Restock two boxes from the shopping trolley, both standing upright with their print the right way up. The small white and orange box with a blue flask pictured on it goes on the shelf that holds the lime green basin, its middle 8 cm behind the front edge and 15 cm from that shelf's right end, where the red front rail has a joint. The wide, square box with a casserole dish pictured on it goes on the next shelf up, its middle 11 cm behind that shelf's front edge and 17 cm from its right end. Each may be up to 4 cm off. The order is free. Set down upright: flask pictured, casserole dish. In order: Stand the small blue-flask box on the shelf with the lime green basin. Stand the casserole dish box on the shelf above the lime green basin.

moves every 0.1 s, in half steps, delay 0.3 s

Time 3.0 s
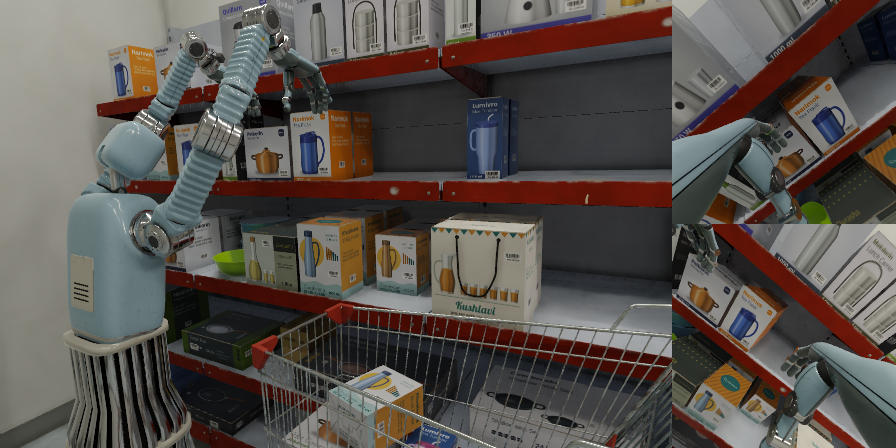C510 R481472557500600499555501583108t516523626i525655627m507655627r489656622l472656603e436489499 L426465628500600500445500416108t516477626i525345627m506345627r489344622l472344603e358478604

hold
Rt500499500i500501500
Rt500496499i500505497m500503498r500502499
Rt500491497i500510494m500508495r500506497l500503498
Rt500489495i500512492m500512493r500511494l500507493
Rt500490494i500510494m500512493r500512492l501507493
Ri500505496r500509493l500506493
Rl499506493
Rt500498498m500501499r500502499
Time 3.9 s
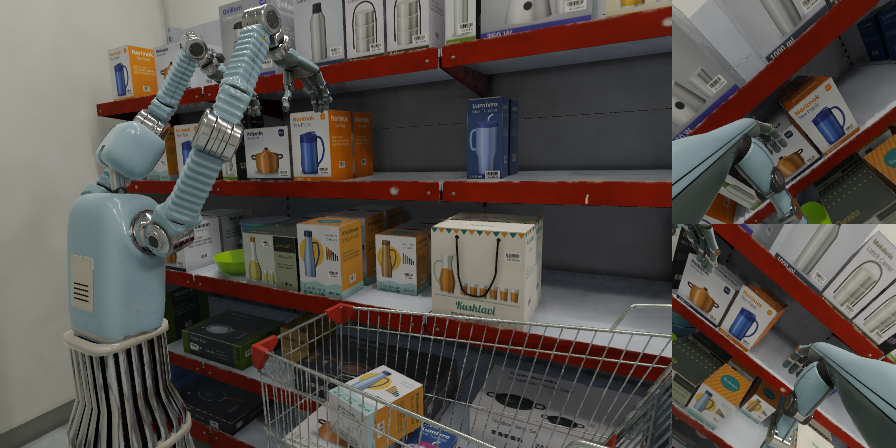C510 R481472557500600499555501583108t516516624i525665622m507663623r489662619l472658601e436489499 L426465628500600500445500416108t516477626i525345627m506345627r489344622l472344603e358478604

Rt500502501i500499501m500498501r500499501l499502498 Lt500499500i500501500m500501500r500501500l500501500
R504510495t500510506i500489508m500487508r500488508l500490510 L504512493501504498500t500492502i500512500m500512500r500512500l500507503
R512526486499502502500t500510506l501490510 L513530482501510496500t500490502i500512500l500511503e491518550
R522546477497504503500t500513504i500488507m500488506r500488507l501492508 L522550471500518494500t500490500i500512500m500512500r500512500l500514501e483524569
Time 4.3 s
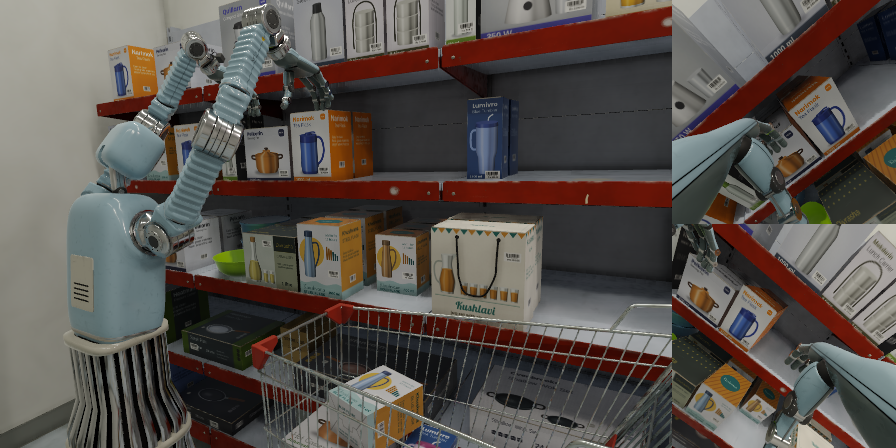C510 R481472557500600499555501583108t516510620i525670618m507670618r488671613l472666593e436489499 L426465628500600500445500416108t516477626i525345627m506345627r489344622l472344603e358478604

R527562471496506505500t500504502i500495503m500495503r500495503 L525568461501524493500t500488500i500512500m500512500r500512500l500512500e475526576
R529572469495506503500i500495502m500495502r500495502 L527578452501528493500t500490499i500510500m500511500r500510500l500504499e469526571
R530576468495506503500t500499500i500496501m500497501r500496501l500498502 L529584451499530492500t500492499i500505500m500505500r500505500l500503500e469522558
R525562474495506503500t500500499l500499501 L523570457498526493500t500493499i500502500m500502500r500502500e481522544
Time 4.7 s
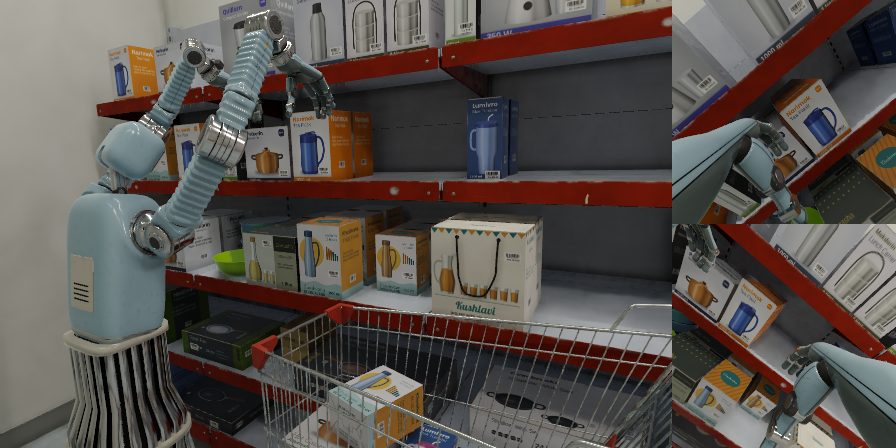C510 R483478554499600498557502582108t516520625i525658626m507657626r489659621l472656602e440494495 L429471624502600501439502421094t516467628i525357627m506357627r489357622l472357607e356481614

R516540485496504505500t500501500 L515546470498516496500
R508526491 L507528482497510497500t500499500i500502500m500501500
R505522491496502502500t500502501i500498501m500499500 L506526484497510497500t500497500i500504500m500502500
R508522491t500502500i500500499 L507526485500510497500t500499500i500501500m500501500
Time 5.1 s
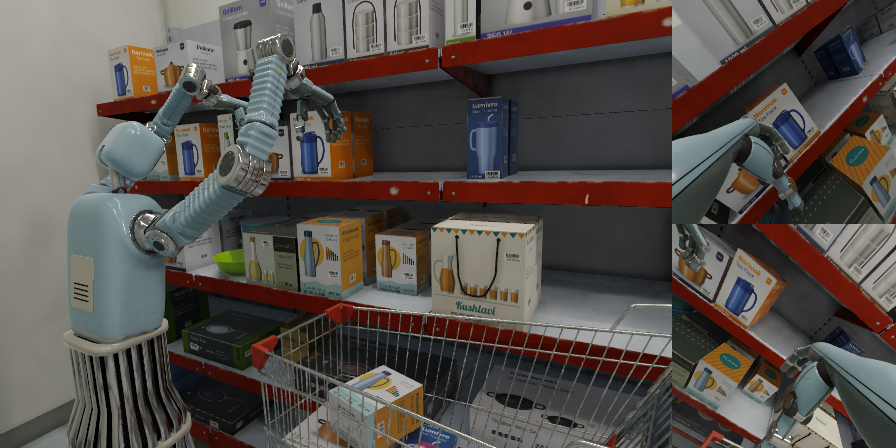C510 R490493548496600496561506579108t516523627i525653628m507653628r489653623l472654604e451510491 L436488614508600501425507434074t516458628i525367627m506367627r489366622l472364606e350486627

R506522492t500501500i500499500 L507526485500510497500t500496500i500502500m500501500
R508524491499502502500t500504501i500496501m500498500e505520494 L509526484500510497500t500500499i500498500m500499500
R513532488496504502500t500499500i499500500m500500499e499522486 L513536479500512497500t500501500
R520546480495504503500t500501500i500499500m500499500e503532484 L516546472501516496500t500501500
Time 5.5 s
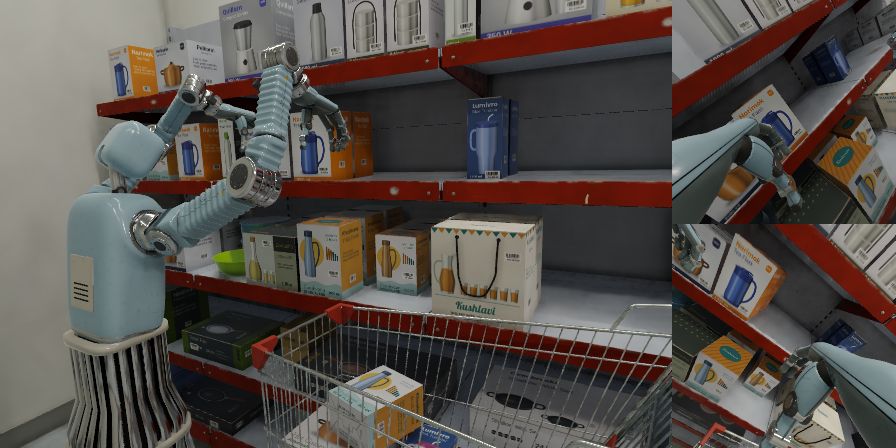C510 R492498546494600494562508578108t516525627i525651628m507652628r489653623l472654604e456516493 L438494611511599500420509440069t516454628i525370627m506368627r489367622l472364606e351490630

R524554475496504505500t500502500i500498500m500499500e506542481 L522554468501520496500
R526562470496506505500t500504501i500497501e505550478 L525564461501524493500
R528572464495506503500t500499499i500503499m500502500e504558477 L528576455501526490500
R531576463495506503500m500502500e501558477 L529582454501528490500
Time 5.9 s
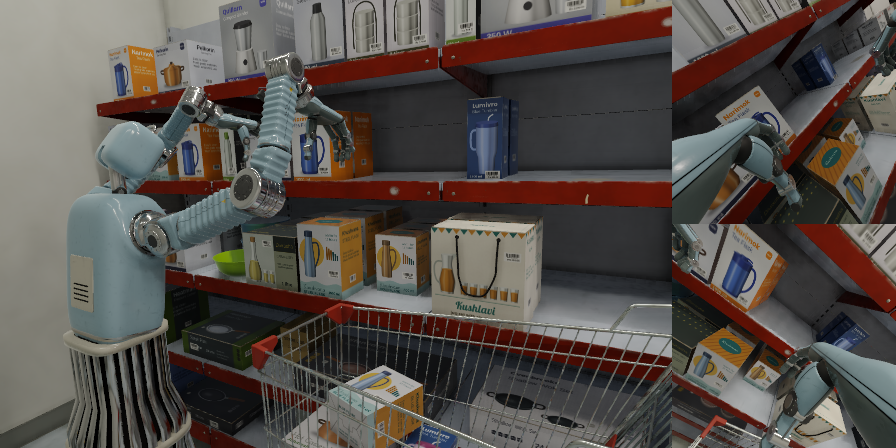C510 R494504543493600493563510577108t516526627i524650628m507651627r489653623l472654604e457522491 L440501607513599500416511447069t516454628i525368627m506368627r489367622l472364606e352495634

R535574465493508505500e490546468 L527584452501530493500
R534574463495508506500i500501500e483536462 L527584450501530493500
R531574461496506505500e474534454 L527586450501530490500
R532578462495506503500e474534460 L528586448501530490500
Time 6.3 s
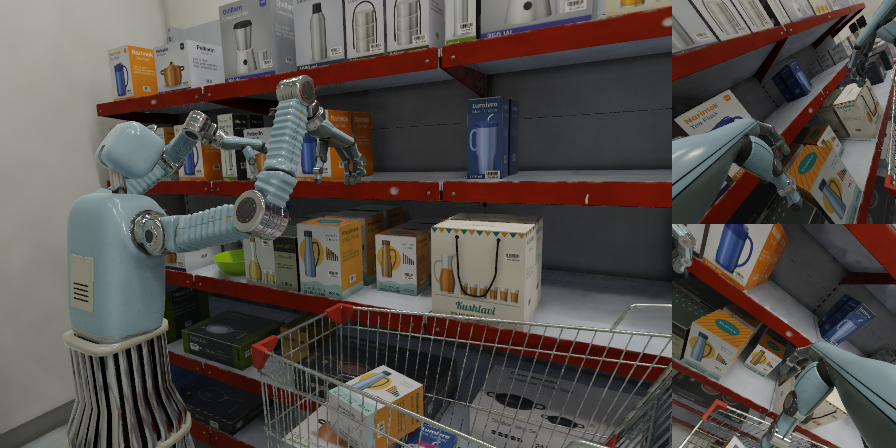C510 R501521535490599490567514573108t516527627i525651628m507652627r489653623l472654604e458534486 L447518596519598498408517466070t516454628i525368627m506368627r489367622l472364606e356506640

R535580465495508503500e481536470 L528582448501530490500
R534580466495508503500e484536476 L527584450501530490500
R533576468495508503500 L526584451501530490500
R531578466495506503500 L526584454501530493500
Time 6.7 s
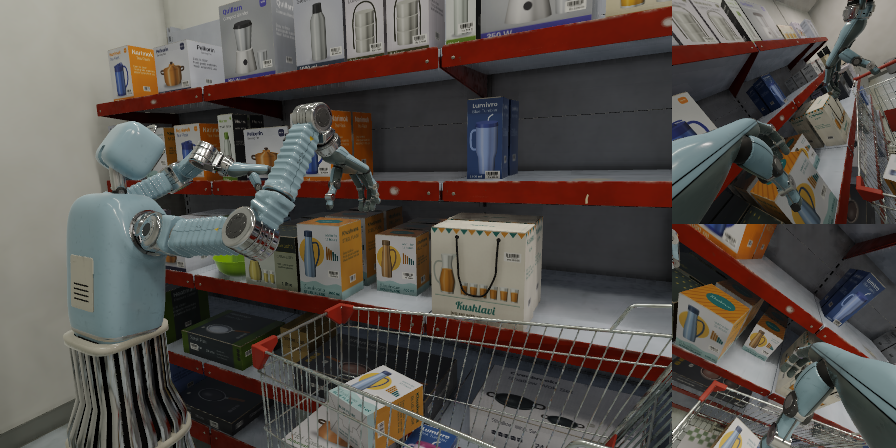C510 R508538527485598487570520569108t516526626i525652627m507652627r489653623l472654604e453542477 L453537585525597494404524488070t516454628i525368627m506368627r489367622l472364606e361520643

R531580466496506505500 L531586458501530493500e515570495
R529580469497506503500 L533586458501528490500e515570492
R525582471496506502500 L532588456501528490500
R522584480496506502500 L531590458501530490500
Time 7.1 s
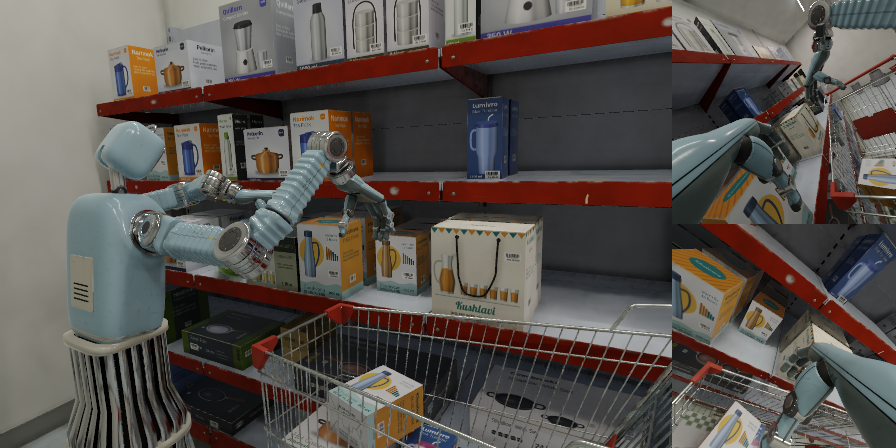C510 R515555519481597484573525564108t516526626i525652627m507652627r489653623l472654604e450550473 L459555573529595489405530510070t516454628i525368627m506368627r489367622l472364606e365536643

R522586490 L532588459502530488500
R518586497499504502500 L532586456501528490500
R514586499 L533584455501524493500
R512588502498502499500 L532588459501520493500
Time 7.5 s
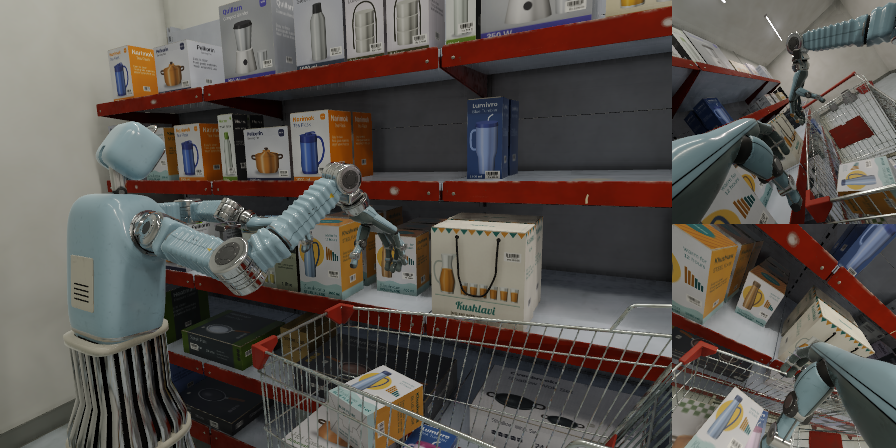C510 R521573513477596482575529560108t516526626i525652627m507652627r489653623l472654604e447557471 L467574563532593483412536531070t516454628i525368627m506368627r489367622l472364606e369551640

R510592506 L530592465501514493500
R511584509500500500500 L529596472501508496500
R509570508 L529598478501504498500
R505550504 L527586481501502498500
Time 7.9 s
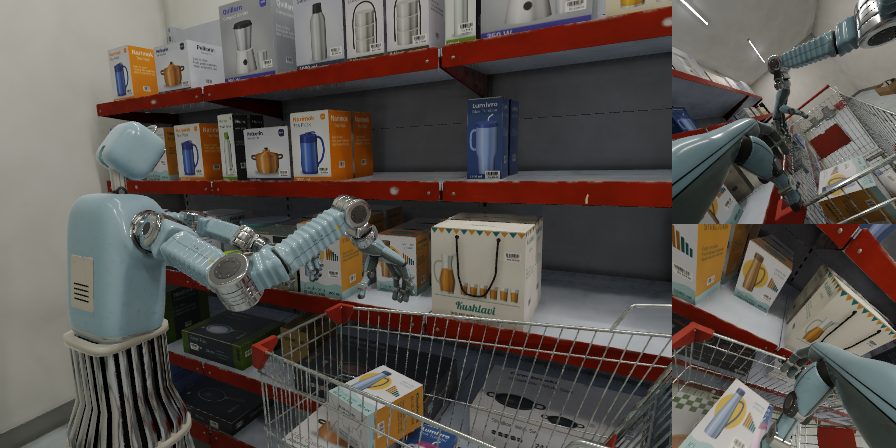C510 R525593512476595481576530558108t516526626i525652627m507652627r489653623l472654604e445566471 L473593552534591477422541548070t516454628i525368627m506368627r489367622l472364606e374561633

R500532503 L522568487
R499514502 L515544495
L510526498
L506512500
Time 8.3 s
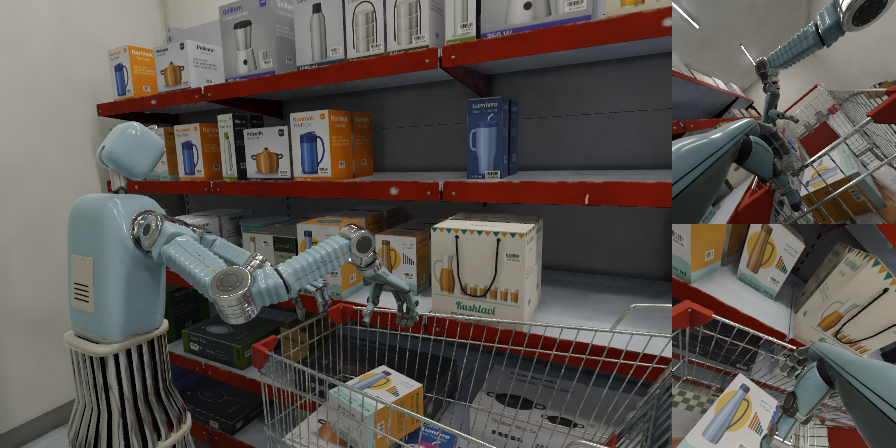C510 R527609514476595481575531558108t516526626i525652627m507652627r489653623l472654604e444572472 L479613546534591475426542552070t516454628i525368627m506368627r489367622l472364606e378572622

hold
hold
hold
hold
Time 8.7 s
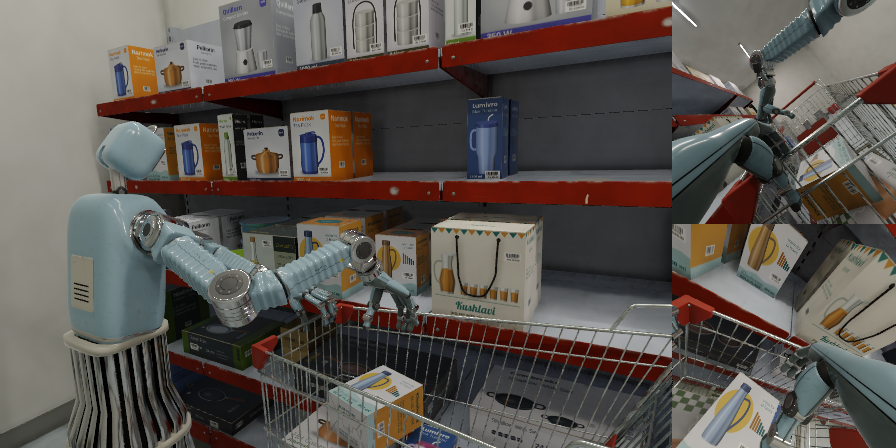C510 R527611514476595481576530558108t516526626i525652627m507652627r489653623l472654604e444574473 L482620544534591476426542552070t516454628i525368627m506368627r489367622l472364606e379575617

hold
hold
R497498500
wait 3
R507516501 L502500504t500495500i500505500m500505500r500505500l500505500
R513534503499500502500 L505500507
R517554504497500503500 L505500507t500495500i500505500m500505500r500505500l500504500
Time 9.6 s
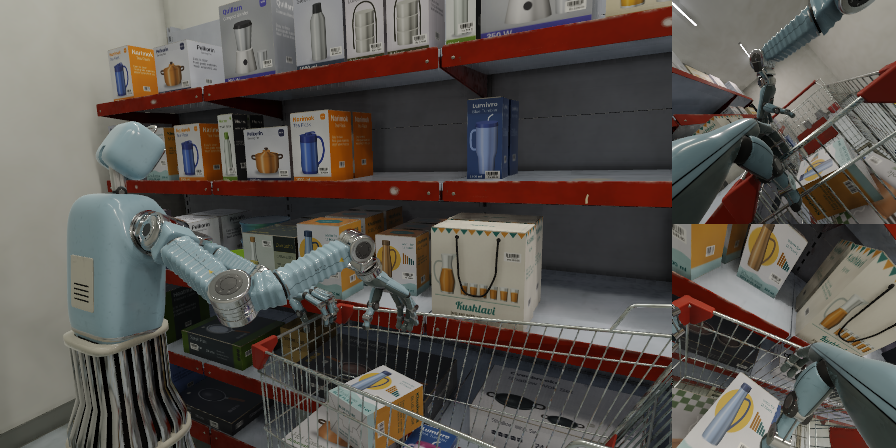C510 R527611514476595481576530558108t516526626i525652627m507652627r489653623l472654604e443574472 L482620545535591476426542552070t516454628i525368627m506368627r489367622l472364606e379576617

R519566508497500503500 L505500507t500495500i500505500m500505500r500505500l500504500
R521576510497500503500 L505498507t500495500i500505500m500505500r500505500l500504500
R521582510 L503496505t500495500i500505500m500505500r500505500l500504500
R516584506497500500500 Lt500495500i500505500m500505500r500505500l500505500
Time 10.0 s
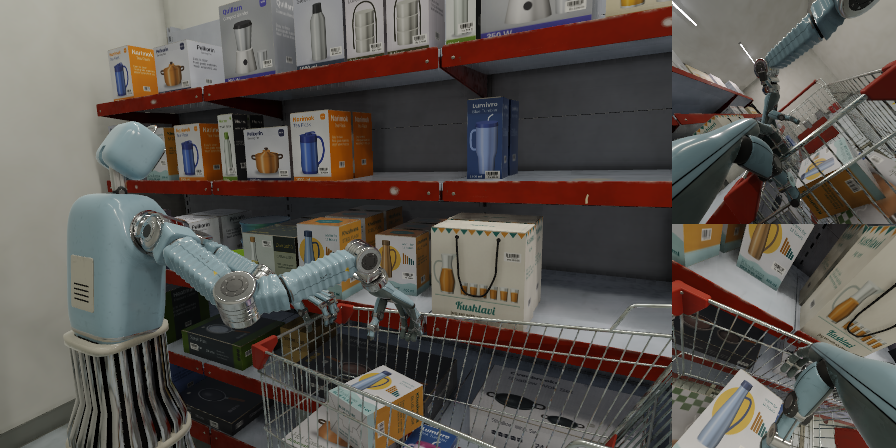C510 R530620514474595480575533558108t516526626i525652627m507652627r489653623l472654604e445575475 L483620546535591476426542552059t516449628i525373627m506373627r489372622l472370606e380575617

R509580502 Lt500496499i500505500m500505500r500505500l500505500
R502568501 L499500502t500496499i500505500m500505500r500505500l500505500
R499556502 Lt500496499i500505500m500505500r500505500l500505500
R499540502 Lt500495499i500505500m500505500r500505500l500505500
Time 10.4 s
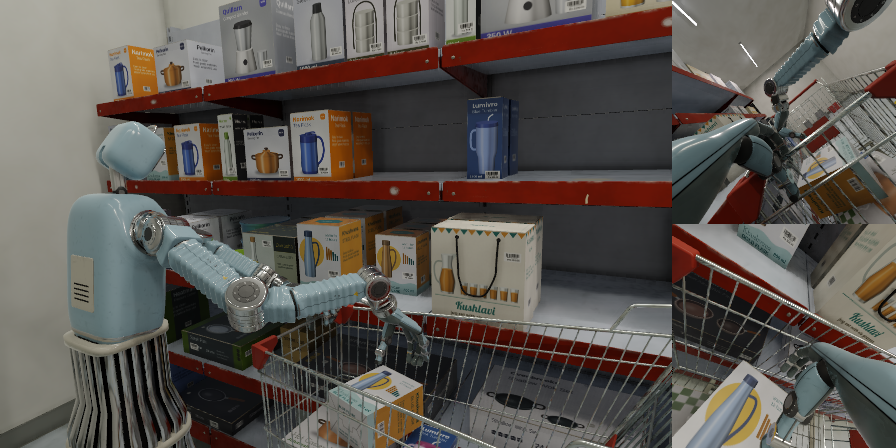C510 R533635516472594479574535557108t516526626i525652627m507652627r489653623l472654604e448581482 L484620547535591476426542552048t516443628i525379627m506379627r489378622l472375606e380573617

R497526500500500500500 Lt500495499i500505500m500505500r500505500l500505500
R494512495499498502500 Lt500495499i500505500m500505500r500505500l500505500
R491502489 Lt499495502i500505500m500505500r500505500l500505500
R483498483497500503500 Lt500495500i500505500m500505500r500505500l500505500
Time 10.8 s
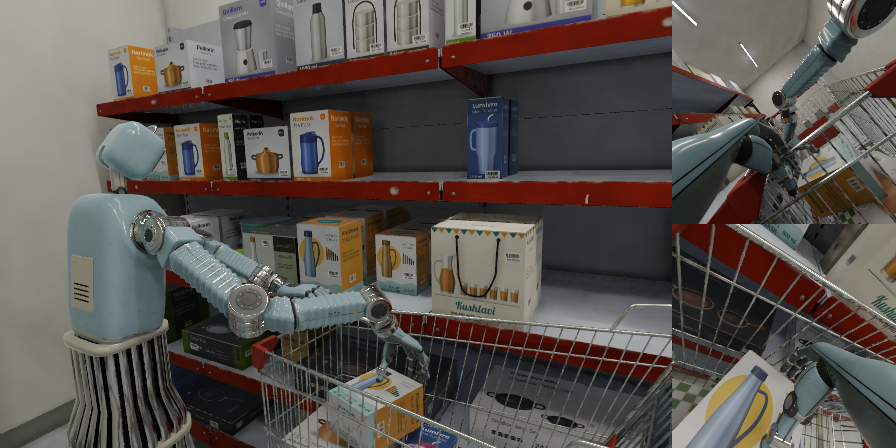C510 R534648516472594479574535557108t516526626i525652627m507652627r489653623l472654604e448586486 L484620547535591476426542552035t517437627i525385627m506385627r489384622l472381606e380573617

R478496479496500505500 Lt500495499i500505500m500505500r500505500l501500500
R473494477495500506500 Li500505500m500505500r500505500l500499500
R465492470494500508500 Li500505500m500505500r500505500
R460492466492498509500 Li500505500m500505500r500505500
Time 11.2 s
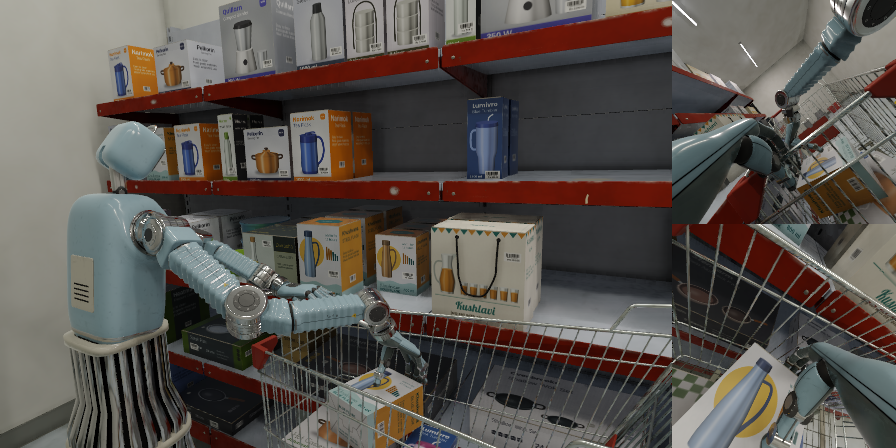C510 R532650514471593477573537557108t516526626i525652627m507652627r489653623l472654604e447586485 L484620547534591476426542552021t516429628i525392627m506391627r489391622l472387606e380573617

R459492465492498509500 Li500505500m500505500r500505500
R456492462494498510500e482480466 Li500505500m500505500r500505500
R454494461494498510500i500498500 Lt499498500i500505500m500505500r500505500
R453494465492498509500 Lt500496500i500505500m500505500r500505500
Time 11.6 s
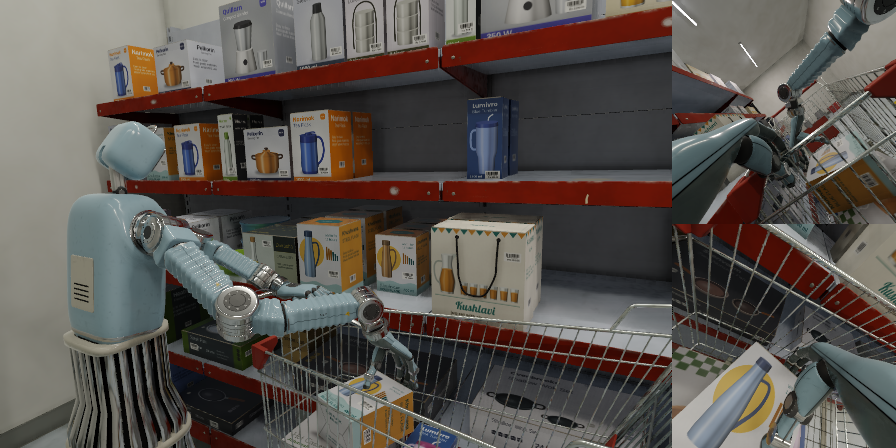C510 R525648507467590473571543556108t516526626i525653627m507653627r489653623l472654604e443585479 L484620547534591476426542552011t517425627i525398627m506398627r489397622l472386606e380573617

R454496474492496509500 Lt500495500i500504500m500504500r500504500
R452498491496494507500i500498501 Lt500501500
R454500508499494504500 Lt500503500
R459500515499494502500 Lt500494498
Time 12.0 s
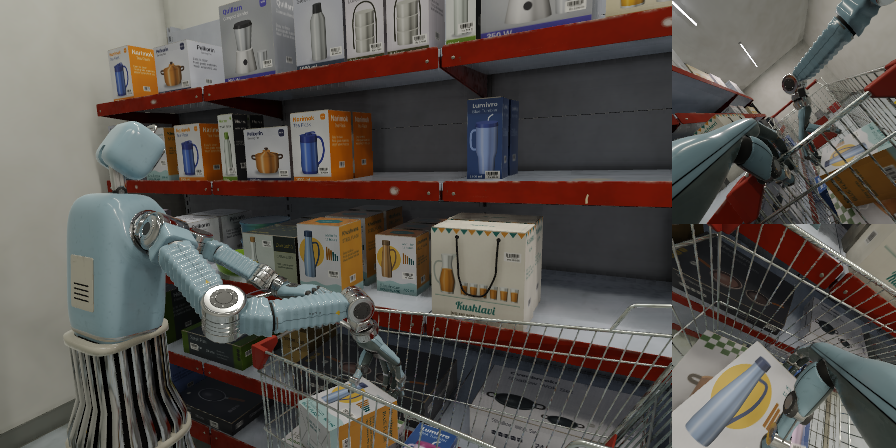C510 R513647499461586467566552554108t516526626i525653627m507653627r489653623l472654604e438581471 L484620547534591476426542552001t516423626i525405627m506405627r489404622l472386606e380573616

R467502514499494502500 Lt500498500
R475502508500496503500i500497501 Lt500496500
R480504504500496503500 L500498500500498500500t500497499
Rm500498501 Lt500499500r500504500
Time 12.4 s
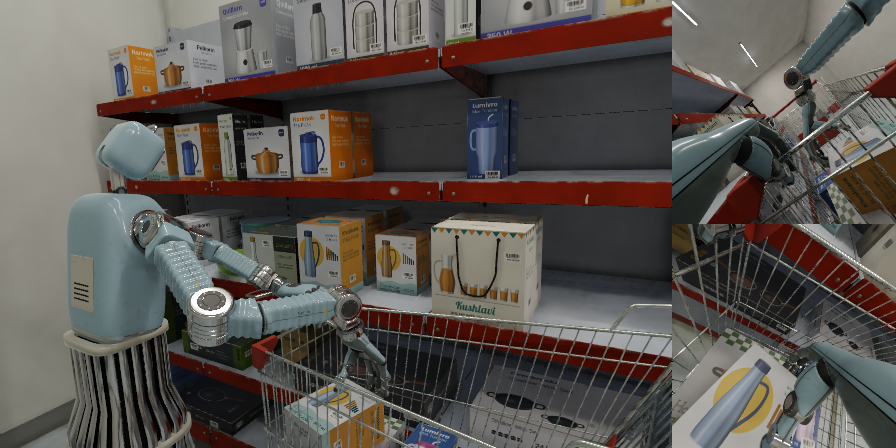C510 R505647500461585464563553556108t516526626i525653627m507653627r489653623l472654604e432581467 L484620547534591476426542552000t516421626i525407627m506406627r489405622l472386606e380573616

R493502499i501496502m500497501 Lt500497499i499503499m500501499r500501500
Lt501492497i499506498m500503499l500501500
Lt501487494i498509497m500505498
Ri500496502m500497501 Lt501487494
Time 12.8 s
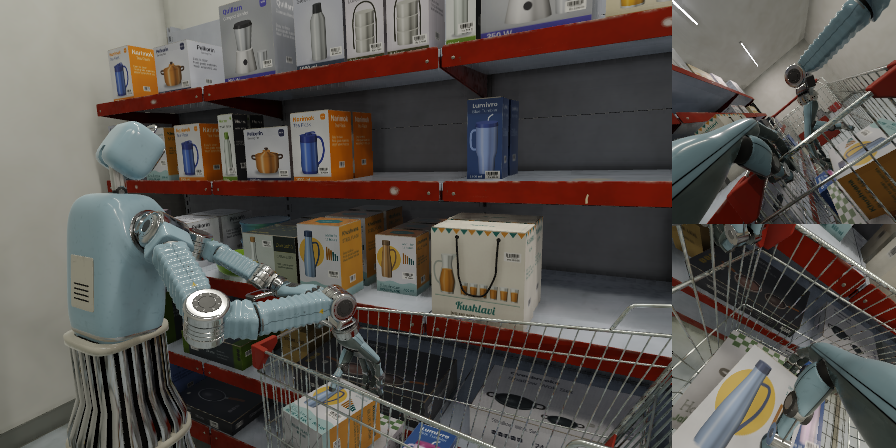C510 R502647502462585463562553558108t516526626i524654627m506654627r489653623l472654604e430581466 L484620547535591476425542551000t516419626i525407627m506406627r489407623l472386606e380574616

Rm500496501 Li498508497l500501500
Ri500495502 L497498500t502490496
hold
Ll500501500
L498498499t502489495
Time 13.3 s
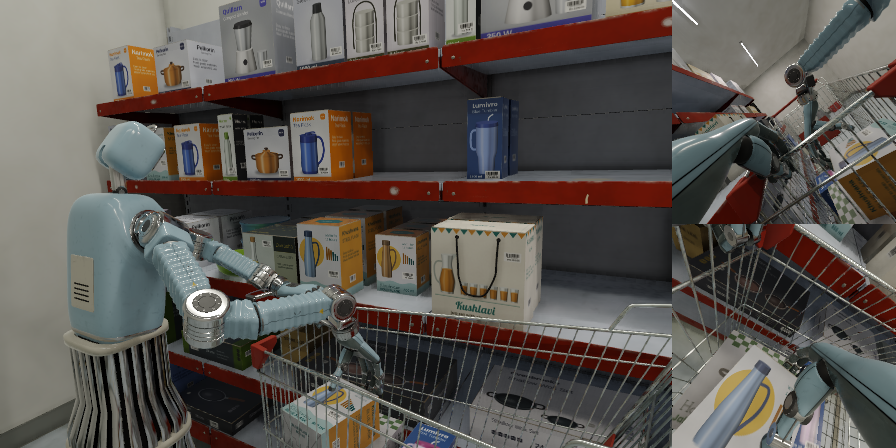C510 R502647502462585464562553558108t516526626i525653627m506653627r489653623l472654604e430581466 L484620547535591476425542551000t516415624i525408627m507407627r489406623l472387606e380574616

Ri500496501 Lt502491496i498507498
Lt501495498i499504498m500502499
R492504494m500496501 Lt501498499i499503499m500502500
R489504491 Lt501497499
R489504491 Lt501495498i499505498l500501500
R489504491 Lt501492497i499506498m500503499
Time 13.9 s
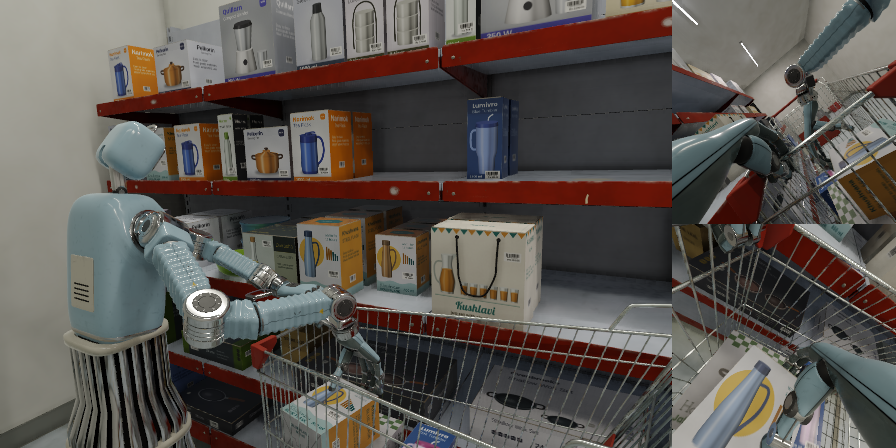C510 R502647502462585464562553558108t516526626i525652627m506652627r489653623l472654604e430581466 L484619547535591476425542551000t516415625i524408627m507407627r489406623l472388606e380574616

Lt501491497i499507498
Lt502490495m499504498l500501500
Rm501496501 Lt501502501i500499501m500499500
Lt501498499i499501499m500501499
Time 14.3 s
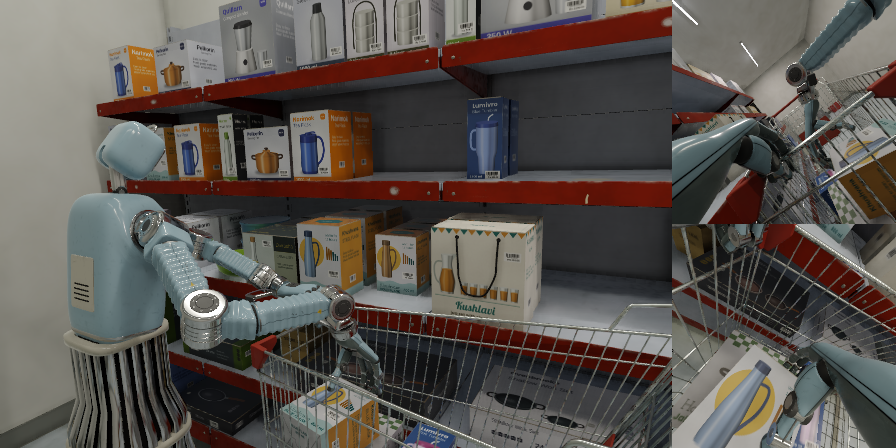C510 R502646501462585464562552559108t516526626i525653627m506653627r489653623l472654604e429581465 L484619547535591476425542551000t516416625i524408627m507407627r489406623l472389606e380574616

Lt501494497i499504498m500502499
Ri500495502 Lt501495498i499503499m500502500
Lt501491497i499509498m499506499r500504500
R491506489 Lt501489496i498510498
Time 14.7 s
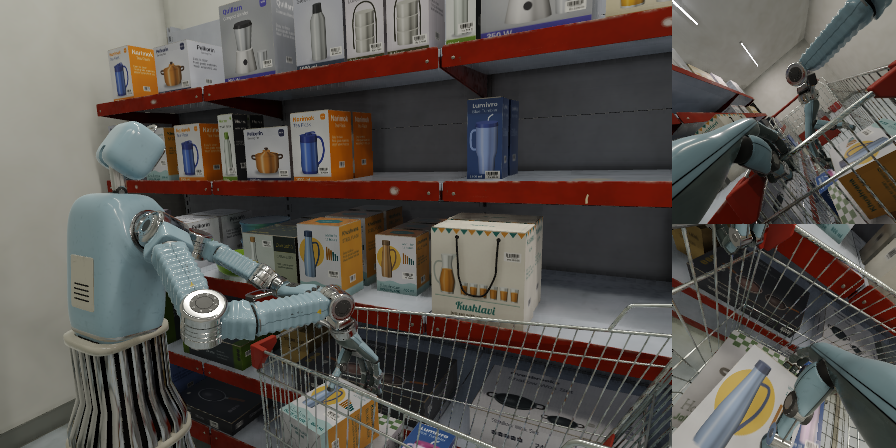C510 R502646501462585464562552559108t516526626i525653627m507653627r489653623l472654604e429581465 L484619547535591476425542551000t516416625i525407627m507407627r489406623l472389606e380574616

R488506487 Lt501488495i498510497m500506498
R486506486m500495502 Lt502488495i497509497m500506498l500501500
R488508487 Lt502486494m500507498
R489506488 Lt502489495i498507497m499506498
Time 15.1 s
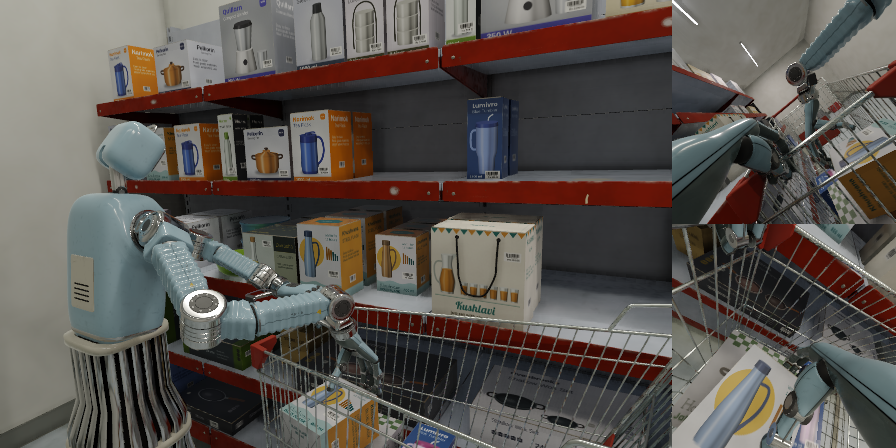C510 R501646501463586464562552559108t516526626i525653627m507653627r489653623l472654604e429581465 L484619547535591476425542551000t516415624i525410628m506408627r489410623l472389606e380574616

R488502490i500493502m499494502 Lt502488495i498508497
R489492491i500493503 Lt502487494i497509497
R489478491 L497498500t502488495i497508497l500501500
R486466488i500492503m500492502 Lt501490496i498507498
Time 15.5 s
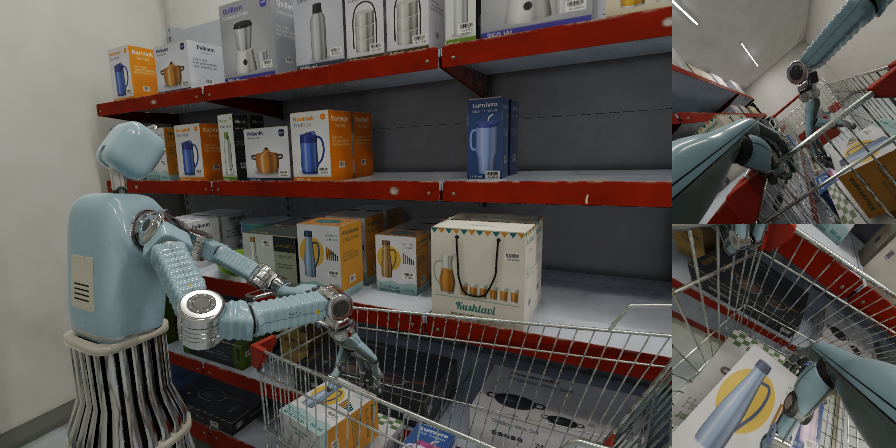C510 R501646501463586464562551559108t516526626i525654627m507654627r489653623l472654604e428581464 L484620547535591476425542551000t516415624i526410628m507409628r489410623l472390606e380574616

R483458486i500491503 Lt502489495i498508497
R480454480i500490503m500490502r500499500 Lt502487494i497509496
R478452476i500489503 L498498499t502486493i497510496m500507497l500501500
R474452472i500488504m500489503 Lt502485493i497510496
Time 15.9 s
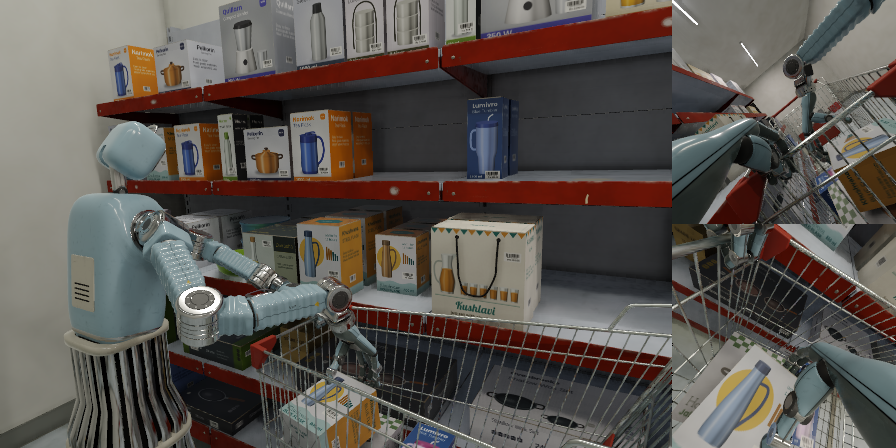C510 R500640500463586464562552559108t516526626i525655627m506655627r489654623l472654604e428579463 L484620547535591476425542551000t516415624i526410628m506409628r489410623l472390606e380574617

R472456471m500489503 Ll500501500
R471462470i500488504m500488503 Ll500501500
R471468470i500488504m500487503
R472476471
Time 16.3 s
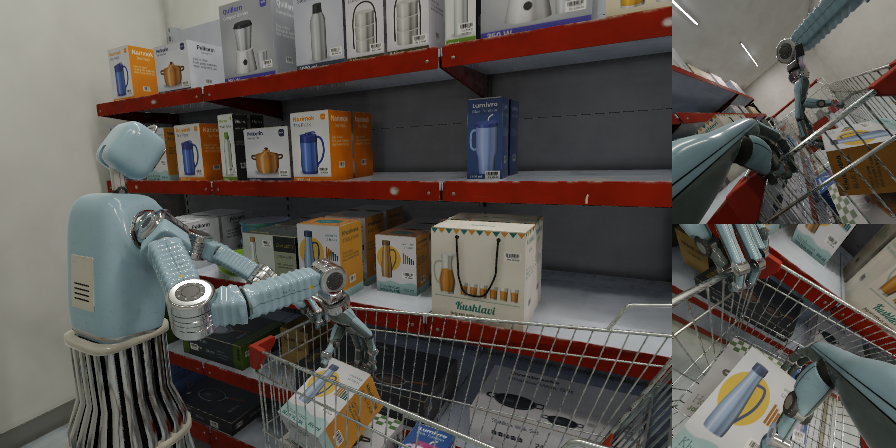C510 R498628498464586465563550560108t516526626i525654626m506655626r489653622l472654604e426574459 L483620547535591476425542552000t516414624i526411628m508409628r489410623l472391606e380574617

R475482474m500489503
R480490478i499493502
R483496483i499495501m500493502
R489500488i499498501m500496501
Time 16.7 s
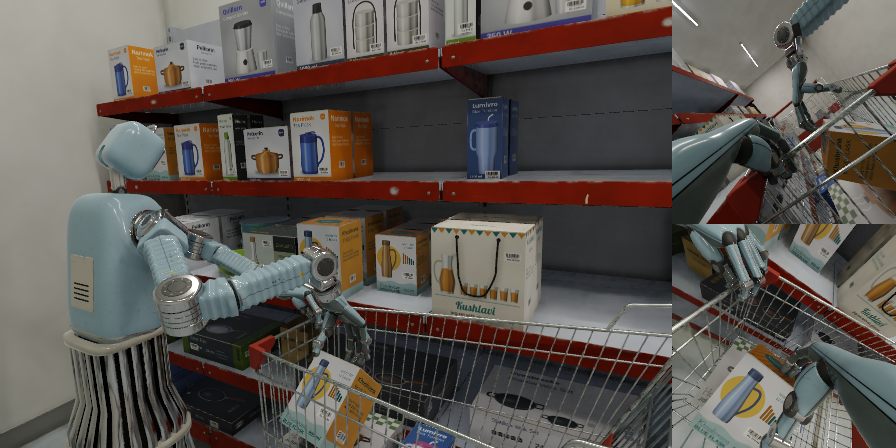C510 R494619494464586465563550559107t516526626i525649629m507650627r489653622l472654604e422570456 L483620547535591476426542552000t516414624i526410628m508409628r489410623l472391606e380574616

Ri499500500m500498501 L501496498
R495506493i499501500m500499501
R495508496i500502500m500500501
Ri500503500m500501501
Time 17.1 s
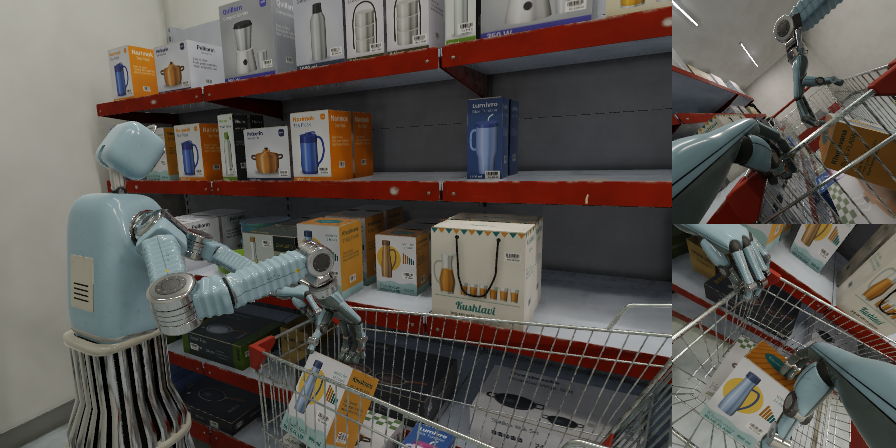C510 R492617492463586464562551559104t516526626i525645629m506646628r489653622l472654604e420569455 L483620547535591476426542552000t516414624i526410628m508409628r489410623l472391606e380574617

R492506491497500503500i500504499m501502500 L502496501
R486502483499500502500i500504499m501503500
R480502478500500500500i500503499
R478504476502502501500i500501499m500500501
R475504476502502501500
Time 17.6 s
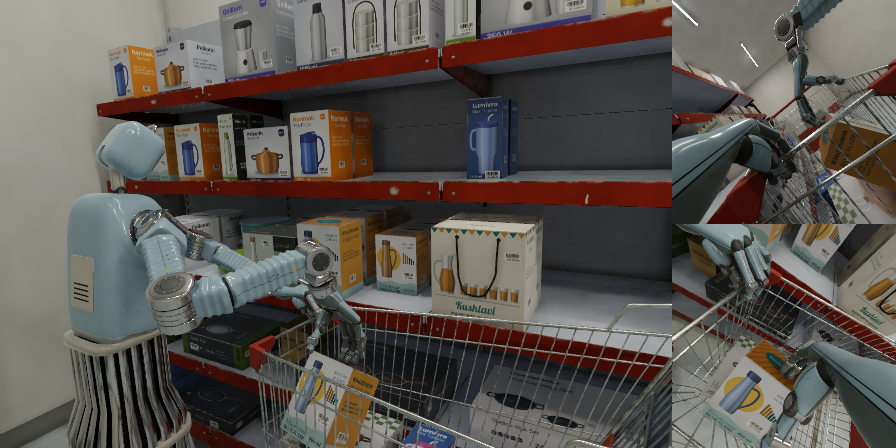C510 R491617491463585464562552559107t516526626i525649629m506649628r489653622l472654604e420569454 L483620547535591476426542552000t516414624i526410628m508409628r489409623l472391606e380574617

R472504474m500496502 L501496498
R477502478499500502500
R489498488m500494503
R502490501 L502496501
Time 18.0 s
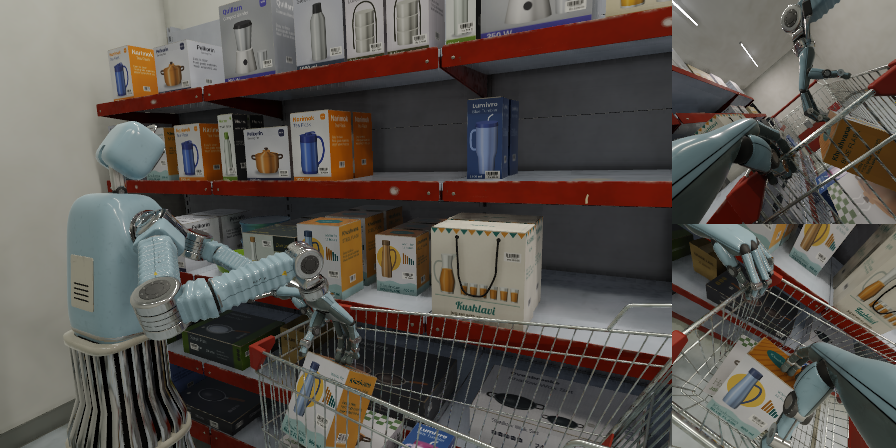C510 R488616488465588466564548560108t516526626i525653627m507655626r489653622l472654604e414570452 L483620547535591476426542552000t516414624i526410628m508409628r489409623l472391606e380574617

R509482511m499498501
R508482509m499501499 L500496500
R503490505m500502498 L500496500500500500500
Rm500502499
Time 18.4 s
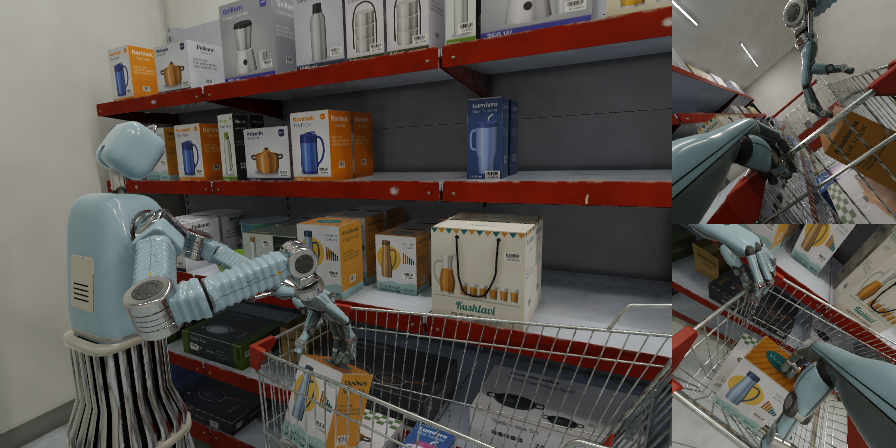C510 R486614486465587466564549560108t516526626i525652627m507650629r489653622l472654604e411569451 L483620547535591476426542552000t516414624i526410628m508409628r489409623l472391606e380574617

hold
Rm500501500
R502502504t500492499i500511496m500512495r500512495l500507494
R508508512504500498500t500483493i500518491m500515493r500518490l500512488
R512514523507500495500m500514492r500514492
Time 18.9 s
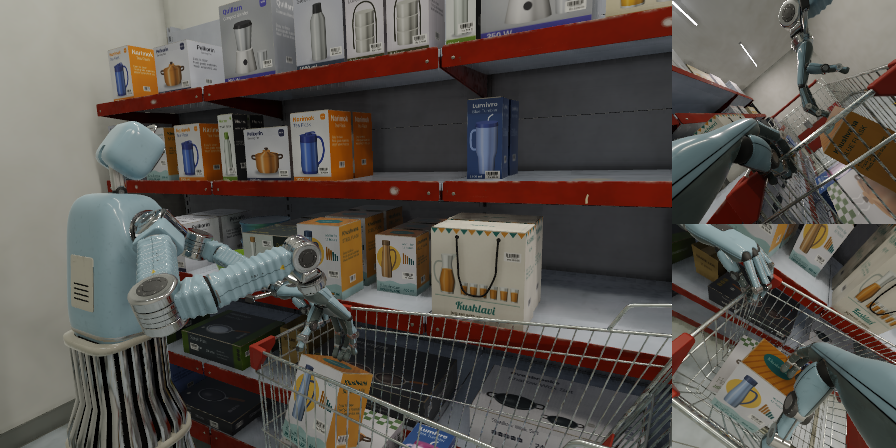C510 R487613487465587466563549560108t516526626i525652627m506652627r489653622l472654604e413568452 L483620547534591476426542552000t516414624i526410628m508409628r489409623l472391606e380574616

R515520531506500492500m500509494r500508495l499508491
R519524537508500491500l499504495
R520526538509500489500t500499499m500502499
R519530537509500489500
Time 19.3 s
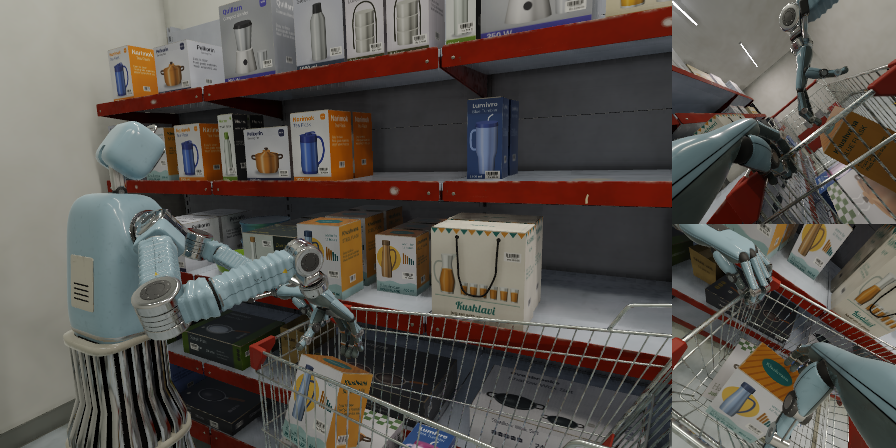C510 R488614490466588468564547561108t516512621i525668620m506666621r488668614l473663595e414570453 L483620547534591476426542552000t516414624i526410628m508409628r489409623l472391606e380574616

R514534533508500491500
R505538522508500494500
R492542506
R487542494
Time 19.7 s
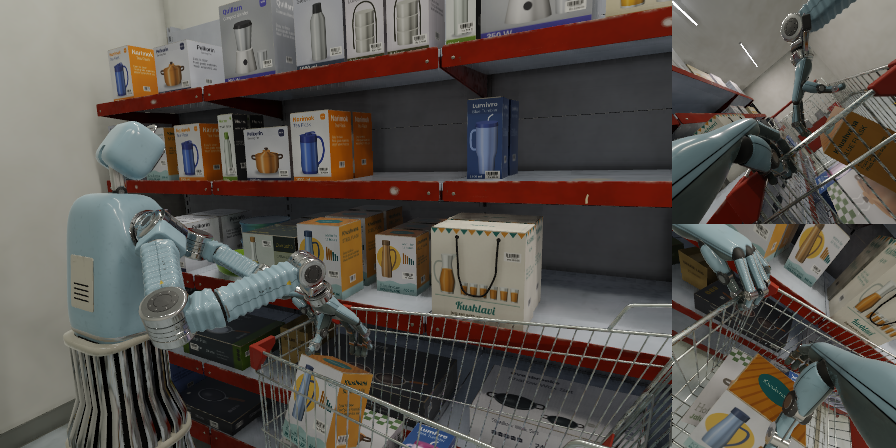C510 R493621498472592473567538564108t516509619i525670618m506670618r488671613l472667591e415576455 L483620547534591476426542552000t516414624i526410628m508409628r489409623l472391606e380574616

R487536491
R488526492
R492518494
R495510496
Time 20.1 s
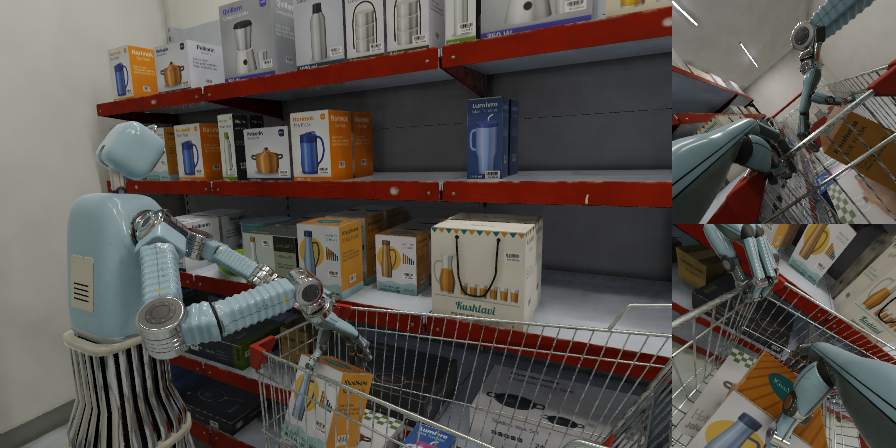C510 R493631500475594477568534565108t516509619i525670618m506670618r488671613l472667590e412582457 L483620547534591476426542552000t516414624i526410628m508409628r489409623l472391606e380574616

R498504499
hold
hold
Ri500488508m500488508r500488508l500491510
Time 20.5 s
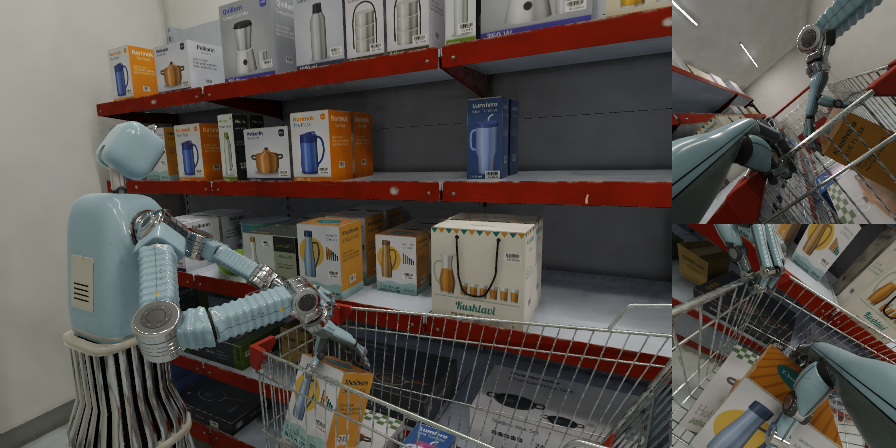C510 R491634499475594477568534565108t516509619i525670618m506670618r488671613l472667590e410584457 L483620547534591476426542552000t516414624i526410628m508409628r489409623l472391606e380574616

hold
Ri500487507m500488507r500488507
Ri500503498m500488503r500488503
Rm500488502r500488502
Rt500502501i500497501m500501500r500498501
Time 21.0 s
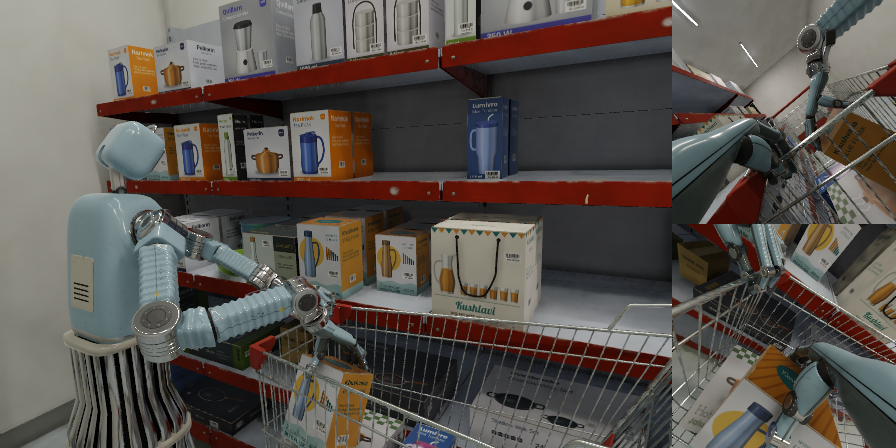C510 R491634499475594477568534565108t516509619i525663623m506661624r488662619l472661598e410584457 L483620547534591476426542552000t516414624i526410628m508409628r489409623l472391606e380574616

Rt500507503i500490505m500500501r500499501l500498502
Rt500512505i500486506m500497501r500498501
R498500499t499512505m500494501r500495502
Rt499512504i499487505m500491502l501498502
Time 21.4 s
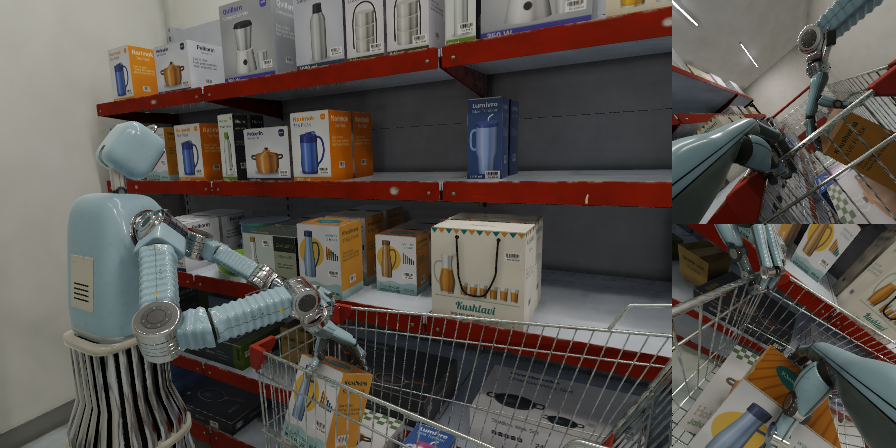C510 R492634499475594477568534565108t516509619i525664623m506655626r488655621l472659600e409584457 L483620547534591476426542552000t516414624i526410628m508409628r489409623l472391606e380574616

Rm500491502
Rt499509503r501495502
hold
R500496500
R503488503
R509470508
R514446517
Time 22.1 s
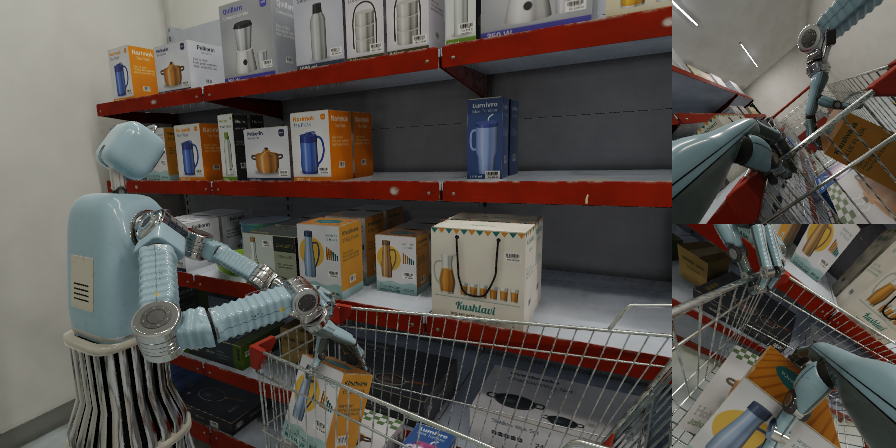C510 R492634499475594477568534565108t516516623i524657625m506655627r489655622l472659600e409584457 L483620547534591476426542552000t516414624i526410628m508409628r489409623l472391606e380573616

R519424524501500498500
R522404527504498495500
R518394526506496492500t499507502m500492502l500498502
R512396523508496491500
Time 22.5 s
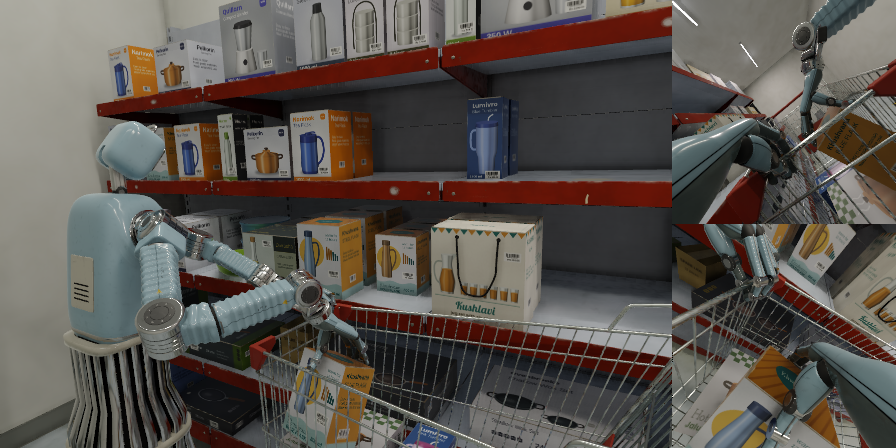C510 R493629501475594477568534565108t516516623i524656626m506654627r489655622l472658601e412581457 L484620546534591476426542552000t516414624i526410628m508409628r489409623l472391606e380574616

R509398521511496491500
R507394519512494489500i500490504l500497503
R509392518513494488500
R511392518512494489500
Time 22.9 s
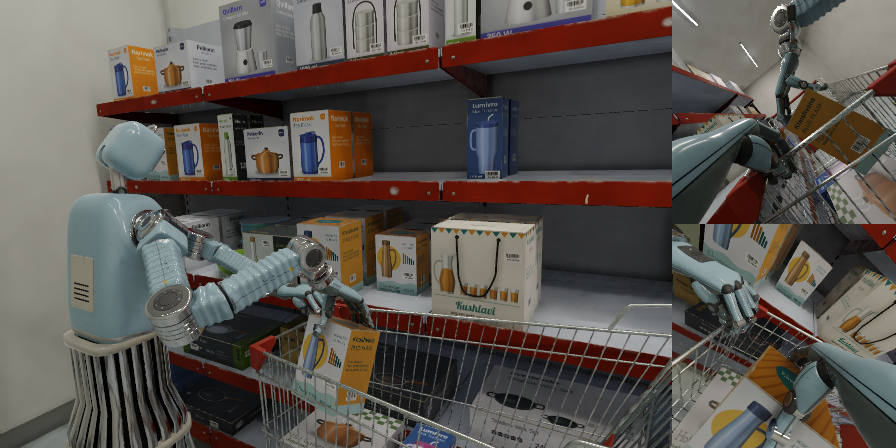C510 R498608506481596481568527568108t516516623i524656626m506654628r489655623l472658601e419575456 L484620546534591476426542552000t516414624i526410628m508409628r489409623l472391606e380574616

R519396527512492489500
R523404544512492489500
R530420560512492489500
R539438575512492489500
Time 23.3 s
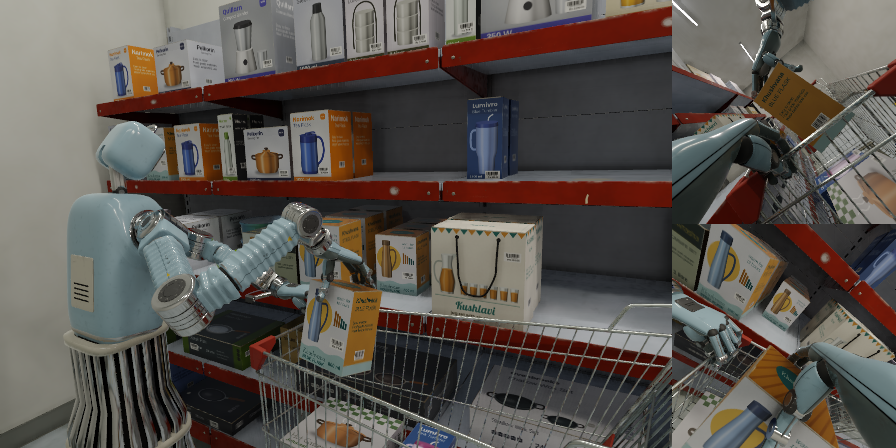C510 R500588510489599489567516572108t516516622i524656626m506654628r489654623l472657602e424569457 L484620546534591476426542552000t516414624i526410628m508409628r489409623l472391606e380573616

R547456584511492491500
R553474589506492492500
R554488591505492494500
R551494591508492494500
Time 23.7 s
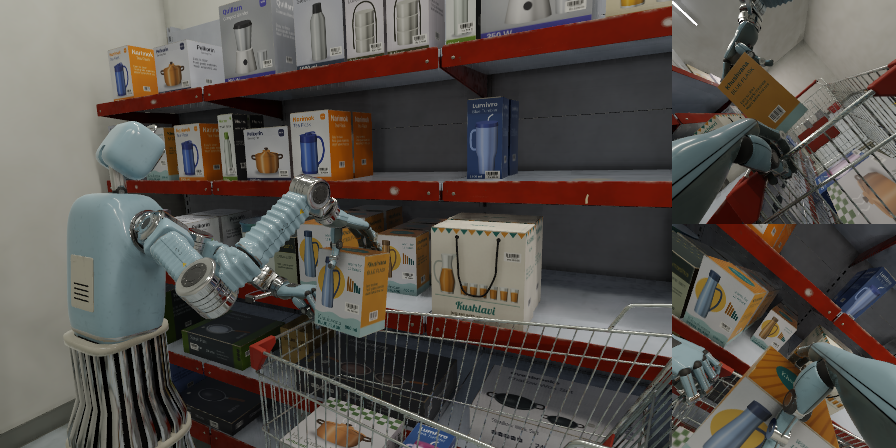C510 R507569521497600497563504577108t516516622i524656626m506654628r489654623l472657602e435563462 L484620546534591476426542552000t516414624i526410628m508409628r489409623l472391606e380574616

R546498591508494494500e543470542
R537500595504496495500e536460538
R525506600
R514514604503500497500t499506502i501491504r500496502
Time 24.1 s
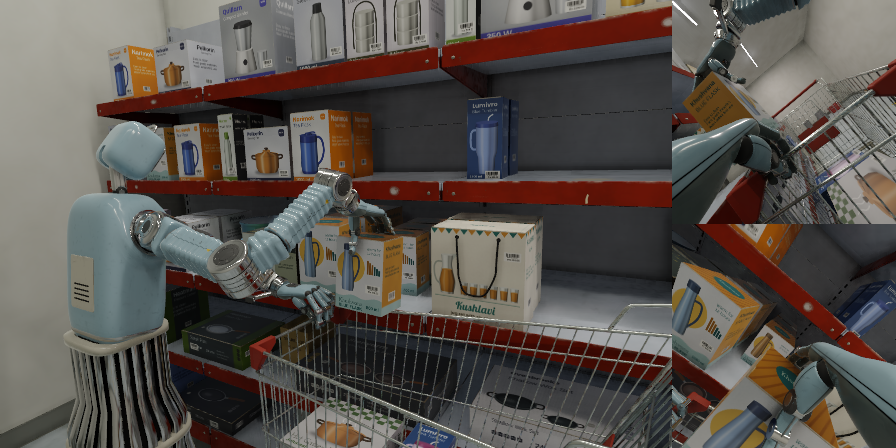C510 R520565543501600503557497582108t516516622i524656626m506654628r489654623l472657602e448557471 L484620546534591476426542552000t516414624i526410628m508409628r489409623l472391606e380574616

R509522594
R508530580
R508530559
R506522539r500497501l499499501 L499496502
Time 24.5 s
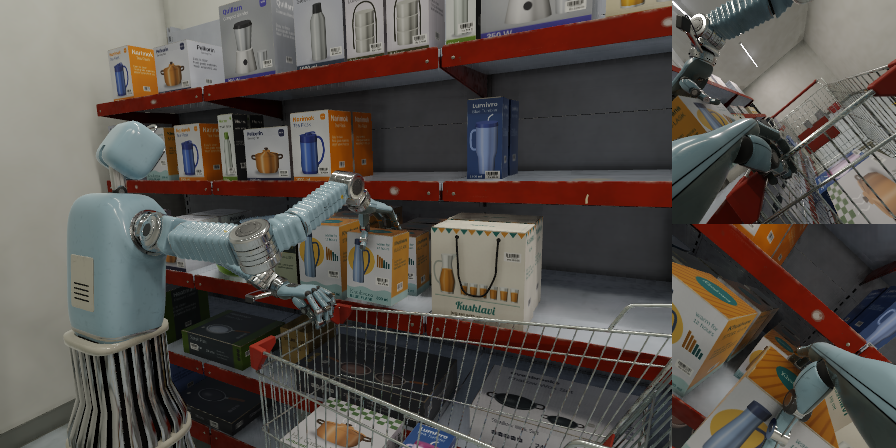C510 R527567565503600505556495583108t516516622i524655626m506653628r489654623l472657602e456547481 L484620546534591476426542552000t516414624i526410628m508409628r489409623l472391606e380573616

R503512521
R499506507501500498500
hold
hold
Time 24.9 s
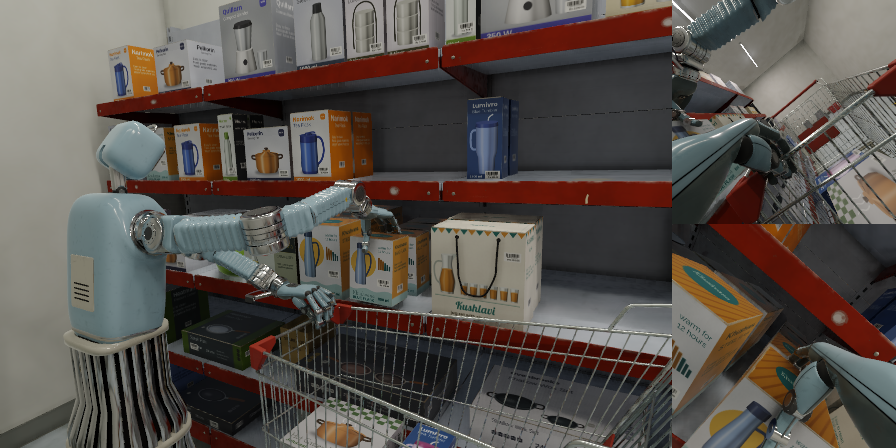C510 R529573578503600505556494583108t516515622i525655627m506653628r489654624l472656603e460541487 L484620547534591476426542552000t516414624i526410628m508409628r489409623l472391606e380573616

Re497492497
hold
hold
Rm500493501
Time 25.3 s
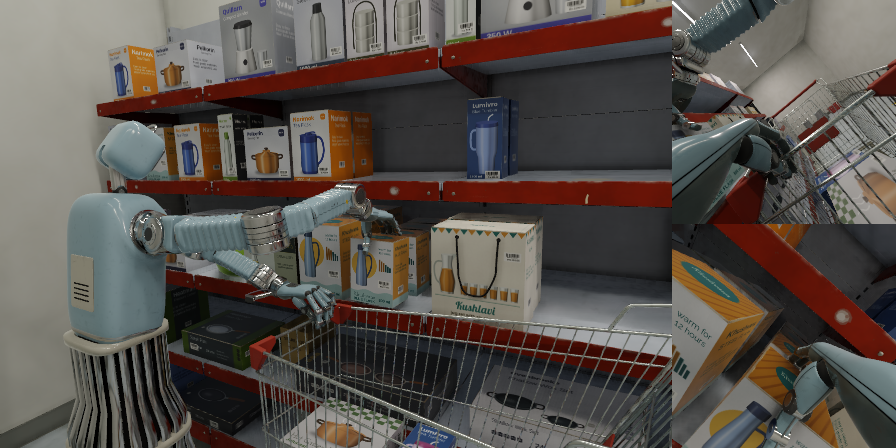C510 R530574579504600505556494583108t516515622i525655627m506653628r489654624l471656603e460541488 L484620547534591476426542552000t516414624i526410628m508409628r489409623l472391606e380573616

Rl500500499
hold
R497494503l500499500
Rt500507502l500499501
hold
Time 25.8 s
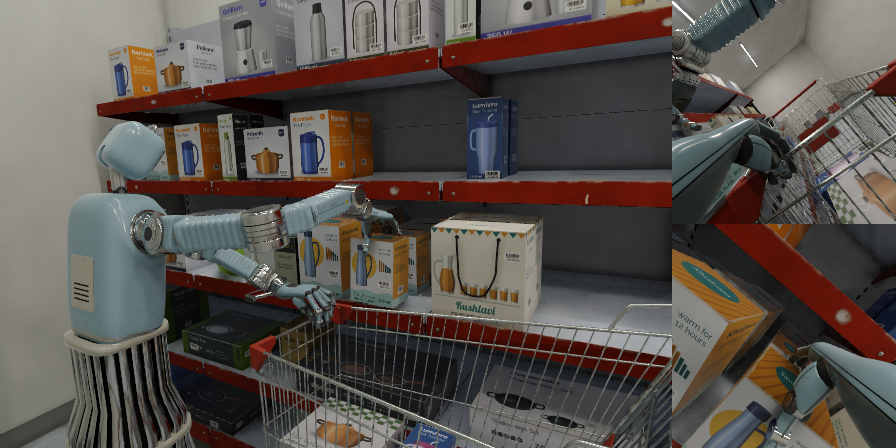C510 R530574579504600505556493583108t516515622i525655627m506653628r489654624l471656603e460540488 L484620547534591476426542552000t516414624i526410628m508409628r489409623l472391606e380573616

hold
Ri501492503l499500500
R496498502
R496500505500500497500
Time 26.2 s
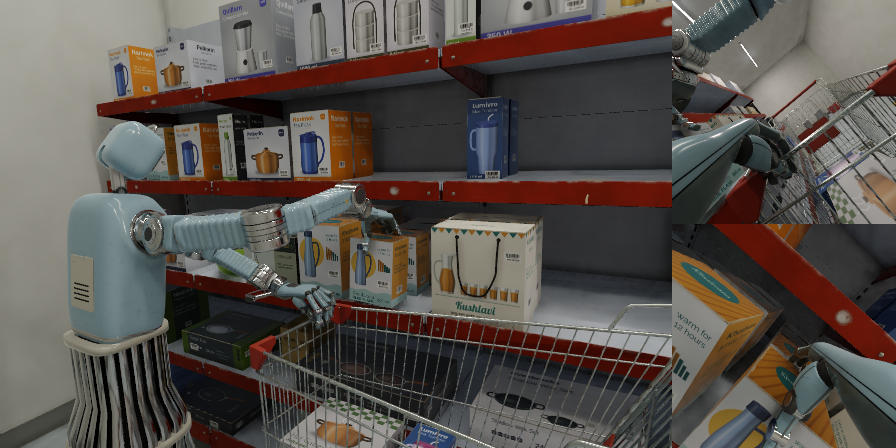C510 R530574579504600505556493583108t516515622i525655627m507653628r489653624l472655603e460540488 L484620547534591476426542552000t516414624i526410628m508409628r489409623l472391606e380573616

R498502506501500493500
R498504506501498493500
R496506507501498493500l500501499
R496510507501500493500
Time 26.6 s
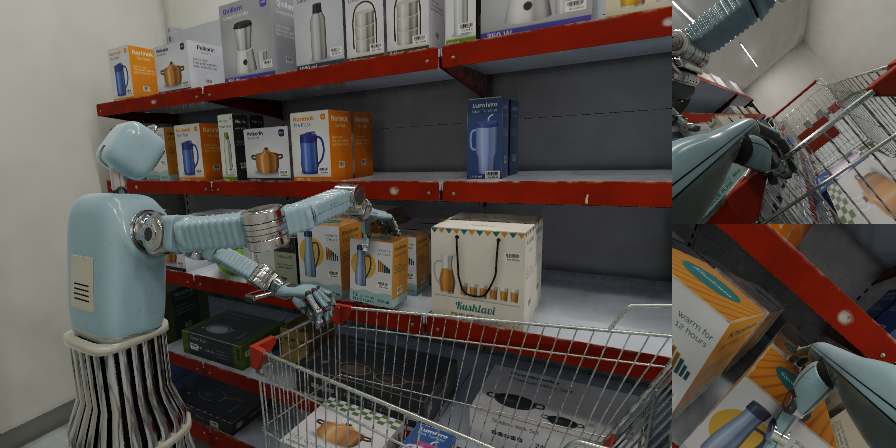C510 R530574580505600505556493583108t516515622i525655627m507653628r489653624l472655603e460540488 L484620547534591476426542552000t516414624i526410628m508409628r489409623l472391606e380573616

R497514503
R497514500
R497518500
hold
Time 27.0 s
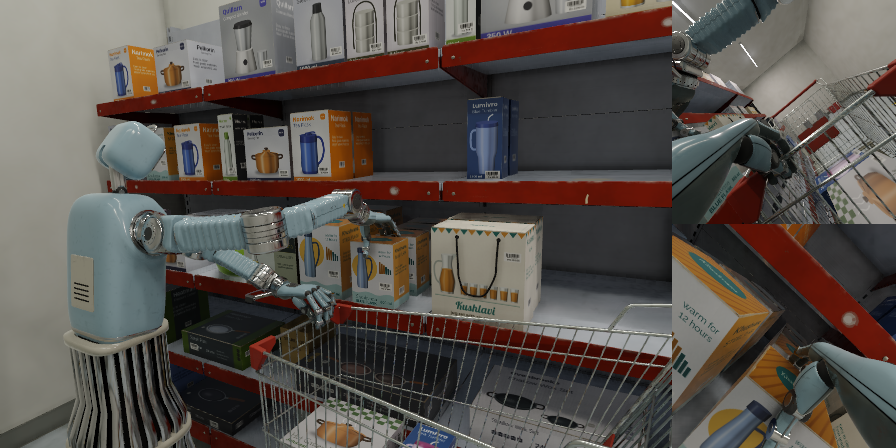C510 R530576581510599506555489583108t516515622i525655627m507653628r489653624l472656603e460541487 L484620547534591476426542552000t516414624i526410628m508409628r489409623l472391606e380573616

R498518499
hold
Rm499492502l499502499
hold
R502516501l499502498
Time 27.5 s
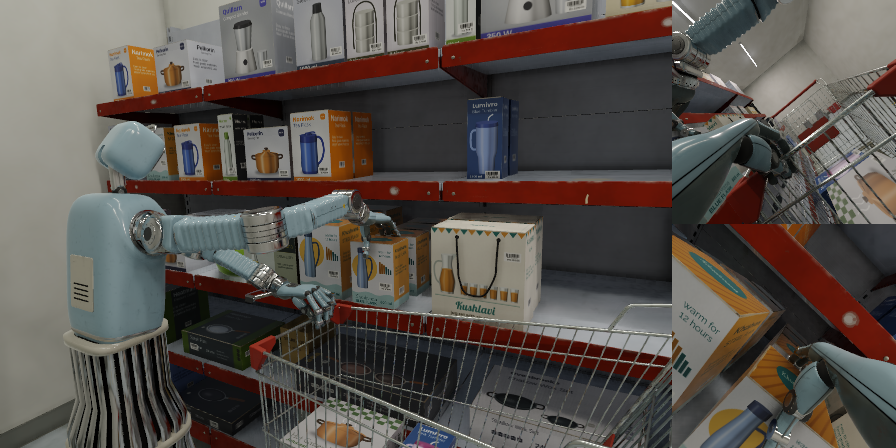C510 R530576581510599506555489583108t515515622i525655626m507653628r489654624l472656603e460541488 L483620547534591476426542552000t516414624i526410628m508409628r489409623l472391606e380573616

R505514504t501507503l501500500
R503512503
hold
hold
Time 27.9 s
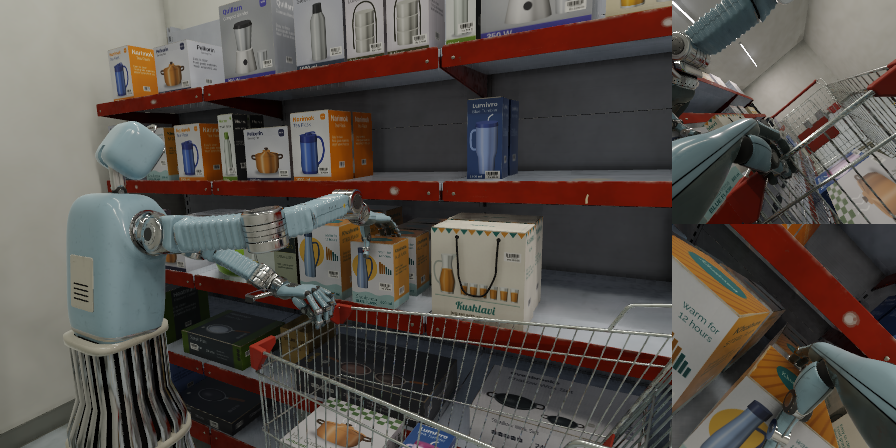C510 R530576582509599506555490583108t515515622i525655626m506653629r489654624l471657601e460540488 L483620547534591476426542552000t516414624i526410628m508409628r489409623l472391606e380573616

R499496502500500500500
hold
hold
hold
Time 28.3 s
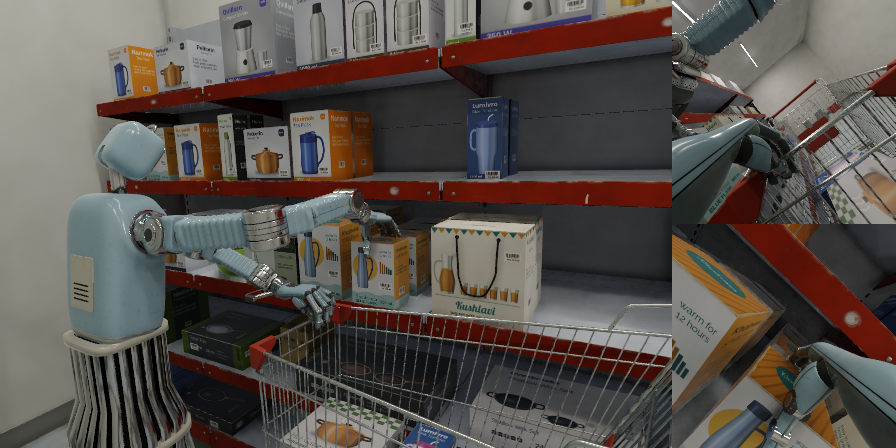C510 R530576582509599505555491583108t516516623i525655626m506653629r489654624l472657602e460540489 L483620547534591476426542552000t516414624i526410628m508409628r489409623l472391606e380573616

hold
hold
R497496500500500500500
hold
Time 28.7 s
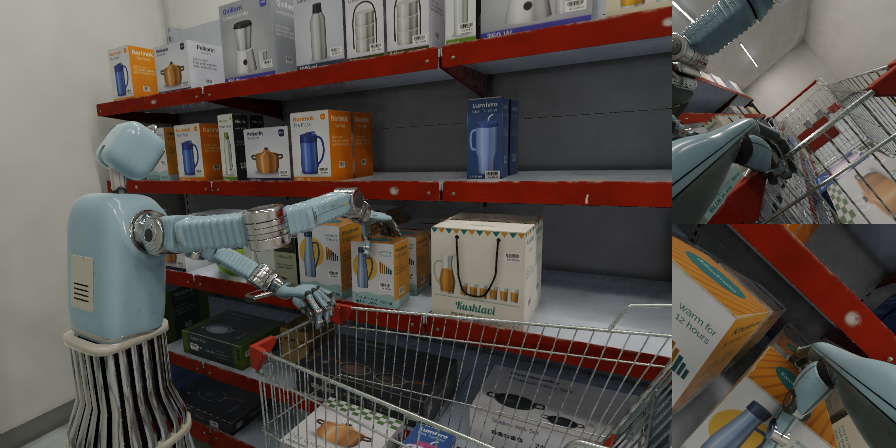C510 R530576582508600505554491583108t516516623i525655627m506653629r489653624l472657602e460540489 L483620547534591476426542552000t516414624i526410628m508409628r489409623l472391606e380573616

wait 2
R499498502t500505502i500493503m500493501r499497501
Rt500502500i500497501m500497500r500499500
Rt500499499i500501500m500501499r500501500
Rt500498498i500503499m500503498r500503498l500502498
Rt500496498i500504499m500505498r500505497l500504496
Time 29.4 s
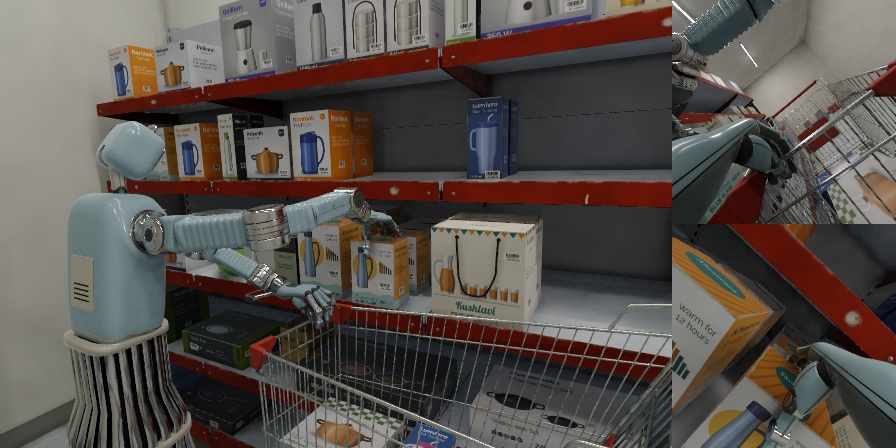C510 R530576582508600505554492583108t517516623i525655627m506653629r488653624l472657602e460540489 L484620547534591476426542552000t516414624i526410628m508409628r489409623l472391606e380573616

Rt500495497i500514491m500514490r501511494l500508491
Rt500495498i500515490m500514490r501510494l500508491
R498500499t500497499i500513491m500510493r500511492
Rt500499499i500502498m500503498r500506495
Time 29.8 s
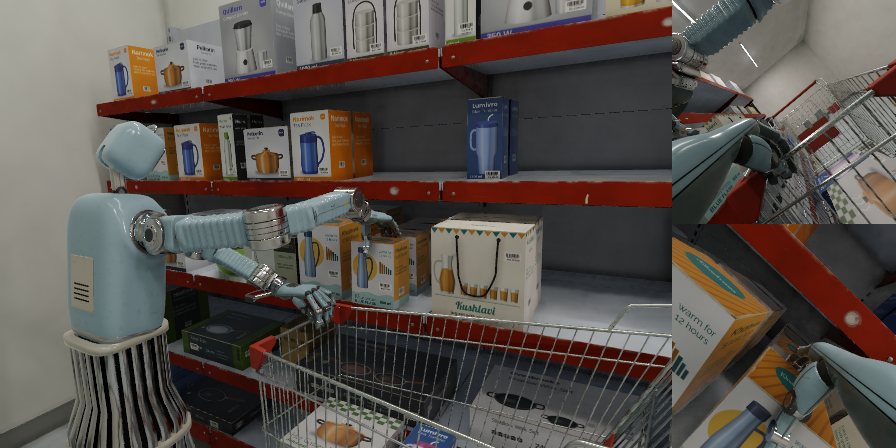C510 R530576582508600505554492583108t516512620i525660625m506658627r488658621l472660599e461539489 L484620547534591476426542552000t516414624i526410628m508409628r489409623l472391606e380573616

Rt500500499i500497502
Ri500496503
hold
Ri500499501
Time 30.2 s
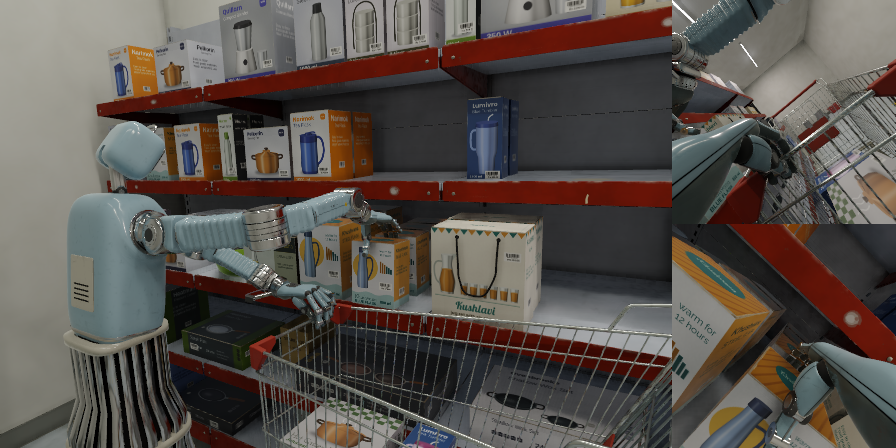C510 R530576582508600505554491583108t516509619i525673616m506670618r489671613l472667591e460540489 L483620547534591476426542552000t516414624i526410628m508409628r489409623l472391606e380573616

hold
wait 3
R498498499501500496500
hold
R498498499501500498500
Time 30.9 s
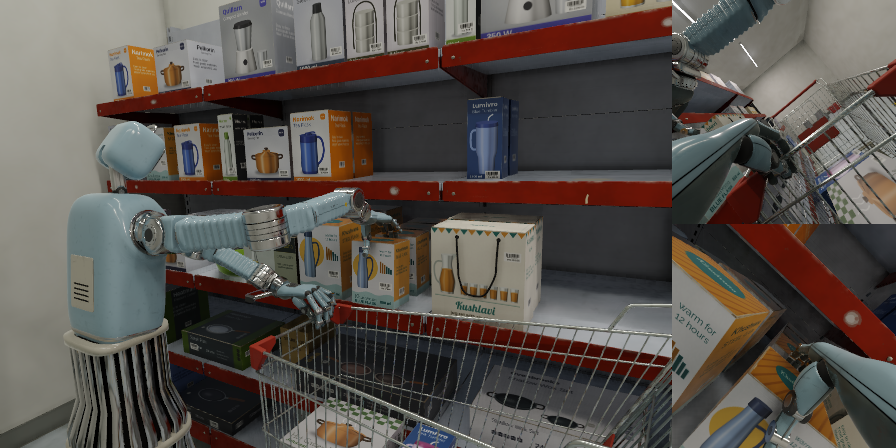C510 R530576582508600505554491583108t516511620i525670618m506670618r489671613l472667591e460540489 L483620547534591476426542552000t516414624i526410628m508409628r489409623l472391606e380573616

R497498500
hold
hold
R499496502
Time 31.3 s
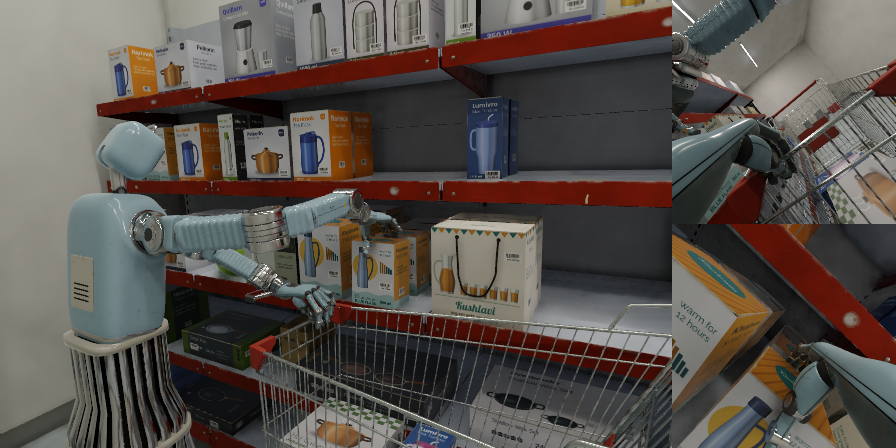C510 R530576582510599506554490583108t516511620i525670618m506670618r489671613l472667591e460540488 L483620547534591476426542552000t516414624i526410628m508409628r489409623l472391606e380573616

R500494500
R500476500
R496454499
R481446482
R467454459
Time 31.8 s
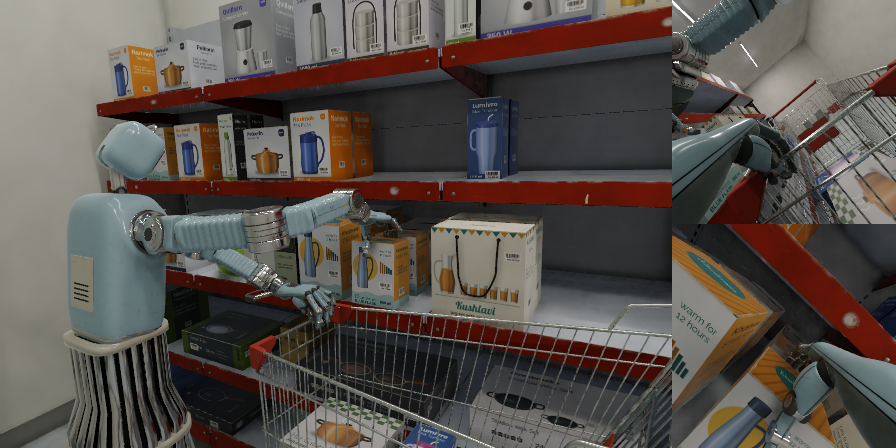C510 R530576582510599506554490583108t516511620i525670618m506670618r489671613l472667591e460540488 L483620547534591476426542552000t516414624i526410628m508409628r489409623l472391606e380573616

R458470438
R455484430
R451490424
R450490423
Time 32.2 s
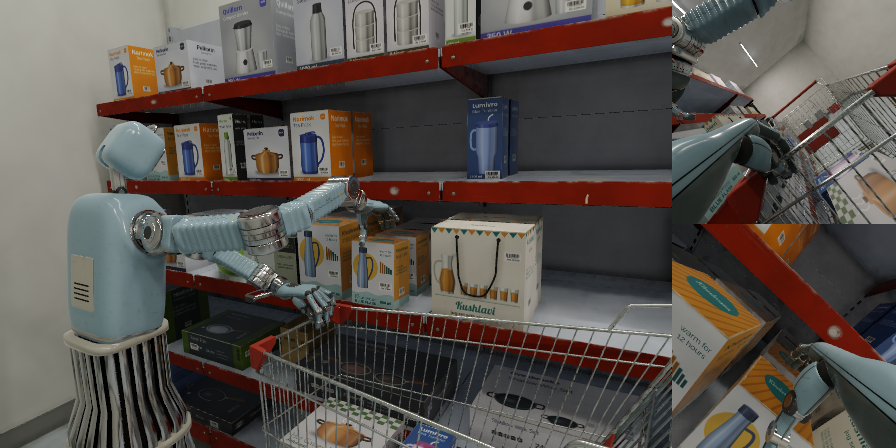C510 R527566578510599506554489583108t516511620i525670618m506670618r489671613l472667591e458542485 L483620547534591476426542552000t516414624i526410628m508409628r489409623l472391606e380573616

R455494433
R463498448e468524467
R476500469
hold
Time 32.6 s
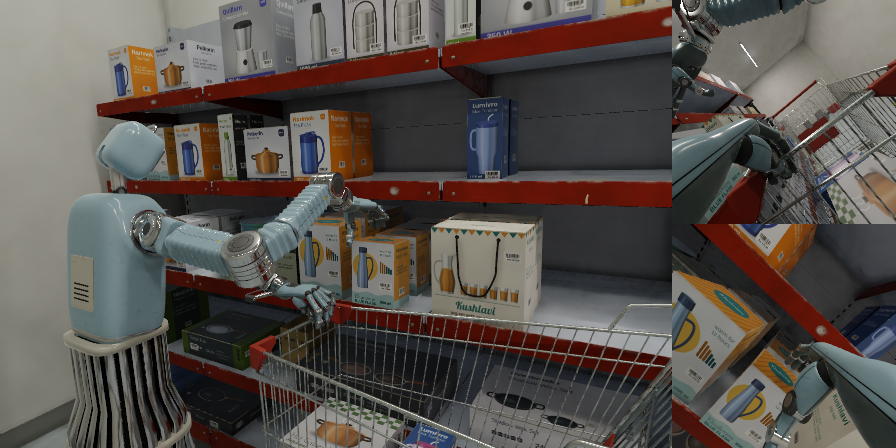C510 R517563562511599507554488583108t516511620i525670618m506670618r489671613l472667591e451555474 L483620547534591476426542552000t516414624i526410628m508409628r489409623l472391606e380573616

hold
hold
R494518495497500503500
R489538488495502506500
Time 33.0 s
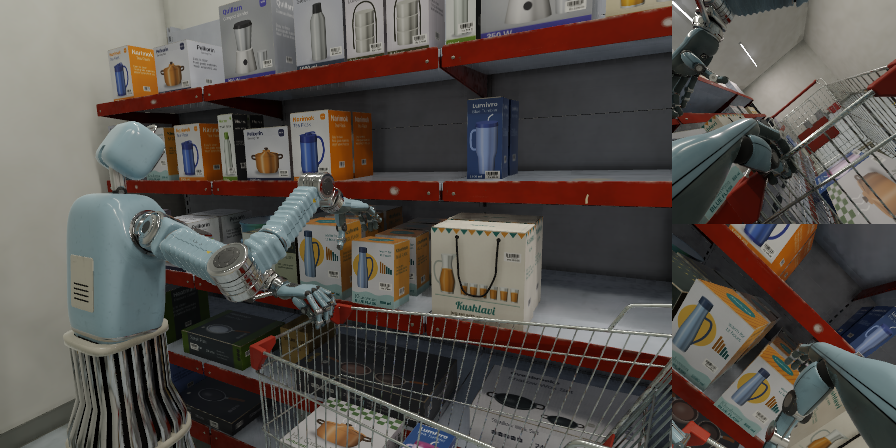C510 R512563554511599506554489583108t516511620i525670618m506670618r489671613l472667591e446559470 L483620547534591476426542552000t516414624i526410628m508409628r489409623l472391606e380573616

R487554484494502508500
R487560484492500506500
R483570483491500508500
R479578482491502511500
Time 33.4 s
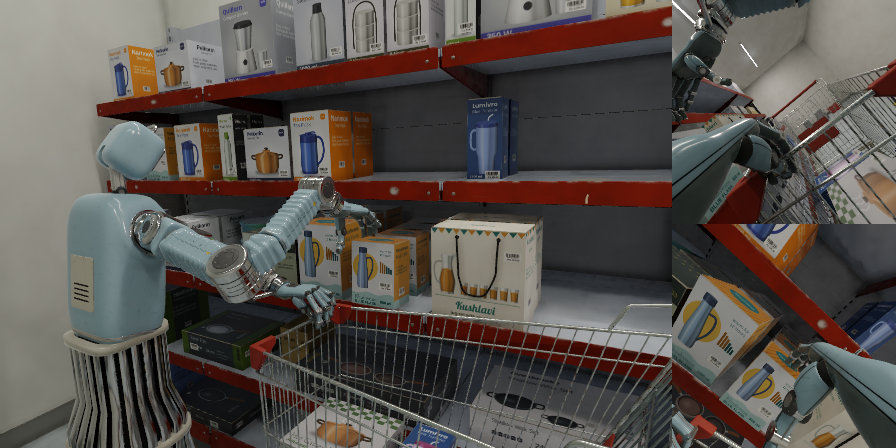C510 R511566554509600505555491583108t516511620i525670618m506670618r489671613l472667591e445560469 L483620547534591476426542552000t516414624i526410628m508409628r489409623l472391606e380573616

R481580482491502511500
R486576488491502511500
R500566506492500509500
R513552522495500506500
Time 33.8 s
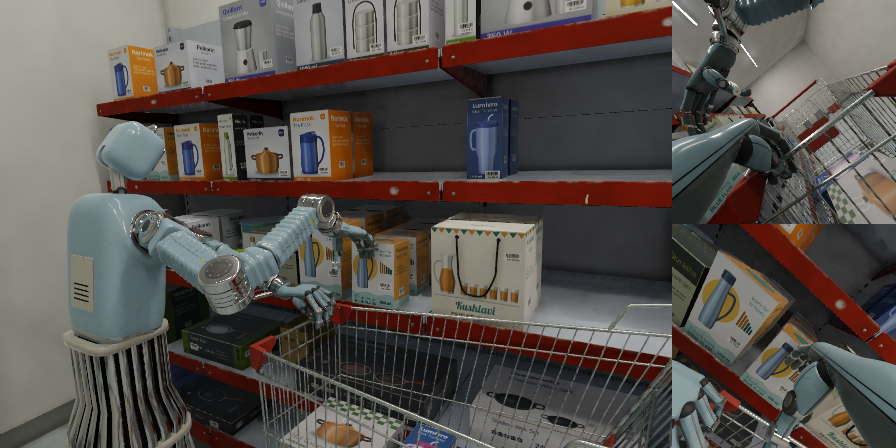C510 R507582549501600498556501583108t516511620i525670618m506670618r489671613l472667591e441565467 L483620547534591476426542552000t516414624i526410628m508409628r489409623l472391606e380573616

R520534532
R521518534498500499500
R518510531e523490519
R515506526e518490516
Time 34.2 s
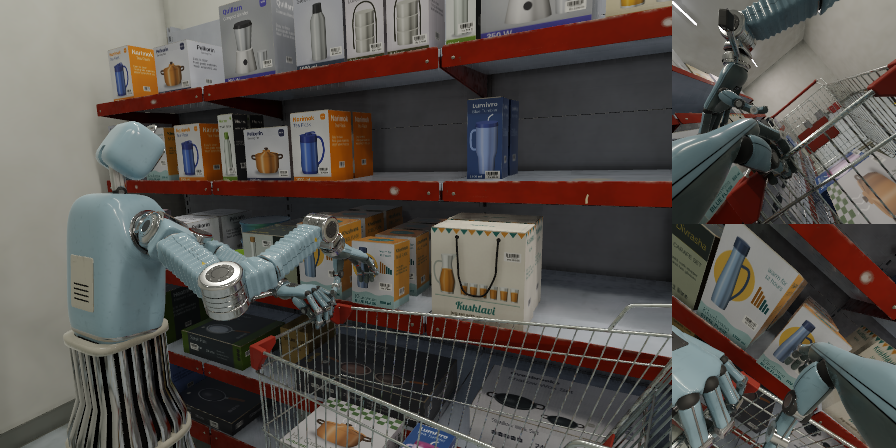C510 R507597549494600492556509582108t516511620i525670618m506670618r489671613l472667591e441567467 L484620547534591476426542552000t516414624i526410628m508409628r489409623l472391606e380573616

R510504516e512494510
R504502508
R495496493
R485486477
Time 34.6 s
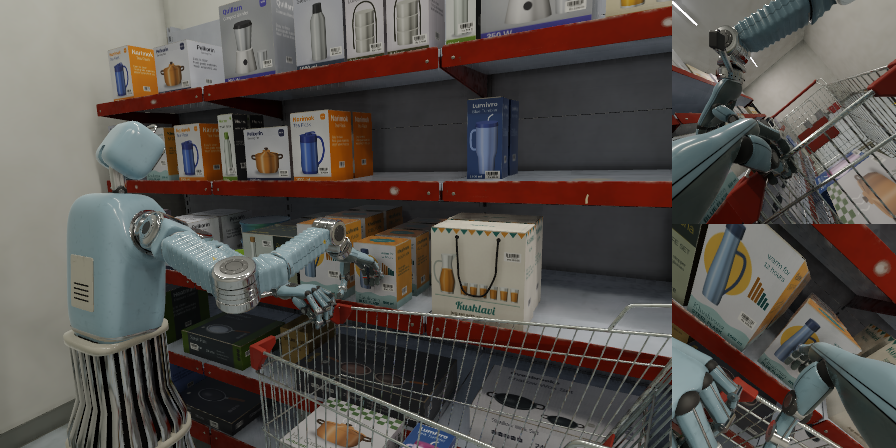C510 R511601555494599492556510582108t516511620i525670618m506669618r489671613l472667591e446566472 L483620547534591476426542552000t516414624i526410628m508409628r489409623l472391606e380573616

R473478461
R465474452
R462474446
R464476446
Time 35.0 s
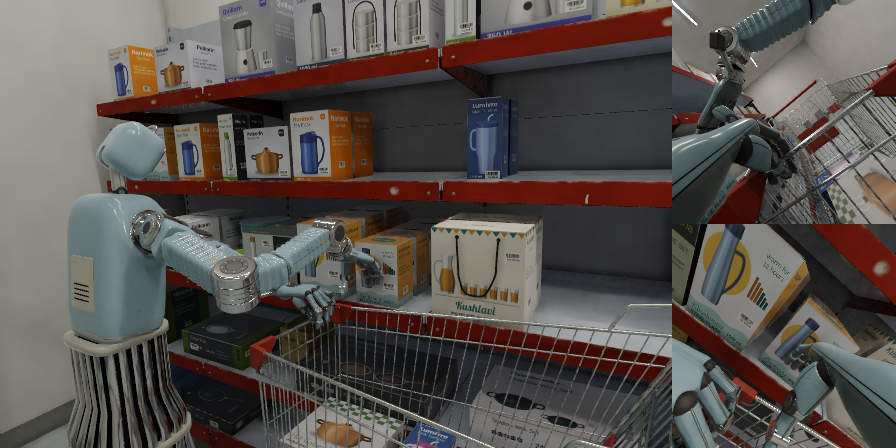C510 R511600554495600492556509582108t516511620i525670618m506670618r489671613l472667591e445566471 L483620547534591476426542552000t516414624i526410628m508409628r489409623l472391606e380573617

R469480456
R478484468
R487492484
hold
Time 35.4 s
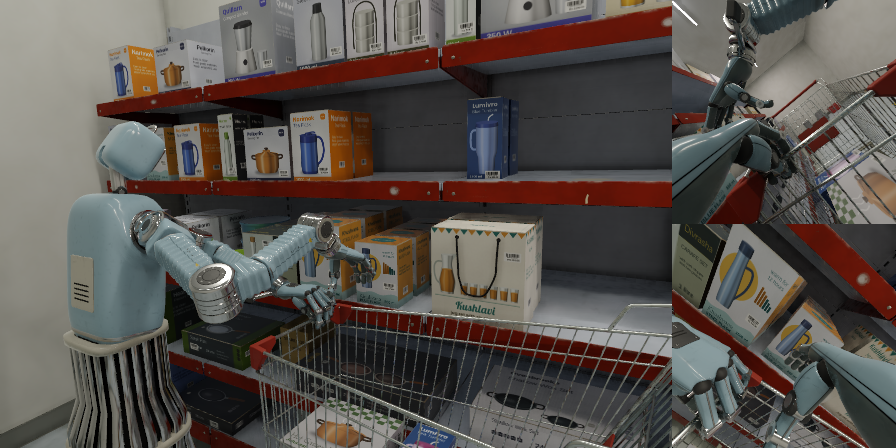C510 R503595543496600492556509582108t516511620i525670618m506670618r489671613l472667591e436568463 L483620547534591476426542552000t516414624i526410628m508409628r489409623l472391606e380573617

hold
hold
R507508485492500506500t500506503i500494504m500494504r500494504l500496505
R517520470484500513500t500511507i500487508m500488508r500488508l500491510
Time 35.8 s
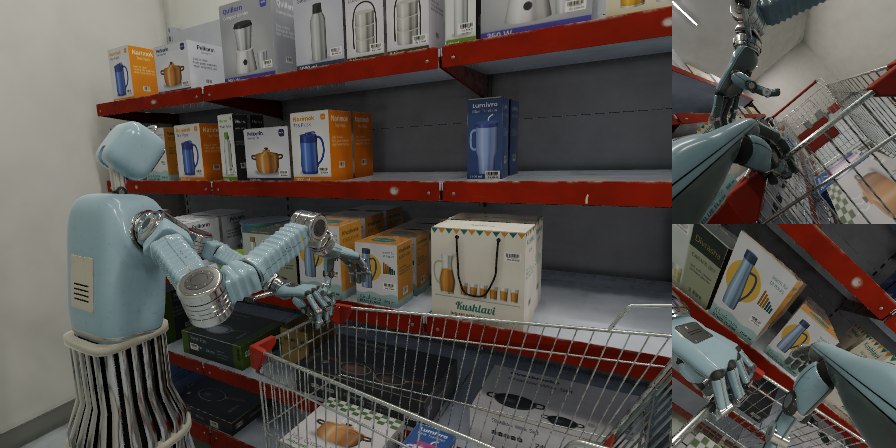C510 R500593539495600492556509582108t516511620i525670618m506670618r489671613l472667591e432568461 L483620547534591476426542552000t516414624i526410628m508409628r489409623l472391606e380573617

R524530460477502515500t500511506m500488507r500488508l500491510
R525536455473502516500t500511503i500488505m500488505r500488505l500491508
R522550456472500518500t500509500i500488502m500488502r500488502l500495505
R520566464474500518500t500507500i500495501r499495501
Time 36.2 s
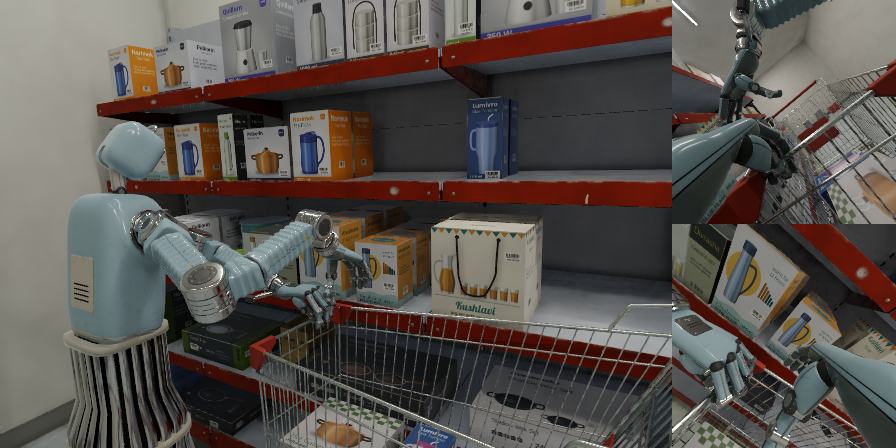C510 R502595535490599486555517582108t516516623i525664622m506664622r489665617l472663596e434565462 L483620547534591476426542552000t516414624i526410628m508409628r489409623l472391606e380573617

R513582482480500512500t500505500i500496500r499495500l500496502
R507592498485500508500i500498500e517504517
R501598508488500505500e517514520
R500598513492500504500e516522521
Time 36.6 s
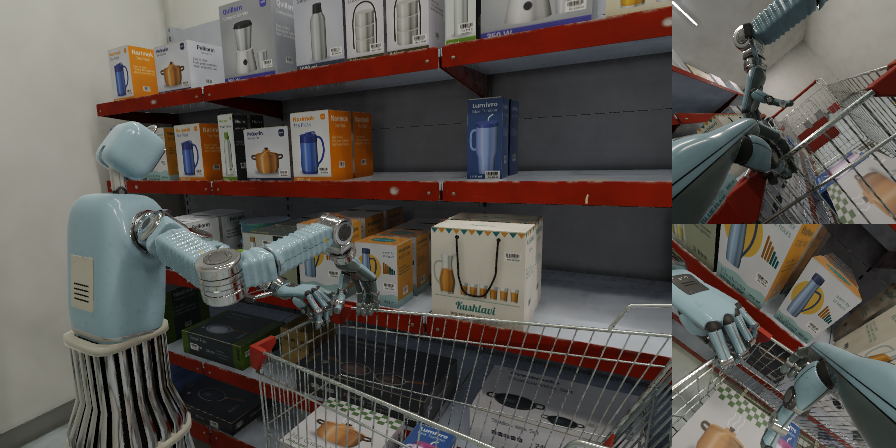C510 R506606525476592467552540576104t517528628i525649627m506649627r489650622l472654604e441559465 L483620547534591476426542552000t516414624i526410628m508409628r489409623l472391606e380573617

R500586513493500502500
R500570513496500502500
R499552510497500500500
R496534505
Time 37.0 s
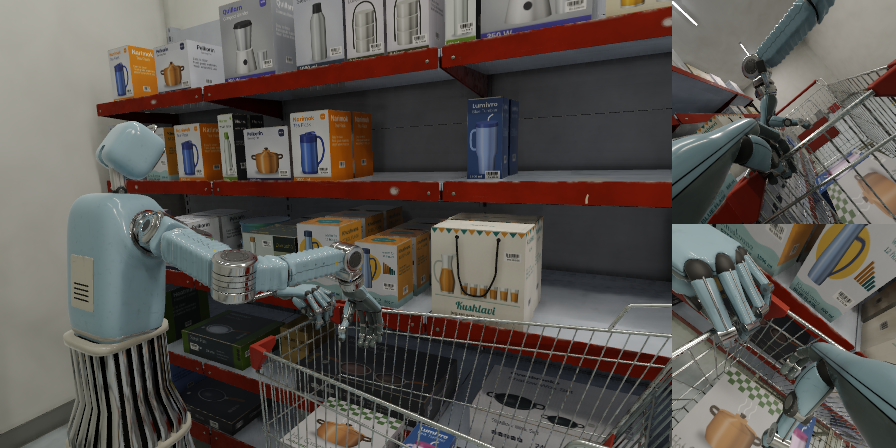C510 R507627525471586458549551571101t517531626i525647627m506648627r488648622l472650606e446561470 L483620547534591476426542552000t516414624i526410628m508409628r489409623l472391606e380573616

R496516502500500500500
R497504503500500500500
R499498502
hold
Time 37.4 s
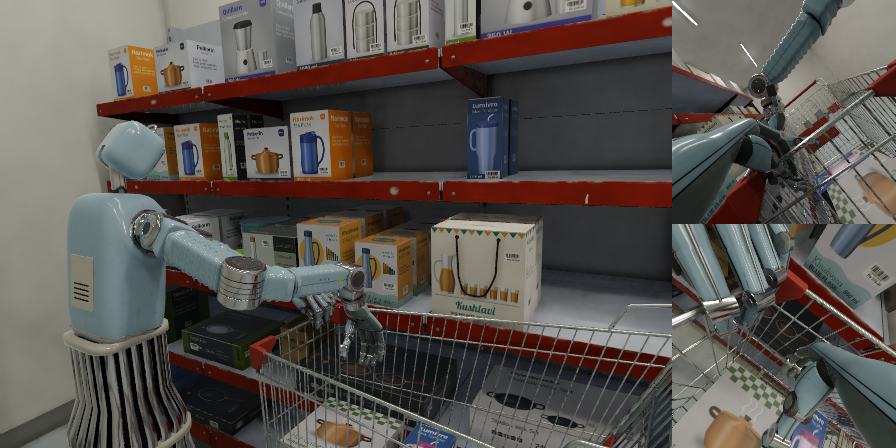C510 R507639526469584455548554569101t517531626i525647627m506648627r488648622l472650606e448566474 L483620547534591476426542552000t516414624i526410628m508409628r489409623l472391606e380573616

R500502500
R500522503
R500546506
R502570504
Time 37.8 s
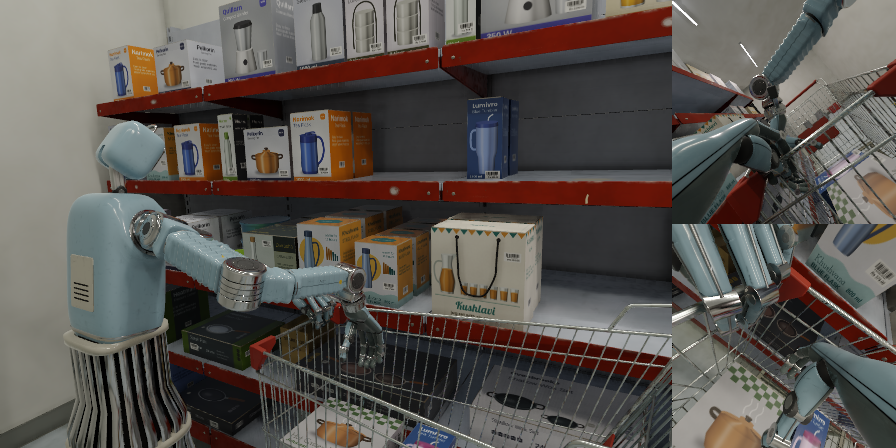C510 R507640527469584455548554569101t517531626i525647627m506648627r488648622l472650606e448566474 L483620547534591476426542552000t516414624i526410628m508409628r489409623l472391606e380573616

R503586503
R502594501
R500596500
R499584502
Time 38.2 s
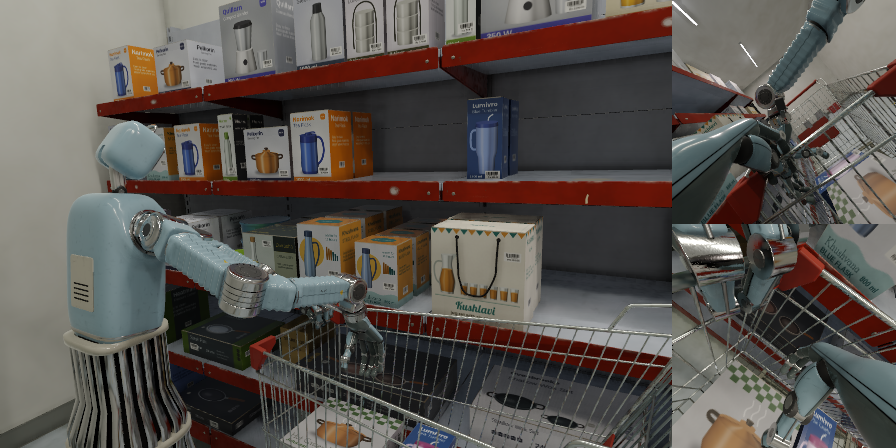C510 R507647527469584455548554569101t517531626i525647627m506648627r488648622l472650606e448572477 L483620547534591476426542552000t516414624i526410628m508409628r489409623l472391606e380573616

R499568504501500496500
R502546504
R502528501
R501512493500502500500
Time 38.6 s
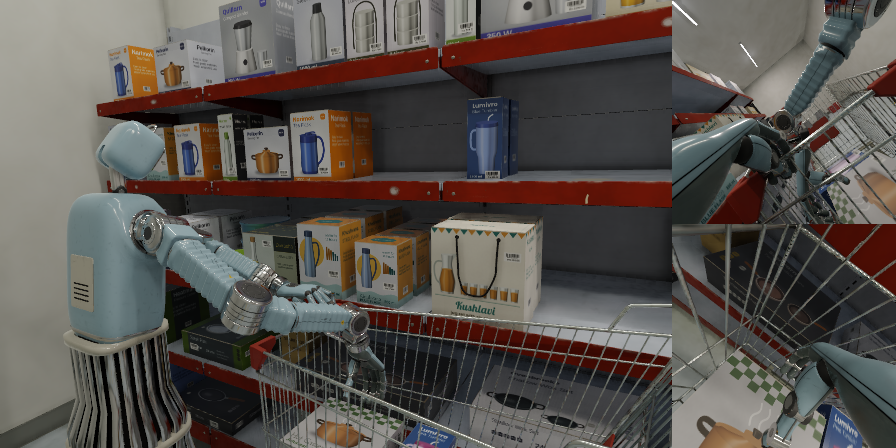C510 R508670527468584455547555569101t517531626i525647627m506648627r488648622l472650606e447584484 L483620547534591476426542552000t516414624i526410628m508409628r489409623l472391606e380573616

R499502483500506500500
R498496475501510498500
R497496469500512497500
R497498458498514499500
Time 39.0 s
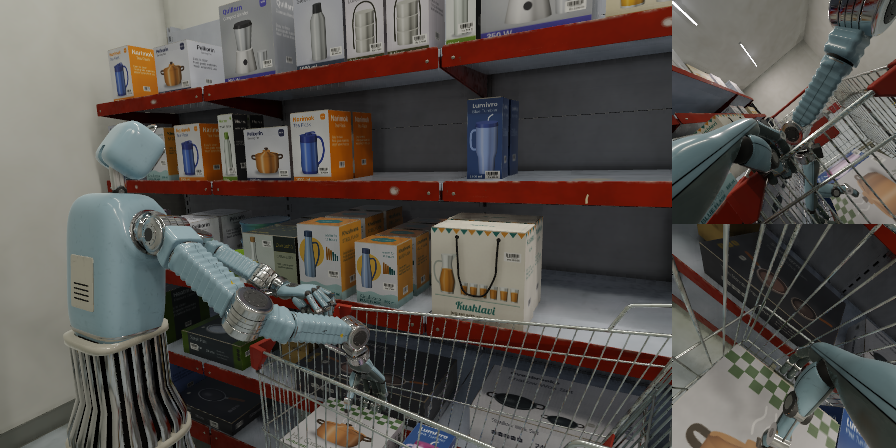C510 R508677527469584456548554569101t517531626i525647627m506648627r488648622l472650606e447588487 L483620547534591476426542552000t516414624i526410628m508409628r489409623l472391606e380573616

R496498452500516500500
R495500454499514502500m500498501
R497500463499512502500
R498500472500510500500
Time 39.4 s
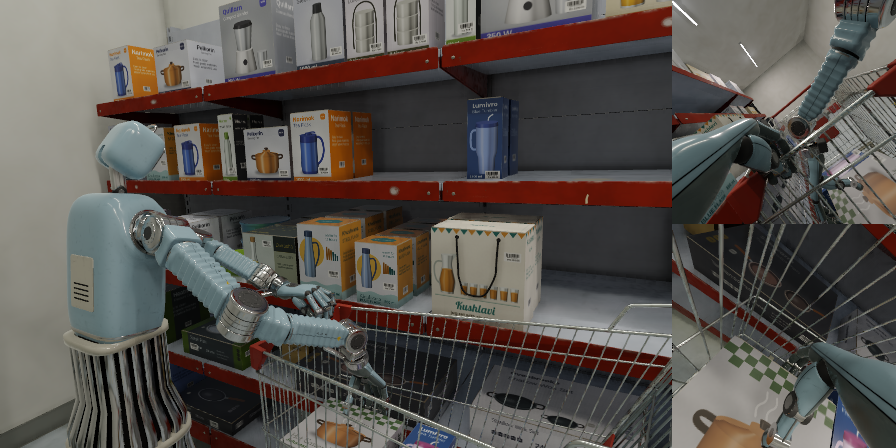C510 R508677522467585458554553565101t517531626i525648627m507648627r488648622l472650606e444587482 L483620547534591476426542552000t516414624i526410628m508409628r489409623l472391606e380573616

R497498479500506500500i500499501
R498498487m500497501
Ri500498501r501500501
Rm500496501
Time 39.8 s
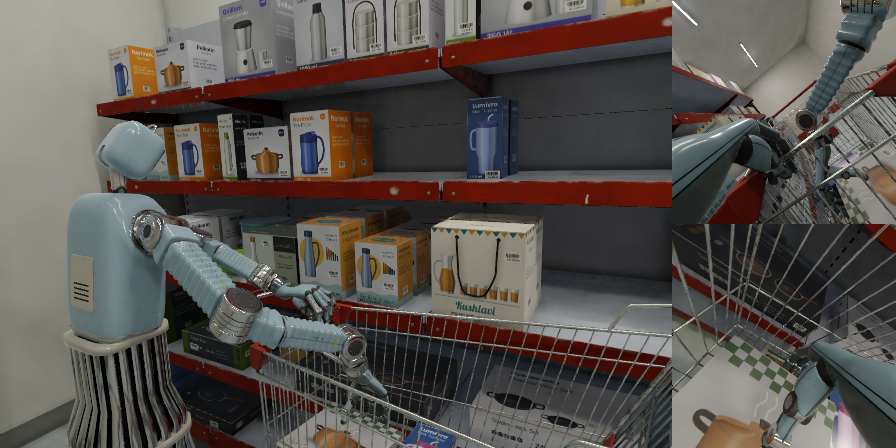C510 R507676513462585463560553560102t517531626i525648627m507649627r488648622l472650606e442586479 L483620547534591476426542552000t516414624i526410628m508409628r489409623l472391606e380573616

Ri500497500m499495501
R494500498r500499500
R489502491
R485502487i500497501m500495501
R483502489
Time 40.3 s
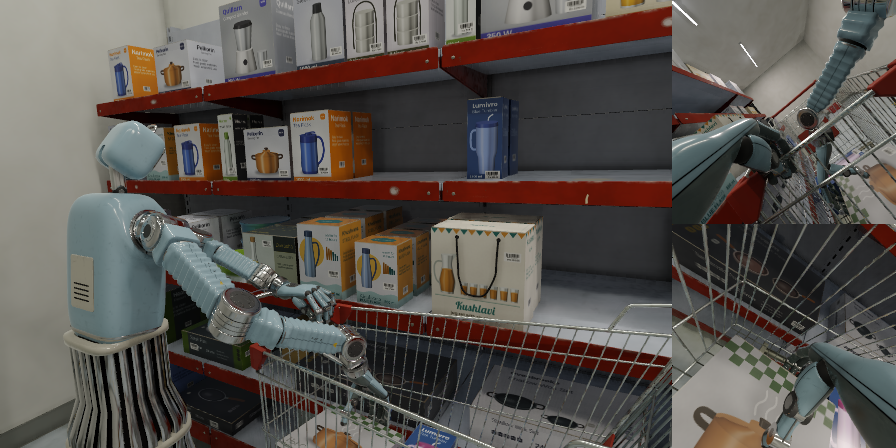C510 R507676512462585463561553559102t517531626i525648627m506649627r489649623l472650606e441585478 L484620547534591476426542552000t516414624i526410628m508409628r489409623l472391606e380573616

R483504489m501494501
R485506490
R485506490i500495501m501493501
R487500491i500495502
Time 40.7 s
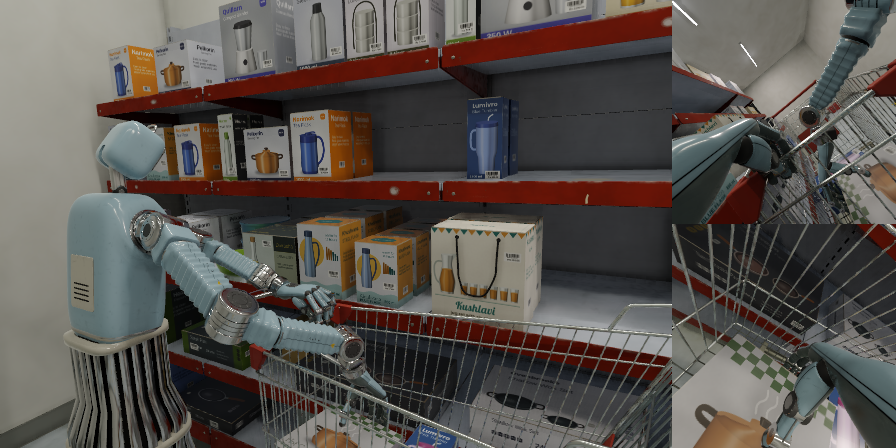C510 R507676511463585463562552559102t517531626i525649627m506649627r489648622l472650606e440585476 L483620547534591476426542552000t516414624i526410628m508409628r489409623l472391606e380573616

R485494490496500505500m501492501
R485482490i500495502
R485468490m500492502
R485456490i500494502
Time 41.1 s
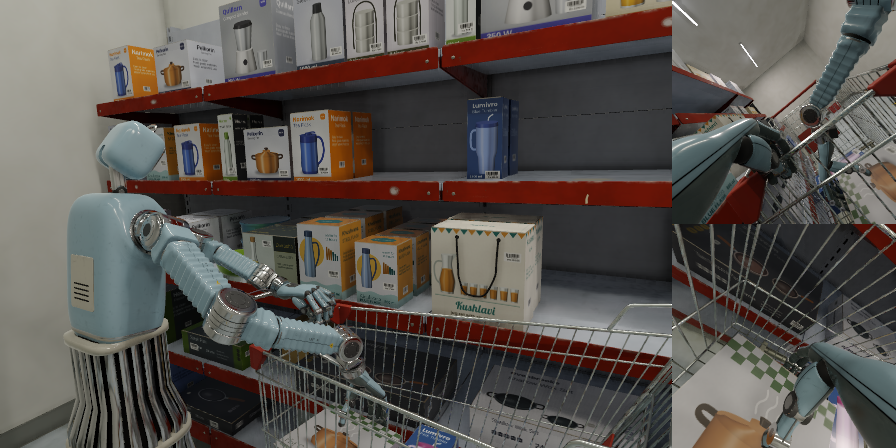C510 R506675510463586464562552559102t517531626i525648627m506649627r489648622l472650606e439584475 L483620547534591476426542552000t516414624i526410628m508409628r489409623l472391606e380573616

R480448486i500493502m500491502
R476444479i500492502
R471442473m500489502
R465446467i500490502
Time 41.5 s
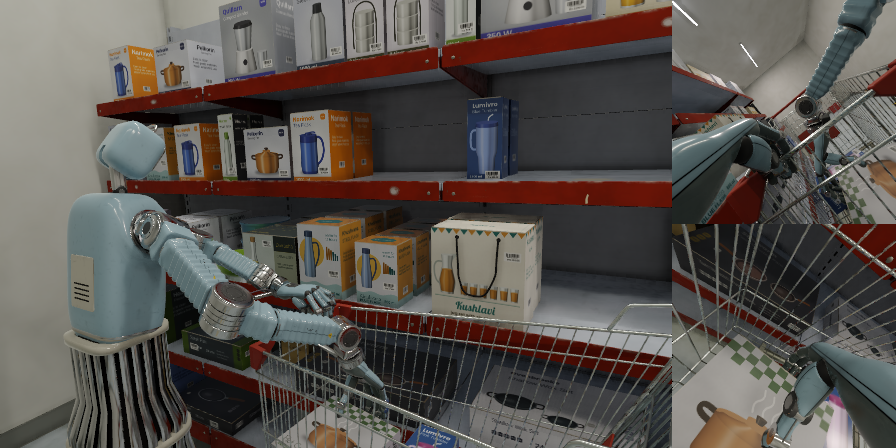C510 R505669510463585463562552559103t517531626i525650627m506650627r489648622l472650606e439580472 L483620547534591476426542552000t516414624i526410628m508409628r489409623l472391606e380573617

R462452465i500489503m500487502
R460462463m501485502
R465468465i500489503
R466478466m500485503
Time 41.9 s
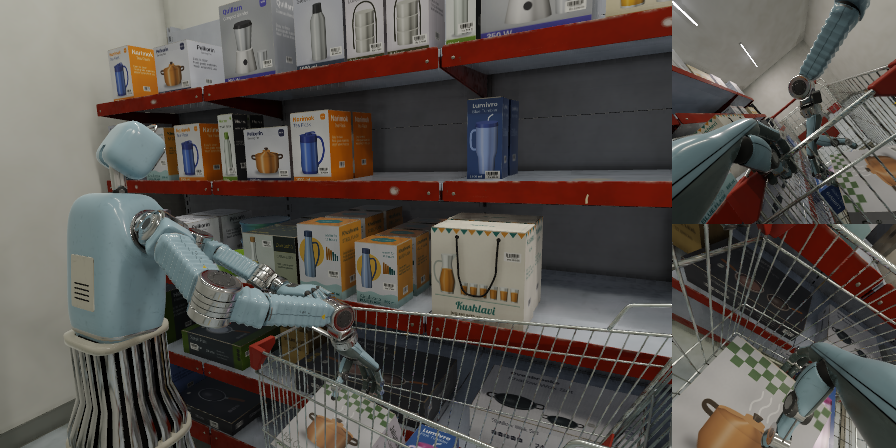C510 R502654507465587465563550560104t517531626i525650626m506652626r489648622l472650606e435571465 L483620547534591475426542552000t516414624i526410628m508409628r489410623l472391606e380573616

R466486469
R472494474m499487503
R478500479
R482506484
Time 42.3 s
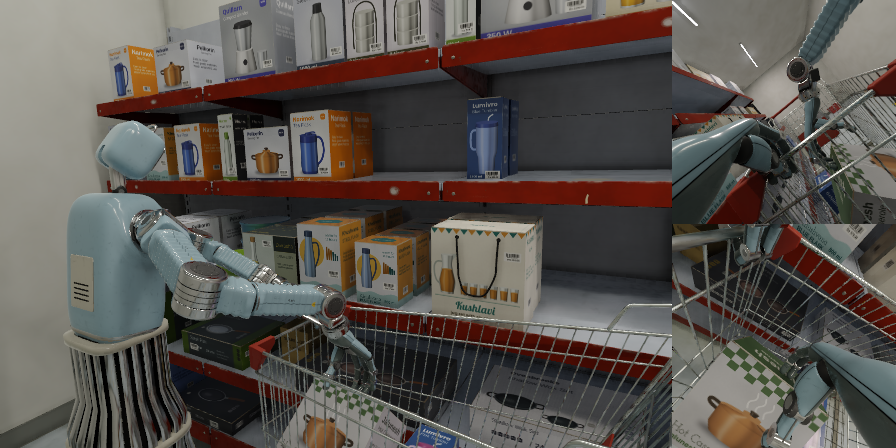C510 R498645503465587465563549560100t517531626i525646627m507648626r489648622l472650606e430564459 L483620546535591475426542552000t516414624i526410628m508409628r489409623l472391606e380573616

R486510488i500497501m500493502
Rt500500499i500499501m500494502
Ri500500501m500495502
R486512488i500501501
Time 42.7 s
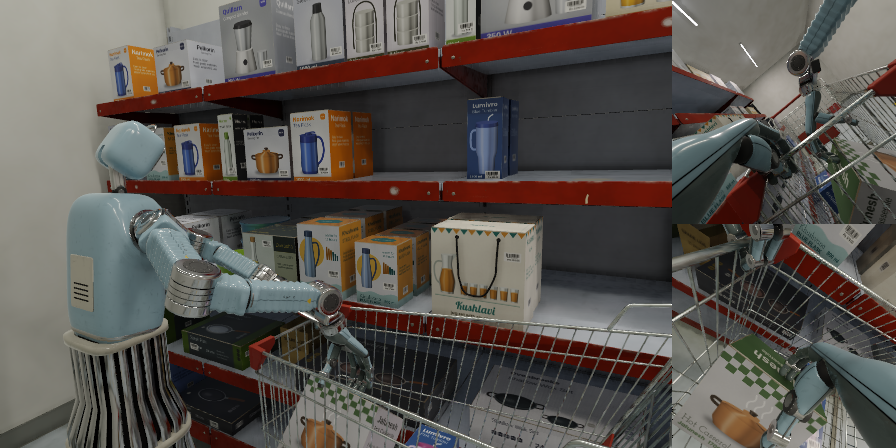C510 R496642501465587465563550560098t516528628i525642628m507643627r489648622l472650606e428562457 L483620546534591475426542552000t516414624i526410628m508409628r489409623l472391606e380573616

R479506482495500506500m499496502
R473502477496500505500i499502500m499496502
R468500473499502504500m500496502
R468500470499502504500i500501500m500496502
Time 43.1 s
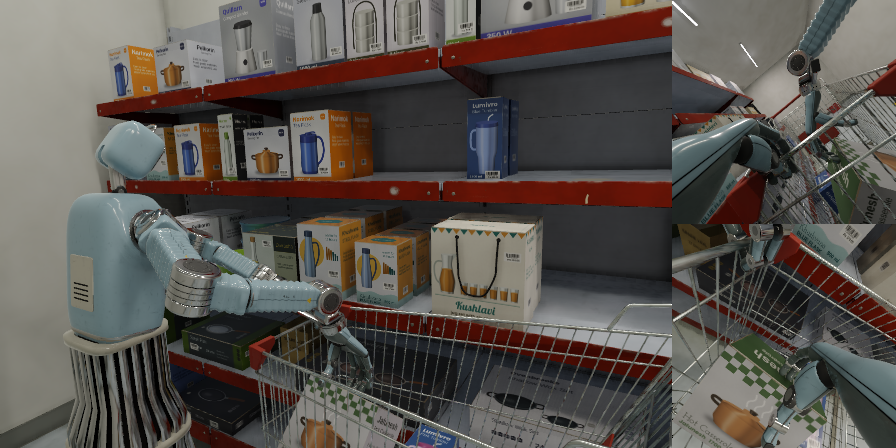C510 R495642500465586464562550560098t516530627i525644629m507645628r489648622l472650606e428562457 L483620546534591475426542552000t516414624i526410628m508409628r489409623l472391606e380574616

R469502468497500503500i500501500
R472504471497500503500i500502500m500497502e471506488
R483502483499500504500i500502499e484518497
R497496497m500500501e497518503
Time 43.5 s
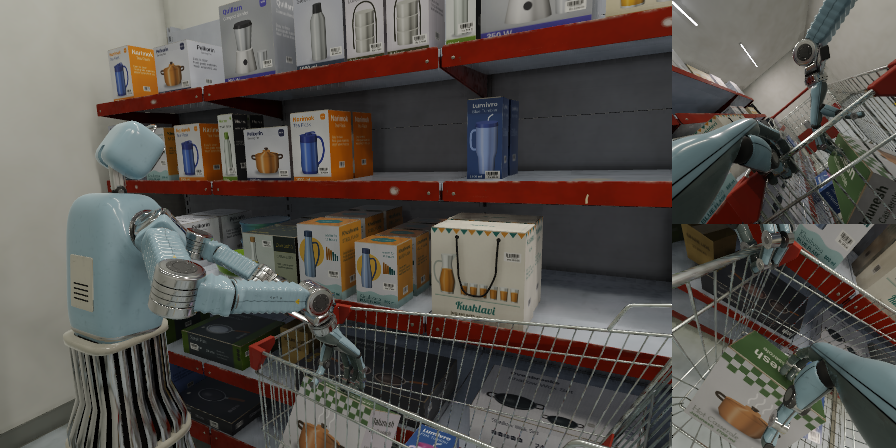C510 R491640496466588466564548560099t516529627i524645628m506645628r489648622l472650606e422561453 L483620546534591476426542552000t516414624i526410628m508409628r489409623l472391606e380573616

R506488508m500501500
R510480513m500502500
R507484511m500504499
Rm500503499
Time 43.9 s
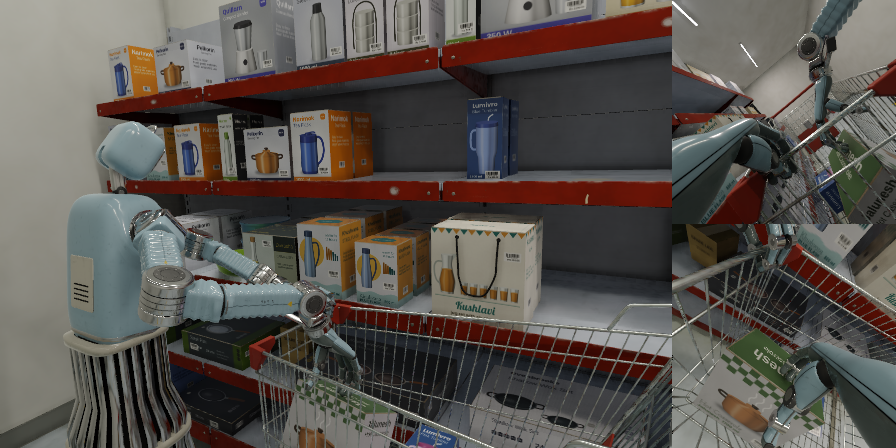C510 R488639493466588467563548561099t516529627i524647628m506643629r489648622l472650606e417563452 L483620546534591476426542552000t516414624i526410628m508409628r489409623l472391606e380574617

hold
Rm500501499
R500500503t499495499i500505500m500506499r500506500l501502500
R506506508503500497500t500486496i500517494m500518494r500518495l500509493
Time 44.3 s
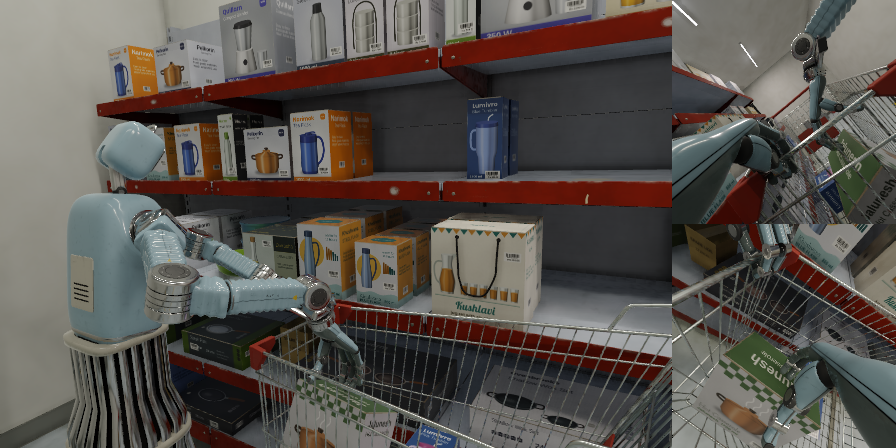C510 R490637495465587466563549560101t516529627i524648628m506646628r489648622l472650606e419562452 L483620546534591476426542552000t516414624i526410628m508409628r489409623l472391606e380573617

R514512517506500492500t500481492i500521490m500517493r500519493l500512489
R521518528509500489500m500515492r500514492l499512487
R524522536510498488500m500508495r500507495
R527522536512498486500t500497498m500505497l499505494
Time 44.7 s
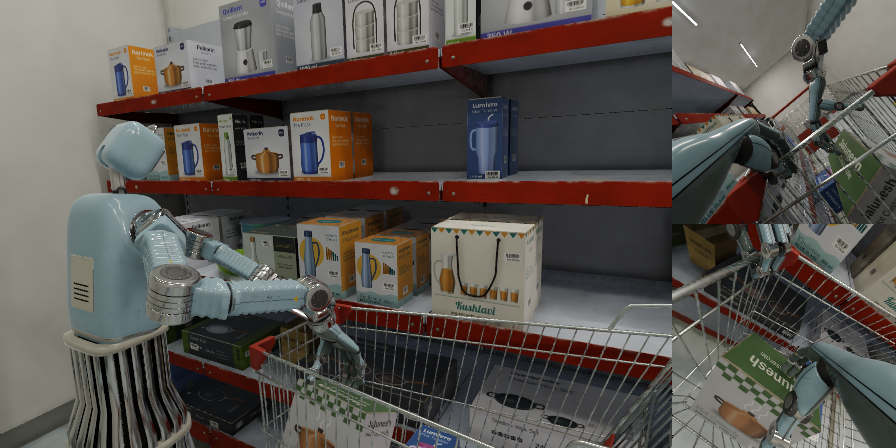C510 R491637496465588466563548561108t516524627i524654626m506654626r489656622l472655604e420563453 L483620546534591476426542552000t516413624i526410628m508409628r489409623l472391606e380573617

R525522532512500486500l499503496
R519516524509500489500r500501499
R514510517506500492500
R506504508
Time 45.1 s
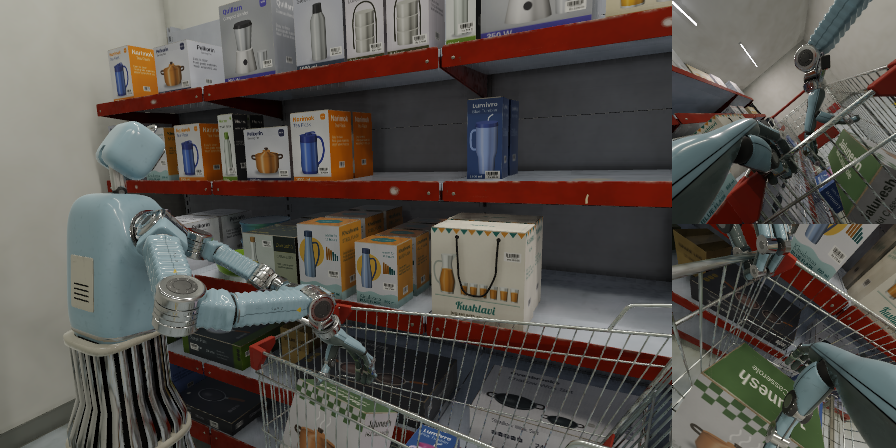C510 R497643504474593474567536565108t516510619i525670618m506670618r489670614l472664594e421570455 L483620546534591476426542552000t516413624i526410628m508409628r489409623l472391606e380573617

hold
hold
hold
Ri502503500m499497505r497499503l493502498
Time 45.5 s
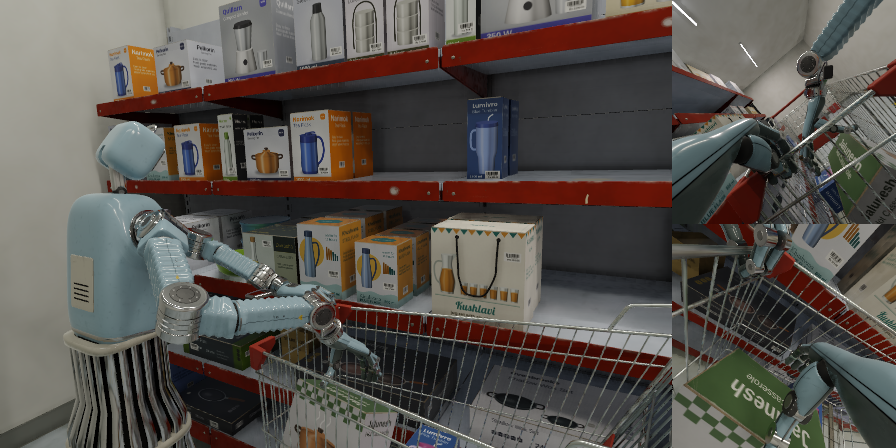C510 R500645507478595478568531566108t516509619i525670618m506670618r489671613l472664594e421574457 L483620546534591476426542552000t516414624i526410628m508409628r489409623l472391606e380573616

Ri502509494m499500503r496502500
Ri502509494m499501502r497503499l494502498
Ri501509493m500504499r498505498
Ri501506496m500504499
Ri500505497m500504500r499503499l498502497
Ri500504498m500504500r500503499l499502497
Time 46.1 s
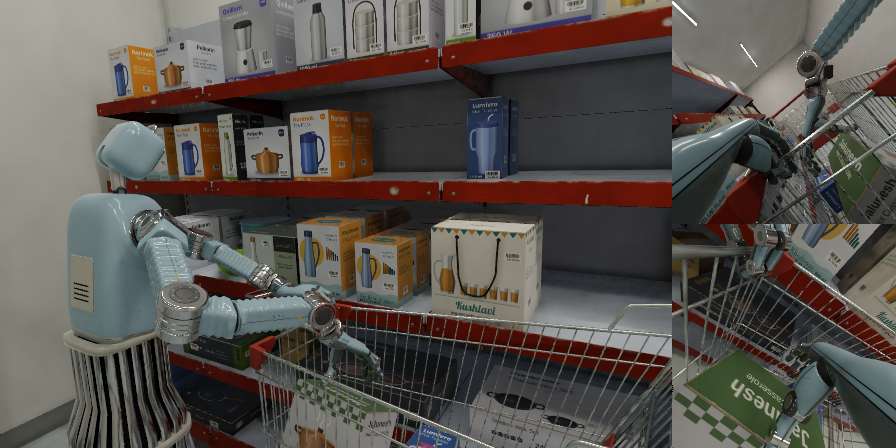C510 R500645507478595478568531566108t516509619i526677613m506670621r485673613l466664595e421574457 L483620546534591476426542552000t516414624i526410628m508409628r489409623l472391606e380573616

Ri500504498m500504500r500503499
Ri500504497m500504499r500503499l499503497
Ri501504497m500504499r500503499l499503497
Ri501504497m500504499r500503499
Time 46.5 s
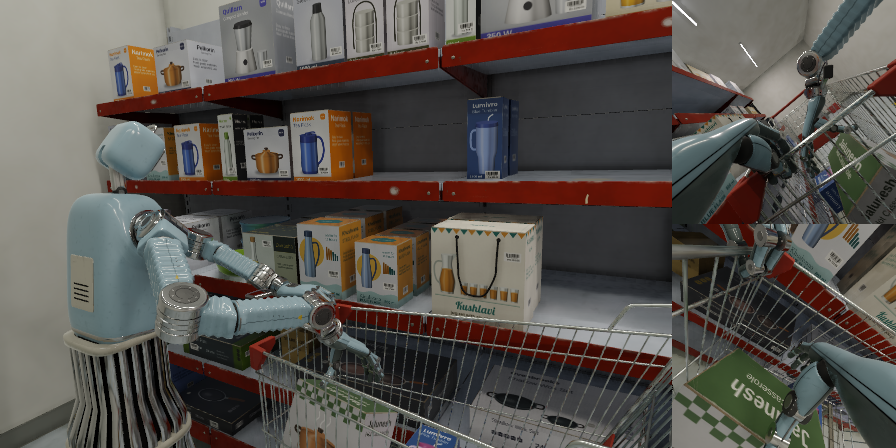C510 R500645507478595478568531566108t516509619i527686608m506676620r484678611l465664595e421574457 L483620546534591476426542552000t516414624i526410628m508409628r489409623l472391606e380573616

Ri501503497m500504499r500503498l499502497
R499502502i500503497m500504499r500503498
R496510499i500503497m500504499r500503498
R492520494m500504499r500503499
R488530490m500504499r500503499
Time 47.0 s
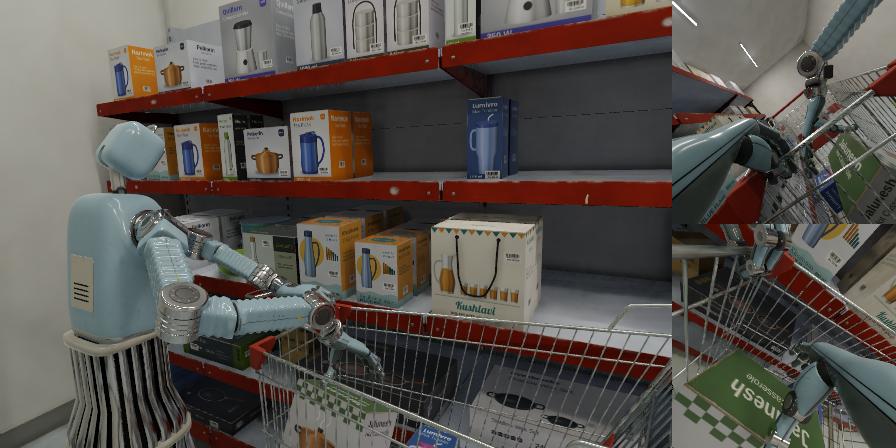C510 R500645507478595478568531566108t516509619i528691604m506681619r484682610l465666593e421574457 L483620546534591476426542552000t516413624i526410628m508409628r489409623l472391606e380573616

R486536488502498501500m500504499r500503499
R487536491m500504498r500503498
R490532494m500504498r500504497
R493524496m500504498
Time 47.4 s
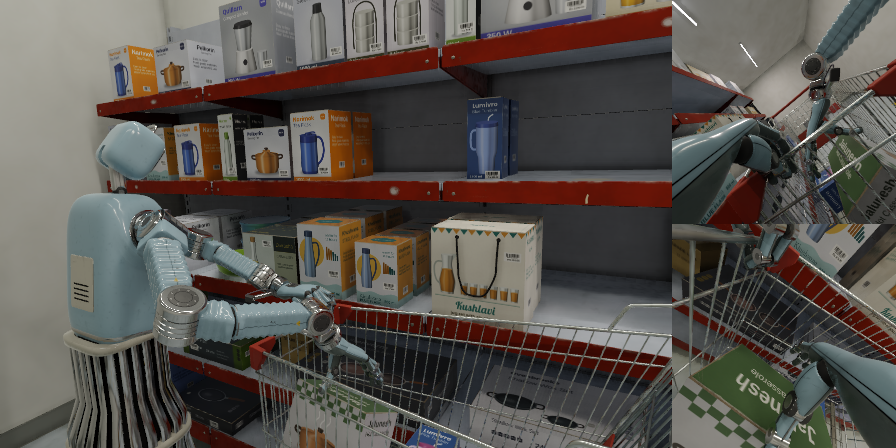C510 R499649506478595478568531566108t516509619i528694601m506687618r484687607l465665593e419576457 L483620546534591476426542552000t516413624i526410628m508409628r489409623l472391606e380573616

R494518498m500504498r499503497
Rm500503498r499503498
R498502499m500503498
Rm500503498r500502498
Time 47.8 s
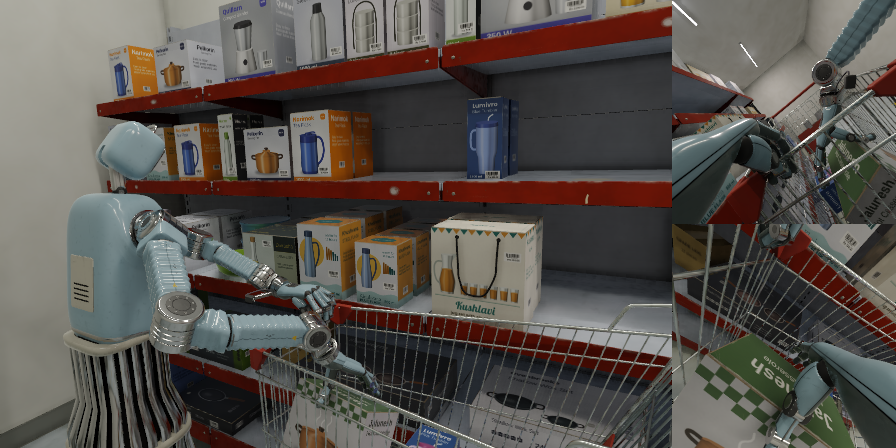C510 R497656504478595478567531567108t516509619i528694601m506692616r484691605l465665593e418580458 L483620546534591476426542552000t516413624i526410628m508409628r489409623l472391606e380573616

hold
Rt500505503i497475519m501482509r504484510l507494506
Rt500510507i497464525m501455515r506464519l507490510
Rt500511506m501459512l506491509
Rt500505503i499495502m500474505r502482508l502490506
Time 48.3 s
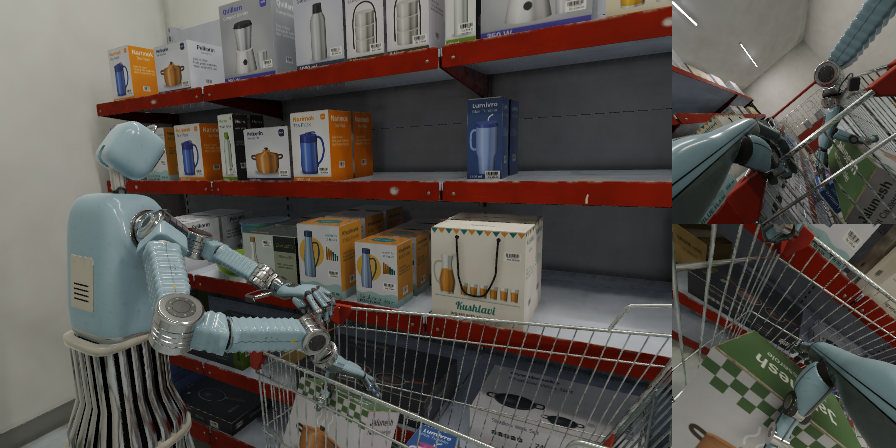C510 R496658504478595478567531567108t516509619i528694601m506698612r483695601l465665593e417580458 L483620546534591476426542552000t516413624i526410628m508409628r489409623l472391606e380573616

Rt499503500i499497500m500493500r501498500l500503497
Rt499511503i499494502m500493500
Rt499516505i499489505m500490502r501498500
R499500502t499518506i499488506m500487503r501497501
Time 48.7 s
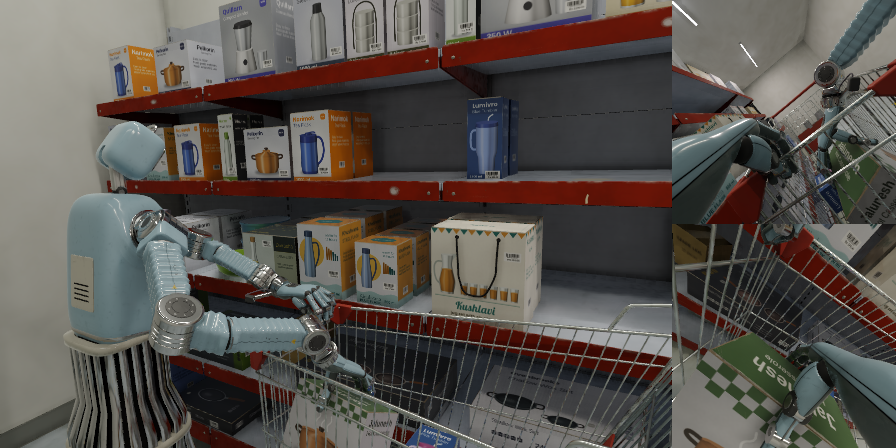C510 R497657504479595479567530568108t517515624i526670619m506665625r488667617l472655604e417581458 L483620546534591476426542552000t516413624i526410628m508409628r489409623l472391606e380573617

hold
R500500500i500487507m500485504
R498500499r501496502
hold
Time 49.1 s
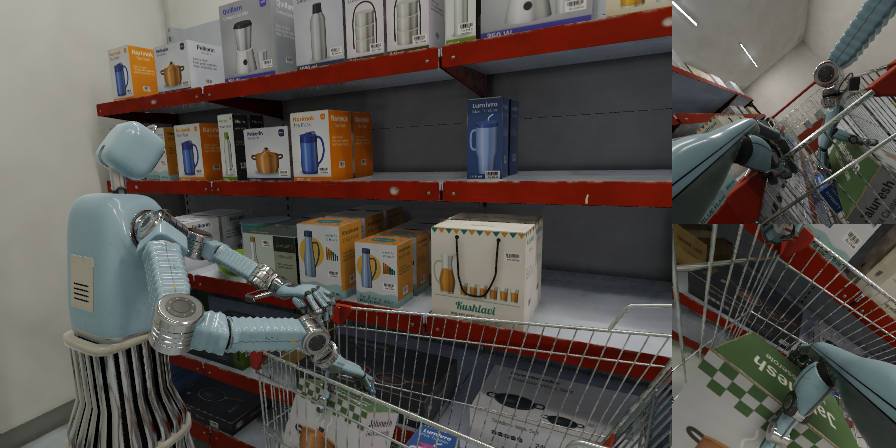C510 R496657504478595478567531567108t516518625i525671617m506667623r488670615l472659600e417580458 L483620546534591476426542552000t516413624i526410628m508409628r489409623l472391606e380573616

hold
R503492503 Lt502487493i496508496r500500499
R505482507 Lt500499500i499498500m500497500r499491501l500495501
R511464512 Lt500523505i502479502m500480502r499474501l499486502
R514448517500500497500 Lt499532505i500468502m500464500r500469500l500476500
R517432517503500497500 L496494499t500534503i500470501m500471500r500469498l500480498
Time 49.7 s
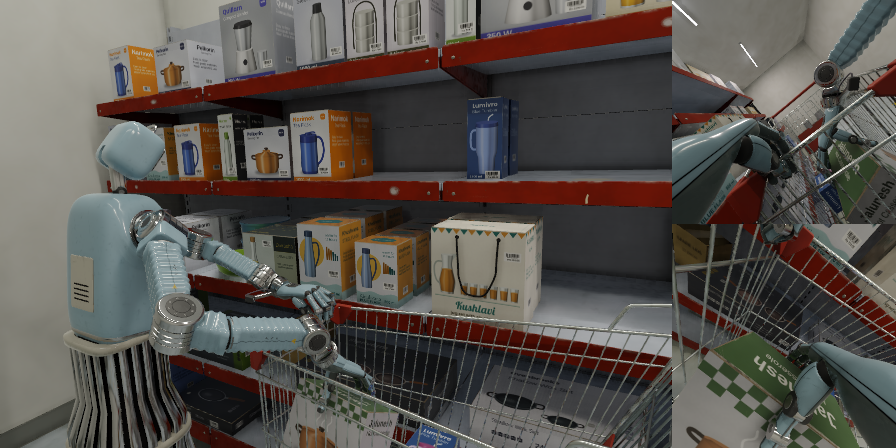C510 R497657504478595479567531567108t516521626i525671617m506667623r488670615l472659600e417580458 L483620546534591476426542552000t516413624i525409628m508408628r489409623l472391606e380573616

R517426514503500497500m501484504r500495502 L496486499t500521500i498479498m498484499
R512422508505500494500 L490466502t500511499i499488497m499491498
R504424501508500491500 L482446509t500505499
R501424498512500489500 L466434521
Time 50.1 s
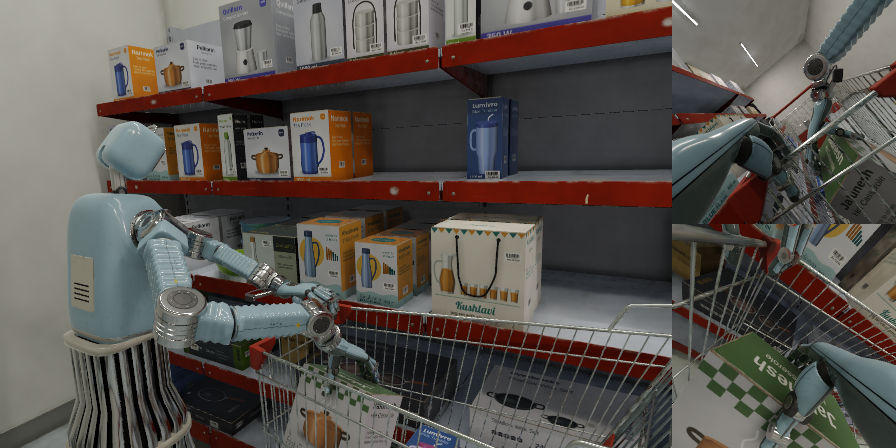C510 R500646507480596480568529567108t516521626i526671617m506667623r488670615l472659600e419577457 L484619547534591476425542552054t516447629i526377630m508375629r488373623l472366607e380573617

R503426497512498489500 L449432533
R503426500509500489500 L426448544
R502426501509500489500t499510502i500487507 L409466549
R502426501512500489500 L403478552
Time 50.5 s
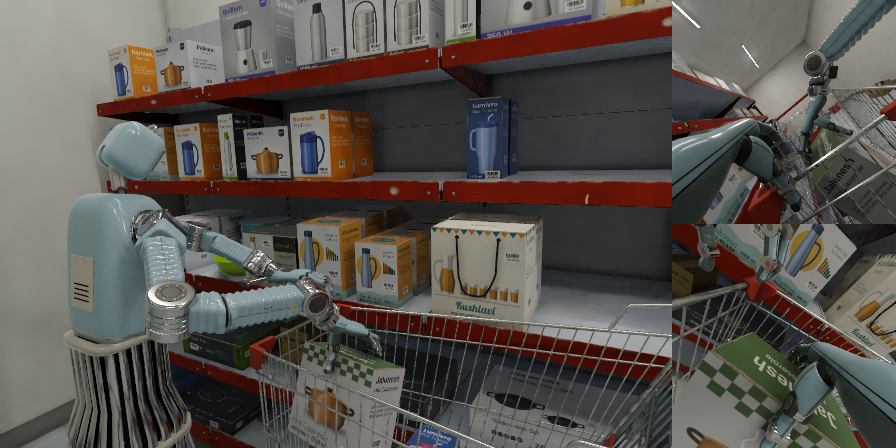C510 R502631508487598487570518569108t516521626i526671617m506667623r487670614l472659600e417572454 L479607550535591476425542552070t516454628i525368627m507368627r488368622l472365606e378568624

R504428498511500491500 L408482550
R505444497506500492500 L412484548
R504462495505500494500 L419482546
R500480497 L432482540
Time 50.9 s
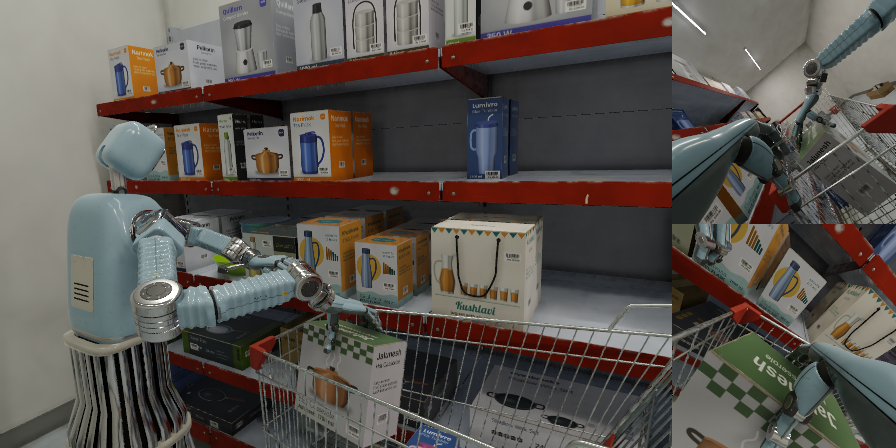C510 R503617508494600495571508570108t516518625i526671618m506667623r487670614l472659600e412571452 L462600559535591476425542551070t516454628i525368627m507368627r488368622l472365606e363567641

L450484528
R500496500 L473492514
hold
hold
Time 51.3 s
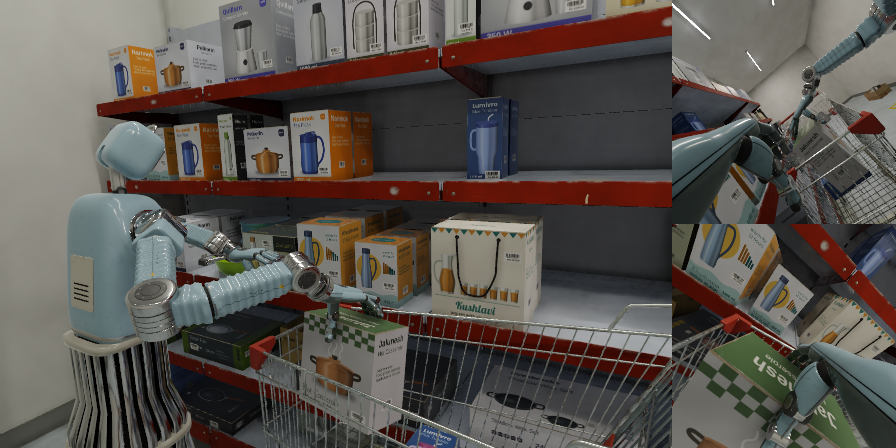C510 R504609508499600499571501571108t516518625i526671618m506667623r487670614l472659600e411570452 L444595570535590476426543551070t516454628i525368627m507368627r488368622l472365606e347565652

L499500502
R497492500t500512503m500483504 L499498502
R497488497 L500492503
R497480497e497490497 L500484503e500480497
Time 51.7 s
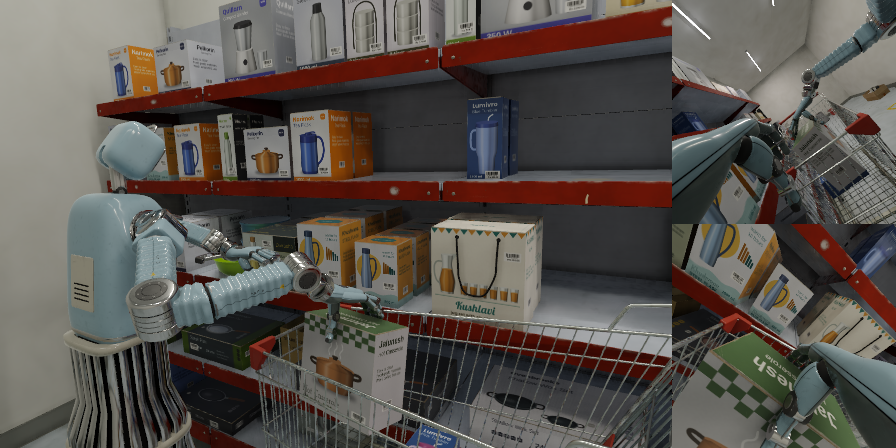C510 R504609508499600499571502571108t516518625i526671618m506667623r487670614l472659600e411570452 L442595571535591476425542552070t516454628i525368627m507368627r488368622l472365606e344563653

R498472499e498484499 L499476502e497472495
R497464500e501478498 L497468500e495468493
R497458500e501474498 L497464500e495462493
R499450502500500497500e503468497 L499454502e495452493
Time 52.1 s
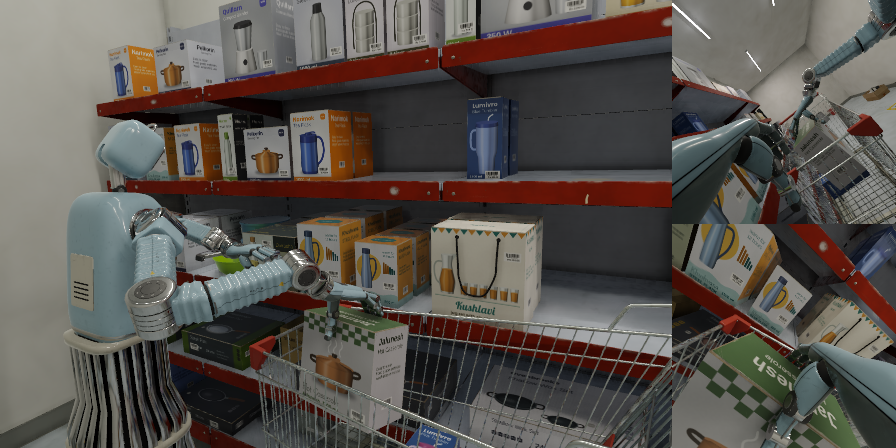C510 R504607507499600499571502571108t516517624i526671618m506667623r487670614l472659600e411569452 L443592571535591476425542552070t516454628i525368627m507368627r488368622l472365606e344561653

R500442500e503462497 L497448500e495446493
R498444499t500513504i500488506m501483505r499495502e504462495 L497450500501500498500e495448493
R499450502500500500500e504464498 L498456499e495454493
R499456502e504464498 L500460500e496456492
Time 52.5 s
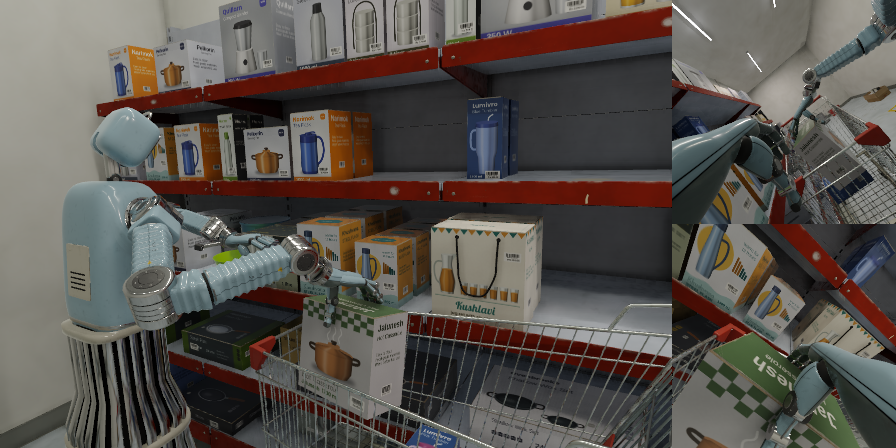C510 R504598507500600499571501571108t516517624i526671618m506667623r487670614l472659600e411564451 L442583571534591476425542552070t516454628i525368627m507368627r488368622l472365606e343552652

R499452502e503460497 L499456502e495450493
R497450500e503458497 L497456500e497450495
R497454500e503462497 L497458500e497454495
R497458500e501464498 L497462500e497458495
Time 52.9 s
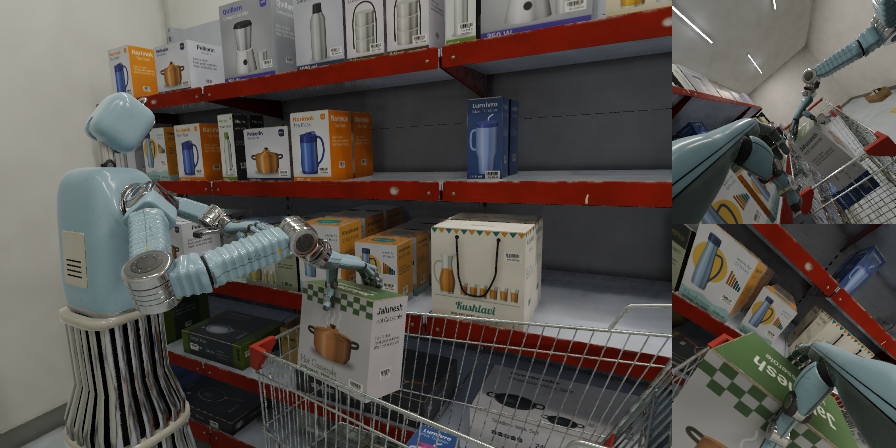C510 R504588507499600499571501571108t517517624i525670618m506667624r487669615l472659600e412556451 L443573571535591476426542552070t516454628i525368627m507368627r488368622l472365606e342541651

R500454500e501462498 L499460502e497454495
R500450500e504458498 L497454500e497450495
R497448500e504458498 L497454500e498450496
R497452500t498512504i501489506r500495503e501462498 L499458502e498454496
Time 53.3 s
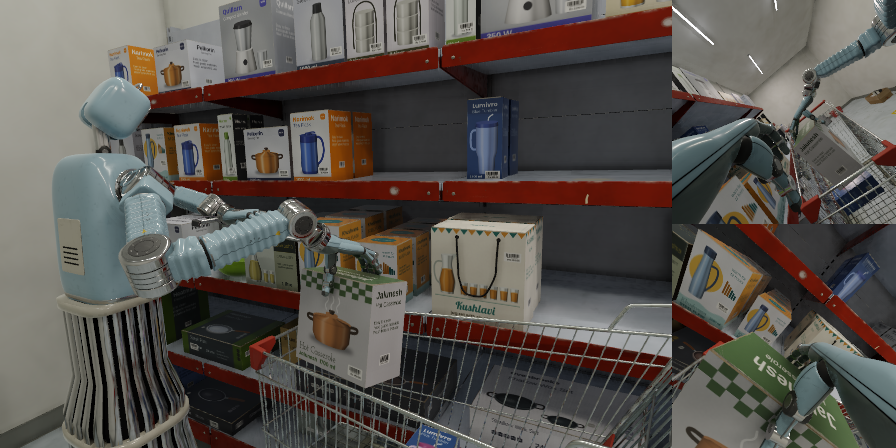C510 R504579507499600499571501571108t517517624i525670618m506667624r487669615l472659600e412548450 L442565571535591476426542552070t516454628i525368627m507368627r488368622l472365606e341530649

R499456502e503462500 L499460502e498458496
R499454502e503460500 L497460500e498456496
R497452500e503458500 L497458500e498454496
R497452500e501458498 L497456500e498452496
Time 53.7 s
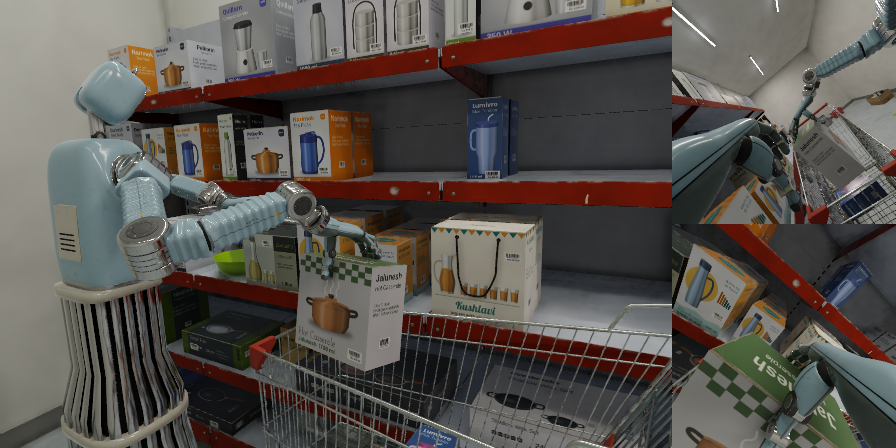C510 R504570507499600499571501571108t516518625i526670618m506666624r487669615l472659600e412540450 L443555571535591476426542552070t516454628i525368627m507368627r488368622l472365606e341520648

R497454500e503458500 L497456500e500454497
R497454500e503460500 L500458500e500456497
R499454502m501482505r500494503e503460500 L500460500e500458497
R499454502e503460500 L497458500e500458497
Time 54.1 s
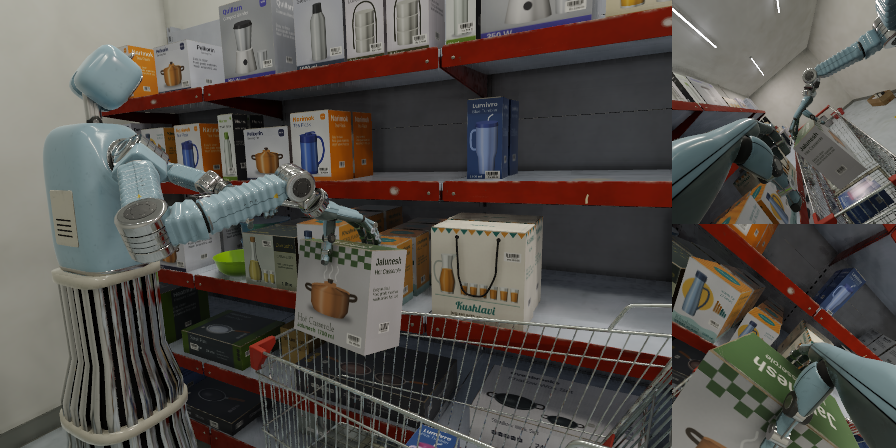C510 R504561507499600499571501571108t516520626i526670618m506666624r487669615l472659600e413531450 L442546571535591476426542552070t516454628i525368627m507368627r488368622l472365606e340510647

R497454500e503460500 L497458500e498458499
R497456500e503462500 L497460500e498460499
R497458500e503464503 L499464502e498462499
R499458502e503462503 L499462502499500502500e498460499
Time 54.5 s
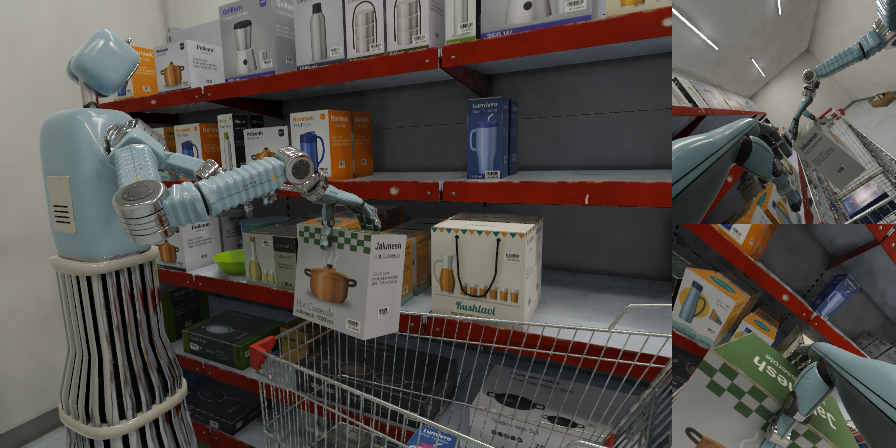C510 R504553507499600499571501571108t516520626i526670618m506666624r487669615l472659600e413523450 L443538571535591476426542552070t516454628i525368627m507368627r488368622l472365606e340500647

R499458502e503462503 L497462500e498462499
R497464500e500466503 L497468500e498468499
R498472499e500474503 L497478500e498476499
R498480499e502488501 L497486500e498486499
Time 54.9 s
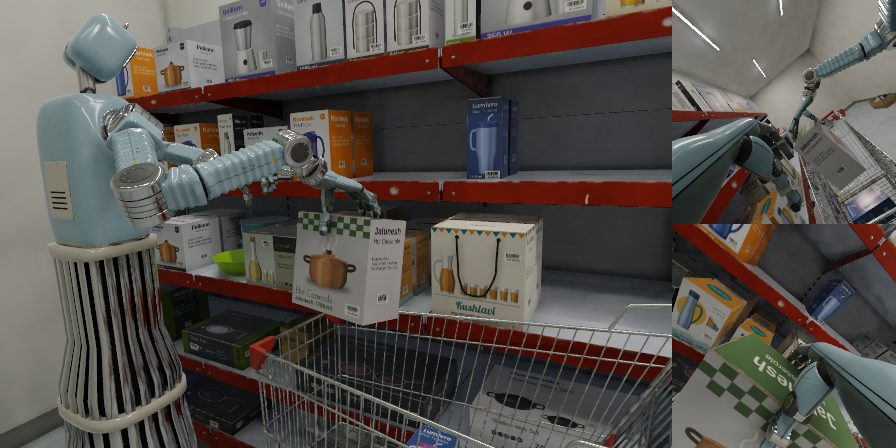C510 R504545507499600499571501571108t516519626i526670618m506666624r487669615l472659600e413515450 L443530571534591476425542552070t516454628i525368627m507368627r488368622l472365606e340491646

Le500496500
hold
hold
hold
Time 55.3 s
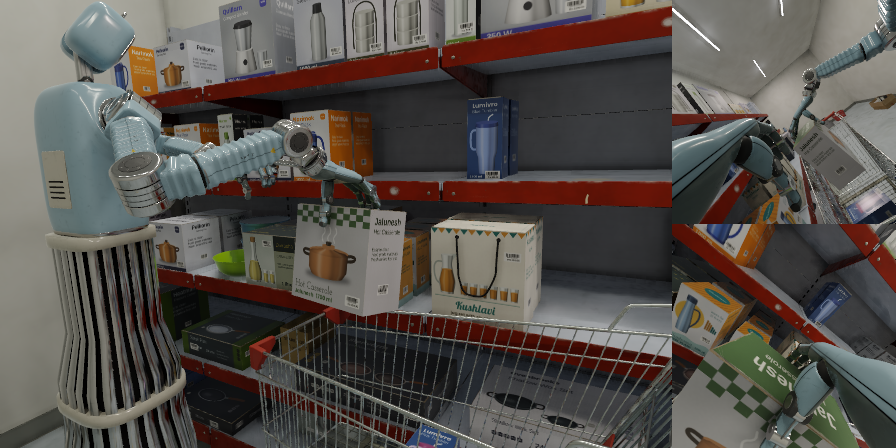C510 R504540507499600499571501571108t516519626i526670618m506666624r487669615l472659600e413511451 L443525571534591476425542552070t516454628i525368627m507368627r488368622l472365606e340486646

R497476516500498500500
R500456531501496498500
R502438547504494495500
R502428557505494494500i500489506m501482505r500493503
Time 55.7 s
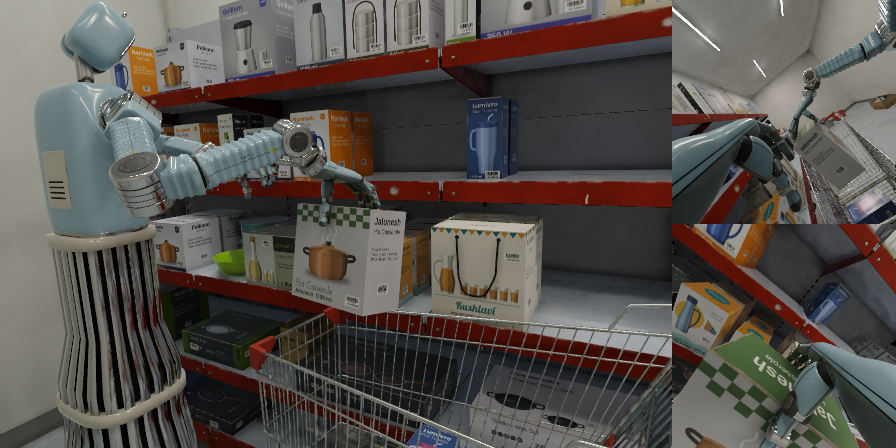C510 R504539507499600499571501571108t516519626i526670618m506666624r487669615l472659600e413511451 L443525571534591476425542552070t516454628i525368627m507368627r488368622l472365606e340486646

R501420567508494494500
R500418571508492494500
R499416570508492494500
R498416567508492494500
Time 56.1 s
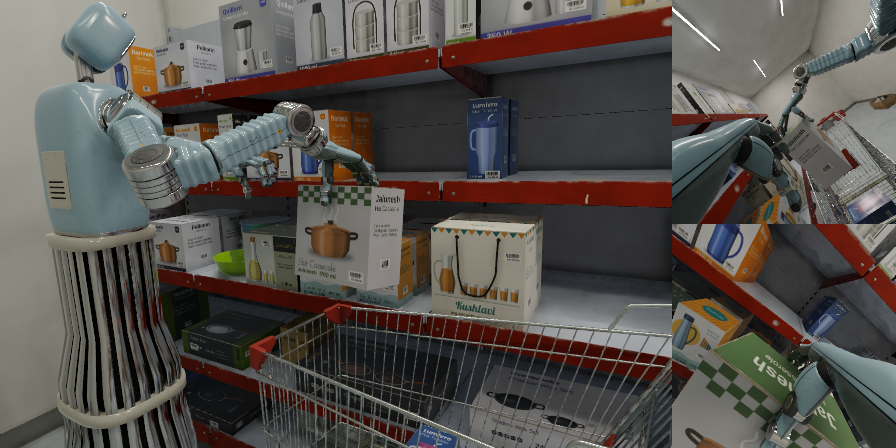C510 R505526518502600502568497573108t516519626i526670618m506666625r487669615l472659600e418507452 L443525571534591476425542552070t516454628i525368627m507368627r488368622l472365606e340486646

R501414567508492494500
R504412566506492492500
R505414565506492492500
R508418565508492494500
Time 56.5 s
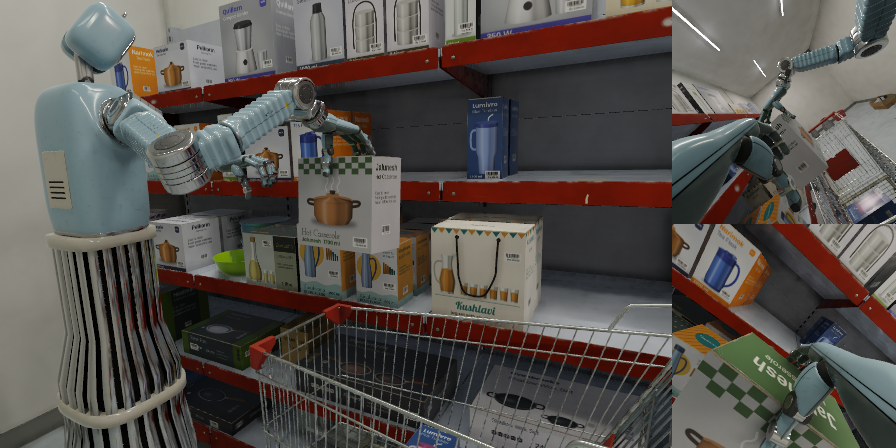C510 R506512532506600508564491577108t516519626i526670618m506666625r487668615l472659600e428502455 L443525571534591476425542552070t516454628i525368627m507368627r488368622l472365606e340486646

R513422569508494494500
R516424574508494494500
R522432579508496494500e540432537
R528440581505496494500e537424542
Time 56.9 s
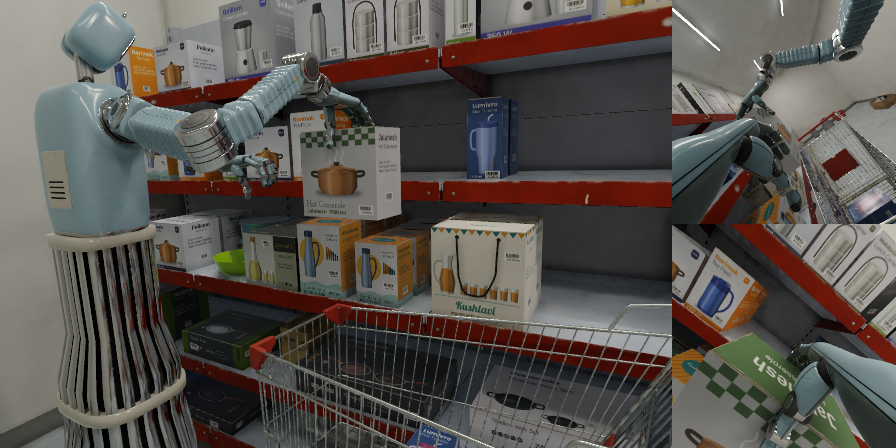C510 R508492549509599514558484580108t516519626i525670618m506666625r487668616l472659600e440492462 L443525571534591476425542552070t516454628i525368627m507368627r488368622l472365606e340486646

R537450584504496495500e535420551
R545454583507498495500e527406555
R543468570e511400546
R534478555e494384544
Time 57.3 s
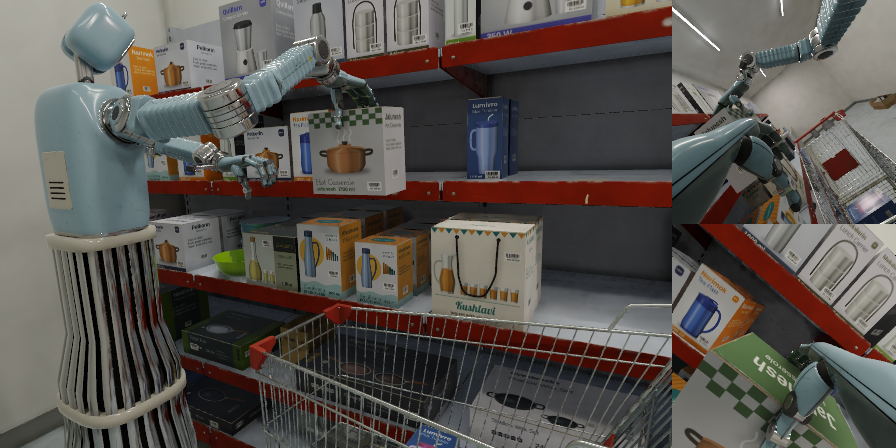C510 R513481564511598517555480581108t516519626i525670618m506666625r487668616l472659600e449478471 L443525571534591476425542552070t516454628i525368627m507368627r488368622l472365606e340486646

R532480546504502495500i501489505m500481504r501493504e480372554 L496498499
R536484544e483392572
R541490548
R541498553
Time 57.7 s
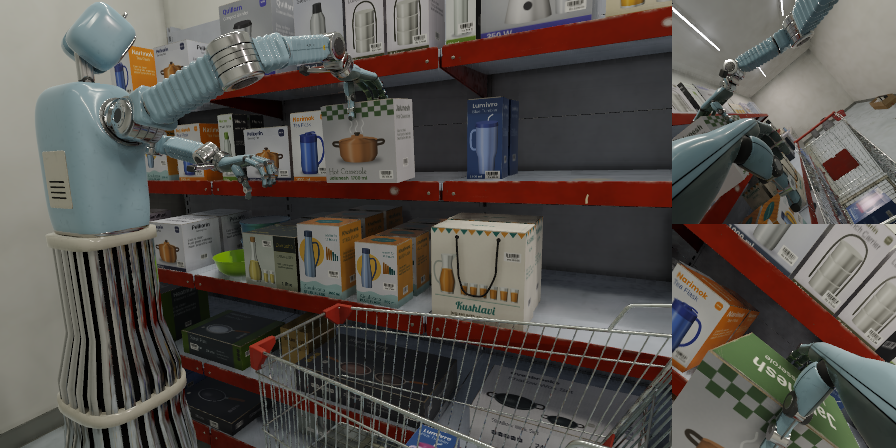C510 R523474581512597519553477582108t516519626i525670618m506666625r487668616l472659600e452454482 L443525571534591476425542552070t516454628i525368627m507368627r488368622l472365606e340486646

R540500555500502497500 L500500500
R539500556
R534502553501502498500e519526577
R529502540
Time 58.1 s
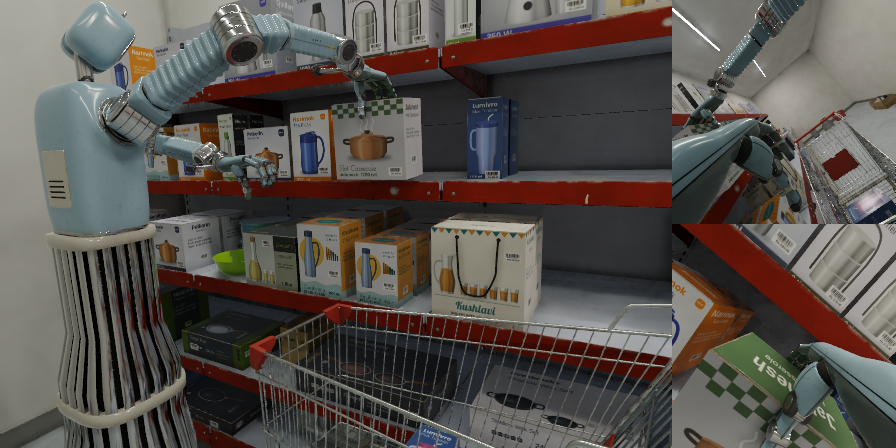C510 R532473592513597519553477581108t516519626i526669618m506666625r487668616l472659600e451438499 L443525571534591476425542552070t516454628i525368627m507368627r488368622l472365606e340486646

R520500522 L497498500
R510494506
R501494496
hold
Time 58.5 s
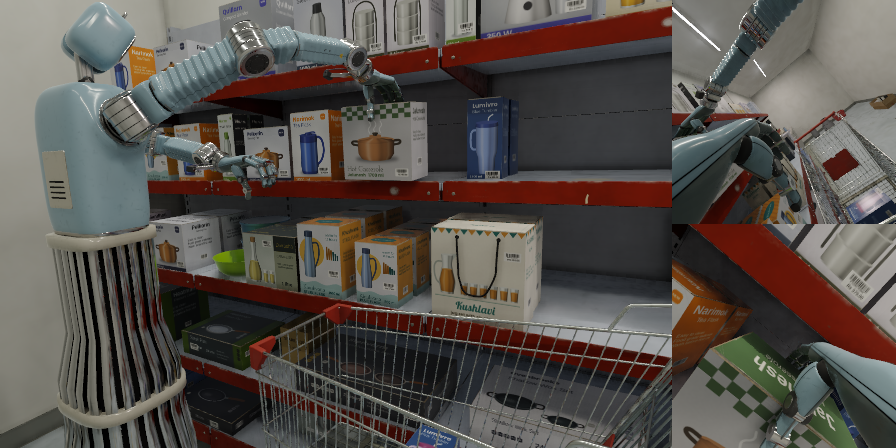C510 R539474603513597519553477581108t516519626i526670618m506666625r487668616l472659600e454442516 L443525572534591476425542552070t516454628i525368627m507368627r488368622l472365606e340486646

hold
hold
R497496503500504500500
R494496508500506500500
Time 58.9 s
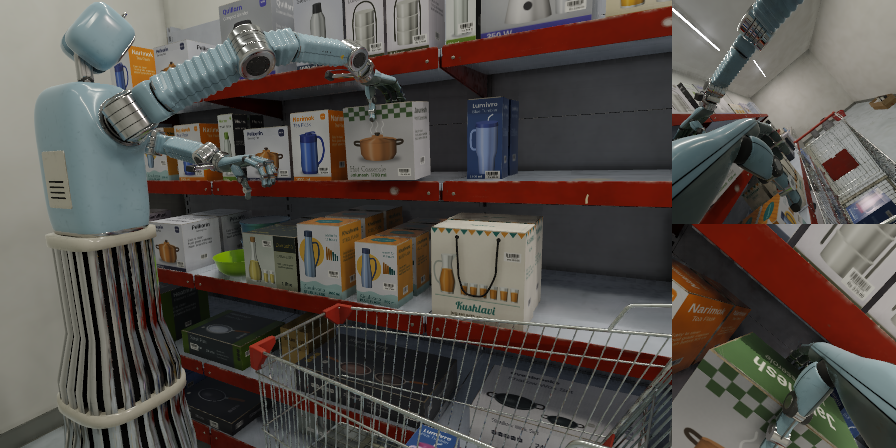C510 R540474603513597519554477581108t516519626i526669618m506666625r487668616l472659600e455442518 L443525571534591476425542552070t516454628i525368627m507368627r488368622l472365606e340486646

R491498511500508497500
R491498513500510497500e496490499
R490498515500510500500
R491498513500510500500
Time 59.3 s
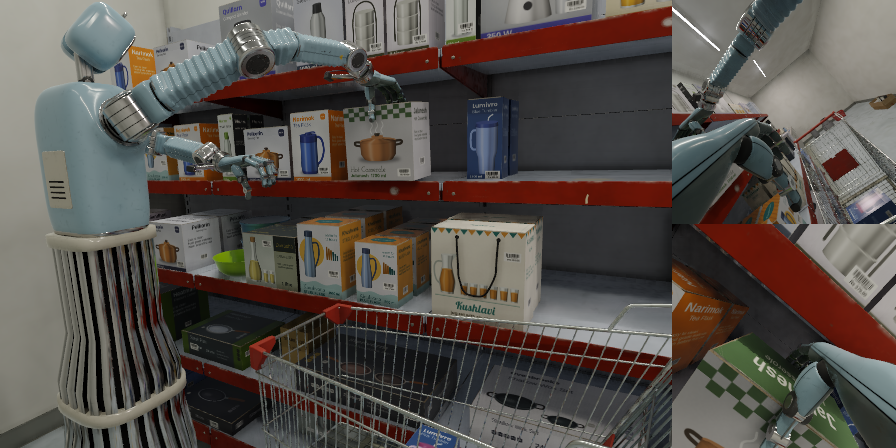C510 R540475604513597519556477580108t516519626i526669618m506666625r487668616l472659600e454442519 L443525571534591476425542552070t516454628i525368627m507368627r488368622l472365606e340486646

R494498513500510500500
R494498513497510500500
R498498514496506502500
R502500513495502503500e505514525
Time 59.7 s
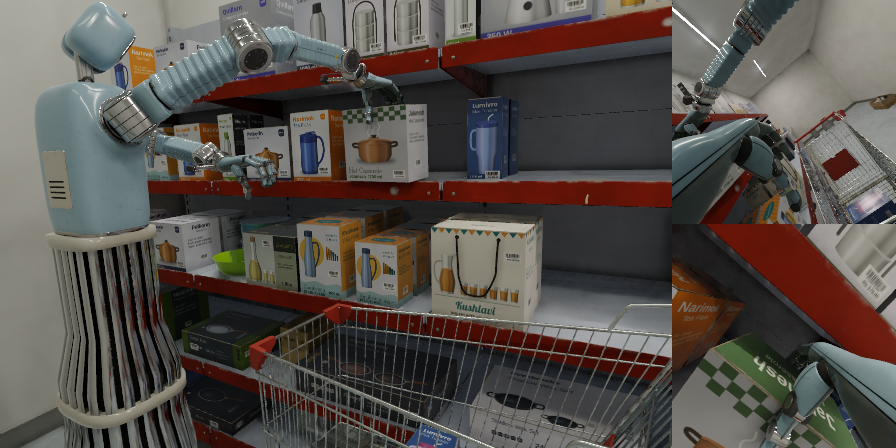C510 R538476607515597517563477574108t516519626i526669618m506666625r487668616l472659600e453439520 L443525572534591476425542552070t516454628i525368627m507368627r488368622l472365606e340486646

R505502510495500503500
R503504505496500502500
hold
hold
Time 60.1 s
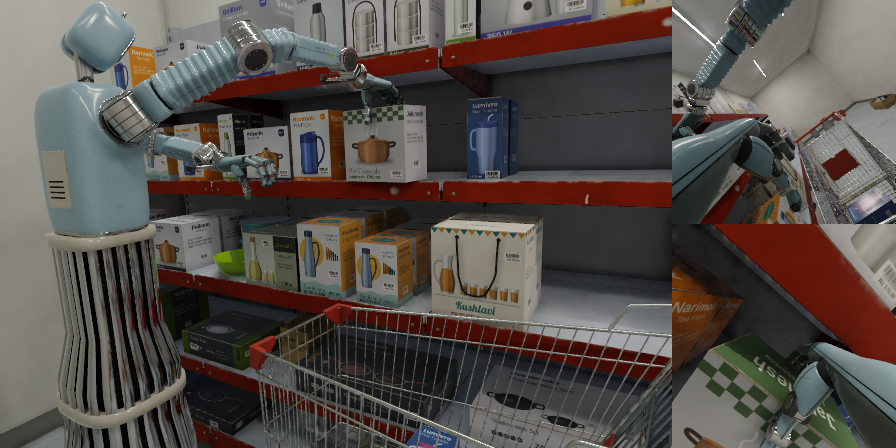C510 R539477610513598513566481573108t516519626i526669618m506666625r487668616l472659600e452439525 L442525572534591476425542552070t516454628i525368627m507368627r488368622l472365606e340486646

hold
Rt498502501i501509494m500507498r499507497l496505495
Rm499510495r496509494l494503497
Ri500509493m498510495r494509494l495503497
Rt499497499i500509493m497510494r493509493l496503496
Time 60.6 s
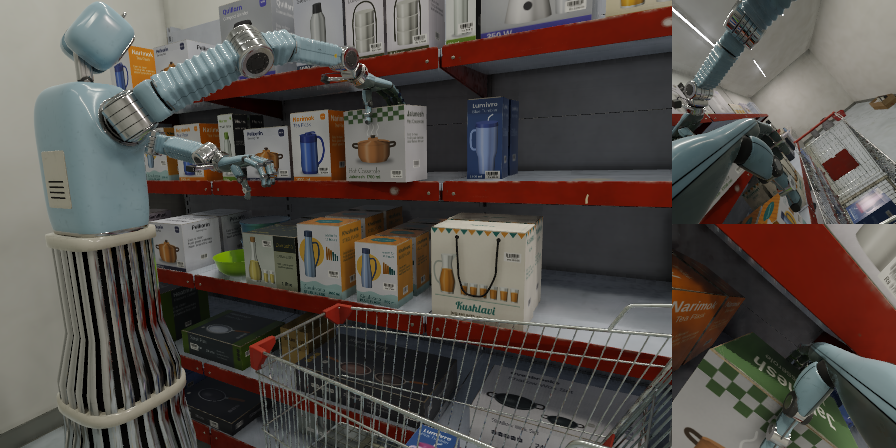C510 R539477611512598512566482573108t516519626i526670618m506666625r487668616l472659600e452440527 L442525571534591476425542552070t516454628i525368627m507368627r488368622l472365606e340486646

R501504498502500501500i500509493m497510494r498508494l498504495
R498502499t500499500i501508493m498510494r502505496l498505494
R498498499500500500500i501506494m501508494r503503499l498506492
Rt500499500m502504499
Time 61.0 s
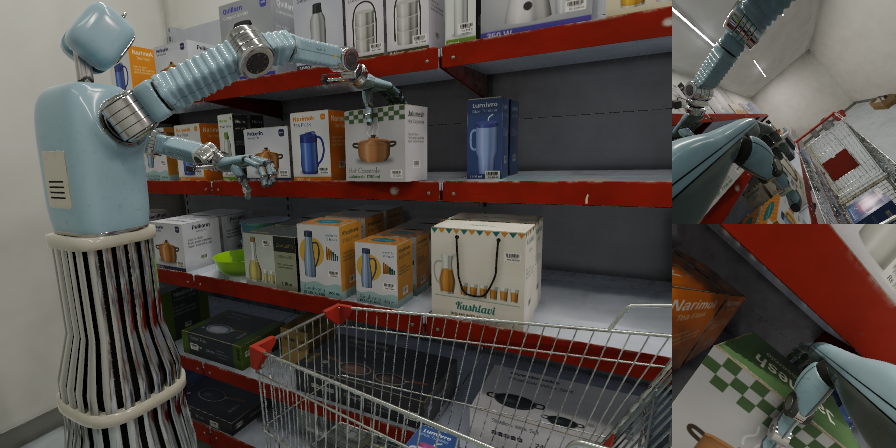C510 R539478611512599512566483573108t515524627i526681610m504678619r481680609l466663596e453440527 L442525572534591476425542552070t516454628i525368627m507368627r488368622l472365606e340486646

Ri501501500m502500502r501500502
Ri500499502m501498504r501500502
Rt500497499i500499503m501499503
Rt500497499m501501501r500501500
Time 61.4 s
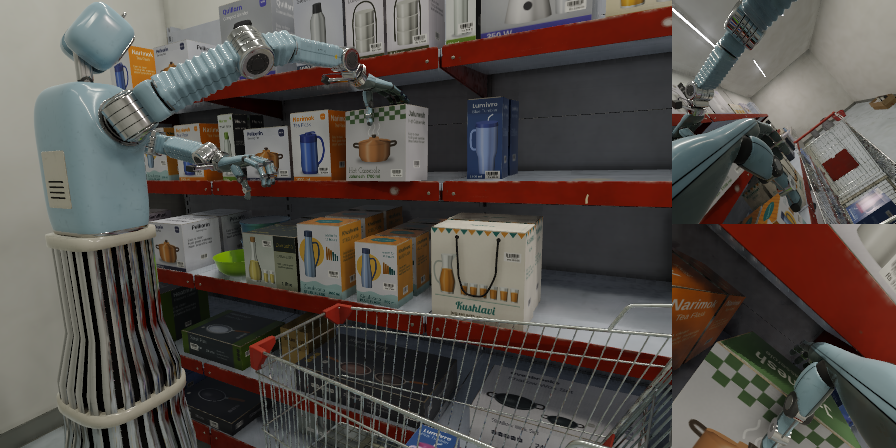C510 R539478610512599512566483573108t515526628i527690602m504690612r483686606l463670587e453441527 L442525571534591476425542552070t516454628i525368627m507368627r488368622l472365606e340486646

Rt500497499i500501500m500502500r500502500
R497496497503500497500t500495498i500502498m500503499r500502499
R494494495506500492500i500502498m500503499r500502499
R492488491513500488500t500496498i500502498m500503499r500503498
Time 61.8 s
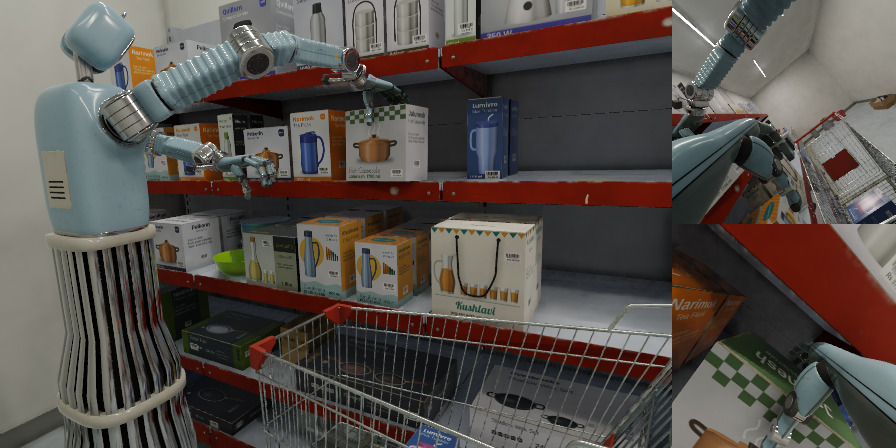C510 R539478610512599512566483573108t515524627i527690604m505689616r484686607l463671586e453441527 L442525571534591476425542552070t516454628i525368627m507368627r488368622l472365606e340486646

R489486482517500486500t499496498m500503499
R468488460513500488500m500503499r500503498
R447494439508498494500t499497498i500501499m500503498r500503498
R433498427503496500500t500498499m500503498
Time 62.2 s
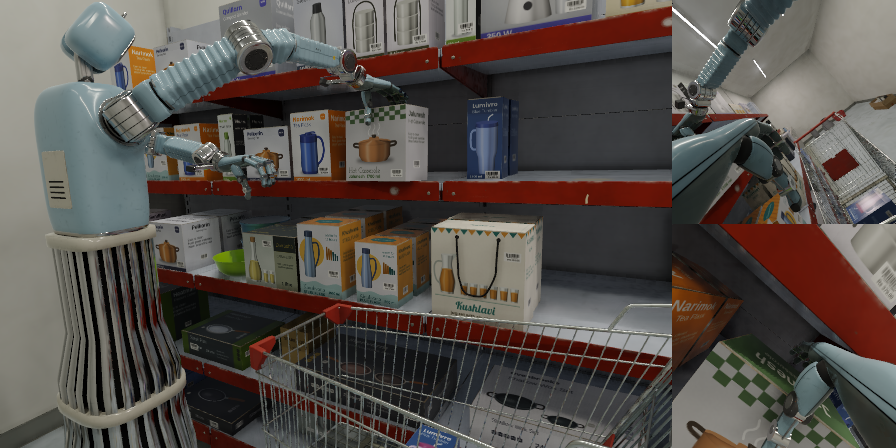C510 R539476610517597517565476572108t515519625i528692602m505693614r483689606l463671586e452438522 L442525572534591476425542552070t516454628i525368627m507368627r488368622l472365606e340486646

R430504425m500503498r500503498
R430504422496498505500t500499500i500501500m500503499r500502498
R431502420496498505500m500503499
R435514421496496505500m500503498
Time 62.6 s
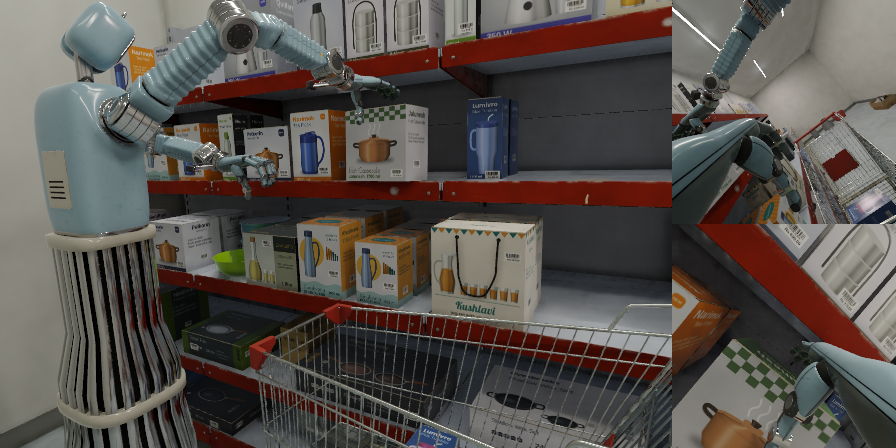C510 R530474599524594525562465570108t514515623i528693601m505697612r483693603l463671586e446429506 L442525571534591476426542552070t516454628i525368627m507368627r488368622l472365606e340486646

R444534426495494503500t500501501m500504497
R467568449495492503500m500504497
R489596475496492502500t500501501e523528488
R503612487497492503500t500501501e540534505
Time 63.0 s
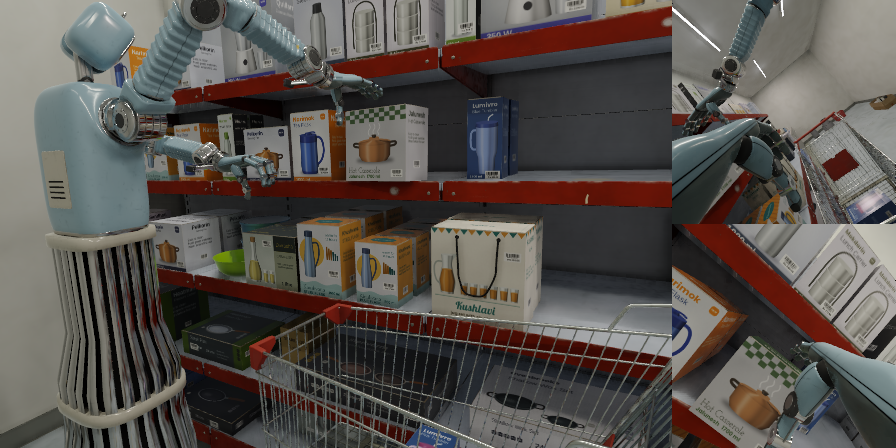C510 R515476582522594526561466571108t514514623i528694601m505701611r483695601l463671586e434421491 L442525572534591476426542552070t516454628i525368627m507368627r488368622l472365606e340486646

R508610488497492503500t500501500e547548500
R505590488499492502500e542552494
R502572488500494500500t500497499
R501540493498496499500t500498499
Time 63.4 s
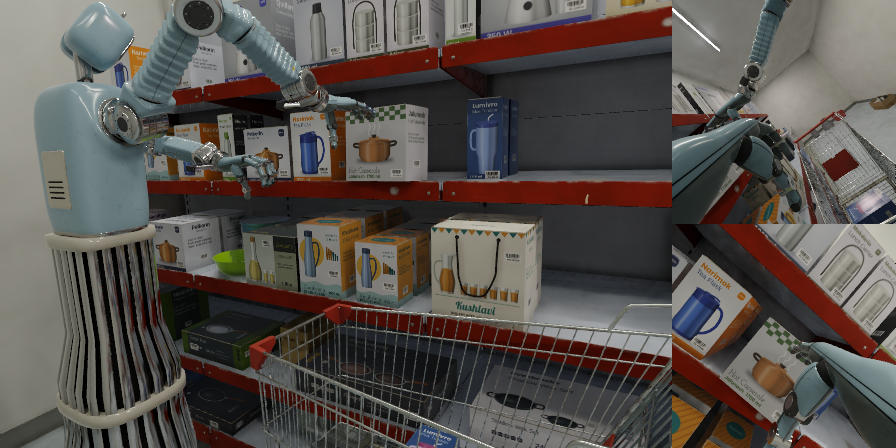C510 R510491574520595525558467575108t514519625i528694601m505705607r483695601l463671586e437427485 L442525571534591476425542552070t516454628i525368627m507368627r488368622l472365606e340486646

R501512498t500497499
Rt500498499
R497498500
hold
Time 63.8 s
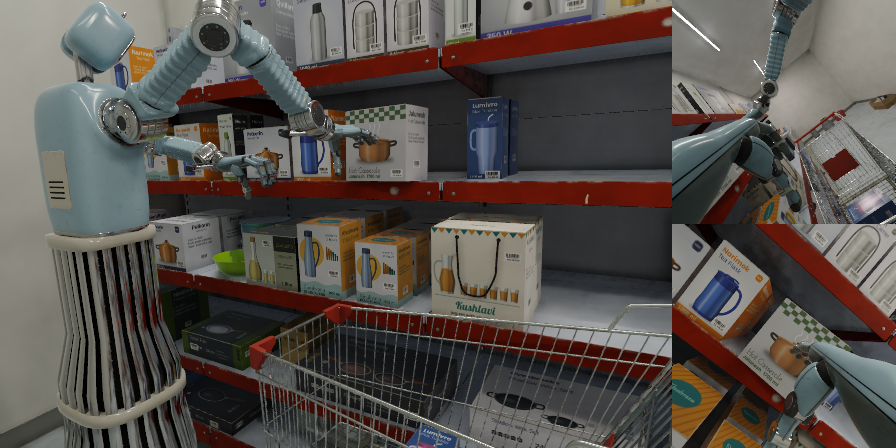C510 R511510572518595526553468578108t514519625i528694601m505705607r483695601l463671586e444436484 L442525571534591476425542552070t516454628i525368627m507368627r488368622l472365606e340486646

L500500500
Rt500499500e499494507
Re500486516
Re497482521
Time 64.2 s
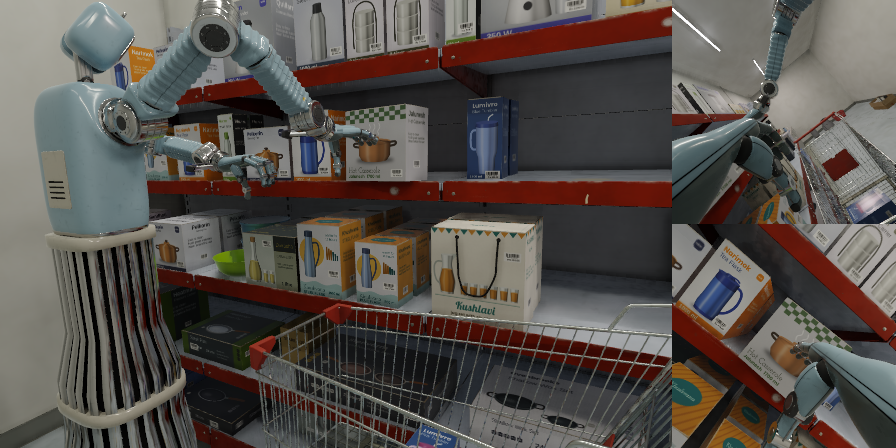C510 R511510572518595526553468578108t514517624i528694601m505705607r483695601l463671586e444436484 L442525571534591476425542552070t516454628i525368627m507368627r488368622l472365606e340486646

Rt500499500e498482524
R500500503t501497498i498482514m501486508r503487509l509495507e499484526
R505510515t502490494i497476516m501469510r506476512l508498503e513506516
R511522530r505479509l507498503e527536502
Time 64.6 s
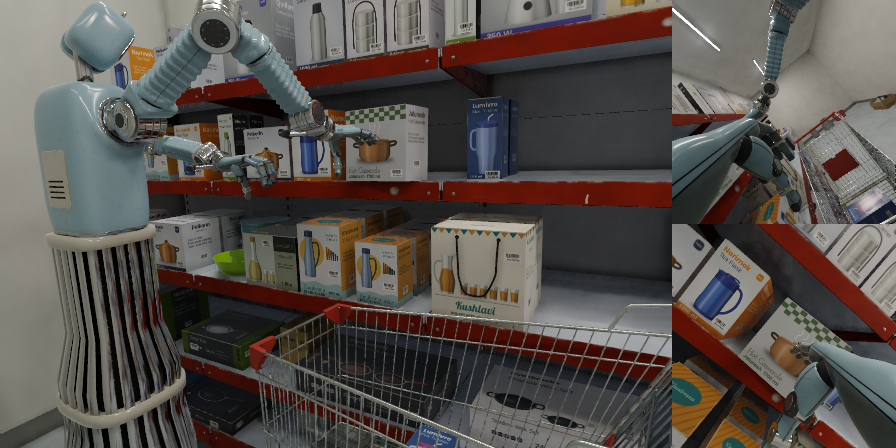C510 R511510572518595526553468578108t514518625i528694601m505705607r483695601l463671586e444434487 L442525571534591476425542552070t516454628i525368627m507368627r488368622l472365606e340486646

R516524537i499492504l502499501e531548495
R517518536t500498498m500494500e527548496
R520512535502500501500e523540507
R525506532e520528520
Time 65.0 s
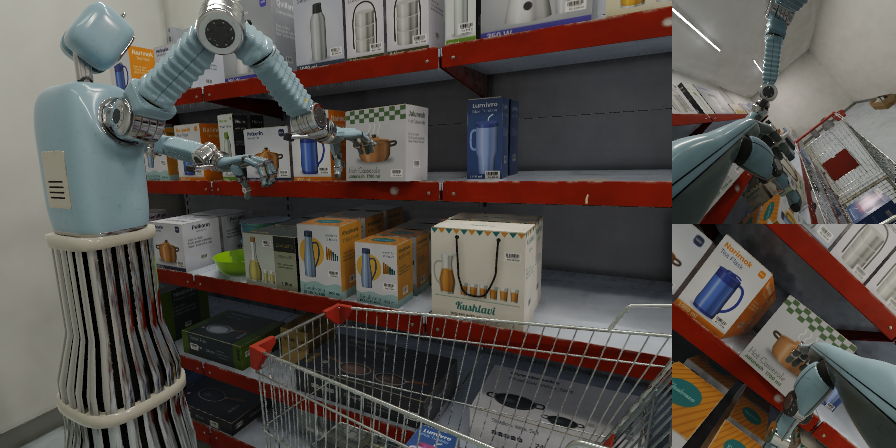C510 R512513576518595526553469579108t516511621i525672617m506677618r488673613l471668590e447436490 L442525572534591476425542552070t516454628i525368627m507368627r488368622l472365606e340486646

R532504530501502498500e517516533
R536504528e515504550
R539504528e513496561
R541502529e510494566
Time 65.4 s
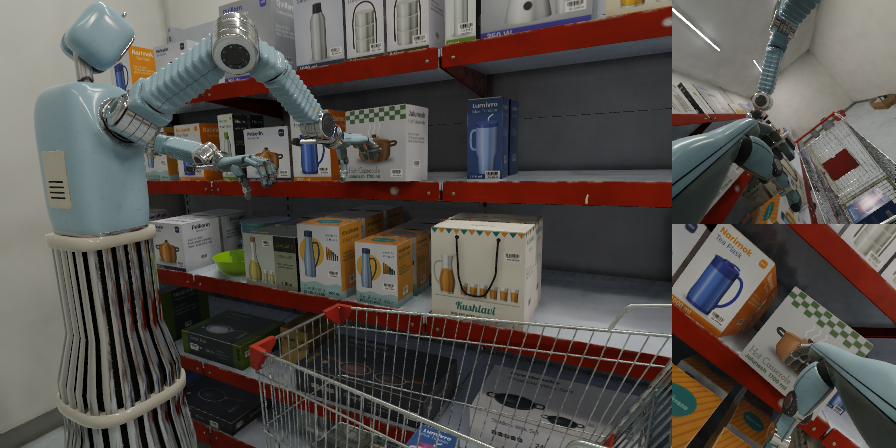C510 R517516583517595526554469579108t516509619i525670618m506671618r489671613l472667590e452444492 L442525571534591476425542552070t516454628i525368627m507368627r488368622l472365606e340486646

R538500530e506494570
R538498530m501501499e505500568
R536498525e505506556
R533498520e504508551
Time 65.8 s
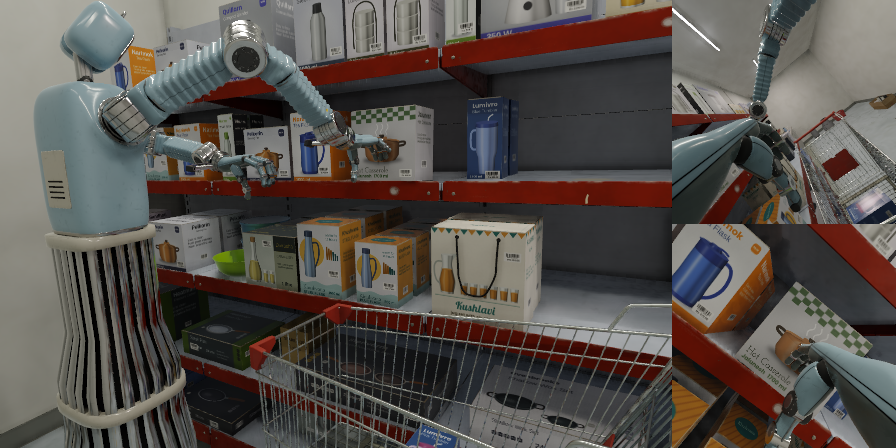C510 R526517589518595526554468578108t516509619i525670618m506669618r489671613l472667590e455444503 L442525571534591476425542552070t516454628i525368627m507368627r488368622l472365606e340486646

R525500514e498502548
R515500507i500502499m500501500e496498541
R501498493e497494503
R487496476m499501500e497488466
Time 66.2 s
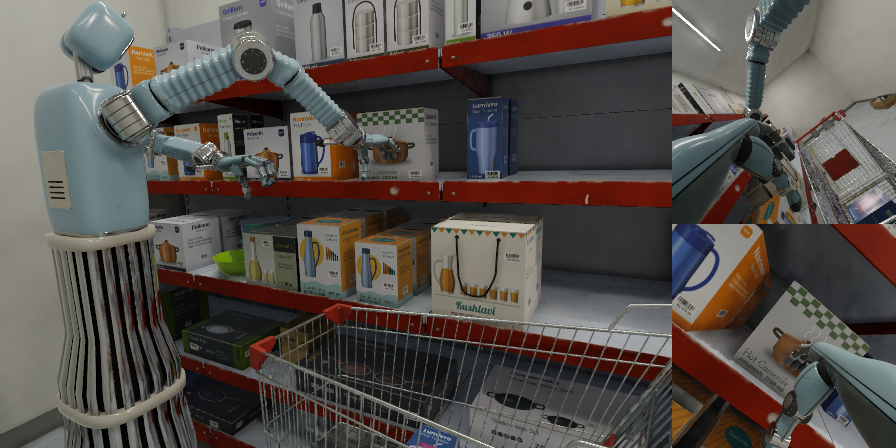C510 R532517594518595526554468578108t516509619i525669618m507670618r489671613l472667590e456445516 L442525572534591476425542552070t516454628i525368627m507368627r488368622l472365606e340486646

R472494455
R461492441i500499500
R455492436e487486405
R454496434e481490408
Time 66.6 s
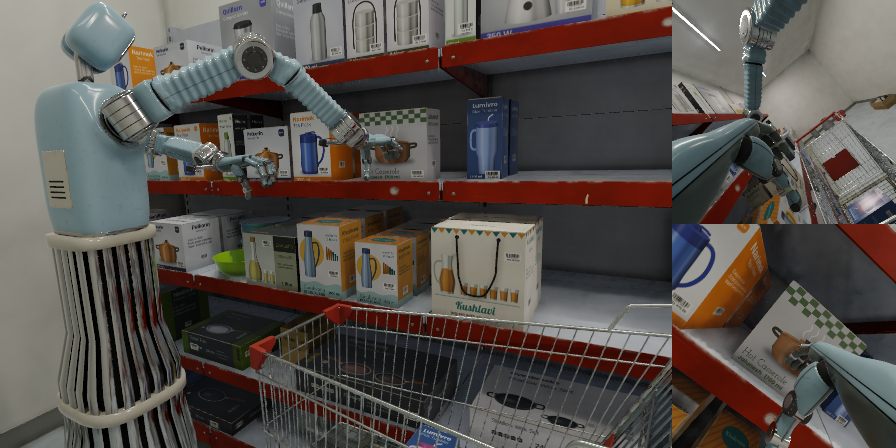C510 R534517593518595526554468578108t516509619i525671617m507671618r489671613l472667590e455444518 L442525572534591476425542552070t516454628i525368627m507368627r488368622l472365606e340486646

R454498440e476484430
R456498447e473470464
R464496456
R473496467
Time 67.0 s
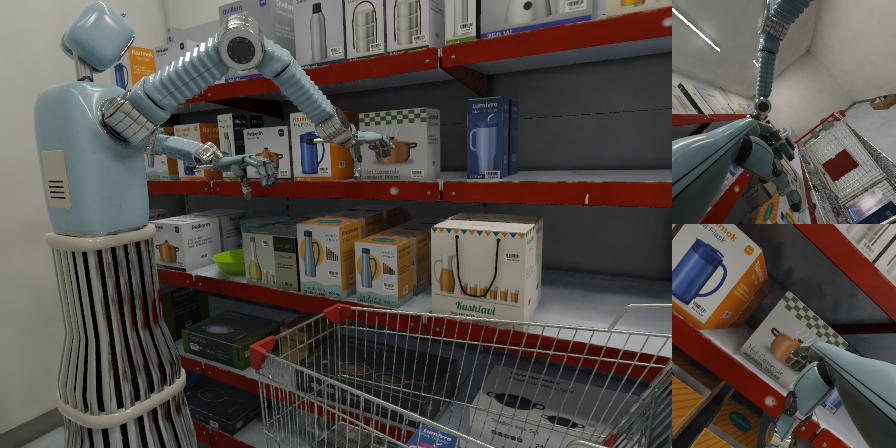C510 R526515580519595526554468578108t516509619i525670618m506671618r489671613l472667590e452441498 L442525571534591476426542552070t516454628i525368627m507368627r488368622l472365606e340486646

R484498479
R495498490
hold
hold
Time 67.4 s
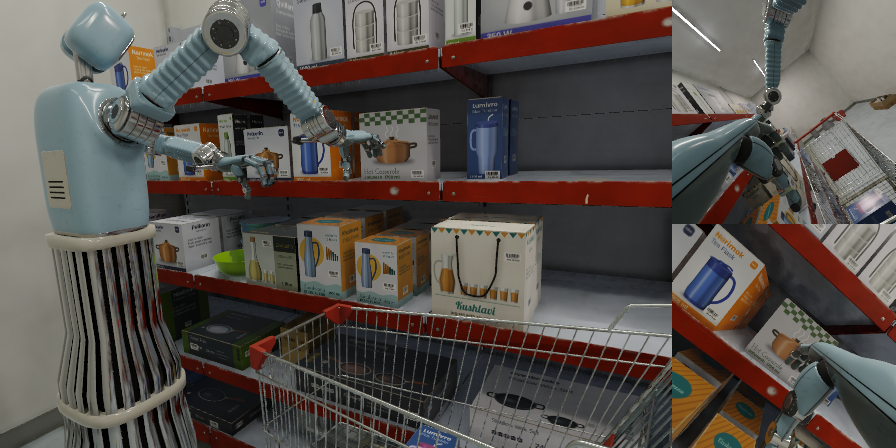C510 R519514571519595527554467578108t516509619i525670618m506671618r489671613l472667590e447434494 L442525571534591476425542552070t516454628i525368627m507368627r488368622l472365606e340486646

hold
hold
hold
hold
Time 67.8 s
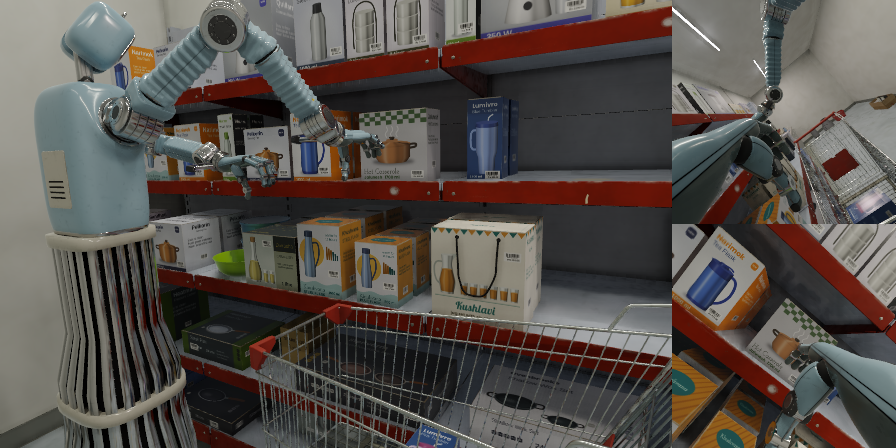C510 R517514569518595526554468578108t516509619i525670618m506671618r489671613l472667590e446433494 L443525571534591476425542552070t516454628i525368627m507368627r488368622l472365606e340486646

hold
hold
hold
hold
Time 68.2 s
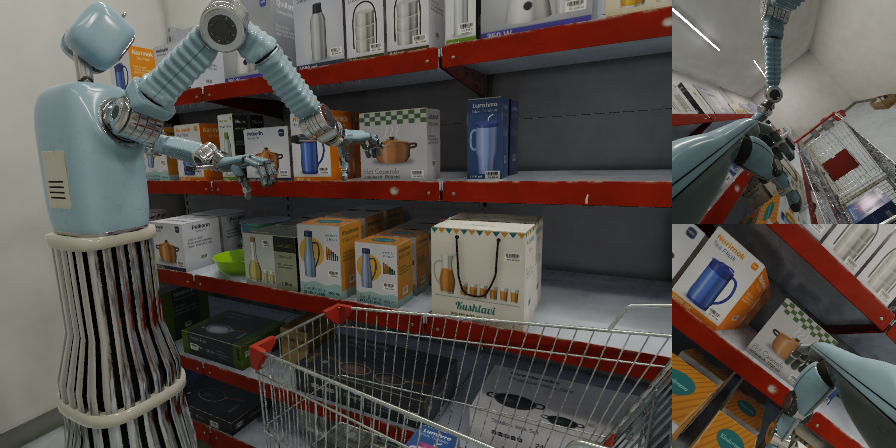C510 R517514569518595526554468578108t516509619i525670618m506671618r489671613l472667590e446433494 L442525571534591476425542552070t516454628i525368627m507368627r488368622l472365606e340486646

hold
hold
hold
hold
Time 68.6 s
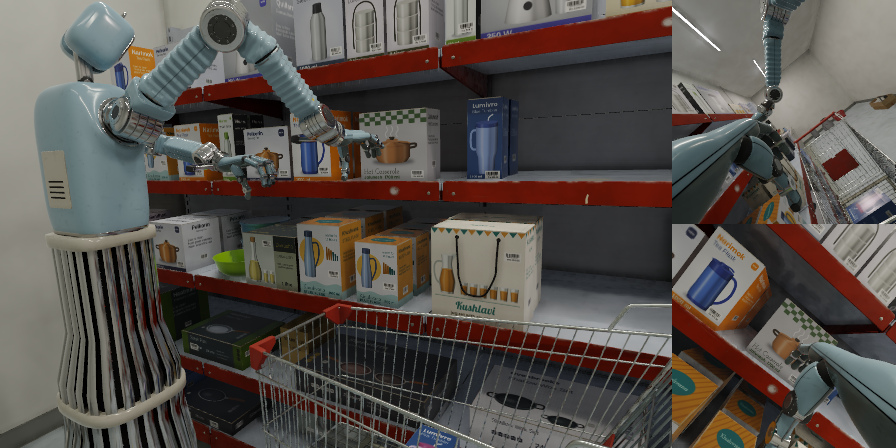C510 R517514569518595526554468578108t516509619i525670618m506671618r489671613l472667590e446433494 L442525571534591476425542552070t516454628i525368627m507368627r488368622l472365606e340486646

done
